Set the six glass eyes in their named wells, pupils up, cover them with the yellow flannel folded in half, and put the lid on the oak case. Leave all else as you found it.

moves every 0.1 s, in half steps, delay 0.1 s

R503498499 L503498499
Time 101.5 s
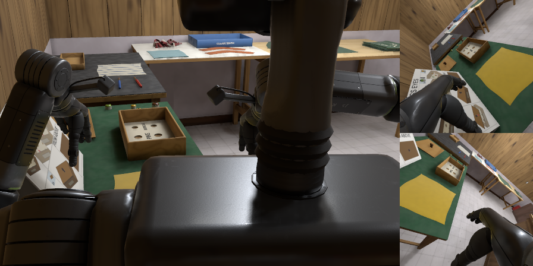C523 R531589428500600500496500600096t515488623i521606624m504606625r487607622l472604602e611551403 L439588434500600500504500400096t515512623i521394624m504394625r487393622l472396602e412601371

R502490496 L502490496e497490497
R502476496e500476494 L502474496e490470492
R502458496502500501500e500458489 L502456496502500501500e486448486
R502450496e501450487 L502448496e487438484
R503454499e500452489 L503454497e488440482
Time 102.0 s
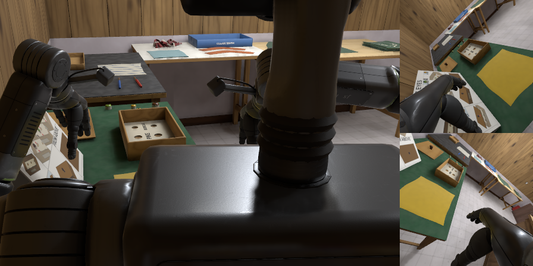C523 R531584428500600500496500600096t515488623i521606624m504606625r487607622l472604602e611547402 L439582434500600501504501400096t515512623i521394624m504394625r487393622l472396602e411596370

R503470499e500466494 L503470499e489454485
R502488501 L502488501e489476489
hold
R497498497500500500500
L492496494
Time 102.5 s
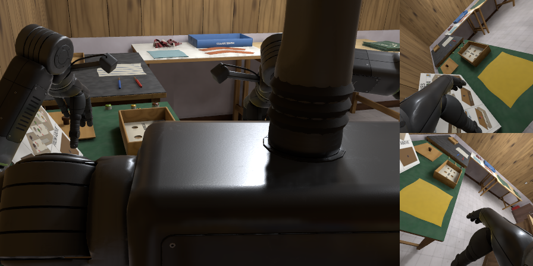C523 R532579429500600500496500600096t515488623i521606624m504606625r487607622l472604602e611540401 L440578434500600500503500400096t515512623i521394624m504394625r487393622l472396602e409587367

hold
hold
B501498502
B503493506
B506485511
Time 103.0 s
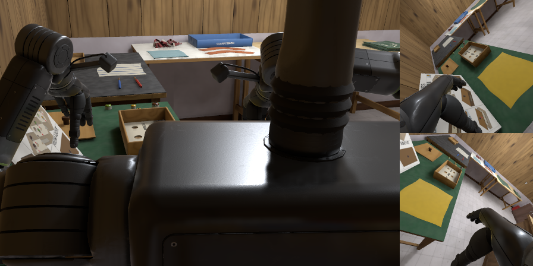C523 R532579429500600500496500600096t515488623i521606624m504606625r487607622l472604602e611540402 L440577434500600501504501400096t515512623i521394624m504394625r487393622l472396602e409587367

B509477516
B513470520
B516464524
B519457529
B521452533
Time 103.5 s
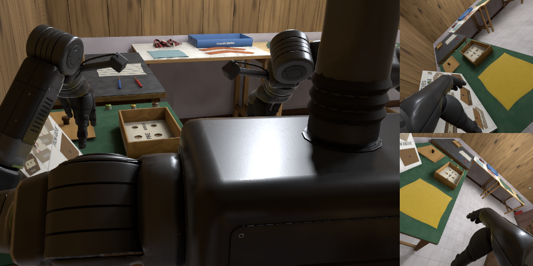C523 R537579435500600500489500599096t515488623i521606624m504606625r487607622l472604602e618540412 L445577434500600501511501401096t515512623i521394624m504394625r487393622l472396602e418587366

B524447537
B526444539
B528440542
B529437545
B531434547
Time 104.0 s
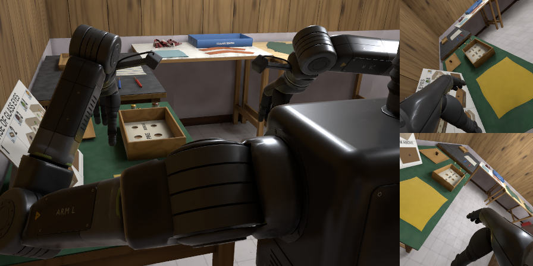C523 R549579454500600500473500596096t515488623i521606624m504606625r487607622l472604602e634540446 L458577438500600501527501404096t515512623i521394624m504394625r487393622l472396602e445587366

B531434547
B531433547
B531432548
B531434547
B530436546
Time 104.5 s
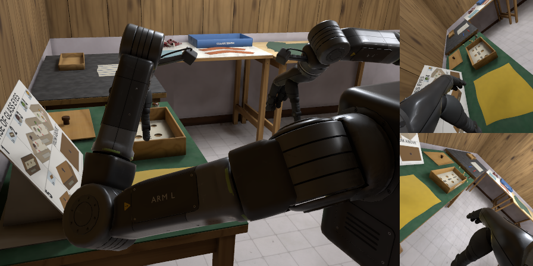C523 R559579474500600500458500591096t515488623i521606624m504606625r487607622l472604602e642540475 L471577444500600501542501409096t515512623i521394624m504394625r487393622l472396602e466587370

B529438545
B528440543
B526444540
B523448536
B520454532
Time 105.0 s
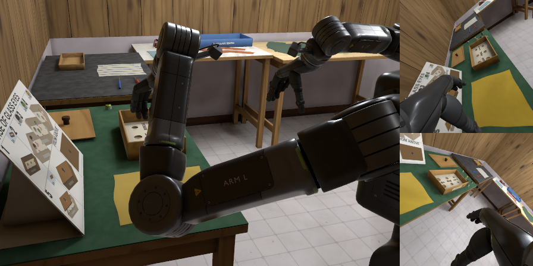C523 R565579496500600500444500583096t515488623i521606624m504606625r487607622l472604602e647540515 L484577452500600500556500417096t515512623i521394624m504394625r487393622l472396602e493587379

R500496494 B518460528
B515467524
B512473519
B509479515
B506486510
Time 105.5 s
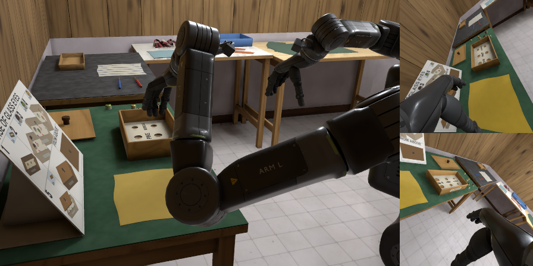C523 R566579507500600500437500578096t515488623i521606624m504606625r487607622l472604602e647540531 L489577456500600501563501422096t515512623i521394624m504394625r487393622l472396602e503587384

B503493505
B502496503
B504495507
B509489514
B514483520
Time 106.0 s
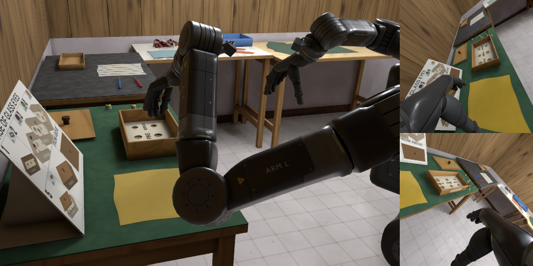C523 R565579508500600500435500576096t515488623i521606624m504606625r487607622l472604602e646540536 L489577456500600501565501424096t515512623i521394624m504394625r487393622l472396602e506587385

L505496509498500499500 B518478526
B522474532
L501498503 B526469537
B530465543
B533461548
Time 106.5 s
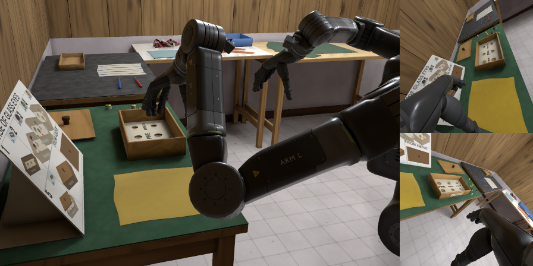C523 R557579520500600500426500567096t515488623i521606624m504606625r487607622l472604602e633540558 L488577458500600500574500433096t515512623i521394624m504394625r487393622l472396602e514587391

B537457553
B539455556
B543452561
B545450563
B548446566
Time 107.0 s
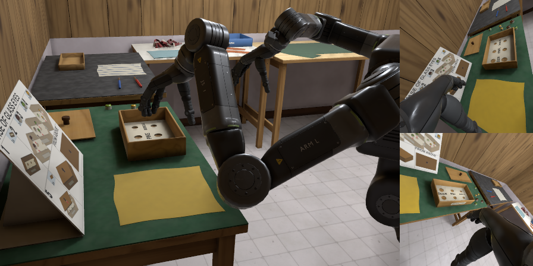C523 R541579535500600500414500550096t515488623i521606624m504606625r487607622l472604602e606540589 L486577460500600500586500450096t515512623i521394624m504394625r487393622l472396602e526587400

B548446568
B550444570
B550444571
B551443571
B550444571
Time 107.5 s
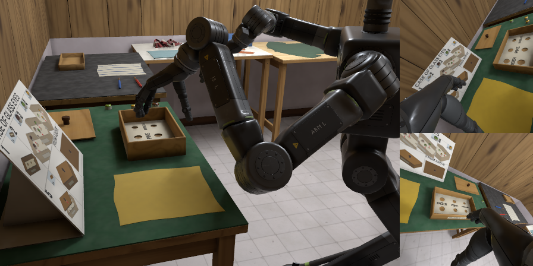C523 R517579549500600500404500527096t515488623i521606624m504606625r487607622l472604602e567540617 L483577463500600500596500473096t515512623i521394624m504394625r487393622l472396602e537587414

B550445569
B548446568
B547447566
B545449564
B543452560
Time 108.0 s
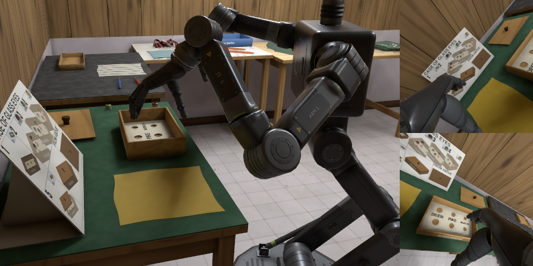C523 R493579556500600500400500505096t515488623i521606624m504606625r487607622l472604602e531540632 L479577464500600500600500495096t515512623i521394624m504394625r487393622l472396602e543587427

B540454557
B537457553
B534460549
B531464544
B527468539
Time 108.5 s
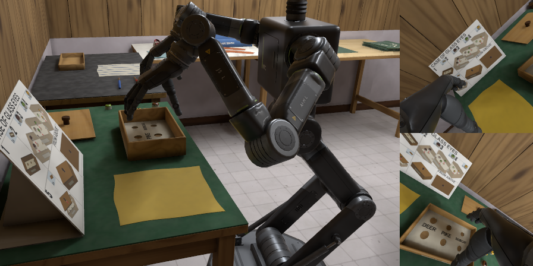C523 R472579557500600500401500485096t515488623i521606624m504606625r487607622l472604602e493540639 L476577465500600500599500515096t515512623i521394624m504394625r487393622l472396602e546587441

B523473534
B519478528
B515482522
B510487515
B506493508
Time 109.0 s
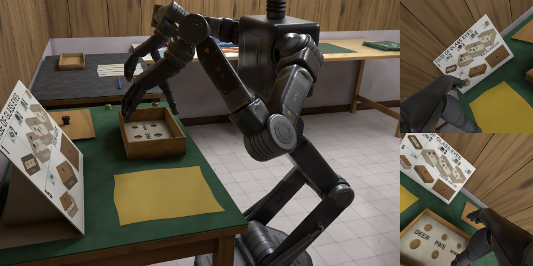C523 R460579556500600500403500474096t515488623i521606624m504606625r487607622l472604602e469540640 L474577465500600500597500526096t515512623i521394624m504394625r487393622l472396602e546587449

hold
hold
hold
hold
hold
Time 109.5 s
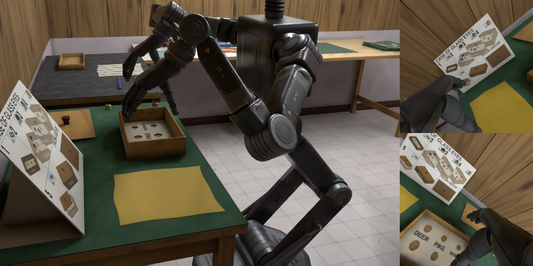C523 R460579555500600500403500474096t515488623i521606624m504606625r487607622l472604602e468540640 L475577464500600501597500526096t515512623i521394624m504394625r487393622l472396602e546587450

hold
hold
Ri501500500m501500500r500484501l500495502
Ri502500500r500456492l502471507
Ri502500500m502500500r502439465l506443491
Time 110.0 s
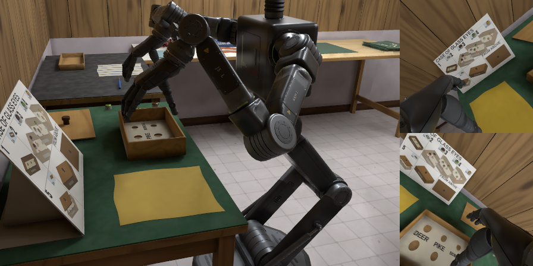C523 R459579555500600500403500474096t515488623i522605624m505606625r487595623l472600604e468540640 L474577464500600500597500526096t515512623i521394624m504394625r487393622l472396602e546587450

Rr503455448l507443463
Rl504470455
Rl500494469
Rl500502489
Rr500501496l501501496
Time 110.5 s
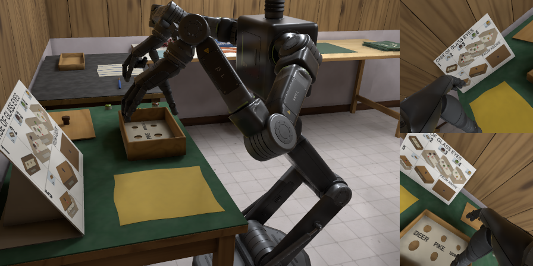C523 R459579555500600500403500474096t515488623i523606624m506606625r490539570l478539561e468540640 L474577464500600500597500526096t515512623i521394624m504394625r487393622l472396602e546587450

R504498502
R506502500497500497500r500500498
R513506501494500489500r500500499
R520510500490502483500e501510513
R529514499487504475500e502510516
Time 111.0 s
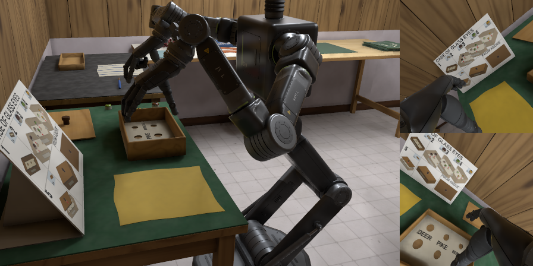C523 R462580555506600497404505474096t515488623i523606624m506606625r490540566l479539560e468542641 L475577464500600500597500526096t515512623i521394624m504394625r487393622l472396602e546587450

R538516496481506468500e503516519
R545516495477506460500e504524528
R551512491473510454500e505526530
R558508491471512449500e507530531
R565500490468516441500e509532536
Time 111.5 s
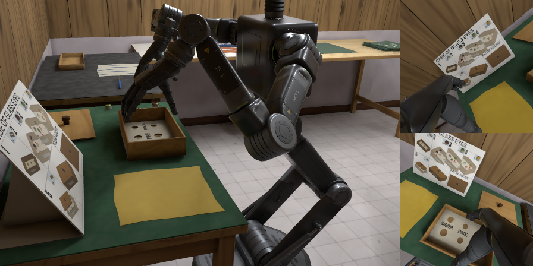C523 R472584552534592479407529477096t515488623i523606624m506606625r490540566l479539560e469545645 L474577464500600500597500526096t515512623i521394624m504394625r487393622l472396602e546586450

R567488489467520434500e511532541
R567474489463524426500e516532546
R565458490464528420500e518536546
R555444493464532416500e521538548
R544428494462536409500e526538552
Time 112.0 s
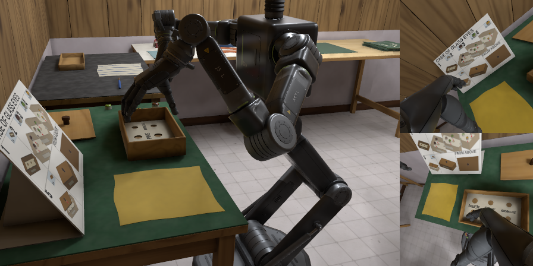C523 R491575547571543444438575478096t515488623i523606624m506606625r490540566l479539560e473555657 L474577464500600500597500526096t515512623i521394624m504394625r487393622l472396602e546587450

R527416498463540402500e531536556
R507406505465544397500e535534558
R484400513467546391500e537534557
R460400523469546387500e542532556
R437406532470548384500e545528553
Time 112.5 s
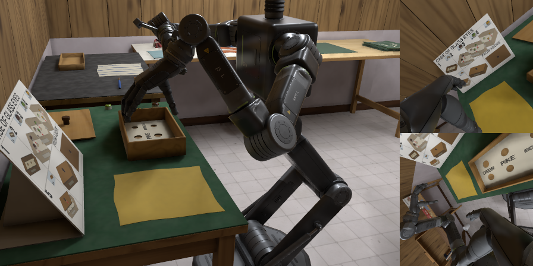C523 R491553547553473420497594466096t515488623i523606624m506606625r490540566l479539560e479561668 L474577464500600500597500526096t515512623i521394624m504394625r487393622l472396602e546587450

R415420543474548381500e548522557
R397438555474548379500e551518556
R384458565475548377500e553514555
R378480575475548377500e555510551
R379508584475548377500e555504549
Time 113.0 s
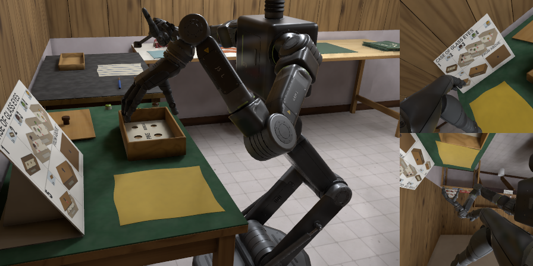C523 R465536559470442424557552437096t515488623i523606624m506606625r490540566l479539560e491565682 L474577464500600500597500526096t515512623i521394624m504394625r487393622l472396602e546587450

R384532591476548380500
R398554594477546382500
R414570597478546385500
R434586596481544390500
R455594594481544395500
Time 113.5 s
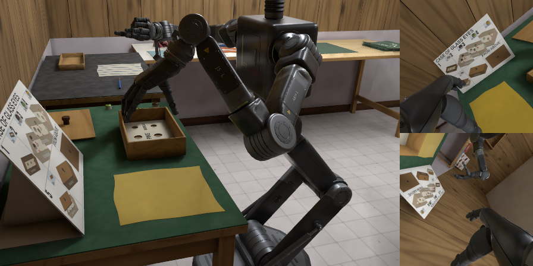C523 R437549583410497457543481412096t515488623i523606624m506606625r490540566l479539560e504565692 L475577465500600500597500526096t515512623i521394624m504394625r487393622l472396602e546587450

R476598590483544400500e544480525
R495598585486544403500e542478524
R513594579487542410500e539474521
R527588572490540416500e535470519
R539580564492538421500e532472516
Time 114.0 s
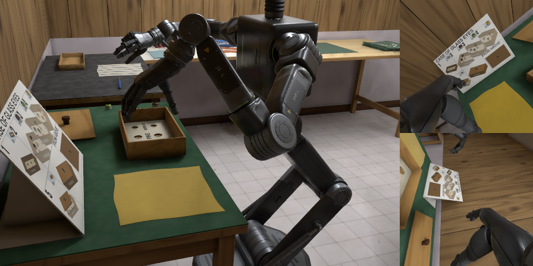C523 R434576605426565484481457412096t515488623i523606624m506606625r490540566l479539560e515558699 L475577465500600500597500526096t515512623i521394624m504394625r487393622l472396602e546587450

R546568556493534428500e528472512
R553560550495534435500
R553550544498530443500
R552540537500526448500
R549532529499522454500
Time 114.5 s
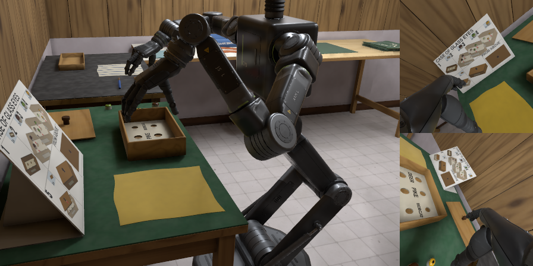C523 R448593618469595495438476425096t515488623i523606624m506606625r490540566l479539560e522551702 L475577465500600500597500526096t515512623i521394624m504394625r487393622l472396602e546587450

R543524522500518463500
R536518517501516470500
R527512513500512478500
R518508508502508486500
R509504504
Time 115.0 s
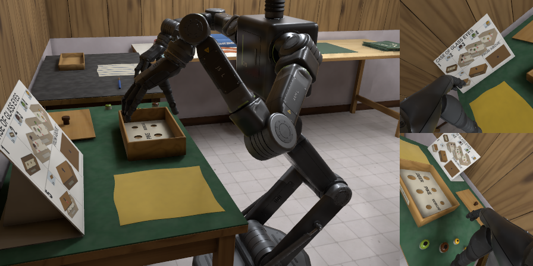C523 R458599623495600497424494435096t515488623i523606624m506606625r490540566l479539560e525548703 L475577465500600500597500526096t515512623i521394624m504394625r487393622l472396602e546587450

hold
R500498500500500500500
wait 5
R501496498
hold
hold
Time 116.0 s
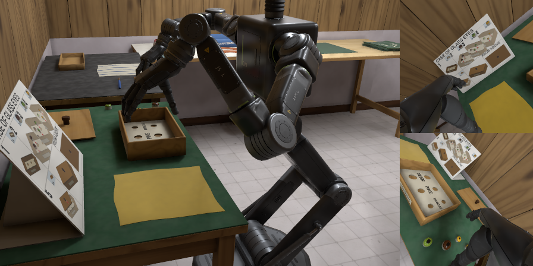C523 R459599623497600498424496436096t515488623i523606624m506606625r490540566l479539560e525547703 L475577465500600500597500526096t515512623i521394624m504394625r487393622l472396602e546587450

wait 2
Li501500500r500507501l500501500
Li502500500m501500500r500533498l502518507
Lm502500500r502561474l505549500
Li502500500r502553453l507561474
Lr504527453l505541452
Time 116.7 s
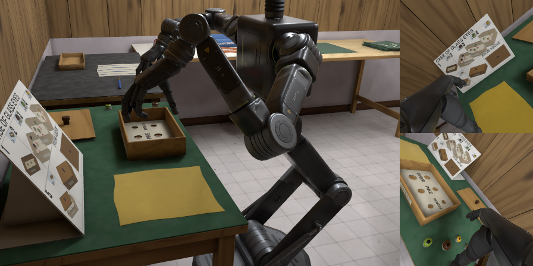C523 R459599623497600498424496435096t515488623i523606624m506606625r490540566l479539560e525547703 L475577465500600500597500526096t515512623i523394624m505394625r487447606l474435607e546587450

Ll503513463
Lr500501492l500500483
Lr500500498
R500502500t500505501i500492501m500495500 L502506494t500495501i500508501m500505500r500499497l500499497
R500506500t500510501i500486501m500489500 L507520488500504500500t500490501i500514501m500511500e535498484
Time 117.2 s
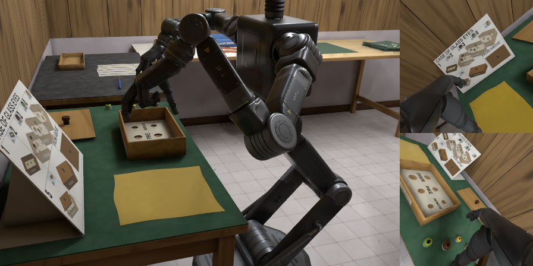C523 R459599623497600498424496435096t515488623i523605624m506606625r490540566l479539560e525547703 L475577465500600500597500526096t515512623i524395625m506394625r490460569l478462561e546587450

R500510500t500511501i500486500m500488500 L514536478500508500500t500489501i500513500m500512500r500500498e564492470
R501514498t500513500i501489500m500488500 L519552471500510500500t500487500i500511500m500512500e586488464
R502518496500502500500t500512500i501488500m500488500 L521560465500512500500t500489500i500505500m500511500e586498475
R501520498t500512500i500488500m500488500 L521562465500512500500t500495500i500504500m500505500
R500524500t500512500i500495500m500488500 L521562465500512500500t500498500i500501500m501500500
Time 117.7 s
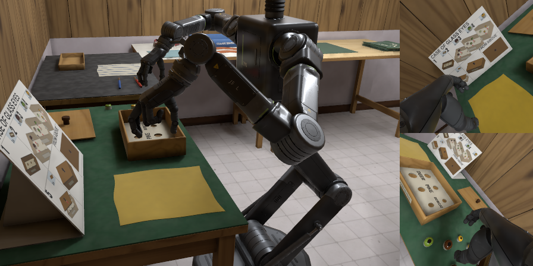C523 R459603623497600498423496436058t515509624i524580625m506584625r490540566l479539560e524548703 L479590458500600500598500518065t515493624i524414625m506413625r490460566l478461560e564586444

R500526500500502500500t500504500i500496500m500495500 L521564465500512500500t500494500i500504500m500502500r500500499l501500499
R500526500t500503500m500496500 L519564465500512500500t500499500i500501500m500501500l501500500
R500526500500502500500t500499500i500499500m500499500 L519564465500512500500t500494500i500503500m500504500r500500499l500500499
R500526500500502500500t500505500i500498500m500496500r500500499l500500499 L518564466500510500500t500501500i500499500m500501500r500500501l500500501
R500524500t500503500i500499500m500499500r499500500l500499500 L519562469500510500500
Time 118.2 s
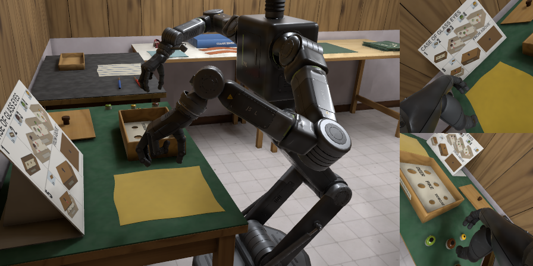C523 R459609623497600497422496437048t515514624i524577625m506577625r490540566l479539560e524549703 L483604450500600500600500509058t515489624i524417625m506415625r490460566l479461559e576588444

R500522500t500505500i500497500m500497500r500500499 L516558472500510500500i500498500
R498520499500502500500t499500500i500501500m500501500r500500501 L514552476500508500500
R498520499t500499500i500501500r501500500 L510542480500506500500t500501500r500500499
R500518500r500500501 L509532484500506500500
R500516500r499500500l500501500 L504520491
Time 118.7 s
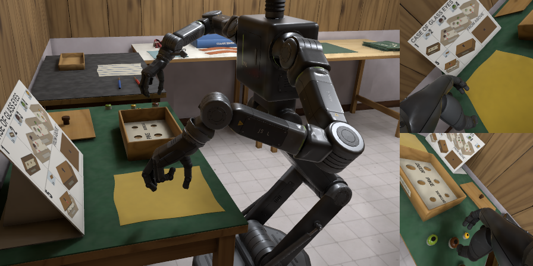C523 R459614623497600497422496438044t515518624i524576625m506576625r490540566l479538560e523551703 L487617444500600500600500502061t515491624i524415625m506415625r490460566l479461560e584591445

R500514500 L502510494
R498514499
R497512501 L500500500
R500510500r501500500
R500508500500502500500
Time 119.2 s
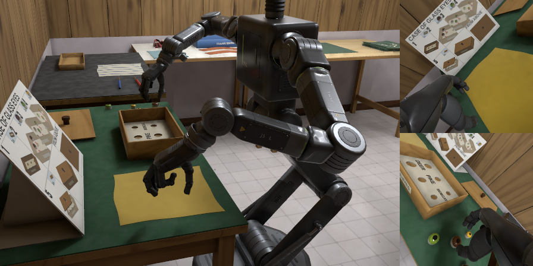C523 R459618623497600497422496438044t515517624i524576625m506577625r489540566l478539560e522552702 L487619443500600500600500501062t515491624i524415625m506415625r490460566l479461560e586591446

hold
hold
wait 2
R496518505
R492536508
R490542509
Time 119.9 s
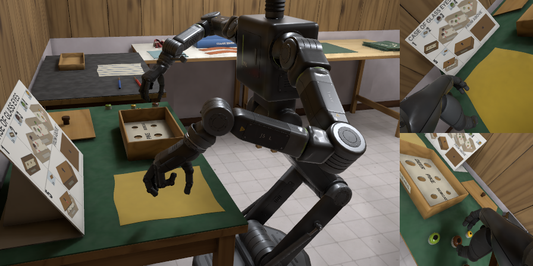C523 R458621623497600498421496439044t515517624i524576625m506577625r490540566l479539560e522554702 L487619443500600500600500501062t515491624i524415625m506415625r490460566l479461560e586591446

R491532507500498500500
R493518506
hold
R500502500
R500500500
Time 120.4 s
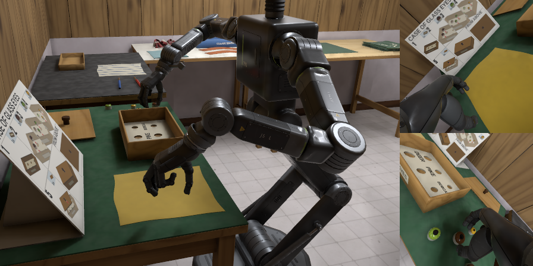C523 R457626625497600497422496438044t515517624i524576625m506577625r490540566l479539560e521556702 L487619443500600500600500501062t515491624i524415625m506415625r490460566l479461560e586591446

hold
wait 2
R497518501t500503500i500497500m500497500
R497536501t500509500i500491500m500491500
R498534499t500506500i500494500m500494500
R498518499t500506499m500498499r500500499l500500499
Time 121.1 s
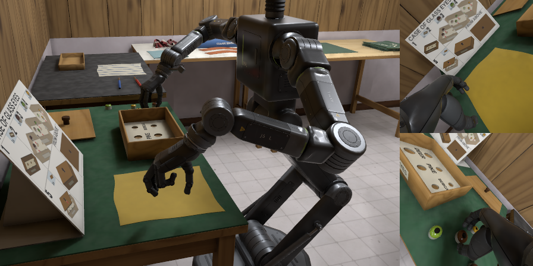C523 R457631625497600497422496438033t515523625i524570625m506571626r490540566l479539560e520557702 L487619443500600500600500501062t515491624i524415625m506415625r490460566l479461560e586591446

Rt500501500i500498500m500498500l500499500
Rt500503500i500495500m500495500
Rt500498500
Rt500502500i500498500m500499500l501500500
Rt500508498i499498499m500498499r500500499l501501498
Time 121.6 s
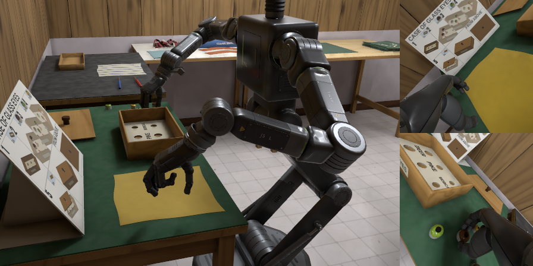C523 R457632625497600498422496438026t515524624i524565626m506566625r490540566l479539560e520559701 L487619443500600500600500501062t515491624i524415625m506415625r490460566l479461560e586591446

R499496497500502500500t501514497i499495498m500496498r500500497l501500497
R500476478500512500500t501514497i499494498m500494498l501500497
R500454452500522500500i499493498m500493497r500500497l501500497
R501436431500532500500i499492498r500500497e465564475
R499430419500538500500l500500498
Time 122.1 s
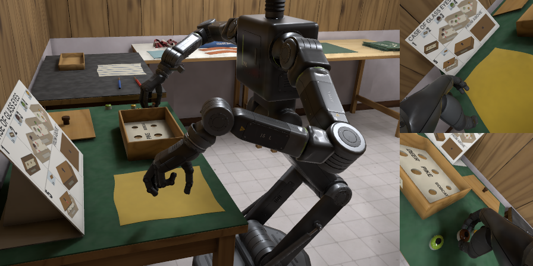C523 R457627619497600498416496446023t515528624i524565625m506566625r491540562l480539556e518561700 L487619443500600500600500501062t515491624i524415625m506415625r490460566l479461560e586591446

R500426416500542500500i499493498m500494498r500500497l500500498
R499426413500544500500
R499436413500544500500r499501497l500501498
R502450412500542500500
R502472412503542499500
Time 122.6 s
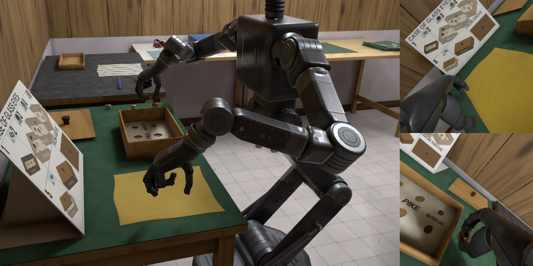C523 R457611599496600498402496479023t515527624i524564625m506566625r490540558l479540553e500584683 L487619443500600500600500501062t515491624i524415625m506415625r490460566l479461560e586591446

R501494414503540499500t501513496r500501499l500501499e422542359
R502512412501540498500e427506374
R503520410500540500500e418444395
R501522414500542500500r500502499l500501499e413398401
R500522418502542501500e424386395
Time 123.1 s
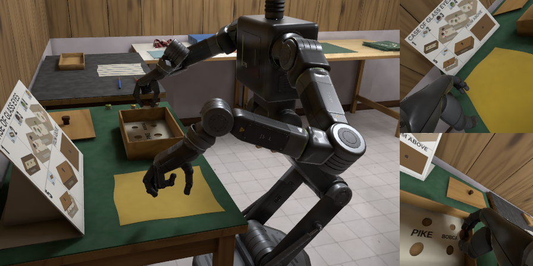C523 R457611577496600500401497513023t515527624i524564625m506566625r490541557l478541551e480589652 L487619443500600500600500501062t515491624i524415625m506415625r490460566l479461560e586591446

R501524420500542500500e446406385
R502522416500542500500e464428377
R501522418498542499500e483452378
R502520416498542499500e498466376
R502522416500542500500e509476378
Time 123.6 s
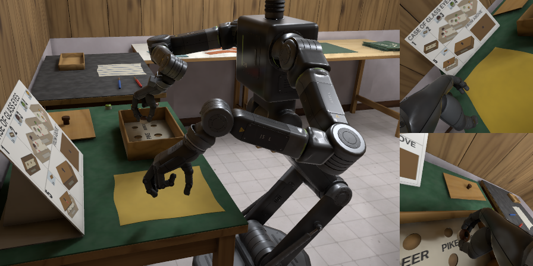C523 R457617556497600502412496547023t515527624i524564625m506566625r490543556l478542551e468568624 L487619443500600500600500501062t515491624i524415625m506415625r490460566l479461560e586592446

R502522416500542500500e518478380
R503522419500540500500e526484385
R503518425497536501500e533500399
R502514442497530501500e533510421
R502510460497522501500
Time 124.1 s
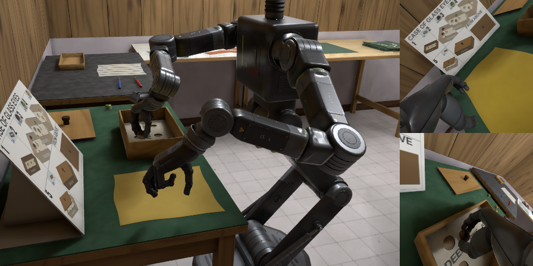C523 R458623536497600503433496574023t515527624i524564625m506566625r490543556l478542551e472564596 L487619443500600500600500501062t515491624i524415625m506415625r490460566l479461560e586591446

R501506481500512500500
R501500492
R501498498
hold
hold
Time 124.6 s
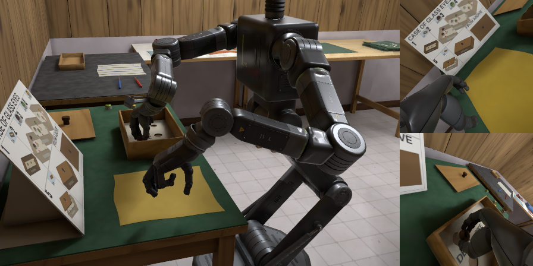C523 R458624532498600503438496579023t515527624i524564625m506566625r490543556l478542551e476565588 L487619443500600500600500501062t515491624i524415625m506415625r490460566l479461560e586591446

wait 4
R502496505
hold
hold
hold
R501512503
R501524503
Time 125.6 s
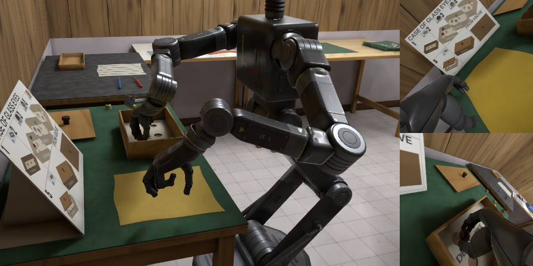C523 R458624532498600503438496579023t515527624i524564625m506566625r490543556l478542551e476566588 L487619443500600500600500501062t515491624i524415625m506415625r490460566l479461560e586591446

R503528503
R504520502
R502514501
R501510503
hold
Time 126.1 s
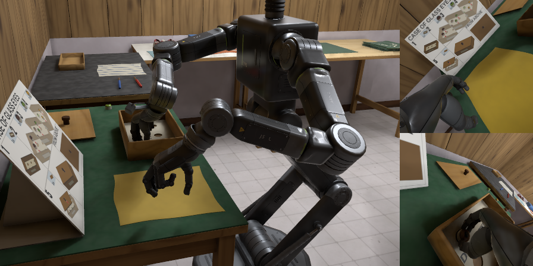C523 R458629532498600503438496579023t515527624i524565625m506566625r490543556l478542551e477568588 L487619443500600500600500501062t515491624i524415625m506415625r490460566l479461560e586591446

hold
Rt500510498i499495499m500496499
R501500503500498500500t500503500i500498500m500499500
Rt500499500i500501500m500501500
Rt500498500
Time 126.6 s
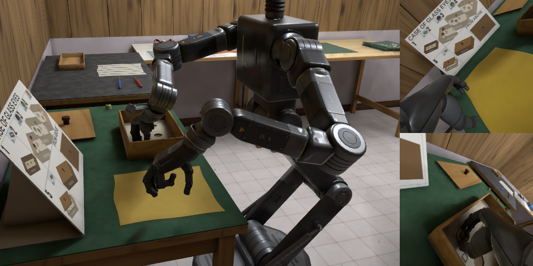C523 R458630532498600503438496578023t515527624i524565625m506566625r490543556l478542551e477569588 L487619443500600500600500501062t515491624i524415625m506415625r490460566l479461560e586591446

Rt500498500i500502500m500502500
R501496503t500497500i500502500m500502500
R501476503t500493500i500506500m500506500r500499501l500499501
R501454507t499489500i500508500m500507500r500499502
R501452535500490500500t500494500m500506500r500498506l501498505e476470538
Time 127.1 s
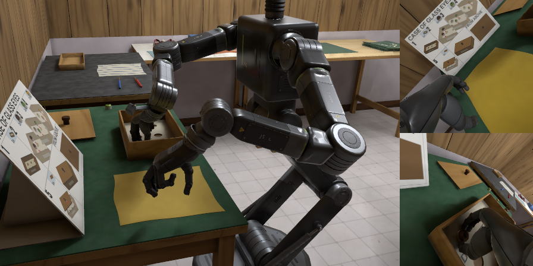C523 R458629532498600503438496578031t516523624i524569625m506570625r490542556l478542551e477568588 L487619443500600500600500501062t515491624i524415625m506415625r490460566l479461560e586591446

R502468568500478500500i500504500r500499504l501499504e462464575
R500480600500468500500l501499506e456464607
R501480613500464500500r500500502e462468623
R503480618500462500500l500499503e472468631
R504478616500462500500r500500502e483468636
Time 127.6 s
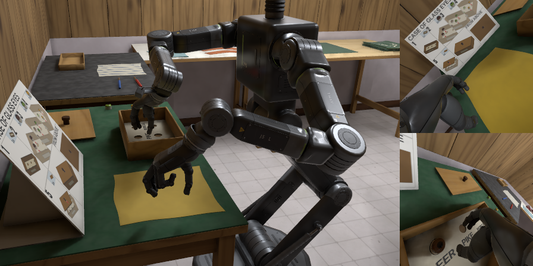C523 R458621548497600502424496565044t515517624i524576625m506576625r490541562l479539558e468560607 L487619443500600500600500501062t515491624i524415625m506415625r490460566l479461560e586591446

R504478616501462498500r500500502l500500501e494466638
R503478618501462498500e507466644
R501478617501462498500r500500502e522464646
R501480617500462500500e539470651
R503480618500462500500e558472658
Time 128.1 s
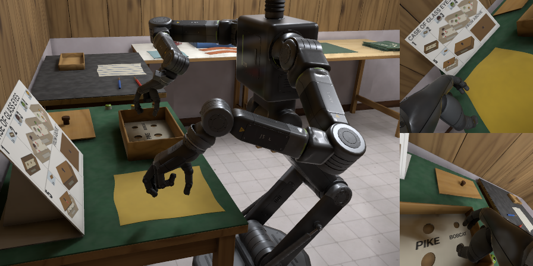C523 R458616577496600501407496537044t515517624i524576625m506576625r490541565l478539560e468552642 L487619443500600500600500501062t515491624i524415625m506415625r490460566l479461560e586591446

R503482618500462500500
R503488618500462500500
R503496618500462500500
R503510618500462500500r500500501
R502526616500462500500
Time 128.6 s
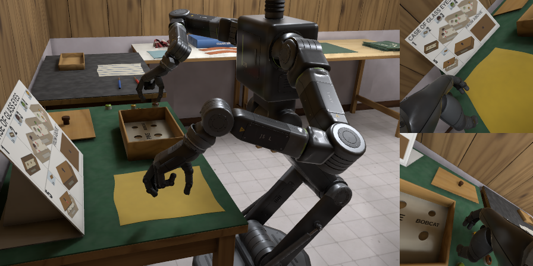C523 R459613605496600499400496506044t515517624i524576625m506576625r490541565l479539560e489549681 L487619443500600500600500501062t515491624i524415625m506415625r490460566l479461560e586591446

R500536615500462500500
R500540610500464500500
R499542606500466500500
R501538596500468500500
R501530576500474500500
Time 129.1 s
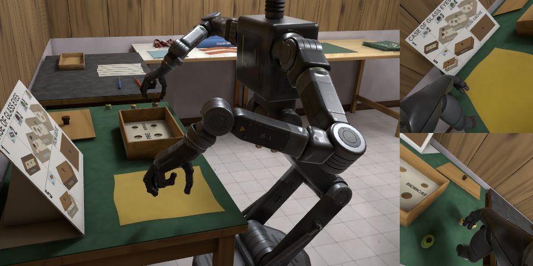C523 R459621632497600498403496475044t515517624i524576625m506576625r490541566l479539560e526554703 L487619443500600500600500501062t515491624i524415625m506415625r490460566l479461560e586591446

R499520556501482503500e549504507
R497512529502490501500e523504503
R497506512e508504501
hold
hold
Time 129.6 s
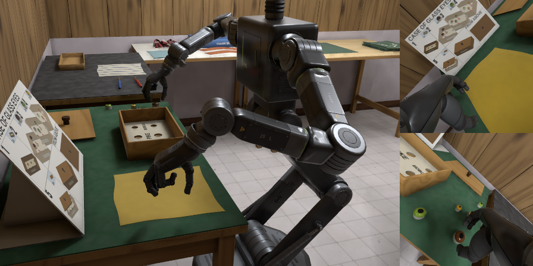C523 R459626644496600499408496461044t515517624i524576625m506576625r490541566l479539560e537554706 L487619443500600500600500501062t515491624i524415625m506415625r490460566l479461560e586592446

hold
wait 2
R499500497
R497500497
hold
R498500499
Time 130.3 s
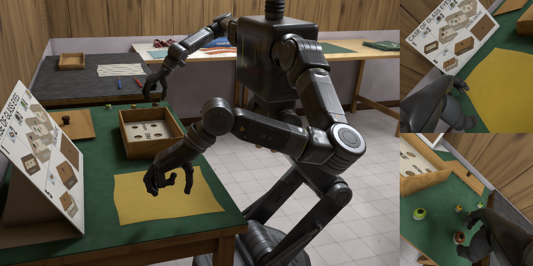C523 R459626644497600499408496461044t515517624i524576625m506576625r490541566l479539560e536554706 L487619443500600500600500501062t515491624i524415625m506415625r490460566l479461560e586592446

hold
hold
R498520499498498499500t500504500i500495500m500496500
R498536499t500510500i500490500m500490500
R498536499t500511500i500489500m500489500
R498518499t500503500i499499500m500499500r500500499
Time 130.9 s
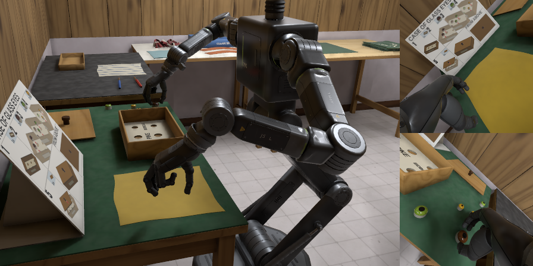C523 R459631644497600498408496461030t515524624i524569625m506569625r490541566l479539560e535554706 L487619443500600500600500501062t515491624i524415625m506415625r490460566l479461560e586592446

R498506499499500502500i500498500m500499500r499500500
Rt500501500i500497500m500498500
Rt500508499i499494499m500494499r500500498l500500498
Rt501513497i499493498m500493497r500500497l501500497
Rt501513497r500500497
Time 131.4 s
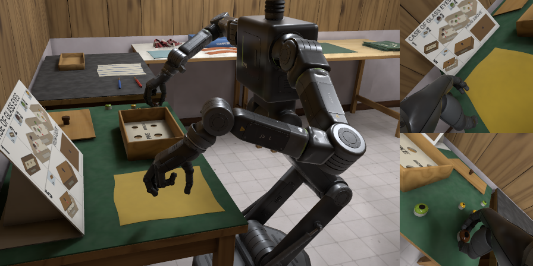C523 R459632644496600497408496461024t515527624i523564625m506566625r490540564l479539558e534554705 L487619443500600500600500501062t515491624i524415625m506415625r490460566l479461560e586592446

R500496496t501513497i499493498m500492498r500500497l501501497
R502480475500498500500r500500497
R507462447500496500500r500500497l500500498
R510448420500494500500t501514496r500500497l500500498
R513442406500494500500
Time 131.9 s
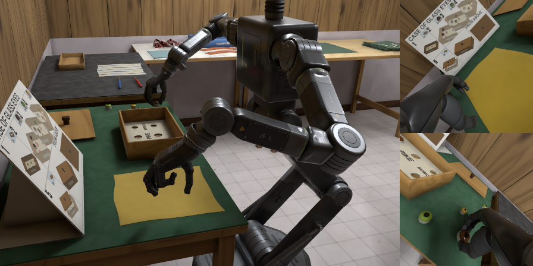C523 R460628637496600497409496459023t516526624i524564625m507565625r490540560l479540554e532554705 L487619443500600500600500501062t515491624i524415625m506415625r490460566l479461560e586592446

R514444398500492500500m499493497r500501497l500501498
R516450394500492500500e410488471
R515458391500492500500e396480459
R515464391500492500500t500513497r500501499l500501499
R516476388501492498500
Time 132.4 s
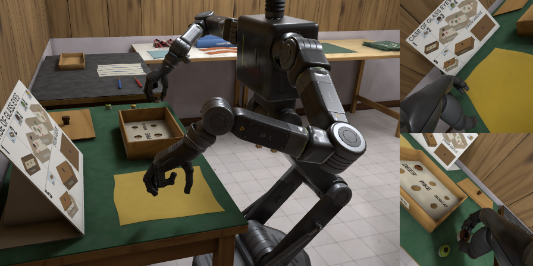C523 R464615610496600497412495453023t516527624i523564625m506565625r490541557l478541552e509551697 L487619443500600500600500501062t515491624i524415625m506415625r490460566l479461560e586591446

R517482386500492500500
R518490384500492500500r499501499e383482402
R519496387500492500500
R517502386500492500500
R519508387498492499500
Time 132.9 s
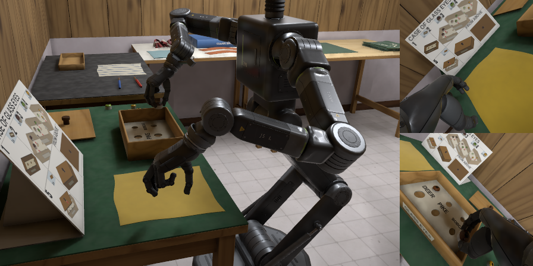C523 R468613584497600498415496448023t515526624i523564625m506565625r490542556l478542551e486548679 L487619443500600500600500501062t515491624i524415625m506415625r490460566l479461560e586591446

R517512386498492499500e429510373
R519516387499492502500e439514375
R518522388499492502500e453518374
R518528393500492500500e466524380
R516530398500492500500e476528390
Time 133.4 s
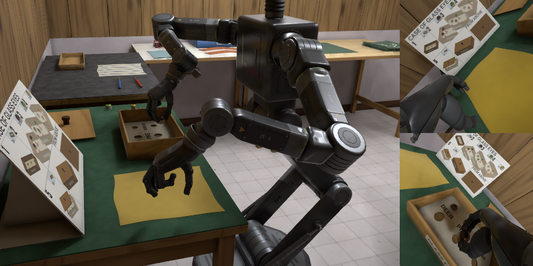C523 R472618556497600498418496442023t515526624i523563625m506565625r489542556l478542551e470551648 L487619443500600500600500501062t515491624i524415625m506415625r490460566l479461560e586591446

R514528408498494499500e487526401
R512522429497494501500
R510516450
R506508474
R503502488
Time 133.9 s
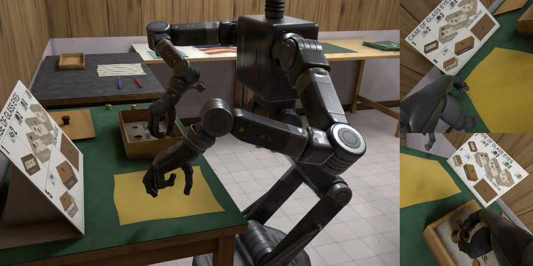C523 R475624537497600497421496438023t515526624i523563625m506565625r489542556l478542551e466557625 L487619443500600500600500501062t515491624i524415625m506415625r490460566l479461560e586591446

hold
hold
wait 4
Rt500514496i500495499r500501500
R502498505
hold
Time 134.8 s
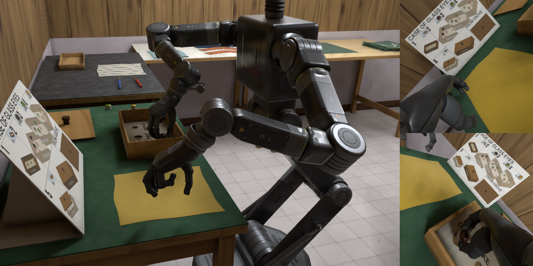C523 R475624536497600497421496439023t515527624i524564625m506565625r490543556l478542551e466557625 L487619443500600500600500501062t515491624i524415625m506415625r490460566l479461560e586591446

hold
hold
R503510503
R504520502
R504524502
R501518503
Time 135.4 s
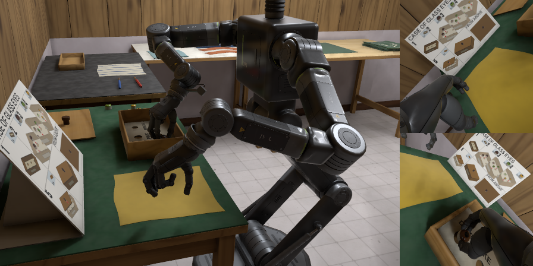C523 R476626537497600497421496439022t515527624i524564625m506565625r490543556l478542551e466559625 L487619443500600500600500501062t515491624i524415625m506415625r490460566l479461560e586591446

R501514503
R501510503
R501506503
hold
hold
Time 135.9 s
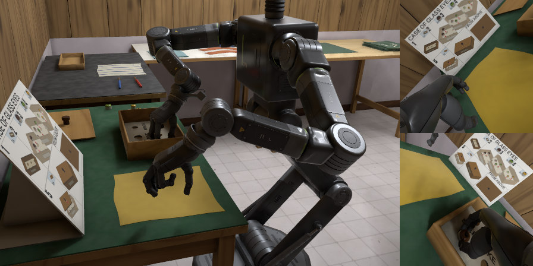C523 R476630537497600497421496439022t515527624i524564625m506565625r490543556l478542551e467562625 L487619443500600500600500501062t515491624i524415625m506415625r490460566l479461560e586591446

R501498503
hold
R501498503500498500500t500506499i499497499m500496499
Rt499500500i500499500m500499500
R501498503500498500500t500499500i500501500m500501500
Rt500499500i500502500m500502500
Rt500498500i500502500m500502500
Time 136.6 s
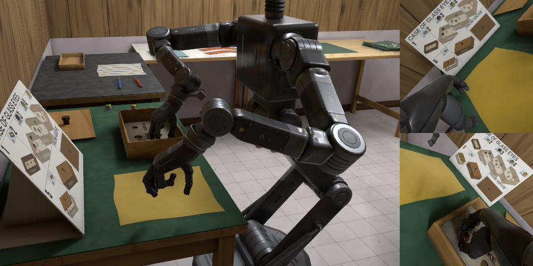C523 R476630537497600497422496438025t515526624i524565626m506567626r490543556l478542551e467561625 L487619443500600500600500501062t515491624i524415625m506415625r490460566l479461560e586591446

Rt500497500i500503500m500502500
R499486502t500492500i500508500m500506500r500498503l501498502e498486499
R499462502t500492500r500499503l501498503e497466497
R500448515500494500500t500496500r500498506l501498506e497458518
R499452539502482501500t500500501r500500504
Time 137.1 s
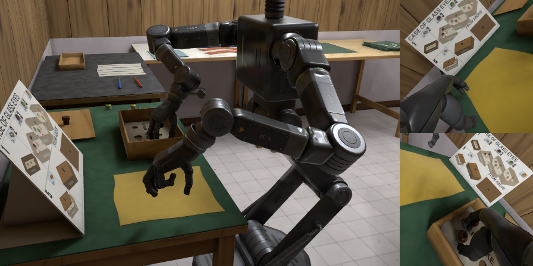C523 R476627537497600497422496438039t515519624i524573626m506573626r490542558l479540553e466559625 L487619443500600500600500501062t515491624i524415625m506415625r490460566l479461560e586591446

R497460564501470503500i499500500r500500502
R497462581503464503500t500502500r500500502l500500502
R496462587503460503500r500500502e525450612
R498464588503460503500r500500502l500500502e534446616
R498470588503458503500r500500502
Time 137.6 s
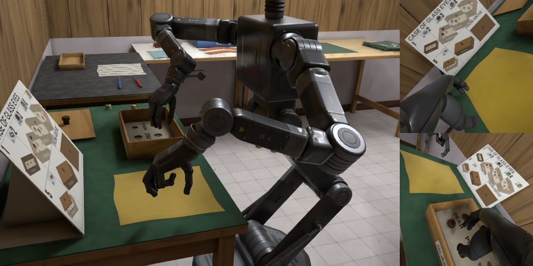C523 R475617551495600498439496421039t515520624i523574626m506574626r490541564l479539558e469548645 L487619443500600500600500501062t515491624i524415625m506415625r490460566l479461560e586591446

R498480588503460503500
R496488587501460503500r500499501
R496494589501458503500
R496498589501458503500
R496500589500458504500e570498581
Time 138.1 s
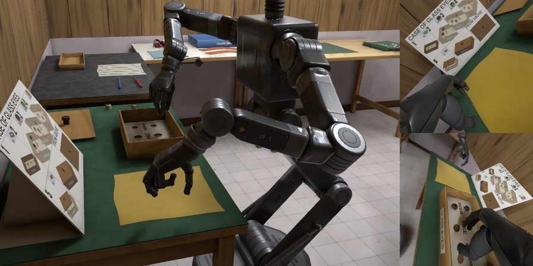C523 R474613572493600498469495405039t515520624i523574626m506574626r490540566l478539560e482540671 L487619443500600500600500501062t515491624i524415625m506415625r490460566l479461560e586591446

R496500587500460504500e572518577
R497500585500460504500e570534570
R495498585502460505500e568534561
R496500587502458505500e565532551
R496502587501456503500e559528542
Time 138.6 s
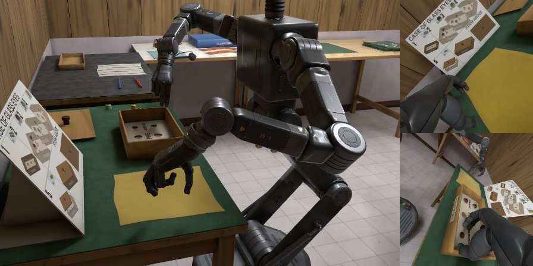C523 R473612593490599495502495400039t515520624i523574626m506574626r490540566l478539560e499544690 L487618443500600500600500501062t515491624i524415625m506415625r490460566l479461560e586591446

R496502587501456503500e553522533
R496518583501460503500
R497546570500466504500
R497566549501476503500
R498566525
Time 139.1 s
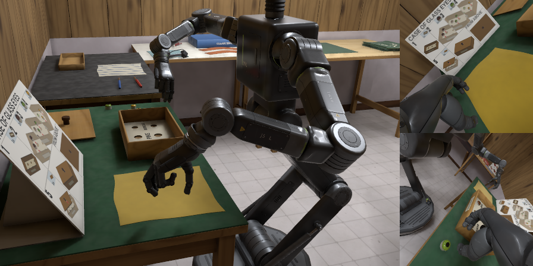C523 R472618614489599490537495407039t515520624i523574626m506574626r490540566l478539560e511550698 L487619443500600500600500501062t515491624i524415625m506415625r490460566l479461560e586591446

R499548508
R500526500502498501500
hold
hold
hold
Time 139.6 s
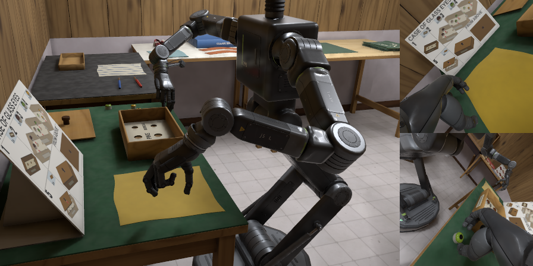C523 R472627616489599491540496408039t515520624i523574626m506574626r490540566l478539560e509551697 L487619443500600500600500501062t515491624i524415625m506415625r490460566l479461560e586591446

hold
hold
R496498498
hold
hold
R500500500
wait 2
R500520500t500505500i500494500m500494499
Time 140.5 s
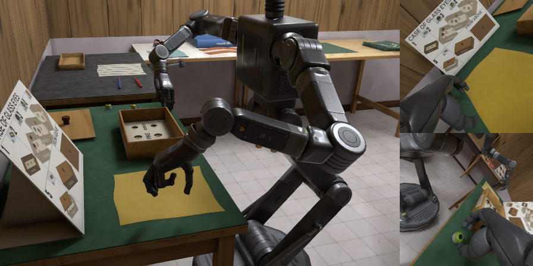C523 R472627616489599491540496408039t515520624i523574626m506574626r490540566l478539560e509551697 L487619443500600500600500501062t515491624i524415625m506415625r490460566l479461560e586591446

R500538500t500510500i500489500m500488499
R500536500t500503499i500498499m500498499
R500518500500502500500t501508499i500497499m500497499r500500498l501500498
R500504500t500503500i500496500m500496500r500500501l501500500
Rt500502501i500497501m500496501r500500501
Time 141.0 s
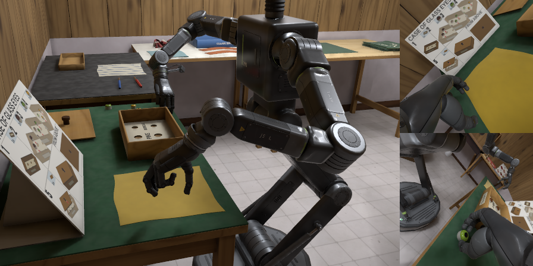C523 R472632616489599491539496408023t515529624i523567625m506567625r490540565l479539559e507552696 L487619443500600500600500501062t515491624i524415625m506415625r490460566l479461560e586591446

Rt500498500i500501500m500501500l500500501
Rt501505499i500500499m500500499r500500499l500500499
Rt501510497i499496498m500496498r500500497l500500497
R500494500t501513496i499494498m500494498
R499468497t501511497r500500497l501501497
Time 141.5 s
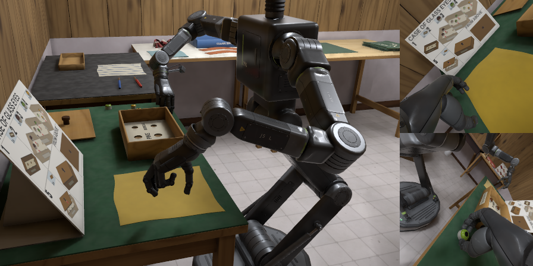C523 R472633616489599491539496408020t515531624i523565625m506565625r490540565l479539558e507552696 L487619443500600500600500501062t515491624i524415625m506415625r490460566l479461560e586591446

R497434492500498500500i499493499m500494498r500500497
R491412475500496500500t500510497r500500497l501501498
R485410453500494500500t500511497r500500497l500500498
R475434425500492500500l500500498
R468464405500488500500r500501497l500500498
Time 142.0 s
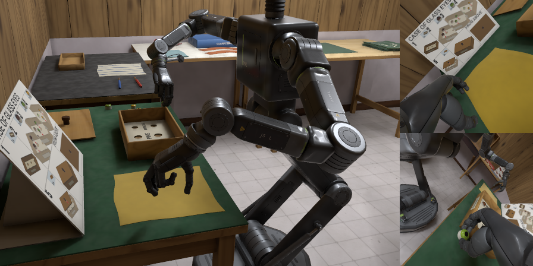C523 R470616610489599491542496409018t515531624i523564625m506564625r490540560l479540554e503548693 L487619443500600500600500501062t515491624i524415625m506415625r490460566l479461560e586591446

R465492392499486497500e399476419
R465506392498486499500r500501498l500501498
R465516392500488500500
R468522396499488502500
R468526394499488502500r500501499l500501499e430514397
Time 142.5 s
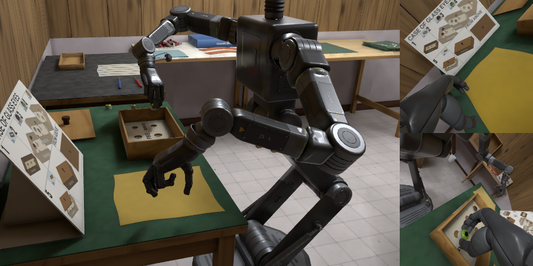C523 R462616584491599490551496414018t515531624i523564625m506564625r490541557l478541551e481546671 L487619443500600500600500501062t515491624i524415625m506415625r490460566l479461560e586591446

R468528396497488501500e440516395
R467526402498488499500
R470524410499488502500
R479522431499490502500
R486514451499494502500
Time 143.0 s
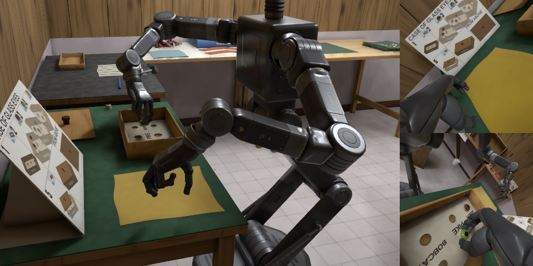C523 R454623559492599489560496420018t515531624i523564625m506564625r490542556l478542551e469551647 L487619443500600500600500501062t515491624i524415625m506415625r490460566l479461560e586591446

R491506475
R496500490
hold
hold
hold
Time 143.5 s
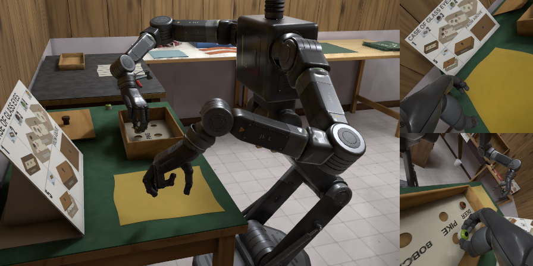C523 R452624554492599489562496421018t515531624i523564625m506564625r490542556l478542551e468553643 L487619443500600500600500501062t515491624i524415625m506415625r490460566l479461560e586591446

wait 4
R503498503
hold
hold
hold
R498510506
R497520507e501508498
R499524508e500510496
R500518504e500508496
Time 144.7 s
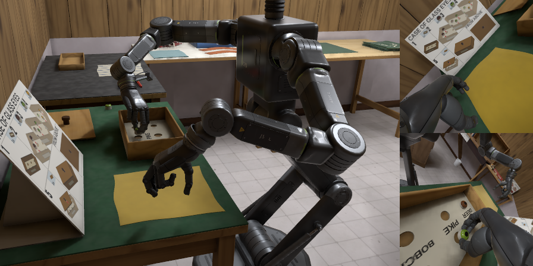C523 R452626555492599489561496421018t515531624i523564625m506564625r490542556l478542551e468554643 L487619443500600500600500501062t515491624i524415625m506415625r490460566l479461560e586591446

R501514503e499510497
R501510503e499506497
hold
R501500503
hold
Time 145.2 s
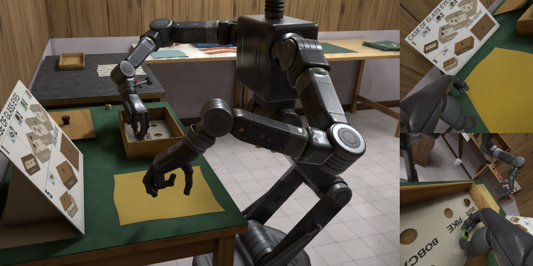C523 R452630555492599488561496421018t515531624i523564625m506564625r490542556l478542551e468555643 L487619443500600500600500501062t515491624i524415625m506415625r490460566l479461560e586591446

hold
R501500503500498500500t500506499i500497499m500497499
Rt501500500i500499500m500499500
R501500503500498500500t500499500i500501500m500501500
Rt500498500i500502500m500502500
Rt500498500i500503500m500502500
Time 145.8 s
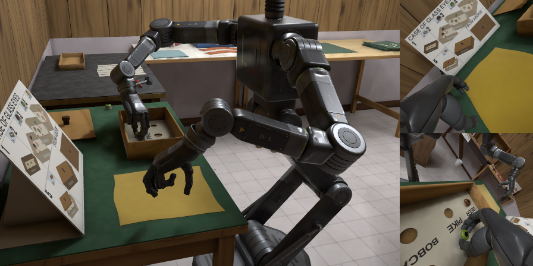C523 R452630555492599488562496422021t515530624i523565625m506566625r490542556l478542551e468556643 L487619443500600500600500501062t515491624i524415625m506415625r490460566l479461560e586591446

R501496503t500497500i500503500m500503500
R501476503t500490500i500508500m500507500r500500503l500499503
R498452506t500489500i500508500m500506500r500499504
R484444528500506500500t500494500i500505500r500498507l501498506
R470454557501514498500i500501500l500499503e514472549
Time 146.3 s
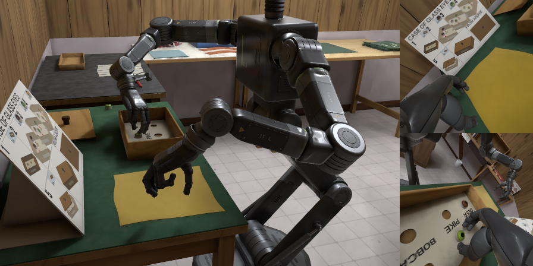C523 R451624555492599488562496422038t515520624i523574625m506573625r490541560l478541553e468554644 L487619443500600500600500501062t515491624i524415625m506415625r490460566l479461560e586591446

R458460585502520496500t500500501r500500504e520476562
R451458597502522496500r500500502l500500502e524476566
R446460603502522494500r500500502e527484565
R444466603502522494500e526484556
R444484604502524494500l501500501
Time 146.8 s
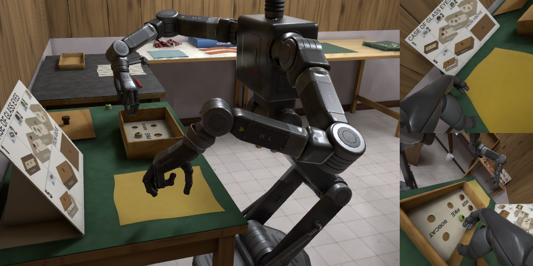C523 R440615576493599491548495412039t515520625i523574625m506574625r490540565l478540558e473548658 L487619443500600500600500501062t515491624i524415625m506415625r490460566l479461560e586591446

R443500606503524497500
R445518607504524495500l500500501
R445524607502524494500e516514528
R446526605500524494500e513514521
R444528604502524496500e511516515
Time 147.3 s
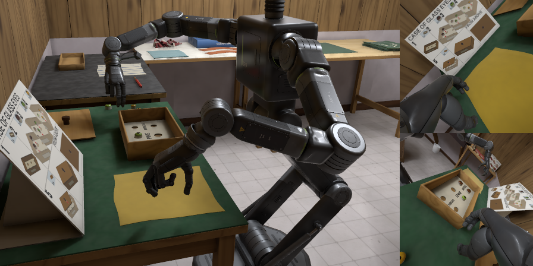C523 R425618604497600494527495404039t515520625i523574625m506574625r490540566l478540559e479550669 L487619443500600500600500501062t515491624i524415625m506415625r490460566l479461560e586591446

R444528603502524496500e504518506
R444530603502524496500
R448526600502524496500
R451524592502522496500
R460520575502516496500
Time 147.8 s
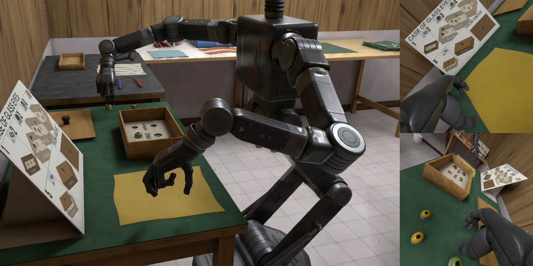C523 R413624627499600495509495401039t515520625i523574625m506574625r490540566l478540559e479555669 L487619443500600500600500501062t515491624i524415625m506415625r490460566l479461560e586591446

R472514551503512499500e489530480
R486506529503506499500e496522488
R495502513e500514494
hold
R502498501
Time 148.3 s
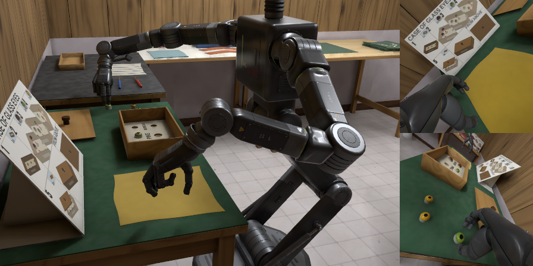C523 R408627636500600496502496400039t515520625i523574625m506574625r490540566l478540559e477561665 L487619443500600500600500501062t515491624i524415625m506415625r490460566l479461560e586591446

hold
hold
R503518499500502500500t500506500i500495500m500495500
R501534498t500512500i500489500m500489500
R501534498500502500500t500506499i500494500m500495500
R500516500t501506498m500498499
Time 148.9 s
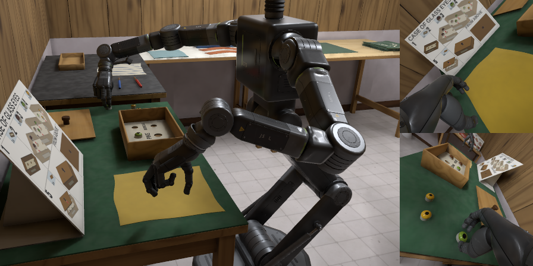C523 R408631636500600496501496400024t515527625i524567625m506566625r490540566l478540559e477563664 L487619443500600500600500501062t515491624i524415625m506415625r490460566l479461560e586591446

R502504501t500501500i500498500m500498500
Rt500502501i500495500m500496501
Rt500498501i500499500m500501501
Rt501504498i500499499m500500499r500500499
Rt501510497i499497499m500497498r500500497l501500498
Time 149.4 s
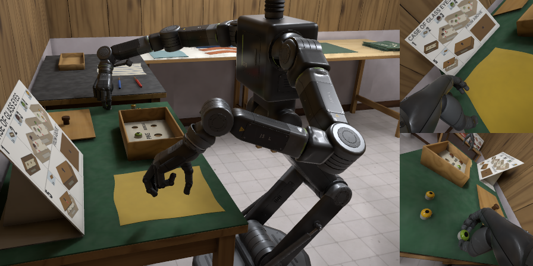C523 R408632636500600496501496400021t515529624i524565625m506566625r490540566l478540559e477564664 L487619443500600500600500501062t515491624i524415625m506415625r490460566l479461560e586591446

R503496497t501510497i499495499m500495498
R517478481t500505499i499496499m500497499r500500497l501500497
R534458460t500507499i500494499m500495499r500500497
R551440439l500500498
R561438426t500508498r500500497l500500498e532452552
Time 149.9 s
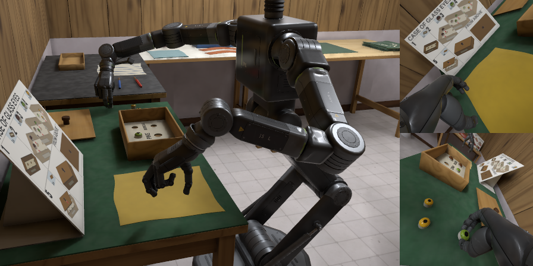C523 R413626629500600496501496400019t515530624i524563625m506564625r491540561l479540555e481560672 L487619443500600500600500501062t515491624i524415625m506415625r490460566l479461560e586591446

R566440419t501510497m500495498l500500498
R569448416t501511497i499494498r499501497l500501498
R570458414t501512497m500494498l500501498
R572466411t501513497i499493498l500501498
R572476409t501514496m500493498r500501499e503480503
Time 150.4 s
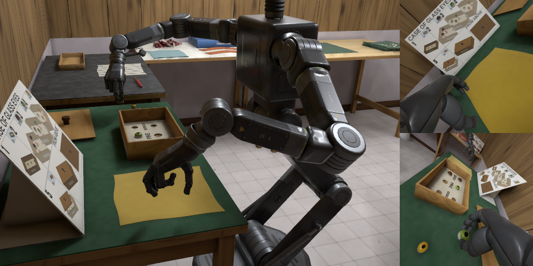C523 R430615609500600496501496400018t515530624i524563625m506564625r490541557l478541552e487552679 L487619443500600500600500501062t515491624i524415625m506415625r490460566l479461560e586591446

R575486408l500501499e497482497
R575494408t501513496r500501499e491484490
R575502408t501512496m500494497r500501499e485490483
R575508408t501512497r500502499e477488471
R575516408t501511497i498494498e473490465
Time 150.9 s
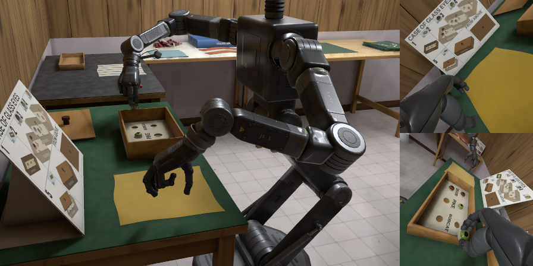C523 R448614586500600496501496400018t515530624i524562625m507564625r490542556l478542551e484548676 L487619443500600500600500501062t515491624i524415625m506415625r490460566l479461560e586591446

R572522411t502513496e468490457
R571530413t502514496i499493498e463490443
R567532417i499493498
R563530422
R550526443
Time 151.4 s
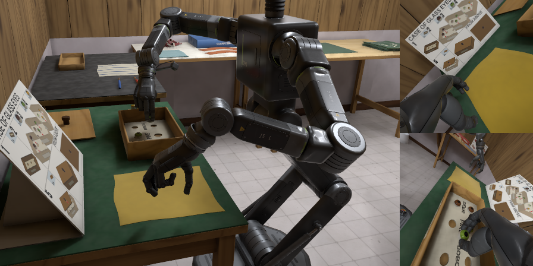C523 R463620566500600496501496400018t515530624i524563625m507564625r490543556l478542551e477546665 L487619443500600500600500501062t515491624i524415625m506415625r490460566l479461560e586591446

R536518461
R519508480
R510504491
hold
hold
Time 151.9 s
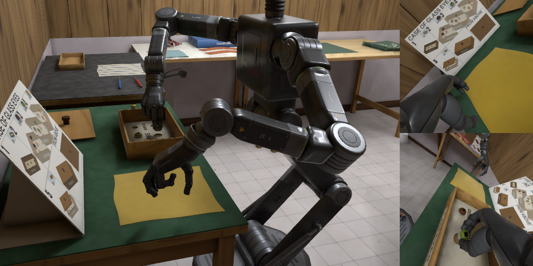C523 R469624559500600496501496400018t515530624i524563625m507564625r490543556l478542551e473546656 L487619443500600500600500501062t515491624i524415625m506415625r490460566l479461560e586591446

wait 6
R501512503
R500524504e497508497
R500528504e496506494
R498520504e497506492
R499512502e499508497
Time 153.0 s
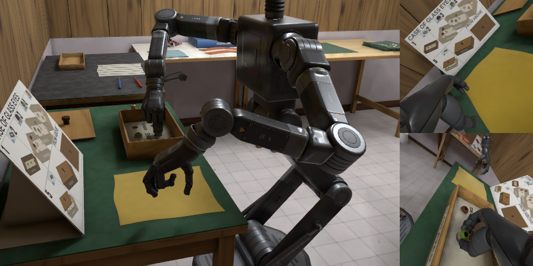C523 R469628559500600496501496400018t515530624i524563625m507564625r490543556l478542551e472548655 L487619443500600500600500501062t515491624i524415625m506415625r490460566l479461560e586592446

R501510503e499508497
R501506503
hold
hold
Rt501510497i499494498m499495498
R501502503500498500500t500503499i500498499m500498499
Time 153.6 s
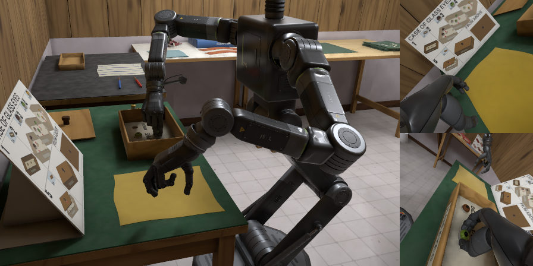C523 R469630559500600496501496400018t515530624i524563625m507564625r490543556l478542551e472549655 L487619443500600500600500501062t515491624i524415625m506415625r490460566l479461560e586591446

Rt500499500i500501500m500501500
Rt500499500i500501500
Rt500498500i500502500m500502500
R500498504t500497500i500502500m500502500
R500476504t500493501i500506500m500506500r500499501l500499501
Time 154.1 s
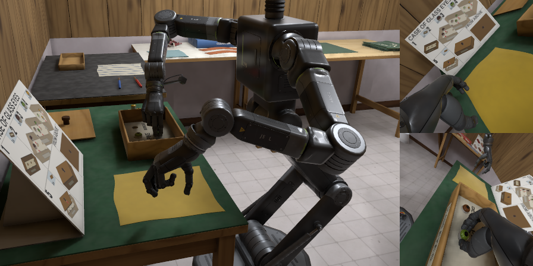C523 R469630559500600496502496400021t515530624i524565625m506566625r490543556l478542551e472549655 L487619443500600500600500501062t515491624i524415625m506415625r490460566l479461560e586591446

R499452508t500491501r500499502l500500503
R489444526499498502500t500495500m500503500r500498506l501498505
R482454553500496504500r500499504l500499503
R471458579r500499506l501498503
R465458594500496504500r500499505l501499503e551494586
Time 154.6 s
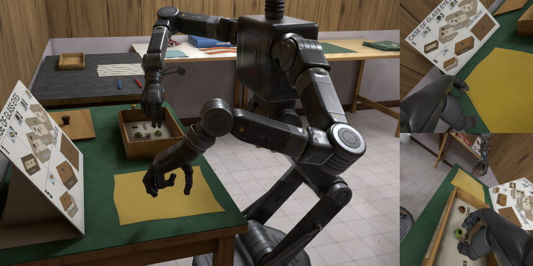C523 R467621564499600496503496400034t515522624i524571625m506572625r490541561l478540556e475545661 L487619443500600500600500501062t515491624i524415625m506415625r490460566l479461560e586591446

R463462599498494506500r500499503e558500585
R462468601500494506500r500500502l500500502
R460478602500494506500
R462494603500494504500
R460506602500494504500
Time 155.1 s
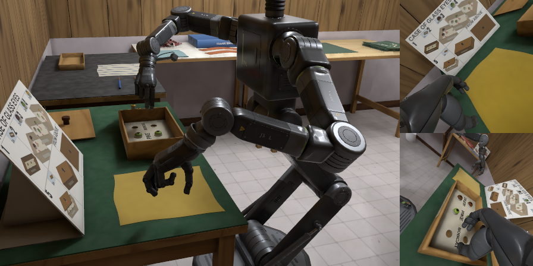C523 R458613587494600495507496400034t515522624i524571625m506572625r490540566l479539559e489546681 L487619443500600500600500501062t515491624i524415625m506415625r490460566l479461560e586591446

R460516602500496504500
R460528601501496507500
R464538598501496507500
R467544590500494506500
R470546578e511508509
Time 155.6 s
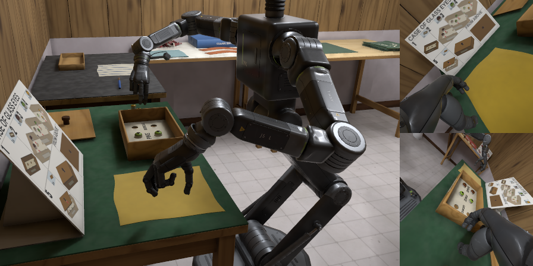C523 R448619614489599495512496401034t515522624i524571625m506572625r490540566l479539559e501552692 L487619443500600500600500501062t515491624i524415625m506415625r490460566l479461560e586591446

R475538559501496503500
R482528542501498503500
R490516524501498503500
hold
hold
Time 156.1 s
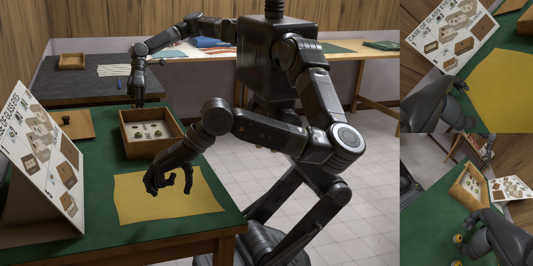C523 R443627626487599494514496401034t515522624i524571625m506572625r490540566l479539559e502553692 L487619443500600500600500501062t515491624i524415625m506415625r490460566l479461560e586591446

hold
hold
hold
R501500498
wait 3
R501518498t500505500i499494500m500494500
R501534498t500511500i499489500m500489500
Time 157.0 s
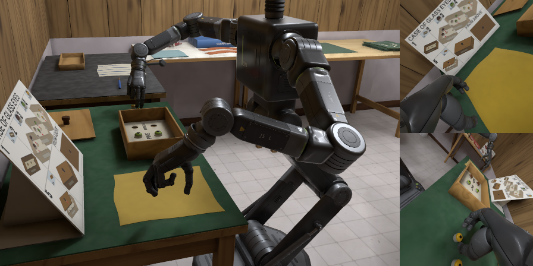C523 R443627625487599494514496401034t515522624i524571625m506572625r490540566l479539559e502553692 L487619443500600500600500501062t515491624i524415625m506415625r490460566l479461560e586591446

R500534500t500511500i500492500m500489500
R498518499t500503500i500494500m500495500
Rt500501499i500498499m500499499
Rt500506498i499496499m500497498r500500498l500500499
Rt501509497m500497498r500500497l501500497
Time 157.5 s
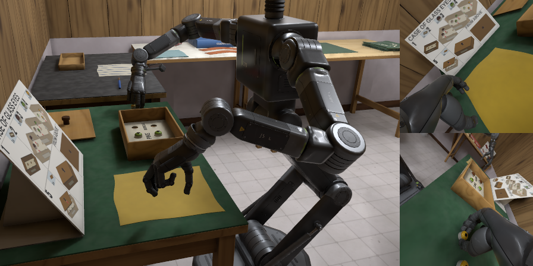C523 R443632625487599494514496401016t515530624i524560625m506561625r490540566l479539559e500555691 L487619443500600500600500501062t515491624i524415625m506415625r490460566l479461560e586591446

Rt501508498
Rt501508498i500496499m500496499r500500497l501501497
R502496496r500500497
R502478475500492500500l500500498
R503458447500484500500i499495498m499495498r500500497l500500498
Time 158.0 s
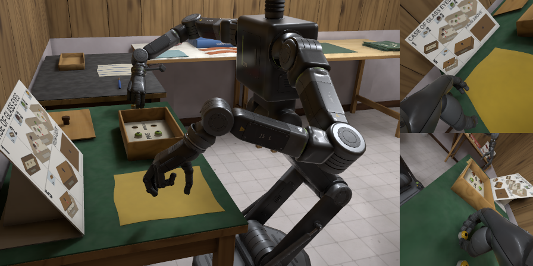C523 R443632625487599494515496401014t515532624i524560625m507561625r490540561l479540555e500555691 L487619443500600500600500501062t515491624i524415625m506415625r490460566l479461560e586591446

R503440419500476500500
R505436405500470500500t500508498i499496499r500501497l500501498e449480457
R506434396500468500500e443476448
R507438395500468500500e437478437
R507454390498468499500t501509498r499501498l500501499e437484428
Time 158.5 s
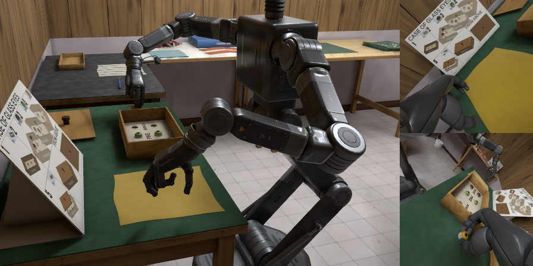C523 R444620606488599492534496406013t515531624i524559625m506560625r491541558l479540552e491551683 L487619443500600500600500501062t515491624i524415625m506415625r490460566l479461560e586591446

R507476388498466499500e435490417
R505510398498468499500
R507542416500472500500
R506552444500482500500
R503542467499490502500t501511497i499495498r500501500
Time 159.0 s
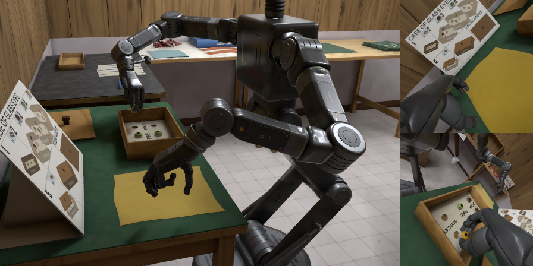C523 R445618581492599489558496418013t515532624i524559625m506560625r490542556l478541551e476551664 L487619443500600500600500501062t515491624i524415625m506415625r490460566l479461560e586591446

R501526487499496502500t500508498
R502514494i499496499
hold
hold
R501498503
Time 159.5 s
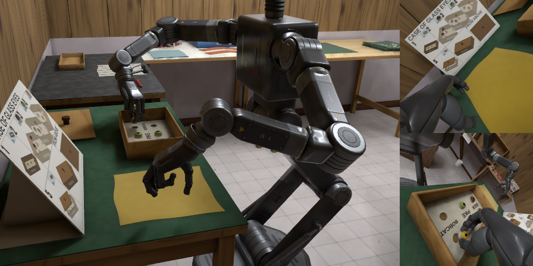C523 R446624576491599488561496421013t515532624i524559625m506560625r490543556l478542551e474555659 L487619443500600500600500501062t515491624i524415625m506415625r490460566l479461560e586591446

hold
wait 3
R500498504
hold
Rm501496499
hold
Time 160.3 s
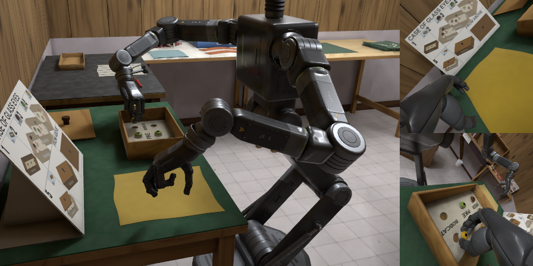C523 R446624576491599488561496421013t515532624i524559625m506560625r490543556l478542551e474555659 L487619443500600500600500501062t515491624i524415625m506415625r490460566l479461560e586591446

hold
R502510505
R502522505
R502526505
R501520503
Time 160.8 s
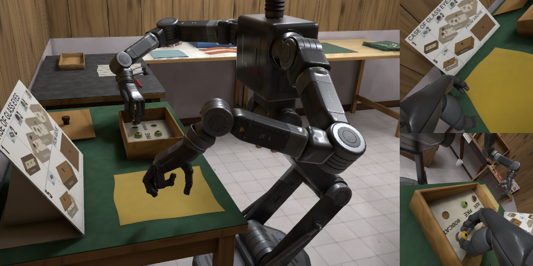C523 R446628577491599488561496421014t515532624i524559625m507561625r490543556l478542551e474557659 L487619443500600500600500501062t515491624i524415625m506415625r490460566l479461560e586591446

R501512503
R501510503
hold
hold
Rt501510497i499495498m499495498
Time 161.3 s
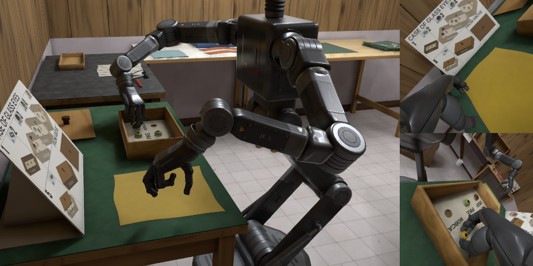C523 R446630577491599488561496421014t515531624i524559625m507561625r490543556l478542551e474558659 L487619443500600500600500501062t515491624i524415625m506415625r490460566l479461560e586591446

Rt501509497i499496498m499496498
Rt501510497i499495498m499495498
R502500501500498500500t501505499i500497499m500498499
Rt500500501i500500501m501500500
Rt500499500i500501500m501501500e497494497
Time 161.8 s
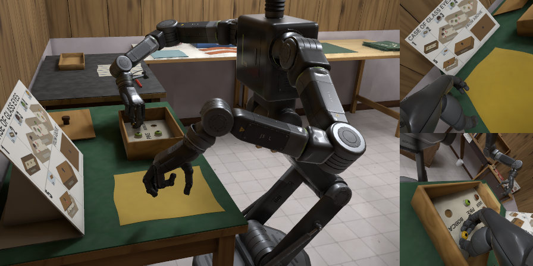C523 R446630577492599488562496422014t515531624i524560625m506561625r490543556l478542551e474558659 L487619443500600500600500501062t515491624i524415625m506415625r490460566l479461560e586591446

Rt500498500i500502500m500502500
Rt500497500i500503500m500502500
Rt500497500i500503500m500503500
R499488502t500490500i500512500m500509500r500499502l500499501
R499462502t500488500i500513500m500507500r500498506l500498505
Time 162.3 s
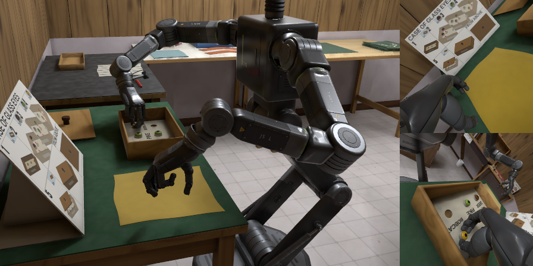C523 R446630577492599488562496422020t515529624i524563625m507565625r490543556l478541551e474557659 L487619443500600500600500501062t515491624i524415625m506415625r490460566l479461560e586591446

R499436508t500492500i500508500l500499504
R499422519500504500500t501500500i500501500
R494428545502512496500t500503500i500498500r500500502l501500502e519462538
R487444577502524494500r500500502e534468559
R481472603503532493500r500500502l500500502e545484573
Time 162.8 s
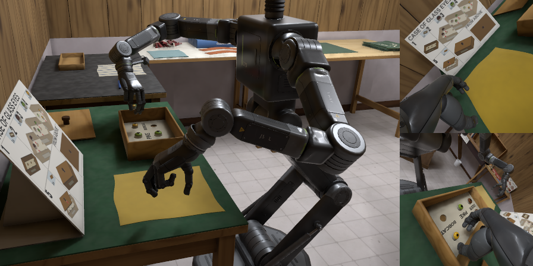C523 R445615582492599489558496419035t515522624i524572625m507571625r490541563l478540556e476551663 L487619443500600500600500501062t515491624i524415625m506415625r490460566l479461560e586591446

R480494615503536493500r500500502l500500502e553498576
R480514617503536493500r500500502e550506566
R480522617503534493500e553504561
R479532613503534493500l501499501
R480534611503534493500
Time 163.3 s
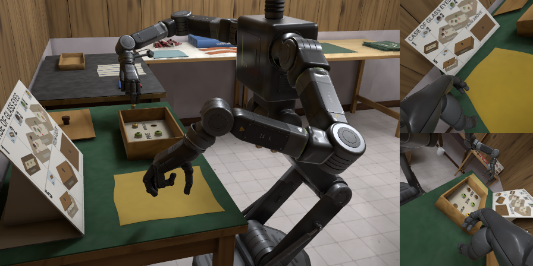C523 R440616609496600493532495405034t515522624i524571625m507571625r490541566l478540559e488550680 L487619443500600500600500501062t515491624i524415625m506415625r490460566l479461560e586592446

R482538607503534493500
R481538603502532494500
R483532588502528496500
R488524566502520496500
R493514543502512496500e508496506
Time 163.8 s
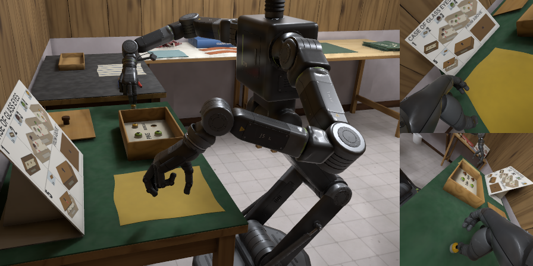C523 R435626635500600495504495400034t515522624i524571625m507571625r490540566l479539560e498554689 L487619443500600500600500501062t515491624i524415625m506415625r490460566l479461560e586591446

R498506521501506498500e503496503
hold
hold
hold
R500500500
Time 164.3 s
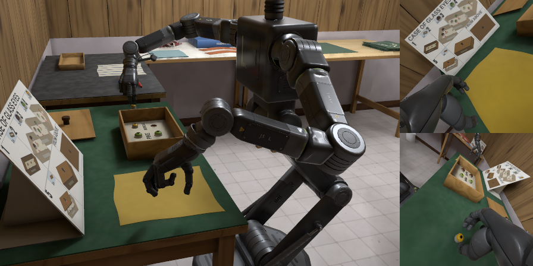C523 R435626638500600496501496400034t515522624i524571625m507571625r490540566l479539560e498554690 L487619443500600500600500501062t515491624i524415625m506415625r490460566l479461560e586592446

hold
R500502500t500502500i500498500m500497500
R499518497t500507500i500492500m500491500
R498536495t500511500i500489500m500489500
R500534496i500495500m500494499
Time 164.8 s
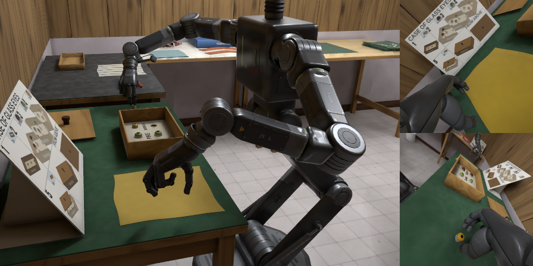C523 R435629638500600496501496400024t515527624i524566625m507565626r490540566l479539560e498554690 L487619443500600500600500501062t515491624i524415625m506415625r490460566l479461560e586592446

R499518497t500503500i500495500m500496499
R500504500t500499500i500499500
Rt501504498i499497499m499496499r500500499l500500499
Rt501510497i499496498m499495498r500500497l500500497
Rt501512496i499495498l501500497
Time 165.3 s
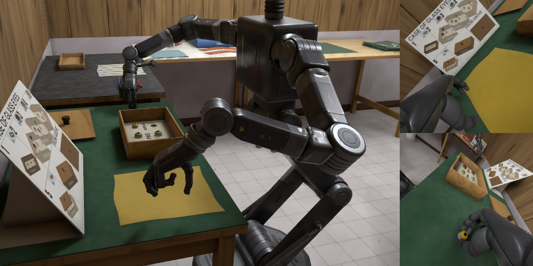C523 R435632637500600496502496400014t515531624i524561625m506560625r490540565l479539559e496556688 L487619443500600500600500501062t515491624i524415625m506415625r490460566l479461560e586592446

Ri499494498m500495498r500500497
R503496497t501511497r500500497l501501497
R513482475t501508498i499495499m500496499
R526464448t500507498i499496499r500500497l500500498
R539448421r500501497l500500498
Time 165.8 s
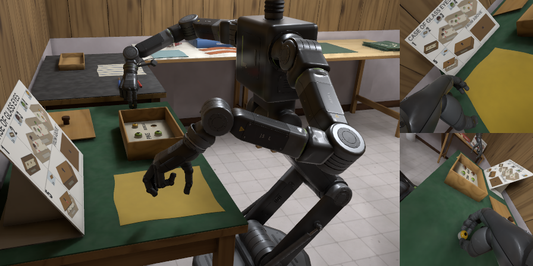C523 R436631634501600496501496400013t515532623i524561625m506559625r490540561l479540554e497555689 L487619443500600500600500501062t515491624i524415625m506415625r490460566l479461560e586592446

R546444409e507474505
R550444401e500470500
R548446401m500497499r500501498l500501499
R550450400500500500500
R551456398
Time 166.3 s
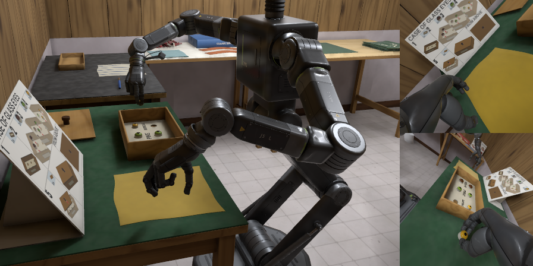C523 R447618612500600496501496400014t515532623i523561625m506559625r490542557l479540552e497550689 L487619443500600500600500501062t515491624i524415625m506415625r490460566l479461560e586591446

R553470394r499501499l500501499
R553490394e458482461
R547522407e453488452
R541546422t500509498i499495499m500496498
R529554445t501511497i499494498m500495498
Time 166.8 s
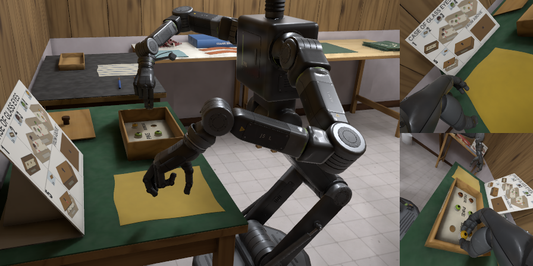C523 R459616587500600497502497400014t515532623i523561625m506559625r490543556l478541551e489546681 L487619443500600500600500501062t515491624i524415625m506415625r490460566l479461560e586591446

R519542465t501512497m500494498
R509528484
R504514495
hold
hold
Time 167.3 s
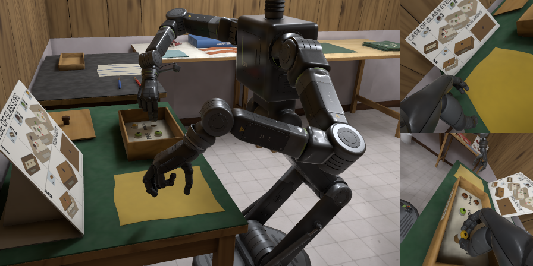C523 R463624581500600496501496400013t515532624i523561625m506559625r490543556l478541551e483548675 L487619443500600500600500501062t515491624i524415625m506415625r490460566l479461560e586591446

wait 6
R499510502
R497522503
R497526503
R498520504
R499514502
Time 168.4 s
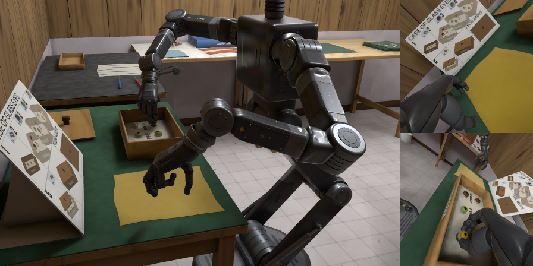C523 R462628581500600496502496400013t515532624i523561625m506559625r490543556l478541551e483550674 L487619443500600500600500501062t515491624i524415625m506415625r490460566l479461560e586591446

R501510503
R502506501
hold
hold
Rt500506498i500497499m500497498
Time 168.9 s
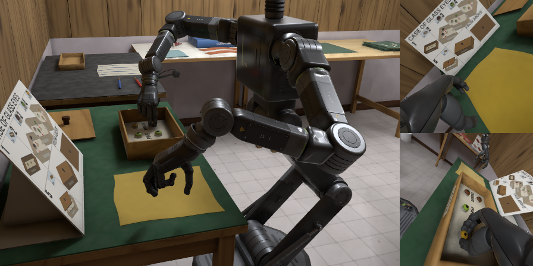C523 R462630581500600496501496400013t514532624i523561625m506559625r490543556l478541551e482551674 L487619443500600500600500501062t515491624i524415625m506415625r490460566l479461560e586591446

R501500503500498500500t501500500i500501500m500499500
Rt500499500m500501500
Rt500498500i500501500m500502500
Rt500497500i500502500m500502500
R499496502t500497500i500503500m500502500
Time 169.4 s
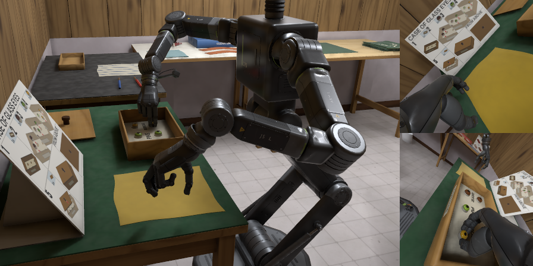C523 R462630581500600496502496400016t515531624i524563625m506561626r490543556l478541551e482551674 L487619443500600500600500501062t515491624i524415625m506415625r490460566l479461560e586591446

R500476500t500490501i500508500m500510500r500500503l500500502
R500450500t500490501r500499504l500499503e506472507
R500428500t500495500r501497504l501498506
R501424503r500499505
R502444501r500499505l500500503
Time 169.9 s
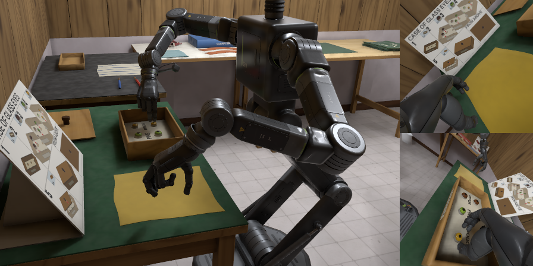C523 R462620581500600496502496400035t514521624i524571625m506571626r490540561l479540556e484546676 L487619443500600500600500501062t515491624i524415625m506415625r490460566l479461560e586592446

R499472502r500500504l500500502
R500492500
hold
Rr500500501l500500501
hold
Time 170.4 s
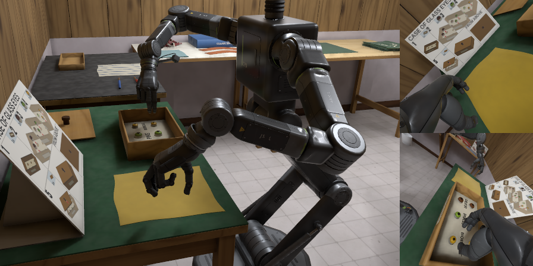C523 R462615581500600496502496400035t515522624i524571625m506572626r490540565l478539559e485545676 L487619443500600500600500501062t515491624i524415625m506415625r490460566l479461560e586592446

hold
R505490472500510500500t500494500i500506500m500506499
R509482441500522500500t500489500i500512500m500512499
R513474412502532501500t501488500i500513500m500512500e458446429
R513474401502536501500i500508500e455440410
R514476398500538500500e456458402
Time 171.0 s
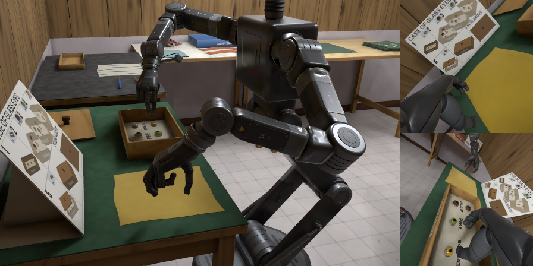C523 R464613572500600497490497401055t515512624i524582625m506582625r490540566l478540559e480540669 L487619443500600500600500501062t515491624i524415625m506415625r490460566l479461560e586592446

R514480398500540500500e459480401
R514482398500540500500e462498400
R514486398500540500500e466504389
R514492398500540500500e471510386
R514496398500540500500e480510377
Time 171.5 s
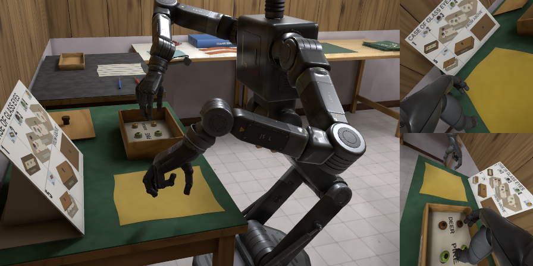C523 R467608546499600499460499409061t515509624i524585625m506585625r490540566l478540559e470534644 L487619443500600500600500501062t515491624i524415625m506415625r490460566l479461560e586591446

R514506400500538500500e488514378
R515514400500538500500e498518374
R515530400500538500500e506532370
R515534400499538502500e518536369 Le500502500
R514548404499536502500e525552372
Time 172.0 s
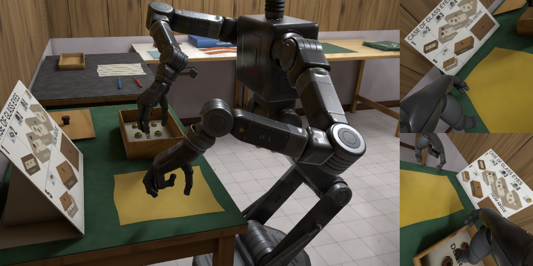C523 R470611521500600500432500426061t515509624i524585625m506585625r490540566l478540559e468538613 L487619443500600500600500501062t515491624i524415625m506415625r490460566l479461560e586591446

R515562411500534500500e528582390 L500506504
R512558418500532500500e534606408 L497516507499498502500
R511558427500528500500e541618422 L496542516499496502500
R509550443500522500500e543602438 L497554518500494500500
R506538459499516502500e539574453 L498546514
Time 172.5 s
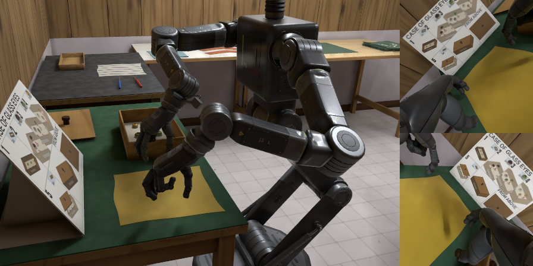C523 R474624498500600500415500448061t515509624i524585625m506585625r490540566l478540559e475559587 L487623444500600500600500502062t515491624i524415625m506415625r490460566l479461560e586594447

R504532480499510502500e529560477 L499538508
R502532496e518552494 L500532504499498502500
R500524504e510540502 L501522503
R498516504e507528503 L501514503
Re506516500 L501506503
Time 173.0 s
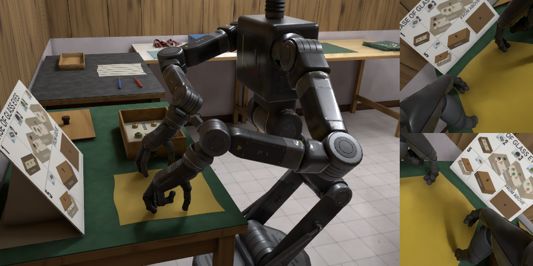C523 R474633493500600501411500455061t515509624i524585625m506585625r490540566l478540559e481573582 L486633445499600500600501505062t515491624i524415625m506415625r490460566l479461560e587598450

hold
Rm500501500
Rt499500501
Lm500499500
R501502503t500506500i500495500m500495500 Lt500495500i500505500m500505500
R505502504500498500500t500504500m500495500e503510503 L506500502
R507502505t500504500i500495500m500495500e505516504 L507500503501498498500t500495500i500505500
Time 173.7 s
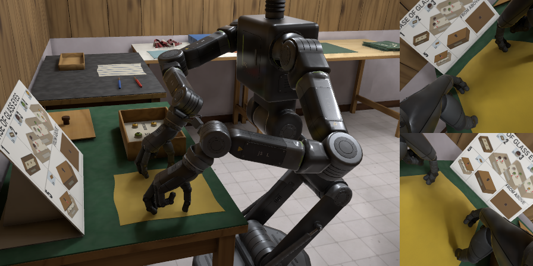C523 R474633493500600500411500455058t515509624i524583625m506583625r490540566l478540559e482575582 L486633445499600500600501505059t515491624i524418625m506416625r490460566l479461560e587599451

R507500505t500505500i500495500m500495500e505520504 L507500503t500495500i500505500m500505500
R506502502i500495500m500495500e506516502 L505500504t500495500i500505500m500505500
R506502502t500504500i500495500m500495500 L507500503t500496500i500505500m500505500
R507502503t500504500i500495500m500495500 L509500504t500496500i500505500m500505500
R509502504t501505500i500495500m500495500 L509500504t500496500i500505500m500505500
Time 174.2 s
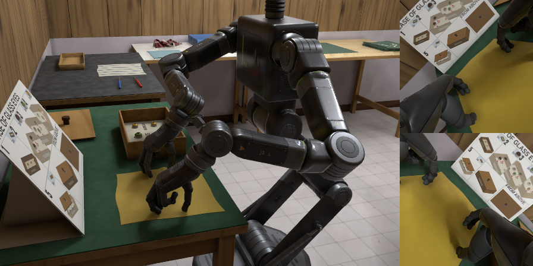C523 R476633493500600500411500454046t514514624i524576626m506575625r490540566l478540559e483579583 L488633446499600500600501506046t515484624i524426625m506421625r490460566l479461560e589598451

R509502504t501505500i500495500m500495500 L509502504t500496500i500505500m500505500
R508502506t501505500i500494500m500495500 L507502503t501496500i500505500m500505500
R509502504t501505500i500494500m500495500 L509502504t501496500i500505500m500506500
R509502504t501505500i499493499m500495500 L509502504t501496500i500506500m500501500
R509502504t501505500i499497499m500495500 L509502504t500496500i500506500
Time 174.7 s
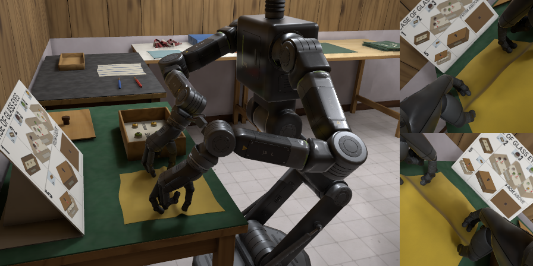C523 R477633493499600500411499455036t514519624i525573626m506568625r490540566l478540559e483579583 L489633446499600500600501506036t515479624i524433626m506422626r490460566l479461560e590598451

R509502504t501505500m500495500 L509502504t500496500i500506500m500501499
R509502504t502505500m500495500 L509502504t500496500i500506500m500501499
R509502504t502505500m500495500 L509502504t500496500i500506500
R509502504t502505500m500495500 L509502504t500496500i499507499
R509502504t502505500m500494500 L508502506t500496500i499503499
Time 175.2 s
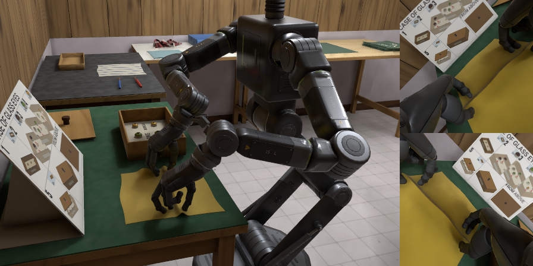C523 R479633494499600500411500454025t513526624i524570625m506562626r490540566l478540559e483579583 L491633446499600500600501506027t515473624i525439627m506422625r490460566l479461560e592598451

R510502502t502505500m500499499 L509502504t500496500
R510502502t501505500 L509502504t500496500
R509502504t501505500e506514500 L509502504t500496500
Rt501504500 Lt500496500
Rt502504500 Lt500496500
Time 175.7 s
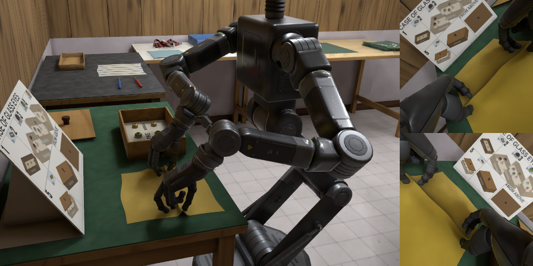C523 R480633494499600500411500454017t513533624i524570625m506560625r490540566l478540559e483580583 L492633447499600500600501506022t515467624i524439626m506422625r490460566l479461560e593597451

Rt502504500 Lt500496500
Rt502505500 Lt500496500
Rt502505500 Lt500496500
R500502500t502506499 Lt500495500
Ri500498500m500498500 Lt500495499
Rt502511496i500495499m500495498r500500498l501500498 L499502502498502499500t500493499
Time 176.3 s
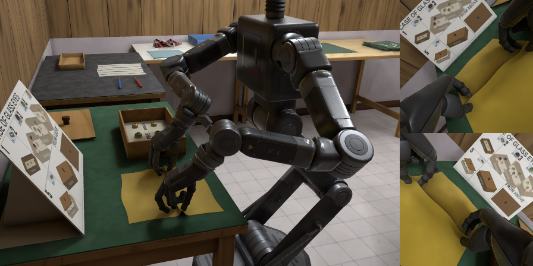C523 R481633494500600500411500454013t514537625i524570625m506560625r490540566l478540559e484581583 L492633447499600500600501506017t515462625i524439626m506422625r490460566l479461560e593597451

Rt503517493i499492498m499492497r500500497 Lt501493498i499506498m500502500l500500499
Rt500500501i500500501m500499501r500500501l500500501 L501502503500502500500t501488496i499509497m500505499r500500498l500500498
Rt499493502i500499501m500502501r500500502 Lt502484493i498511496m500508498r500500497l501500497
Ri501499501 Lt502485493i498510496m500507498r500500497
Ri500496500 Lt502486494i498510497m500505499r500500497l501500497
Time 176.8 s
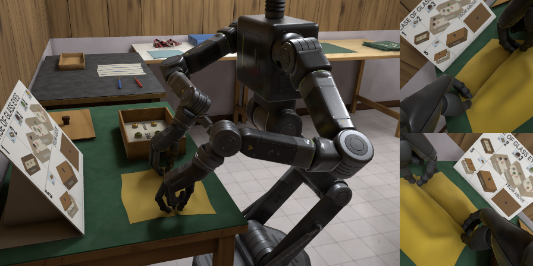C523 R480633494499600500411500454005t515542624i523565625m506558625r490540566l478539559e484581583 L492633447499600500600501505004t515454623i524442625m506427624r490460564l479461558e594597451

Ri500495500 Lr500500497
Ri500495500 Li498511497r500500497l500500498
Ri500494499 Lt503488495r500500497l500500498
Ri500495499 Li498511496m500501500l500500498
Rt501506498i499495498m500497499r500500499l501500499 Li498511496r500499498l500499498
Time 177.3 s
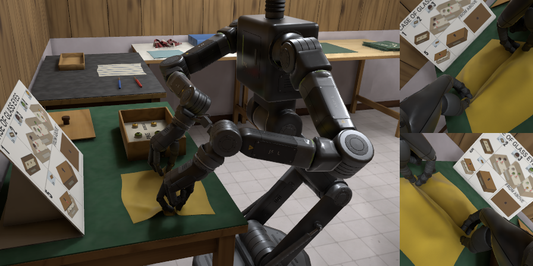C523 R480633494499600500411499455008t515538624i524562626m506560625r490540566l478540560e483581583 L492633447499600500600501505000t513450621i524442626m506432623r490460560l479460554e594597451

Rt502513496i499494498m500494498r500500497l501500497 Ll500499498
Rt502517493i498493497m499492496 Lr500499498
Rr500500497l500500497 Lr499499499l500499499
Ri499493498r500500497 Li497511496l500499499
R499500502500502500500m500494498r500500497l501500498 Lr500498499
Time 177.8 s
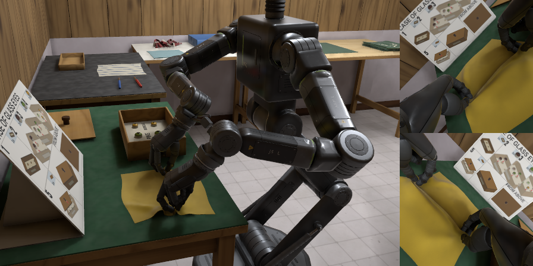C523 R480634494500600500411500454000t515542623i523558624m506557624r490540563l479540556e484581583 L492633447499600500600501505000t512448621i524443626m506433623r490459557l478459551e594597451

Rr500500497l501501498
Rt502514495r500500497l500501498
Rl500500498
R501498503r500501498l500500498 L499500502
Rl500501498 L499498502r499499500
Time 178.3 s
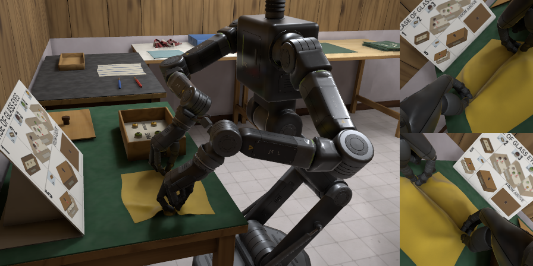C523 R480634494499600500411500455000t515542623i523557625m506556624r491540559l479540553e484581583 L492633447499600500600501505000t512448621i524442626m506433623r490457556l478458551e594597451

R499496502t502515494m500493497r499501499
Rr499501499 L501496503
R499486502 L501488503
R502474501i498492497r500501499 L501474503
R502454501r500501499 L498454504
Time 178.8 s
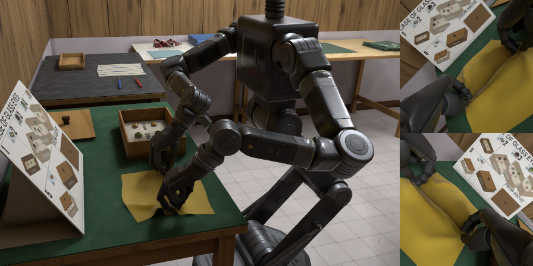C523 R480632494500600500411500455000t516542623i524558625m507556624r490541557l478541551e484581583 L493632447499600500600501505000t512448621i524443626m506433623r490457556l478458551e594597451

R503442499r500502499 L498440504
R500442500i499492497 L498440504
R500454500 L500454504
R501472503 L501472503
L501488503
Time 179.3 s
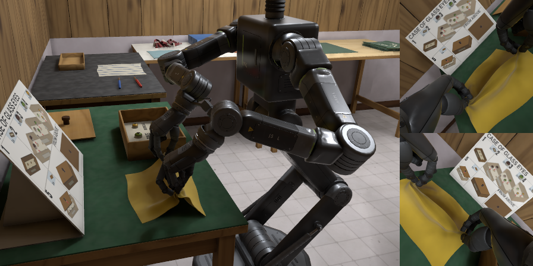C523 R480621494500600500411500455000t515542623i523558625m507556624r490543556l478541551e482576582 L492621447499600500600501505000t512448621i524443625m506433623r490457556l478458551e592592447

hold
R499498502
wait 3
L501496503
L500494504
hold
hold
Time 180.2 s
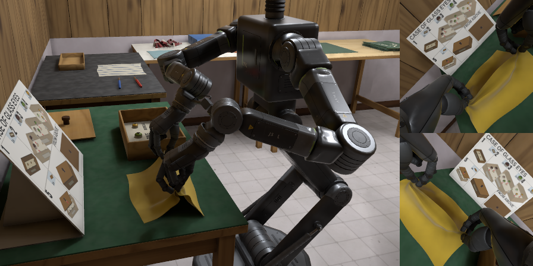C523 R480620494500600500411500455000t516542623i523558625m507556624r490543556l478541551e482575582 L492620447499600500600501505000t512448621i524443625m506433623r490457556l478458551e592591447

hold
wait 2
R492466510498498499500e489476506 L494466510
R483434519e474446515 L485434520500498500500
R473404530500496500500e465410522 L479406530498496499500
R470398535e465394527 L477402536
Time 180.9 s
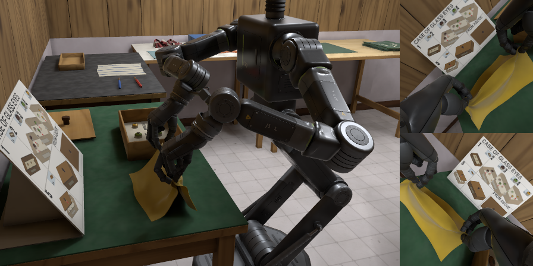C523 R478610496500600500411500454000t516542623i523558625m507556624r490543556l478541551e478566585 L490610450499600500600501506000t512448621i524443625m506433623r490457556l478458551e587588444

R463398541500496500500e468392541 L469400543500496500500
R455408551500496500500e471420549 L461408553
R443424563e472458566 L449424565500496500500
R435442573501496498500 L439444574
R428460580 L429460581500496500500
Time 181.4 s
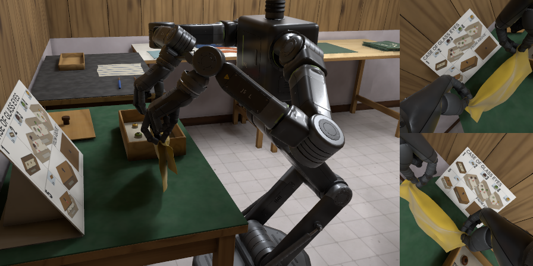C523 R466589509500600500413500451000t516542623i523558625m507556624r490543556l478541551e470550599 L479590463500600500600500509000t512448621i524443625m506433623r490457556l478458551e565584443

R424480585500496500500 L427478587
R420490588 L426488589499496502500
R423494587500496500500 L428494589
R425496588e493502586 L426496589
R425496588 L426496589
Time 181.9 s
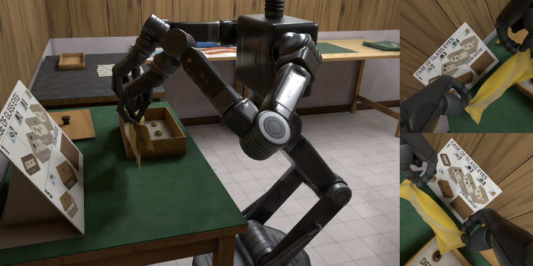C523 R448587528500600500414500449000t516542623i523558625m507556624r490543556l478541551e466551617 L463587482500600500599500511000t512448621i524443625m506433623r490457556l478458551e543586451

R424496590 L425496588
R425494588 L424494590
R425496588 L425496588
R425496588 L425496588
R424498590e511500561 L425496588
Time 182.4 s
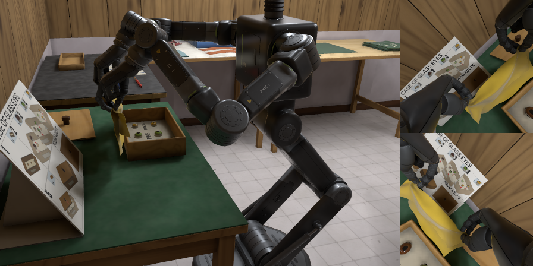C523 R429586549500600500414500449000t516542623i523558625m507556624r490543556l478541551e467552636 L444587503500600499599500511000t512448621i524443625m506433623r490457556l478458551e522584466

R428502585 L428502585
R436522575 L437522573
R449548559 L452548558
R475574535 L475574535
R498582514 L498586514
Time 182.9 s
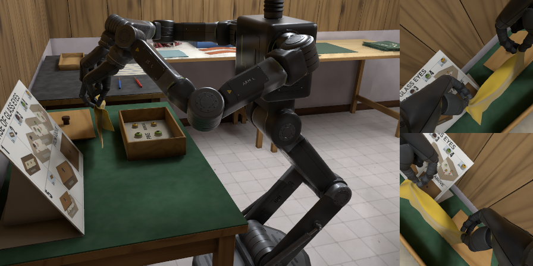C523 R413593567500600500414500449000t516542623i523558625m507556624r490543556l478541551e470555649 L428593522500600499599500511000t512448621i524443625m506433623r490457556l478458551e509582483

R531576509 L531578509
R557558513e517524537 L558560511
R578538520 L578540520
R588526523 L586526523
R590522524 L590522524
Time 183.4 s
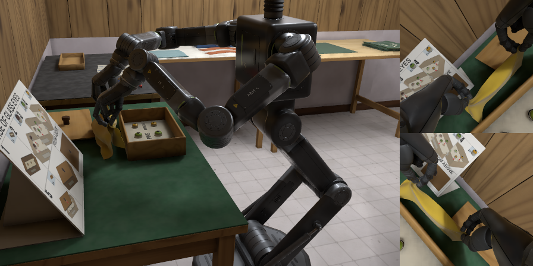C523 R426609571499600500414499449000t516543623i523558625m507556624r490543556l478541551e474563659 L441609526499600499599501511000t512448621i524443625m506433623r490457556l478458551e518596481

R586524523 L586524523e537532483
R578526520 L578528520501500498500e534528486
R570530518 L570530518
R565534516 L565534516
R561534515 L560534516
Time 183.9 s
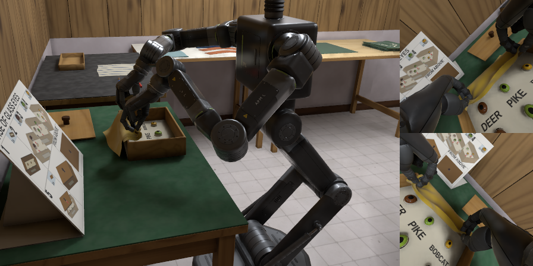C523 R443615576499600500414499449000t516543623i523558625m507556624r490543556l478541551e479566666 L458615531499600500599501511000t512448621i524443625m506433623r490457556l478458551e526602478

R557530515e516510520 L557530515
R553524513 L553526513
R548518514 L549518512
R547514511 L547514511
R547512513 L545510512
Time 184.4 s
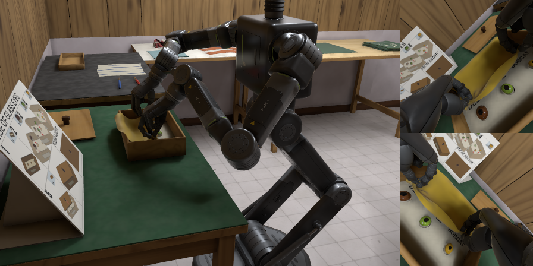C523 R457622580500600500414500449000t516543623i523558625m507556624r490543556l478541551e484570672 L472622535499600500599501511000t512448621i524443625m506433623r490457556l478458551e534609477

R541508511 L541510511
R527506507 L527506507
hold
R503498499
L501498498
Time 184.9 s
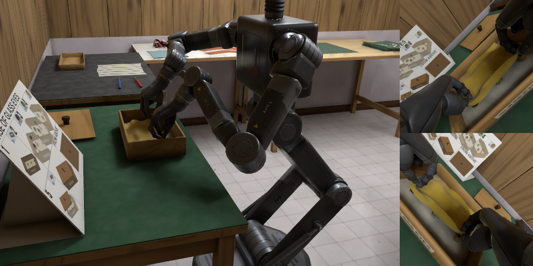C523 R462623582500600500414500449000t516543623i523558625m507556624r490543556l478541551e485571674 L477624536499600500599501511000t512448621i524443625m506432623r490457556l478458551e537611477

hold
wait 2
R502498496 L502500496
hold
hold
L503498499
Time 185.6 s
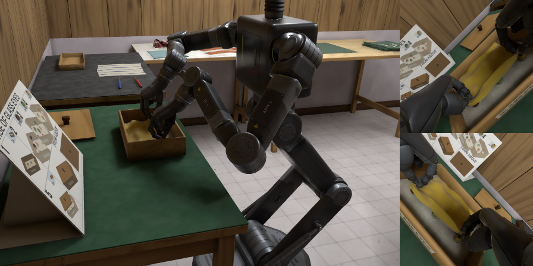C523 R462623581500600500414500449000t516543623i523558625m507556624r490543556l478541551e485571673 L477624536500600500599500511000t512448621i524443625m506432623r490457556l478458551e537611477

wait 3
R513500505 L508500501
R525500513 L516500504
R531502515 L519500506
R525500513 L516498504
R514500508 L510498502
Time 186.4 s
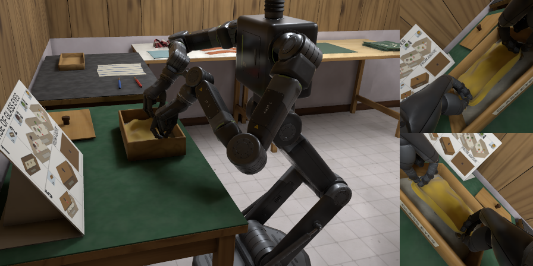C523 R466624583500600500414500449000t516543623i523558625m507556624r490543556l478541551e487571675 L479624537500600500599500511000t512448621i524443625m506432623r490457556l478458551e538611477

hold
hold
R501498498
hold
hold
Rt501511496i499495498m499496498r500500501 L501500498500498500500t505494498i498508497r500501500
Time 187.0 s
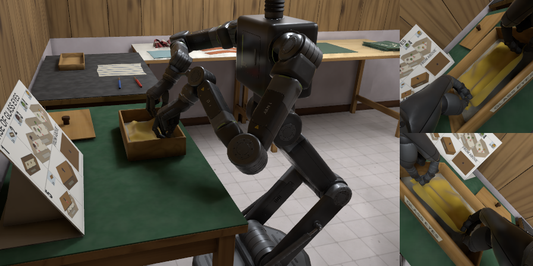C523 R468624584500600500414500449000t516543623i523558625m507556624r490543556l478541551e487571676 L480624537500600500599500511000t512448621i524443625m506432623r490457556l478458551e538612477

R500498500500498500500t500496500i500505500m500507500r500500503l500499501 Lt504510502i500498499m500497501r500501502l501502502
Rt500478502i500517501m500519501r500496506l501498506 L501500498500498500500t503527504i500487500m500494502r500501505l500501505
Rt500472501i500520500m500522501r500497508l501498507 Lt503532504i500483500m500494502r500502506l500501505
R499498497i500515500 L501498498t501524501i500486500r500501504l500501503
R497500497t500487500m500506500r500501503l500500503 L499498497t501511500l500500502
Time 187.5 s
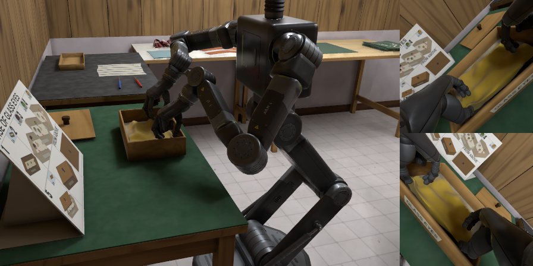C523 R467624584500600500415500448037t515524624i523575625m506576625r490540564l479539557e488571677 L480624537500600500599500512031t515474625i524429625m506427625r490459562l478460556e538612477

R497500497t499491500r500500502 L496498498i500498500r500500502l501500502
R496498498t499493500 L494498498t500505500
R494496498t499494500 L494496498r500500502l501500502
R494492498t500495500 L494492498r500500502
R497484497 L494482498t500499500e488488497
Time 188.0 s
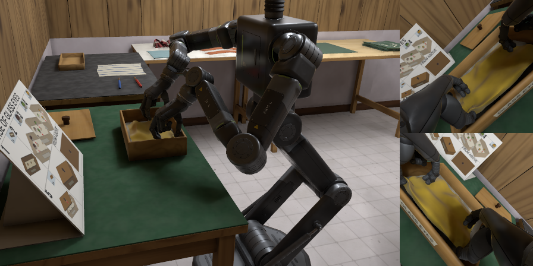C523 R465623584500600500415500448053t515511624i524579625m506579625r490540566l479539559e487571676 L479624536500600500599500512042t515482624i524425625m506426625r490459565l479460559e537611478

R497470497t500501500 L497470497r500501501l500501501e481486499
R497448497t500503500e490470498 L495446496e468480504
R488432497 L497432492e461476505
R460446498500502500500t500502500 L500438468
R427474498499506502500 L510460439499502502500
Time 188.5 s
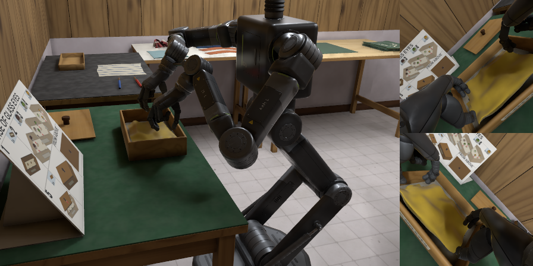C523 R462612583500600500414500448051t515513624i524579625m506579625r490540566l479539559e485565676 L478612534499600500599501512040t515481624i524426625m506426625r490460566l478461560e531606477

R401496498499508502500 L517474412499504502500
R387500496499508502500 L521476396501504503500
R380502498499508502500 L523476388501504503500
R380504498498510504500e478498469 L524480391
R381506500498510504500e476498464 L523484397499504502500
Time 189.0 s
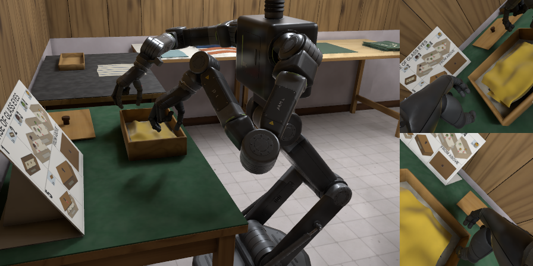C523 R437612583499600499411499454050t515514624i524579625m506579625r490540566l479539559e482565672 L481607513497600500600503509040t515481624i524425625m506426625r490460566l478461560e543603462

R379510500498510504500e473500456 L520488404499504502500
R379514500500508504500 L517494423
R379518500500508504500 L513496443499502502500
R381518500498510504500 L506498470
R383520501498510504500 L503498488
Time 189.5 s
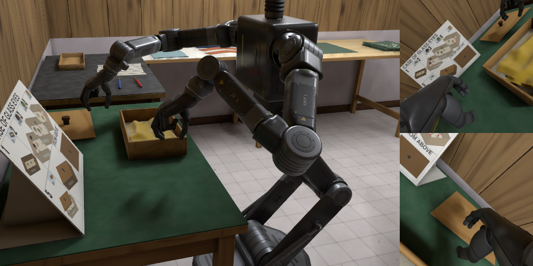C523 R408616583497600499408497460050t515514624i524579625m506579625r490540566l479539559e476565661 L485605493496600500600504507040t515481624i524426625m506426625r490460566l478461560e563595449

R387520501498508506500
R393518501500508504500
R415514501500508504500
R440508499
R468504500
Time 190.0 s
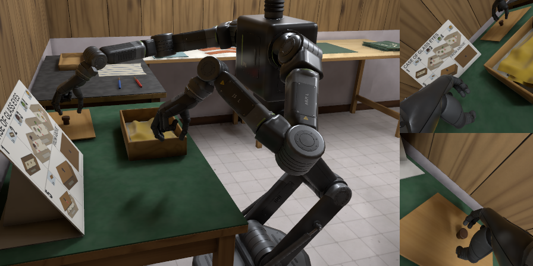C523 R382620583496600498406496467050t515514624i524579625m506579625r490540566l479539559e470568642 L485605493496600499600504507040t515481624i524425625m506426625r490460566l478461560e564594448

R487500501
R497498503499502502500
Re498494499
hold
hold
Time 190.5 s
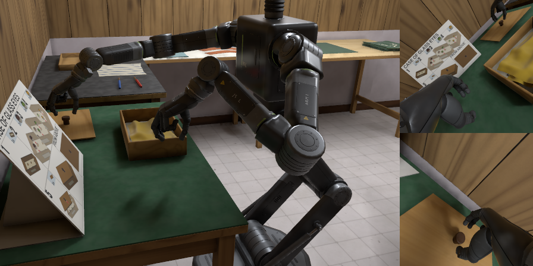C523 R379621583495600498405494468050t515514624i524579625m506579625r490540566l479539559e469567637 L485605493496600499600504507040t515481624i524426625m506426625r490460566l478461560e564594448

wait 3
R503498503 L503498503
hold
L501498503
hold
hold
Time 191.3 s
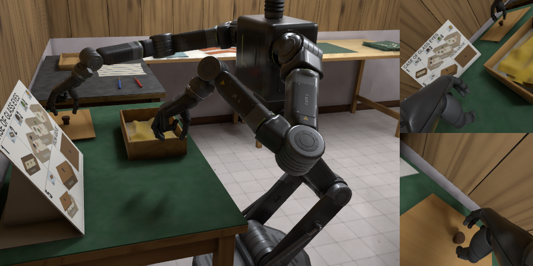C523 R379621583495600498405494468050t515514624i524579625m506579625r490540566l479539559e469567638 L485605493496600500600504507040t515481624i524426625m506426625r490460566l478461560e564594448

hold
Rt501511500m497496501
Rt500511500m497494499
Rt502518497m498492498
Rt503519495m501492498
Rt503518494m501492497
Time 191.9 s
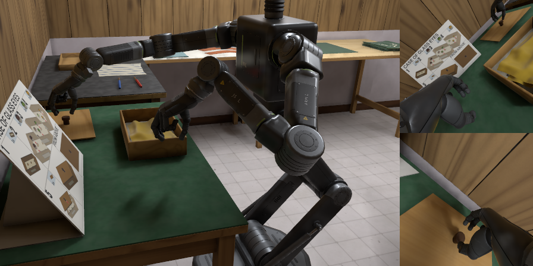C523 R379621583495600498405494468035t516526624i524579625m503573624r490540566l479539559e469567638 L485605493496600500600504507040t515481624i524425625m506426625r490460566l478461560e564594448

Rt503518492m501493497
Rt503517491m500493497
Rt503516490m500493497
Rt503514489m500493496
Rt502511492m500493496
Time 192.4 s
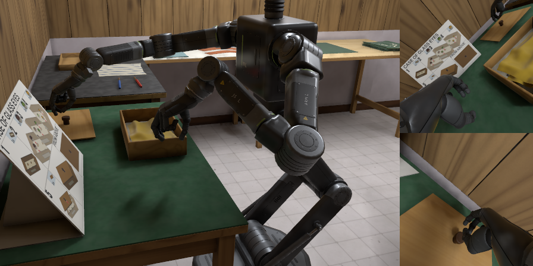C523 R379621583495600498405494468000t521555611i524579625m505561620r490540566l479539559e469567638 L485605493496600500600504507040t515481624i524425625m506426625r490460566l478461560e564594448

Rt502508495m500493496
Rt501506497m500494496
Rt501506498m500494496
Rt503504499i500504500m500497498
Rt514507499i501520498m500510506r500500505l500500501
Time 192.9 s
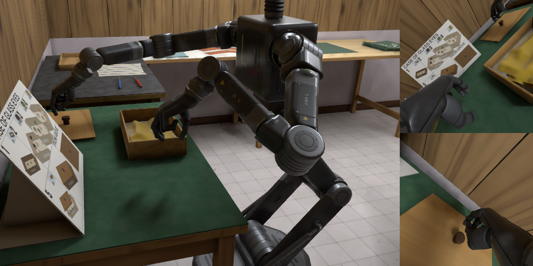C523 R379621583495600498405494468000t524569602i524579625m505550613r490540566l479539559e469567638 L485605493496600499600504507040t515481624i524425625m506426625r490460566l478461560e564594448

Rt525513494i502540491m500549517r498507532l500499513
Rt527520485i503551478m500580505r494547553l493521540
Rt519525476i502537478m500583481r491592532l481564536
Rt508521476i501520483m500547479r491589499l480580508
Rt500512486i500510490m500517488r500550481l486556486
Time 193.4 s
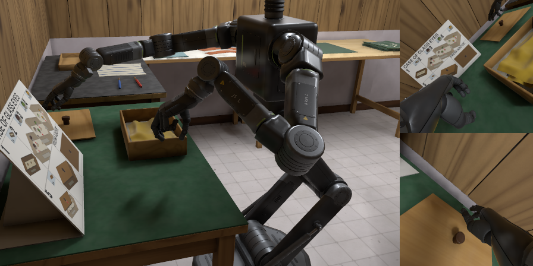C523 R379621583495600498405494468026t557591588i527634606m504630621r482589622l471564602e469567638 L485605493496600499600504507040t515481624i524425625m506426625r490460566l478461560e564594448

Rt498503497i499501499m500501499r502515489l497517490
Rt500493507i493478519m499478513r503494504l499503497
Rt495479512i490445530m499432514r503456517l503480512
Rt485465511i493420522m501407480r506414497l511444510
Rt472457501i498432506m503429453r507418459l518426480
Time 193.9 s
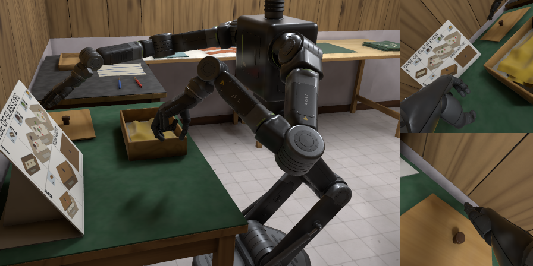C523 R379621583495600498405494468000t553589586i518603625m503594625r484606619l460604599e469567638 L485605493496600500600504507040t515481624i524426625m506426625r490460566l478461560e564594448

Rt474464494i501462497m502470457r504454451l515447461
Rt482477495l510482466
Rt492491498i500497499m500499494l503498486
Rt496498497i500497499r500500494l501499494
R516496492t498499499m500500498l500500496 L506498490
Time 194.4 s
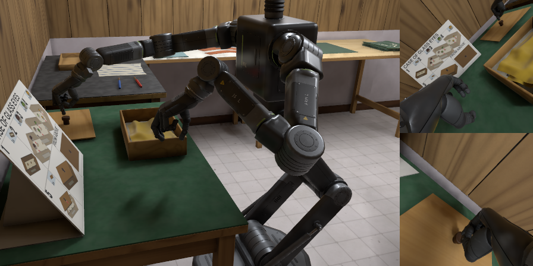C523 R379621583495600498405494468000t524546583i517550625m506544576r490540571l478538564e469567638 L485605493496600500600504507040t515481624i524425625m506426625r490460566l478461560e564594448

R544492477498500499500t499499498 L514498467
R572488463t499499498 L520498446
R590484451497498497500t499500498 L523498434
R597482445497498497500 L522498438
R597482443495500496500e504496517 L516498450
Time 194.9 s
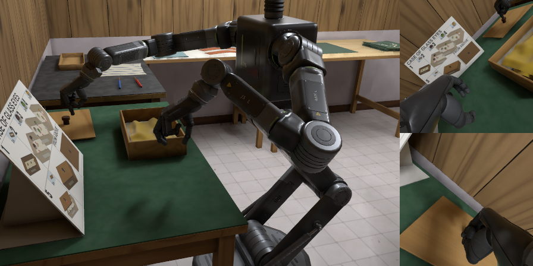C523 R393619575496600497406495467000t522544581i517547624m506544574r490540566l478538560e470568645 L489605482496600499600504507040t515481624i524426625m506426625r490460566l478461560e577587443

R597484443495500496500e501494509 L510498470
R597484443 L505498487
R601484444498498495500
R599482444495500496500
R599482444495500496500
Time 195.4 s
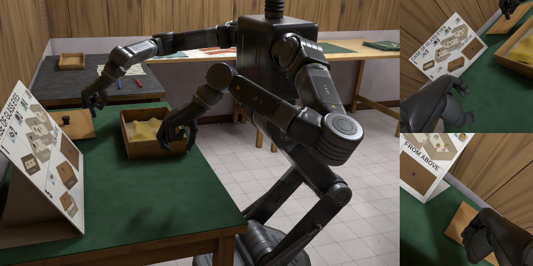C523 R417615561498600494406496467000t522544581i517547624m506544574r490540566l478538560e470568646 L490605477496600500600504507040t515481624i524426625m506426625r490460566l478461560e582583441

R597484443497500497500
R599488444498498495500e492502466
R599494444498498495500e493504460
R598504446497498497500e494510456
R596518447497500497500e498522452
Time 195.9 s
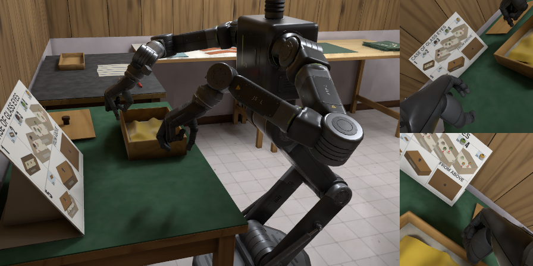C523 R439613548501600491406498467000t522544580i517547624m506544574r490540566l478538560e469569640 L490605477496600500600504507040t515481624i524426625m506426625r490460566l478461560e582583441

R596532447497500497500e501530446
R594538446495500496500e504534443
R588538450
R585538453497498497500
R573532461
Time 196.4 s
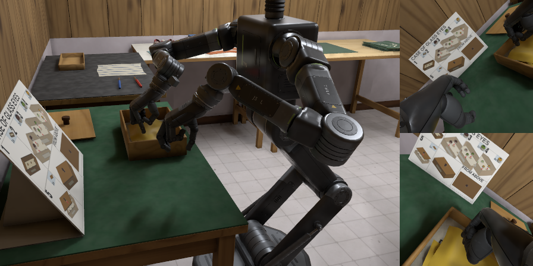C523 R462620534503599488406499467000t522544580i517547624m506544574r490540566l478538560e470575627 L490605477496600500600504507040t515481624i524426625m506426625r490460566l478461560e582583442

R556526469
R536516482498500499500
hold
R506502500
hold
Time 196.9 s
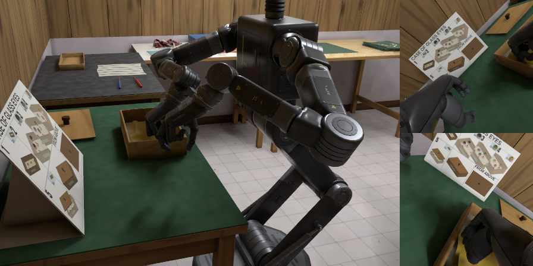C523 R474626527504599487406500467000t522544580i517547624m506544574r490540566l478538560e472581618 L491605477496600500600504507040t515481624i524426625m506426625r490460566l478461560e581583442

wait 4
R499496502
hold
R499498502
hold
hold
R499498502
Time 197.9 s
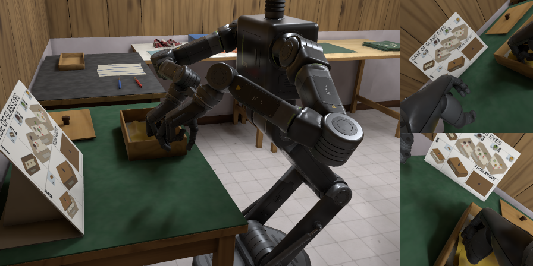C523 R474626527504599487406500466000t522544580i517547624m506544574r490540566l478538560e472581618 L491605477496600500600504507040t515481624i524426625m506426625r490460566l478461560e581583442

R499506502
R497518501
R497526501
R497522501
R497514501
R496506500e498496499
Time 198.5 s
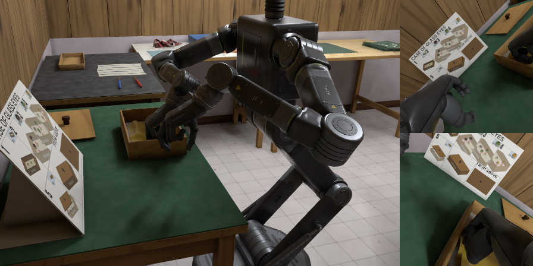C523 R473630527504599487406500466000t522544580i517547624m506544574r490540566l478538560e473584618 L491605477496600500600504507040t515481624i524426625m506426625r490460566l478461560e581583442

R489500500
R482500497
R476500494
R474500496
R474500496i499503501
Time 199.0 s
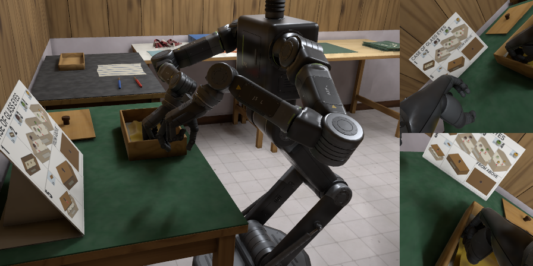C523 R469631526504599487406500466000t522544580i518546624m506544574r490540566l478538560e472582618 L491605477496600500600504507040t515481624i524426625m506426625r490460566l478461560e581583442

R472500495i499504501
R474500494
R476500494i499505501
R483500495
hold
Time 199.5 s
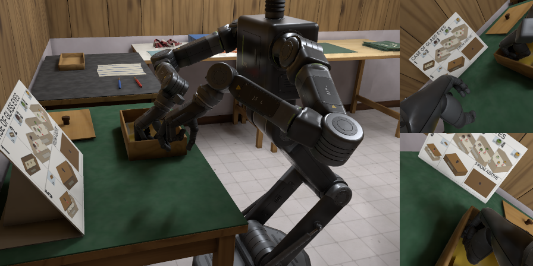C523 R463631524504599487406500466000t522544580i518545624m506544574r490540566l478538560e472582618 L491605477496600500600504507040t515481624i524426625m506426625r490460566l478461560e581583442

R497500501
hold
Ri499506502
hold
Ri499506502
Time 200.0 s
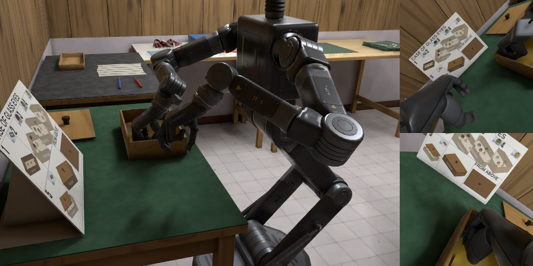C523 R462631524504599487406500466000t522544580i518546624m506544574r490540566l478538560e472582618 L491605477496600500600504507040t515481624i524426625m506426625r490460566l478461560e581583442

Ri499506502
R501496503
R500476504
R498452506e488472502
R494418510i500499500e482454506
R485402520i501496499e481446514
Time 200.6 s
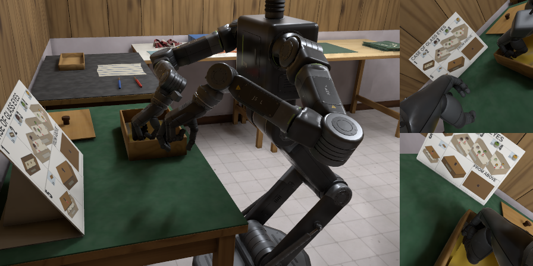C523 R462627524504599487406500467000t522544580i516552626m506544574r490540566l478538560e471580618 L490605477496600500600504507040t515481624i524426625m506426625r490460566l478461560e581584442

R464410546504498502500e484448539
R444438568506498502500i500497499e489458558
R428464585507496503500e494468578
R424484590507496503500e501478581
R421492591509496504500e506482580
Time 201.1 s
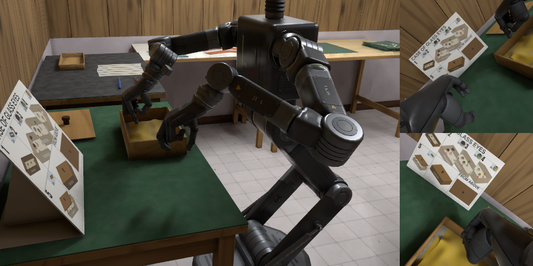C523 R452609536503599490406499465000t522544580i517548625m506544574r490540566l478538560e468569629 L490605477496600500600504507040t515481624i524426625m506426625r490460566l478461560e581584442

R421496591508496506500e510484576
R425496588508496506500
R429494581507496505500
R445494564506496502500
R461496547
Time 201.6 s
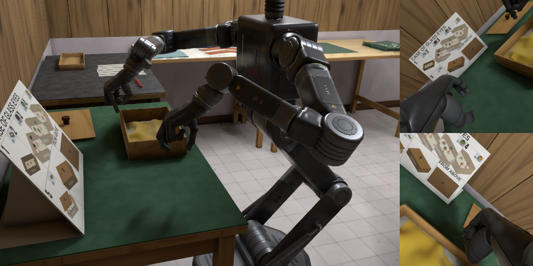C523 R432608559499600498408498461000t522544580i517548624m506544574r490540566l478538560e471565648 L490605477496600500600504507040t515481624i524426625m506426625r490460566l478461560e582583442

R478498526502498501500
R491498511501500503500
hold
hold
hold
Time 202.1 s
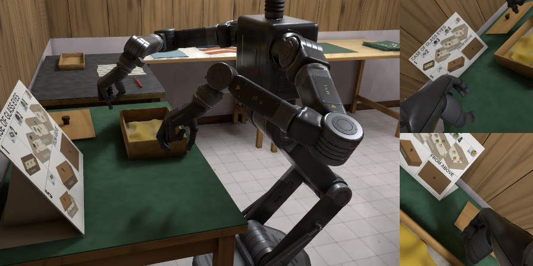C523 R427608563498600499408498461000t522544580i517548624m506544574r490540566l478538560e471564651 L490605477496600500600504507040t515481624i524426625m506426625r490460566l478461560e582583442

Rt499500503i500504501m500500501
Rt498497520i499520504m499501513
Rt496479539i500537504m499512534
Rt495455538i503547499m500542546
Rt496452521i504532497m501554534l501501500
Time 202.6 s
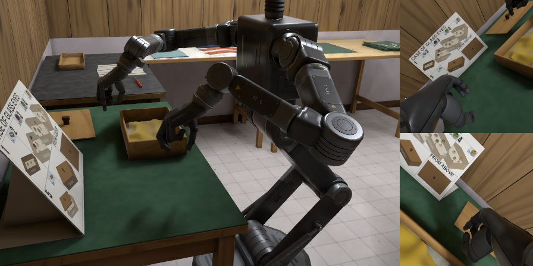C523 R428608563498600499408498461015t518533613i517577629m505550601r490540566l478538560e471564651 L490605477496600500600504507040t515481624i524426625m506426625r490460566l478461560e582583442

Rt498466504i504521496m501546514
Rt499484497m501524501
Rt500494498i503504499m500510499
hold
Rt500503501i502499500m500499500
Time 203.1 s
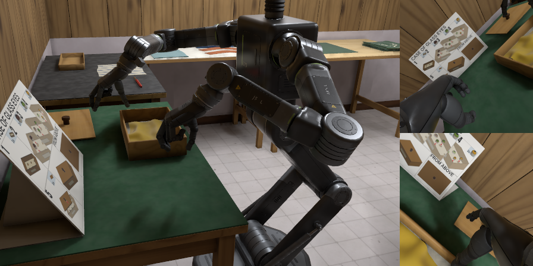C523 R428608563498600499408498461096t515488623i522605625m506605625r490540566l479539560e471564651 L490605477496600500600504507040t515481624i524426625m506426625r490460566l478461560e582583442

R491500505t500509501i501493501m500493500
R478504512t500514501i500488501m500487500
R459508520500502500500t500513500i500487500m500488500
R445510527t500512500i500489500m500488500
R436512528499504502500t500512500i500489500m500488500
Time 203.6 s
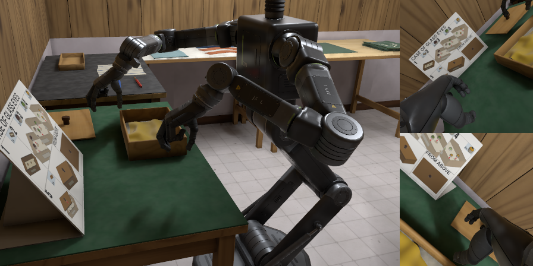C523 R421609566498600499408498461069t515506624i524589625m506590625r490540566l479539560e471565651 L490605477496600500600504507040t515481624i524426625m506426625r490460566l478461560e582583442

R434512529t500508500i500495500m500489500e500498500
R436514530499504502500t500505500i500496500m500495500e499498497
R436514530498504504500t500501500i500499500m501500500e498500495
R436516528t500505500i500497500m500499500r500500499l500500499
R434516529t500501500m500498500r501500500l501500500
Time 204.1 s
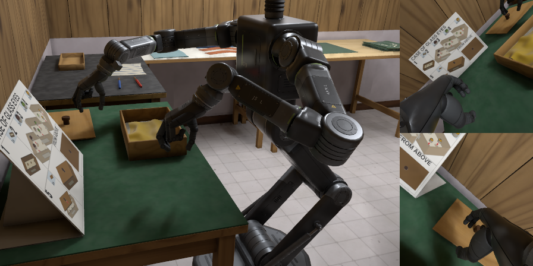C523 R406613572497600499407497464053t515514624i523582626m506581625r490540566l479539560e471565650 L490605477496600500600504507040t515481624i524426625m506426625r490460566l478461560e582583442

R436516528499502502500t500504500i500497500m500497500r500500499
R438516529499504502500t500498500i500499500m500499500r500500501
R438516529498504504500r499500500
R441516527498504504500
R446516525
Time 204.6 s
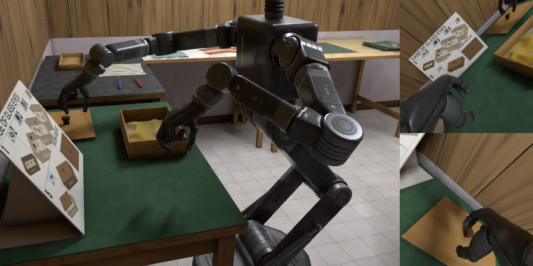C523 R390617578496600498406495466049t515515624i523579626m506579625r490540566l479539560e470567645 L490605477496600499600504507040t515481624i524426625m506426625r490460566l478461560e582583441

R455512520499502502500
R463508517r501500500
R473506513499502502500
R483502510
R493500506
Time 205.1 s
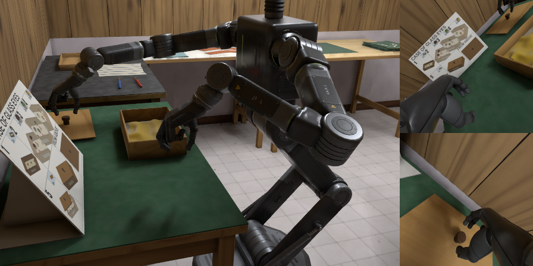C523 R380621582495600498406495467050t515514624i523579626m506579625r490540566l479539560e469568638 L490605477496600500600504507040t515481624i524426625m506426625r490460566l478461560e582583441

hold
hold
R500498500
R496498490
R491498479501498503500
R493496480
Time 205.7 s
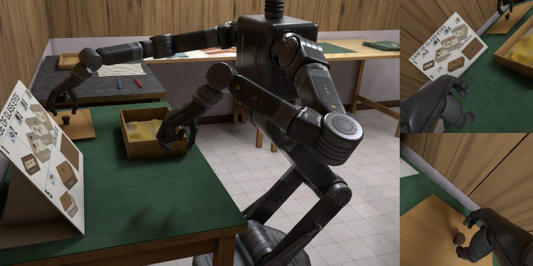C523 R379621582495600498406494467050t515514624i523579626m506579625r491540566l479539560e469568637 L490605477496600499600504507040t515481624i524426625m506426625r490460566l478461560e582583441

R497498492
hold
R501498503
hold
hold
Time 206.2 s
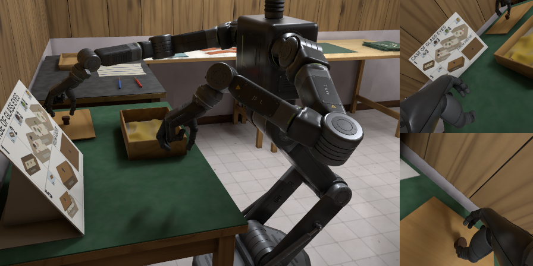C523 R378621580494600498406493467050t515514624i523579626m506579625r491540566l479539560e468568633 L490605477496600500600504507040t515481624i524426625m506426625r490460566l478461560e582583441

hold
R502526501t500506500i500494500m500495500
R501552503t500511500i500489500m500489500
R503554503t500512500i500487500m500488500
R501532503t499500500i500487500m500488500
Rt499501499i500499499m500500499
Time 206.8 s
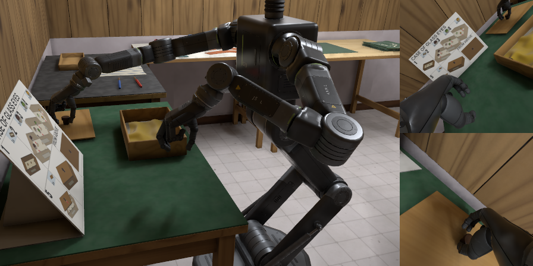C523 R378629580494600498406494467030t516523625i524567626m506567625r491540566l479539560e469572631 L490605477496600500600504507040t515481624i524426625m506426625r490460566l478461560e582583441

Rt500512497i499497498m500498498r500500498l500500498
R502500501t502529492i498489496m500489496r500500497l500500497
Rt503535487i498483495m499484494
Rt502526489r500500497l501500497
Rt501508497i500494498m500494498r499500497
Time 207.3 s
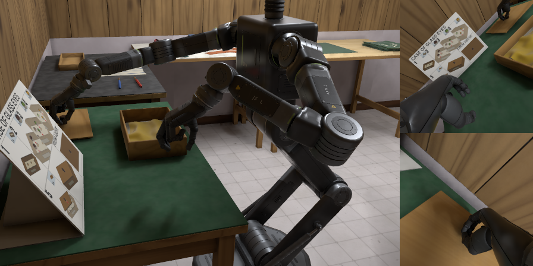C523 R378630579494600498406494467000t516548617i522555623m505554620r491540563l479539557e469573631 L490605477496600500600504507040t515481624i524426625m506426625r490460566l478461560e582583441

Rt500498502i500496500m500499501l500500498
Rt500500501m500499501r500500497l500500498
Rt498487506i501506502m500506504r500500505l500500505
Rt500498502i500501500m500501501r500501504l500500504
Rt501506499i499497499m500497499r500501500l500501500
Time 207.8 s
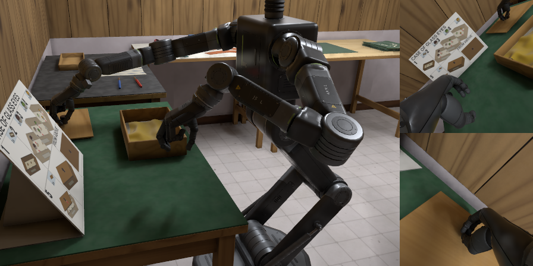C523 R378630579494600498406493467003t515539623i523558624m506557624r490540564l479539558e469572631 L490605477496600500600504507040t515481624i524426625m506426625r490460566l478461560e582583441

R501498503t500495502i500501501m501502501r500500502l500500501
Rr500500502
Rm500505502
Rm500502501r500500501
Rt500498500i500501500
Rt500492500i500507500m500506500
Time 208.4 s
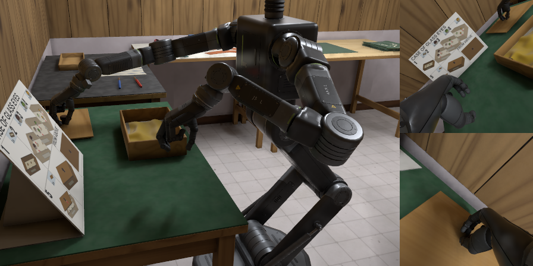C523 R378630579494600498406493467009t515535624i523559625m506560625r490540566l479539559e469572631 L490605477496600500600504507040t515481624i524426625m506426625r490460566l478461560e582583441

R503496503t499484500i500512500m500511500
R506496502t499478499i500516500m500515500
R505496504t500481499m500512500
R506496502t500494500
R506496502t500502501
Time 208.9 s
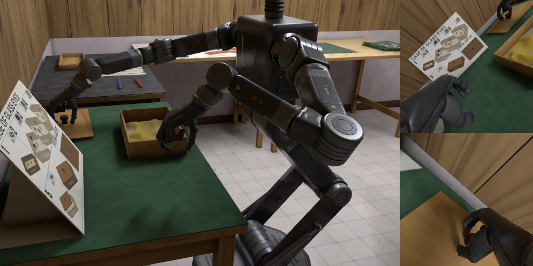C523 R378630580494600498406493467049t515512624i523576625m506576625r490540566l479539559e469572632 L490605477496600500600504507040t515481624i524426625m506426625r490460566l478461560e582583441

hold
R505498504
hold
R502498505
R498498510
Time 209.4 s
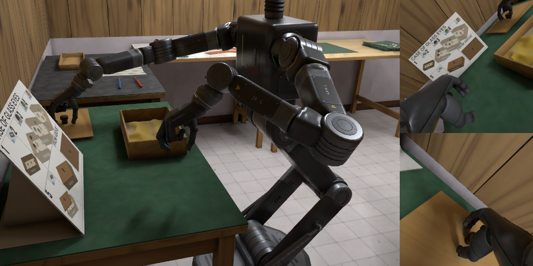C523 R379629580494600498406494467046t515516625i523577625m506577625r490540566l479539559e469572633 L490605477496600500600504507040t515481624i524426625m506426625r490460566l478461560e582583441

R496498516
R495498522
R495498522
R497498518
R498498510
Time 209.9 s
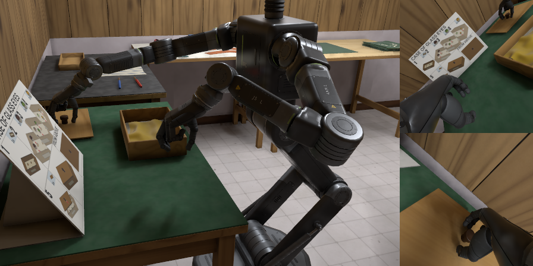C523 R377630584494600498406493467046t515516625i523577625m506577625r490540566l479539559e469573635 L490605477496600500600504507040t515481624i524425625m506426625r490460566l478461560e582583441

hold
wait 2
Rt501502500i500499500m500499500
R500500500t500507500i500494500m500493500
Rt500513500i500488500m500488500
Rt500512500i500488500m500488500
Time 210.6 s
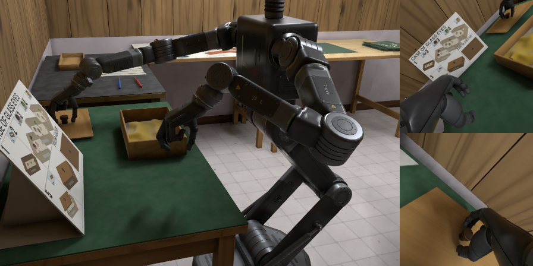C523 R377630584494600498406494467042t515518625i523575625m506575625r490540566l479539559e469573634 L490605477496600500600504507040t515481624i524426625m506426625r490460566l478461560e582583441

R501500503t500512500i500489500m500489500
Rt501505498i500498499m500497499
Rt502515495i499494498m499494497r500500498l500500498
Rt503525490i499490496m499489494r500500497
Rt503531487i498486495m499485493r500500497l501500497
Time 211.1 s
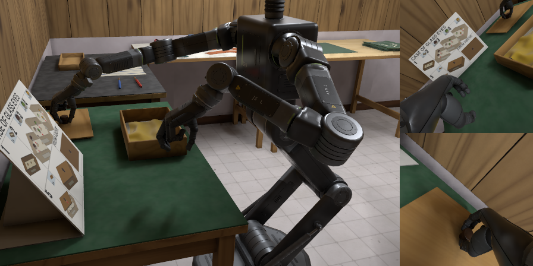C523 R377630584494600498406494467016t515531624i523561625m506563625r490540565l479539559e469573634 L490605477496600500600504507040t515481624i524426625m506426625r490460566l478461560e582583442

Ri498486495r500500497
Rt503530487i498486495m500484493r500500497l501501498
Rt502527489i498488495m500486494r500500497l501501498
Rt501520493i498492497m500489496r500500497l500500498
Rt501519494l500500498
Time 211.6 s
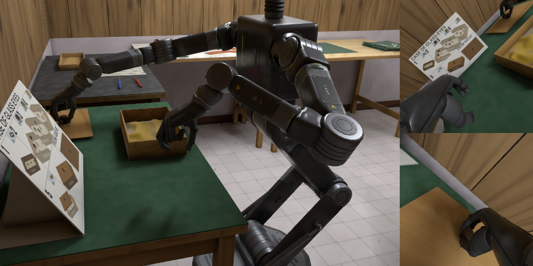C523 R377630584494600498406494467013t516533623i524559624m506562624r490540560l479540555e469573634 L490605477496600500600504507040t515481624i524426625m506426625r490460566l478461560e582583441

Rt501518494m500490496r500501497l500500498
Rt501517494i498493498l500501498
hold
R504494502r499501499l500501499
R509478499
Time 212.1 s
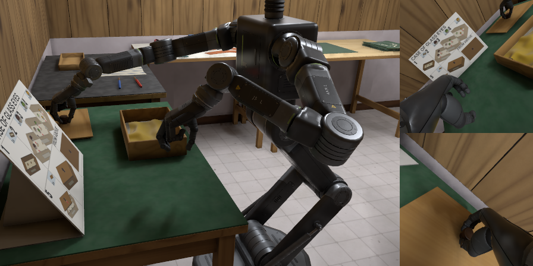C523 R377630584494600498406494467014t515532624i523560625m506562625r491541557l479541552e469573634 L490605477496600500600504507040t515481624i524426625m506426625r490460566l478461560e582583441

R519460495t501518494i499491497r499502499l500501499
R540440486t501521492i498490496m499488495
R560432481t501523491i498489495m499487494
R572432478t501524491i498489496m499486494
R573434476i498489496e506474544
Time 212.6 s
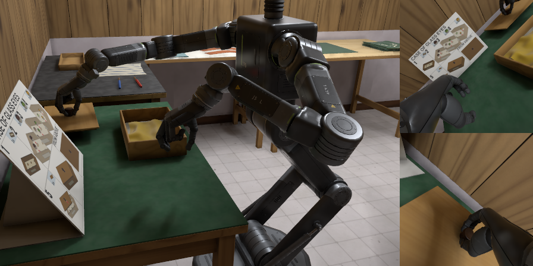C523 R387618581493600498406493467013t515533624i523559624m505562625r490543556l478542551e470569645 L490605477496600500600504507040t515481624i524426625m506426625r490460566l478461560e582583441

R576442473t502525490e505476535
R581448471e506480528
R588462470500502500500t502523491e507490525
R596472466500504500500e506496518
R601486466501504498500e502500510
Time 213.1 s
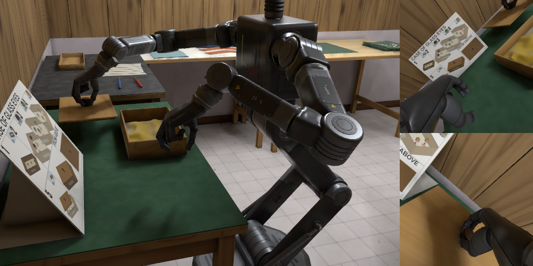C523 R405608574493600498406492468013t515533624i523560624m505562625r490543556l478542551e472565652 L490605477496600500600504507040t515481624i524426625m506426625r490460566l478461560e582583441

R601494464499504497500t501522492m500487494e501502503
R601498466501504498500e500506496
R601498464501504498500e498506490
R601498464e495508485
R599500465500502500500e494510478
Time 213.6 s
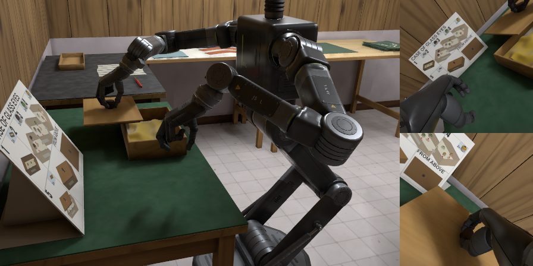C523 R432608565493600499405493471013t515533624i523559624m505562625r490543556l478542551e472567652 L490605477496600500600504507040t515481624i524426625m506426625r490460566l478461560e582583442

R594500467500502500500t501521492i498490496m501488494e494510474
R588500470e493510471
R573498476e493508471
R554498484e495506476
R532496490e495502485
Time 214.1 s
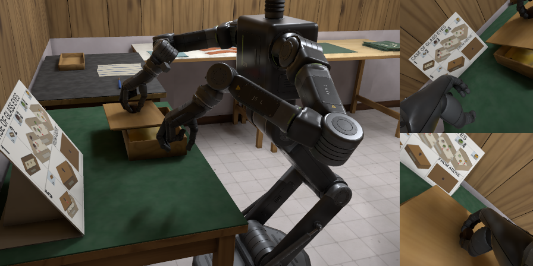C523 R451609558493600499404493472013t514533624i523559624m507562625r490543556l478542551e471569645 L490605477496600500600504507040t515481624i524426625m506426625r490460566l478461560e582583442

R514496497
hold
R501496503
hold
hold
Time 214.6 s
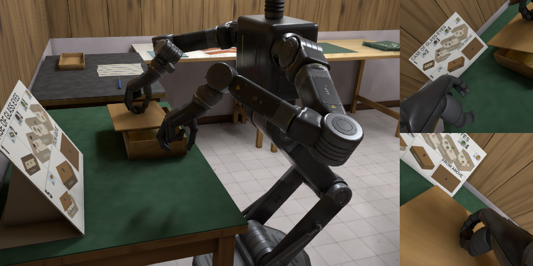C523 R452609557493600499404493472013t514533624i523559624m507562625r490543556l478542551e470569644 L490605477496600500600504507040t515481624i524426625m506426625r490460566l478461560e582583441

R518496503505502504500
R534496506509504510500
R545496506512504514500
R543496507512504514500
R532504502510504508500
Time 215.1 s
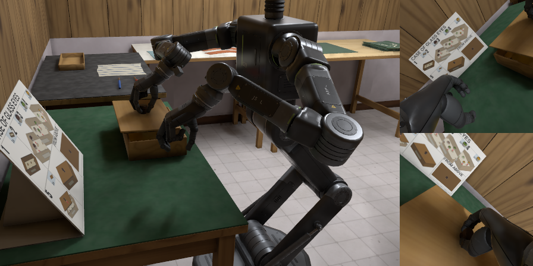C523 R459609558486599506404488474013t514533624i523559624m507562625r490543556l478542551e469570639 L490605477496600500600504507040t515481624i524426625m506426625r490460566l478461560e582583441

R517512501505502504500
R509516499
R507510499
R513502495
R518498492
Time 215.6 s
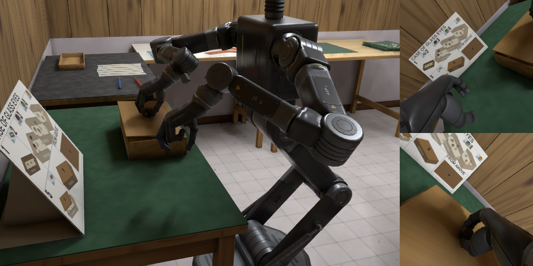C523 R462612558484598508404487474013t514533624i523559624m507562625r490543556l478542551e469572637 L490605477496600500600504507040t515481624i524426625m506426625r490460566l478461560e581584441

R518500492499500497500
R510502496
R504506500499500493500
R502508501498500490500t502521492i498489495m499486493e501500507
R501510503496500490500e502500512
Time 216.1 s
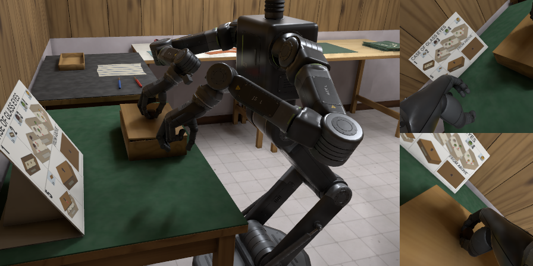C523 R464614556488599507404490475013t514533623i523560624m507563625r490543556l478542551e470573635 L490605477496600500600504507040t515481624i524426625m506426625r490460566l478461560e581583442

R501510503497500492500
R500506504t503523491i498487495m499484492
R500502504t503524490
hold
Rt503525490
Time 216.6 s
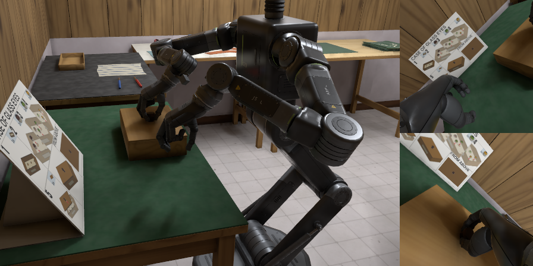C523 R464615556492599506403493475013t514533623i523560624m506563625r490543556l478542551e470574636 L490605477496600500600504507040t515481624i524426625m506426625r490460566l478461560e582583442

Ri498486495
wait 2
R500500504t501513496i499493498m500491497
Rt499500500i499500500m500499500
Rt500499500i500501500m500501500
Rt500499500i500501500m500501500
R501498503t500498500i500501500m500502500
Rt500497500i499502500m500502500
Rt500489500i500510500m500509499r500499504l500499503
Rt500481501i500518500m500513500
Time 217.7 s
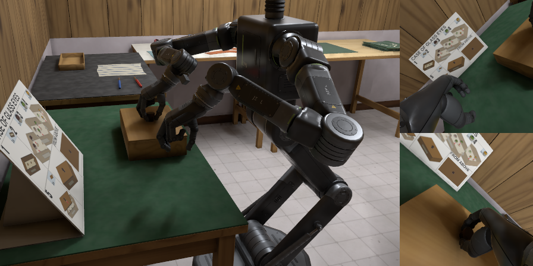C523 R464615557492599506403493475019t515531623i524563625m506566626r490543556l478542551e470574637 L491605477496600500600504507040t515481624i524426625m506426625r490460566l478461560e581584442

R499498502t500479500i500514500r501497504l501498506
R501496503t500483500i500506500r500499505l500499503
R501490503t501489499l500500503
R501478503t501496500r500501503l500500502
R499452502t500505501r500500502
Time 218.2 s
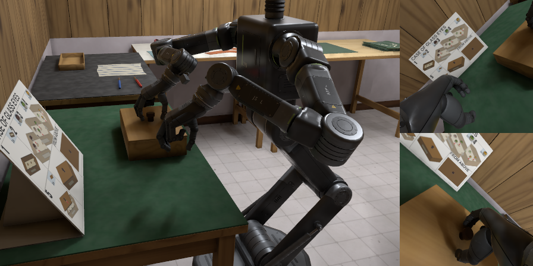C523 R464615557492599506403494475057t515507624i524579625m506579626r490540563l478540556e470573637 L490605477496600500600504507040t515481624i524426625m506426625r490460566l478461560e581583442

R498432506t500508501r500500502l501500501
R494436530l501500501
R487456562r500500501e506470563
R482468590l500499501e517472594
R477466603e529472612
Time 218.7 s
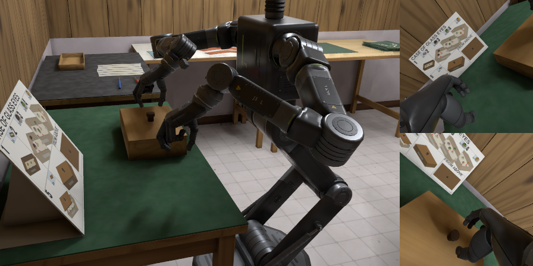C523 R462602564491599506403493475050t515513624i524579625m506579626r490541566l479540559e470566646 L491605476496600500600504507040t515481624i524426625m506426625r490460566l478461560e581583442

R477470607e540474616
R476472609
R479482604501500498500
R480486596
R483492577
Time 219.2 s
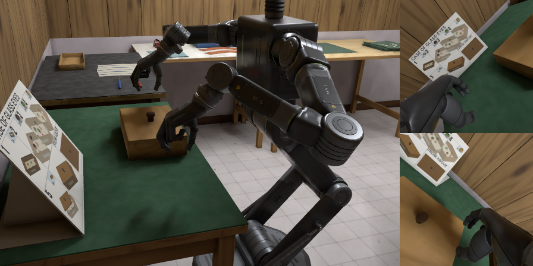C523 R456596589492600506403494475050t515514624i524579625m506579626r490540566l478539559e483561674 L491605477496600500600504507040t515481624i524426625m506426625r490460566l478461560e582583441

R488496560
R493498532
hold
hold
R500498500500500500500
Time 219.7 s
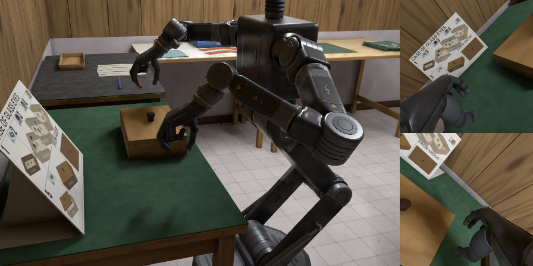C523 R454595599492600506403494475050t515514624i524579625m506579626r490540566l478539559e489560681 L491605477496600499600504507040t515481624i524426625m506426625r490460566l478461560e582583441

hold
hold
R500500500
hold
hold
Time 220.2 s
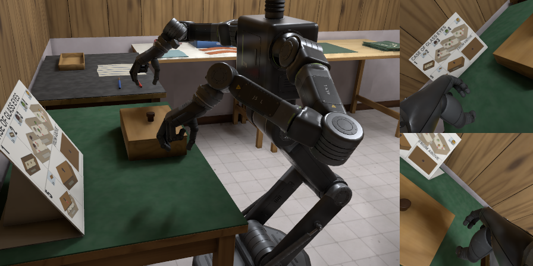C523 R454595599492600506403494475050t515514624i524579625m506579626r490540566l478539559e489560681 L491605477496600499600504507040t515481624i524426625m506426625r490460566l478461560e582583441

hold
hold
hold
hold
hold
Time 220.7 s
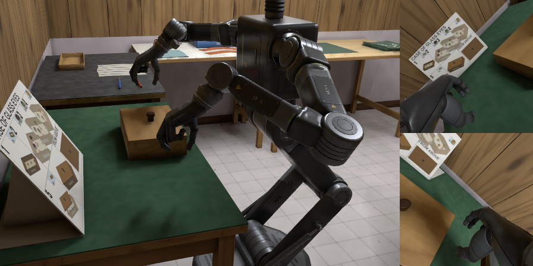C523 R454595599492600506403494475050t515514624i524579625m506579626r490540566l478539559e489560681 L491605477496600499600504507040t515481624i524426625m506426625r490460566l478461560e582583441

done
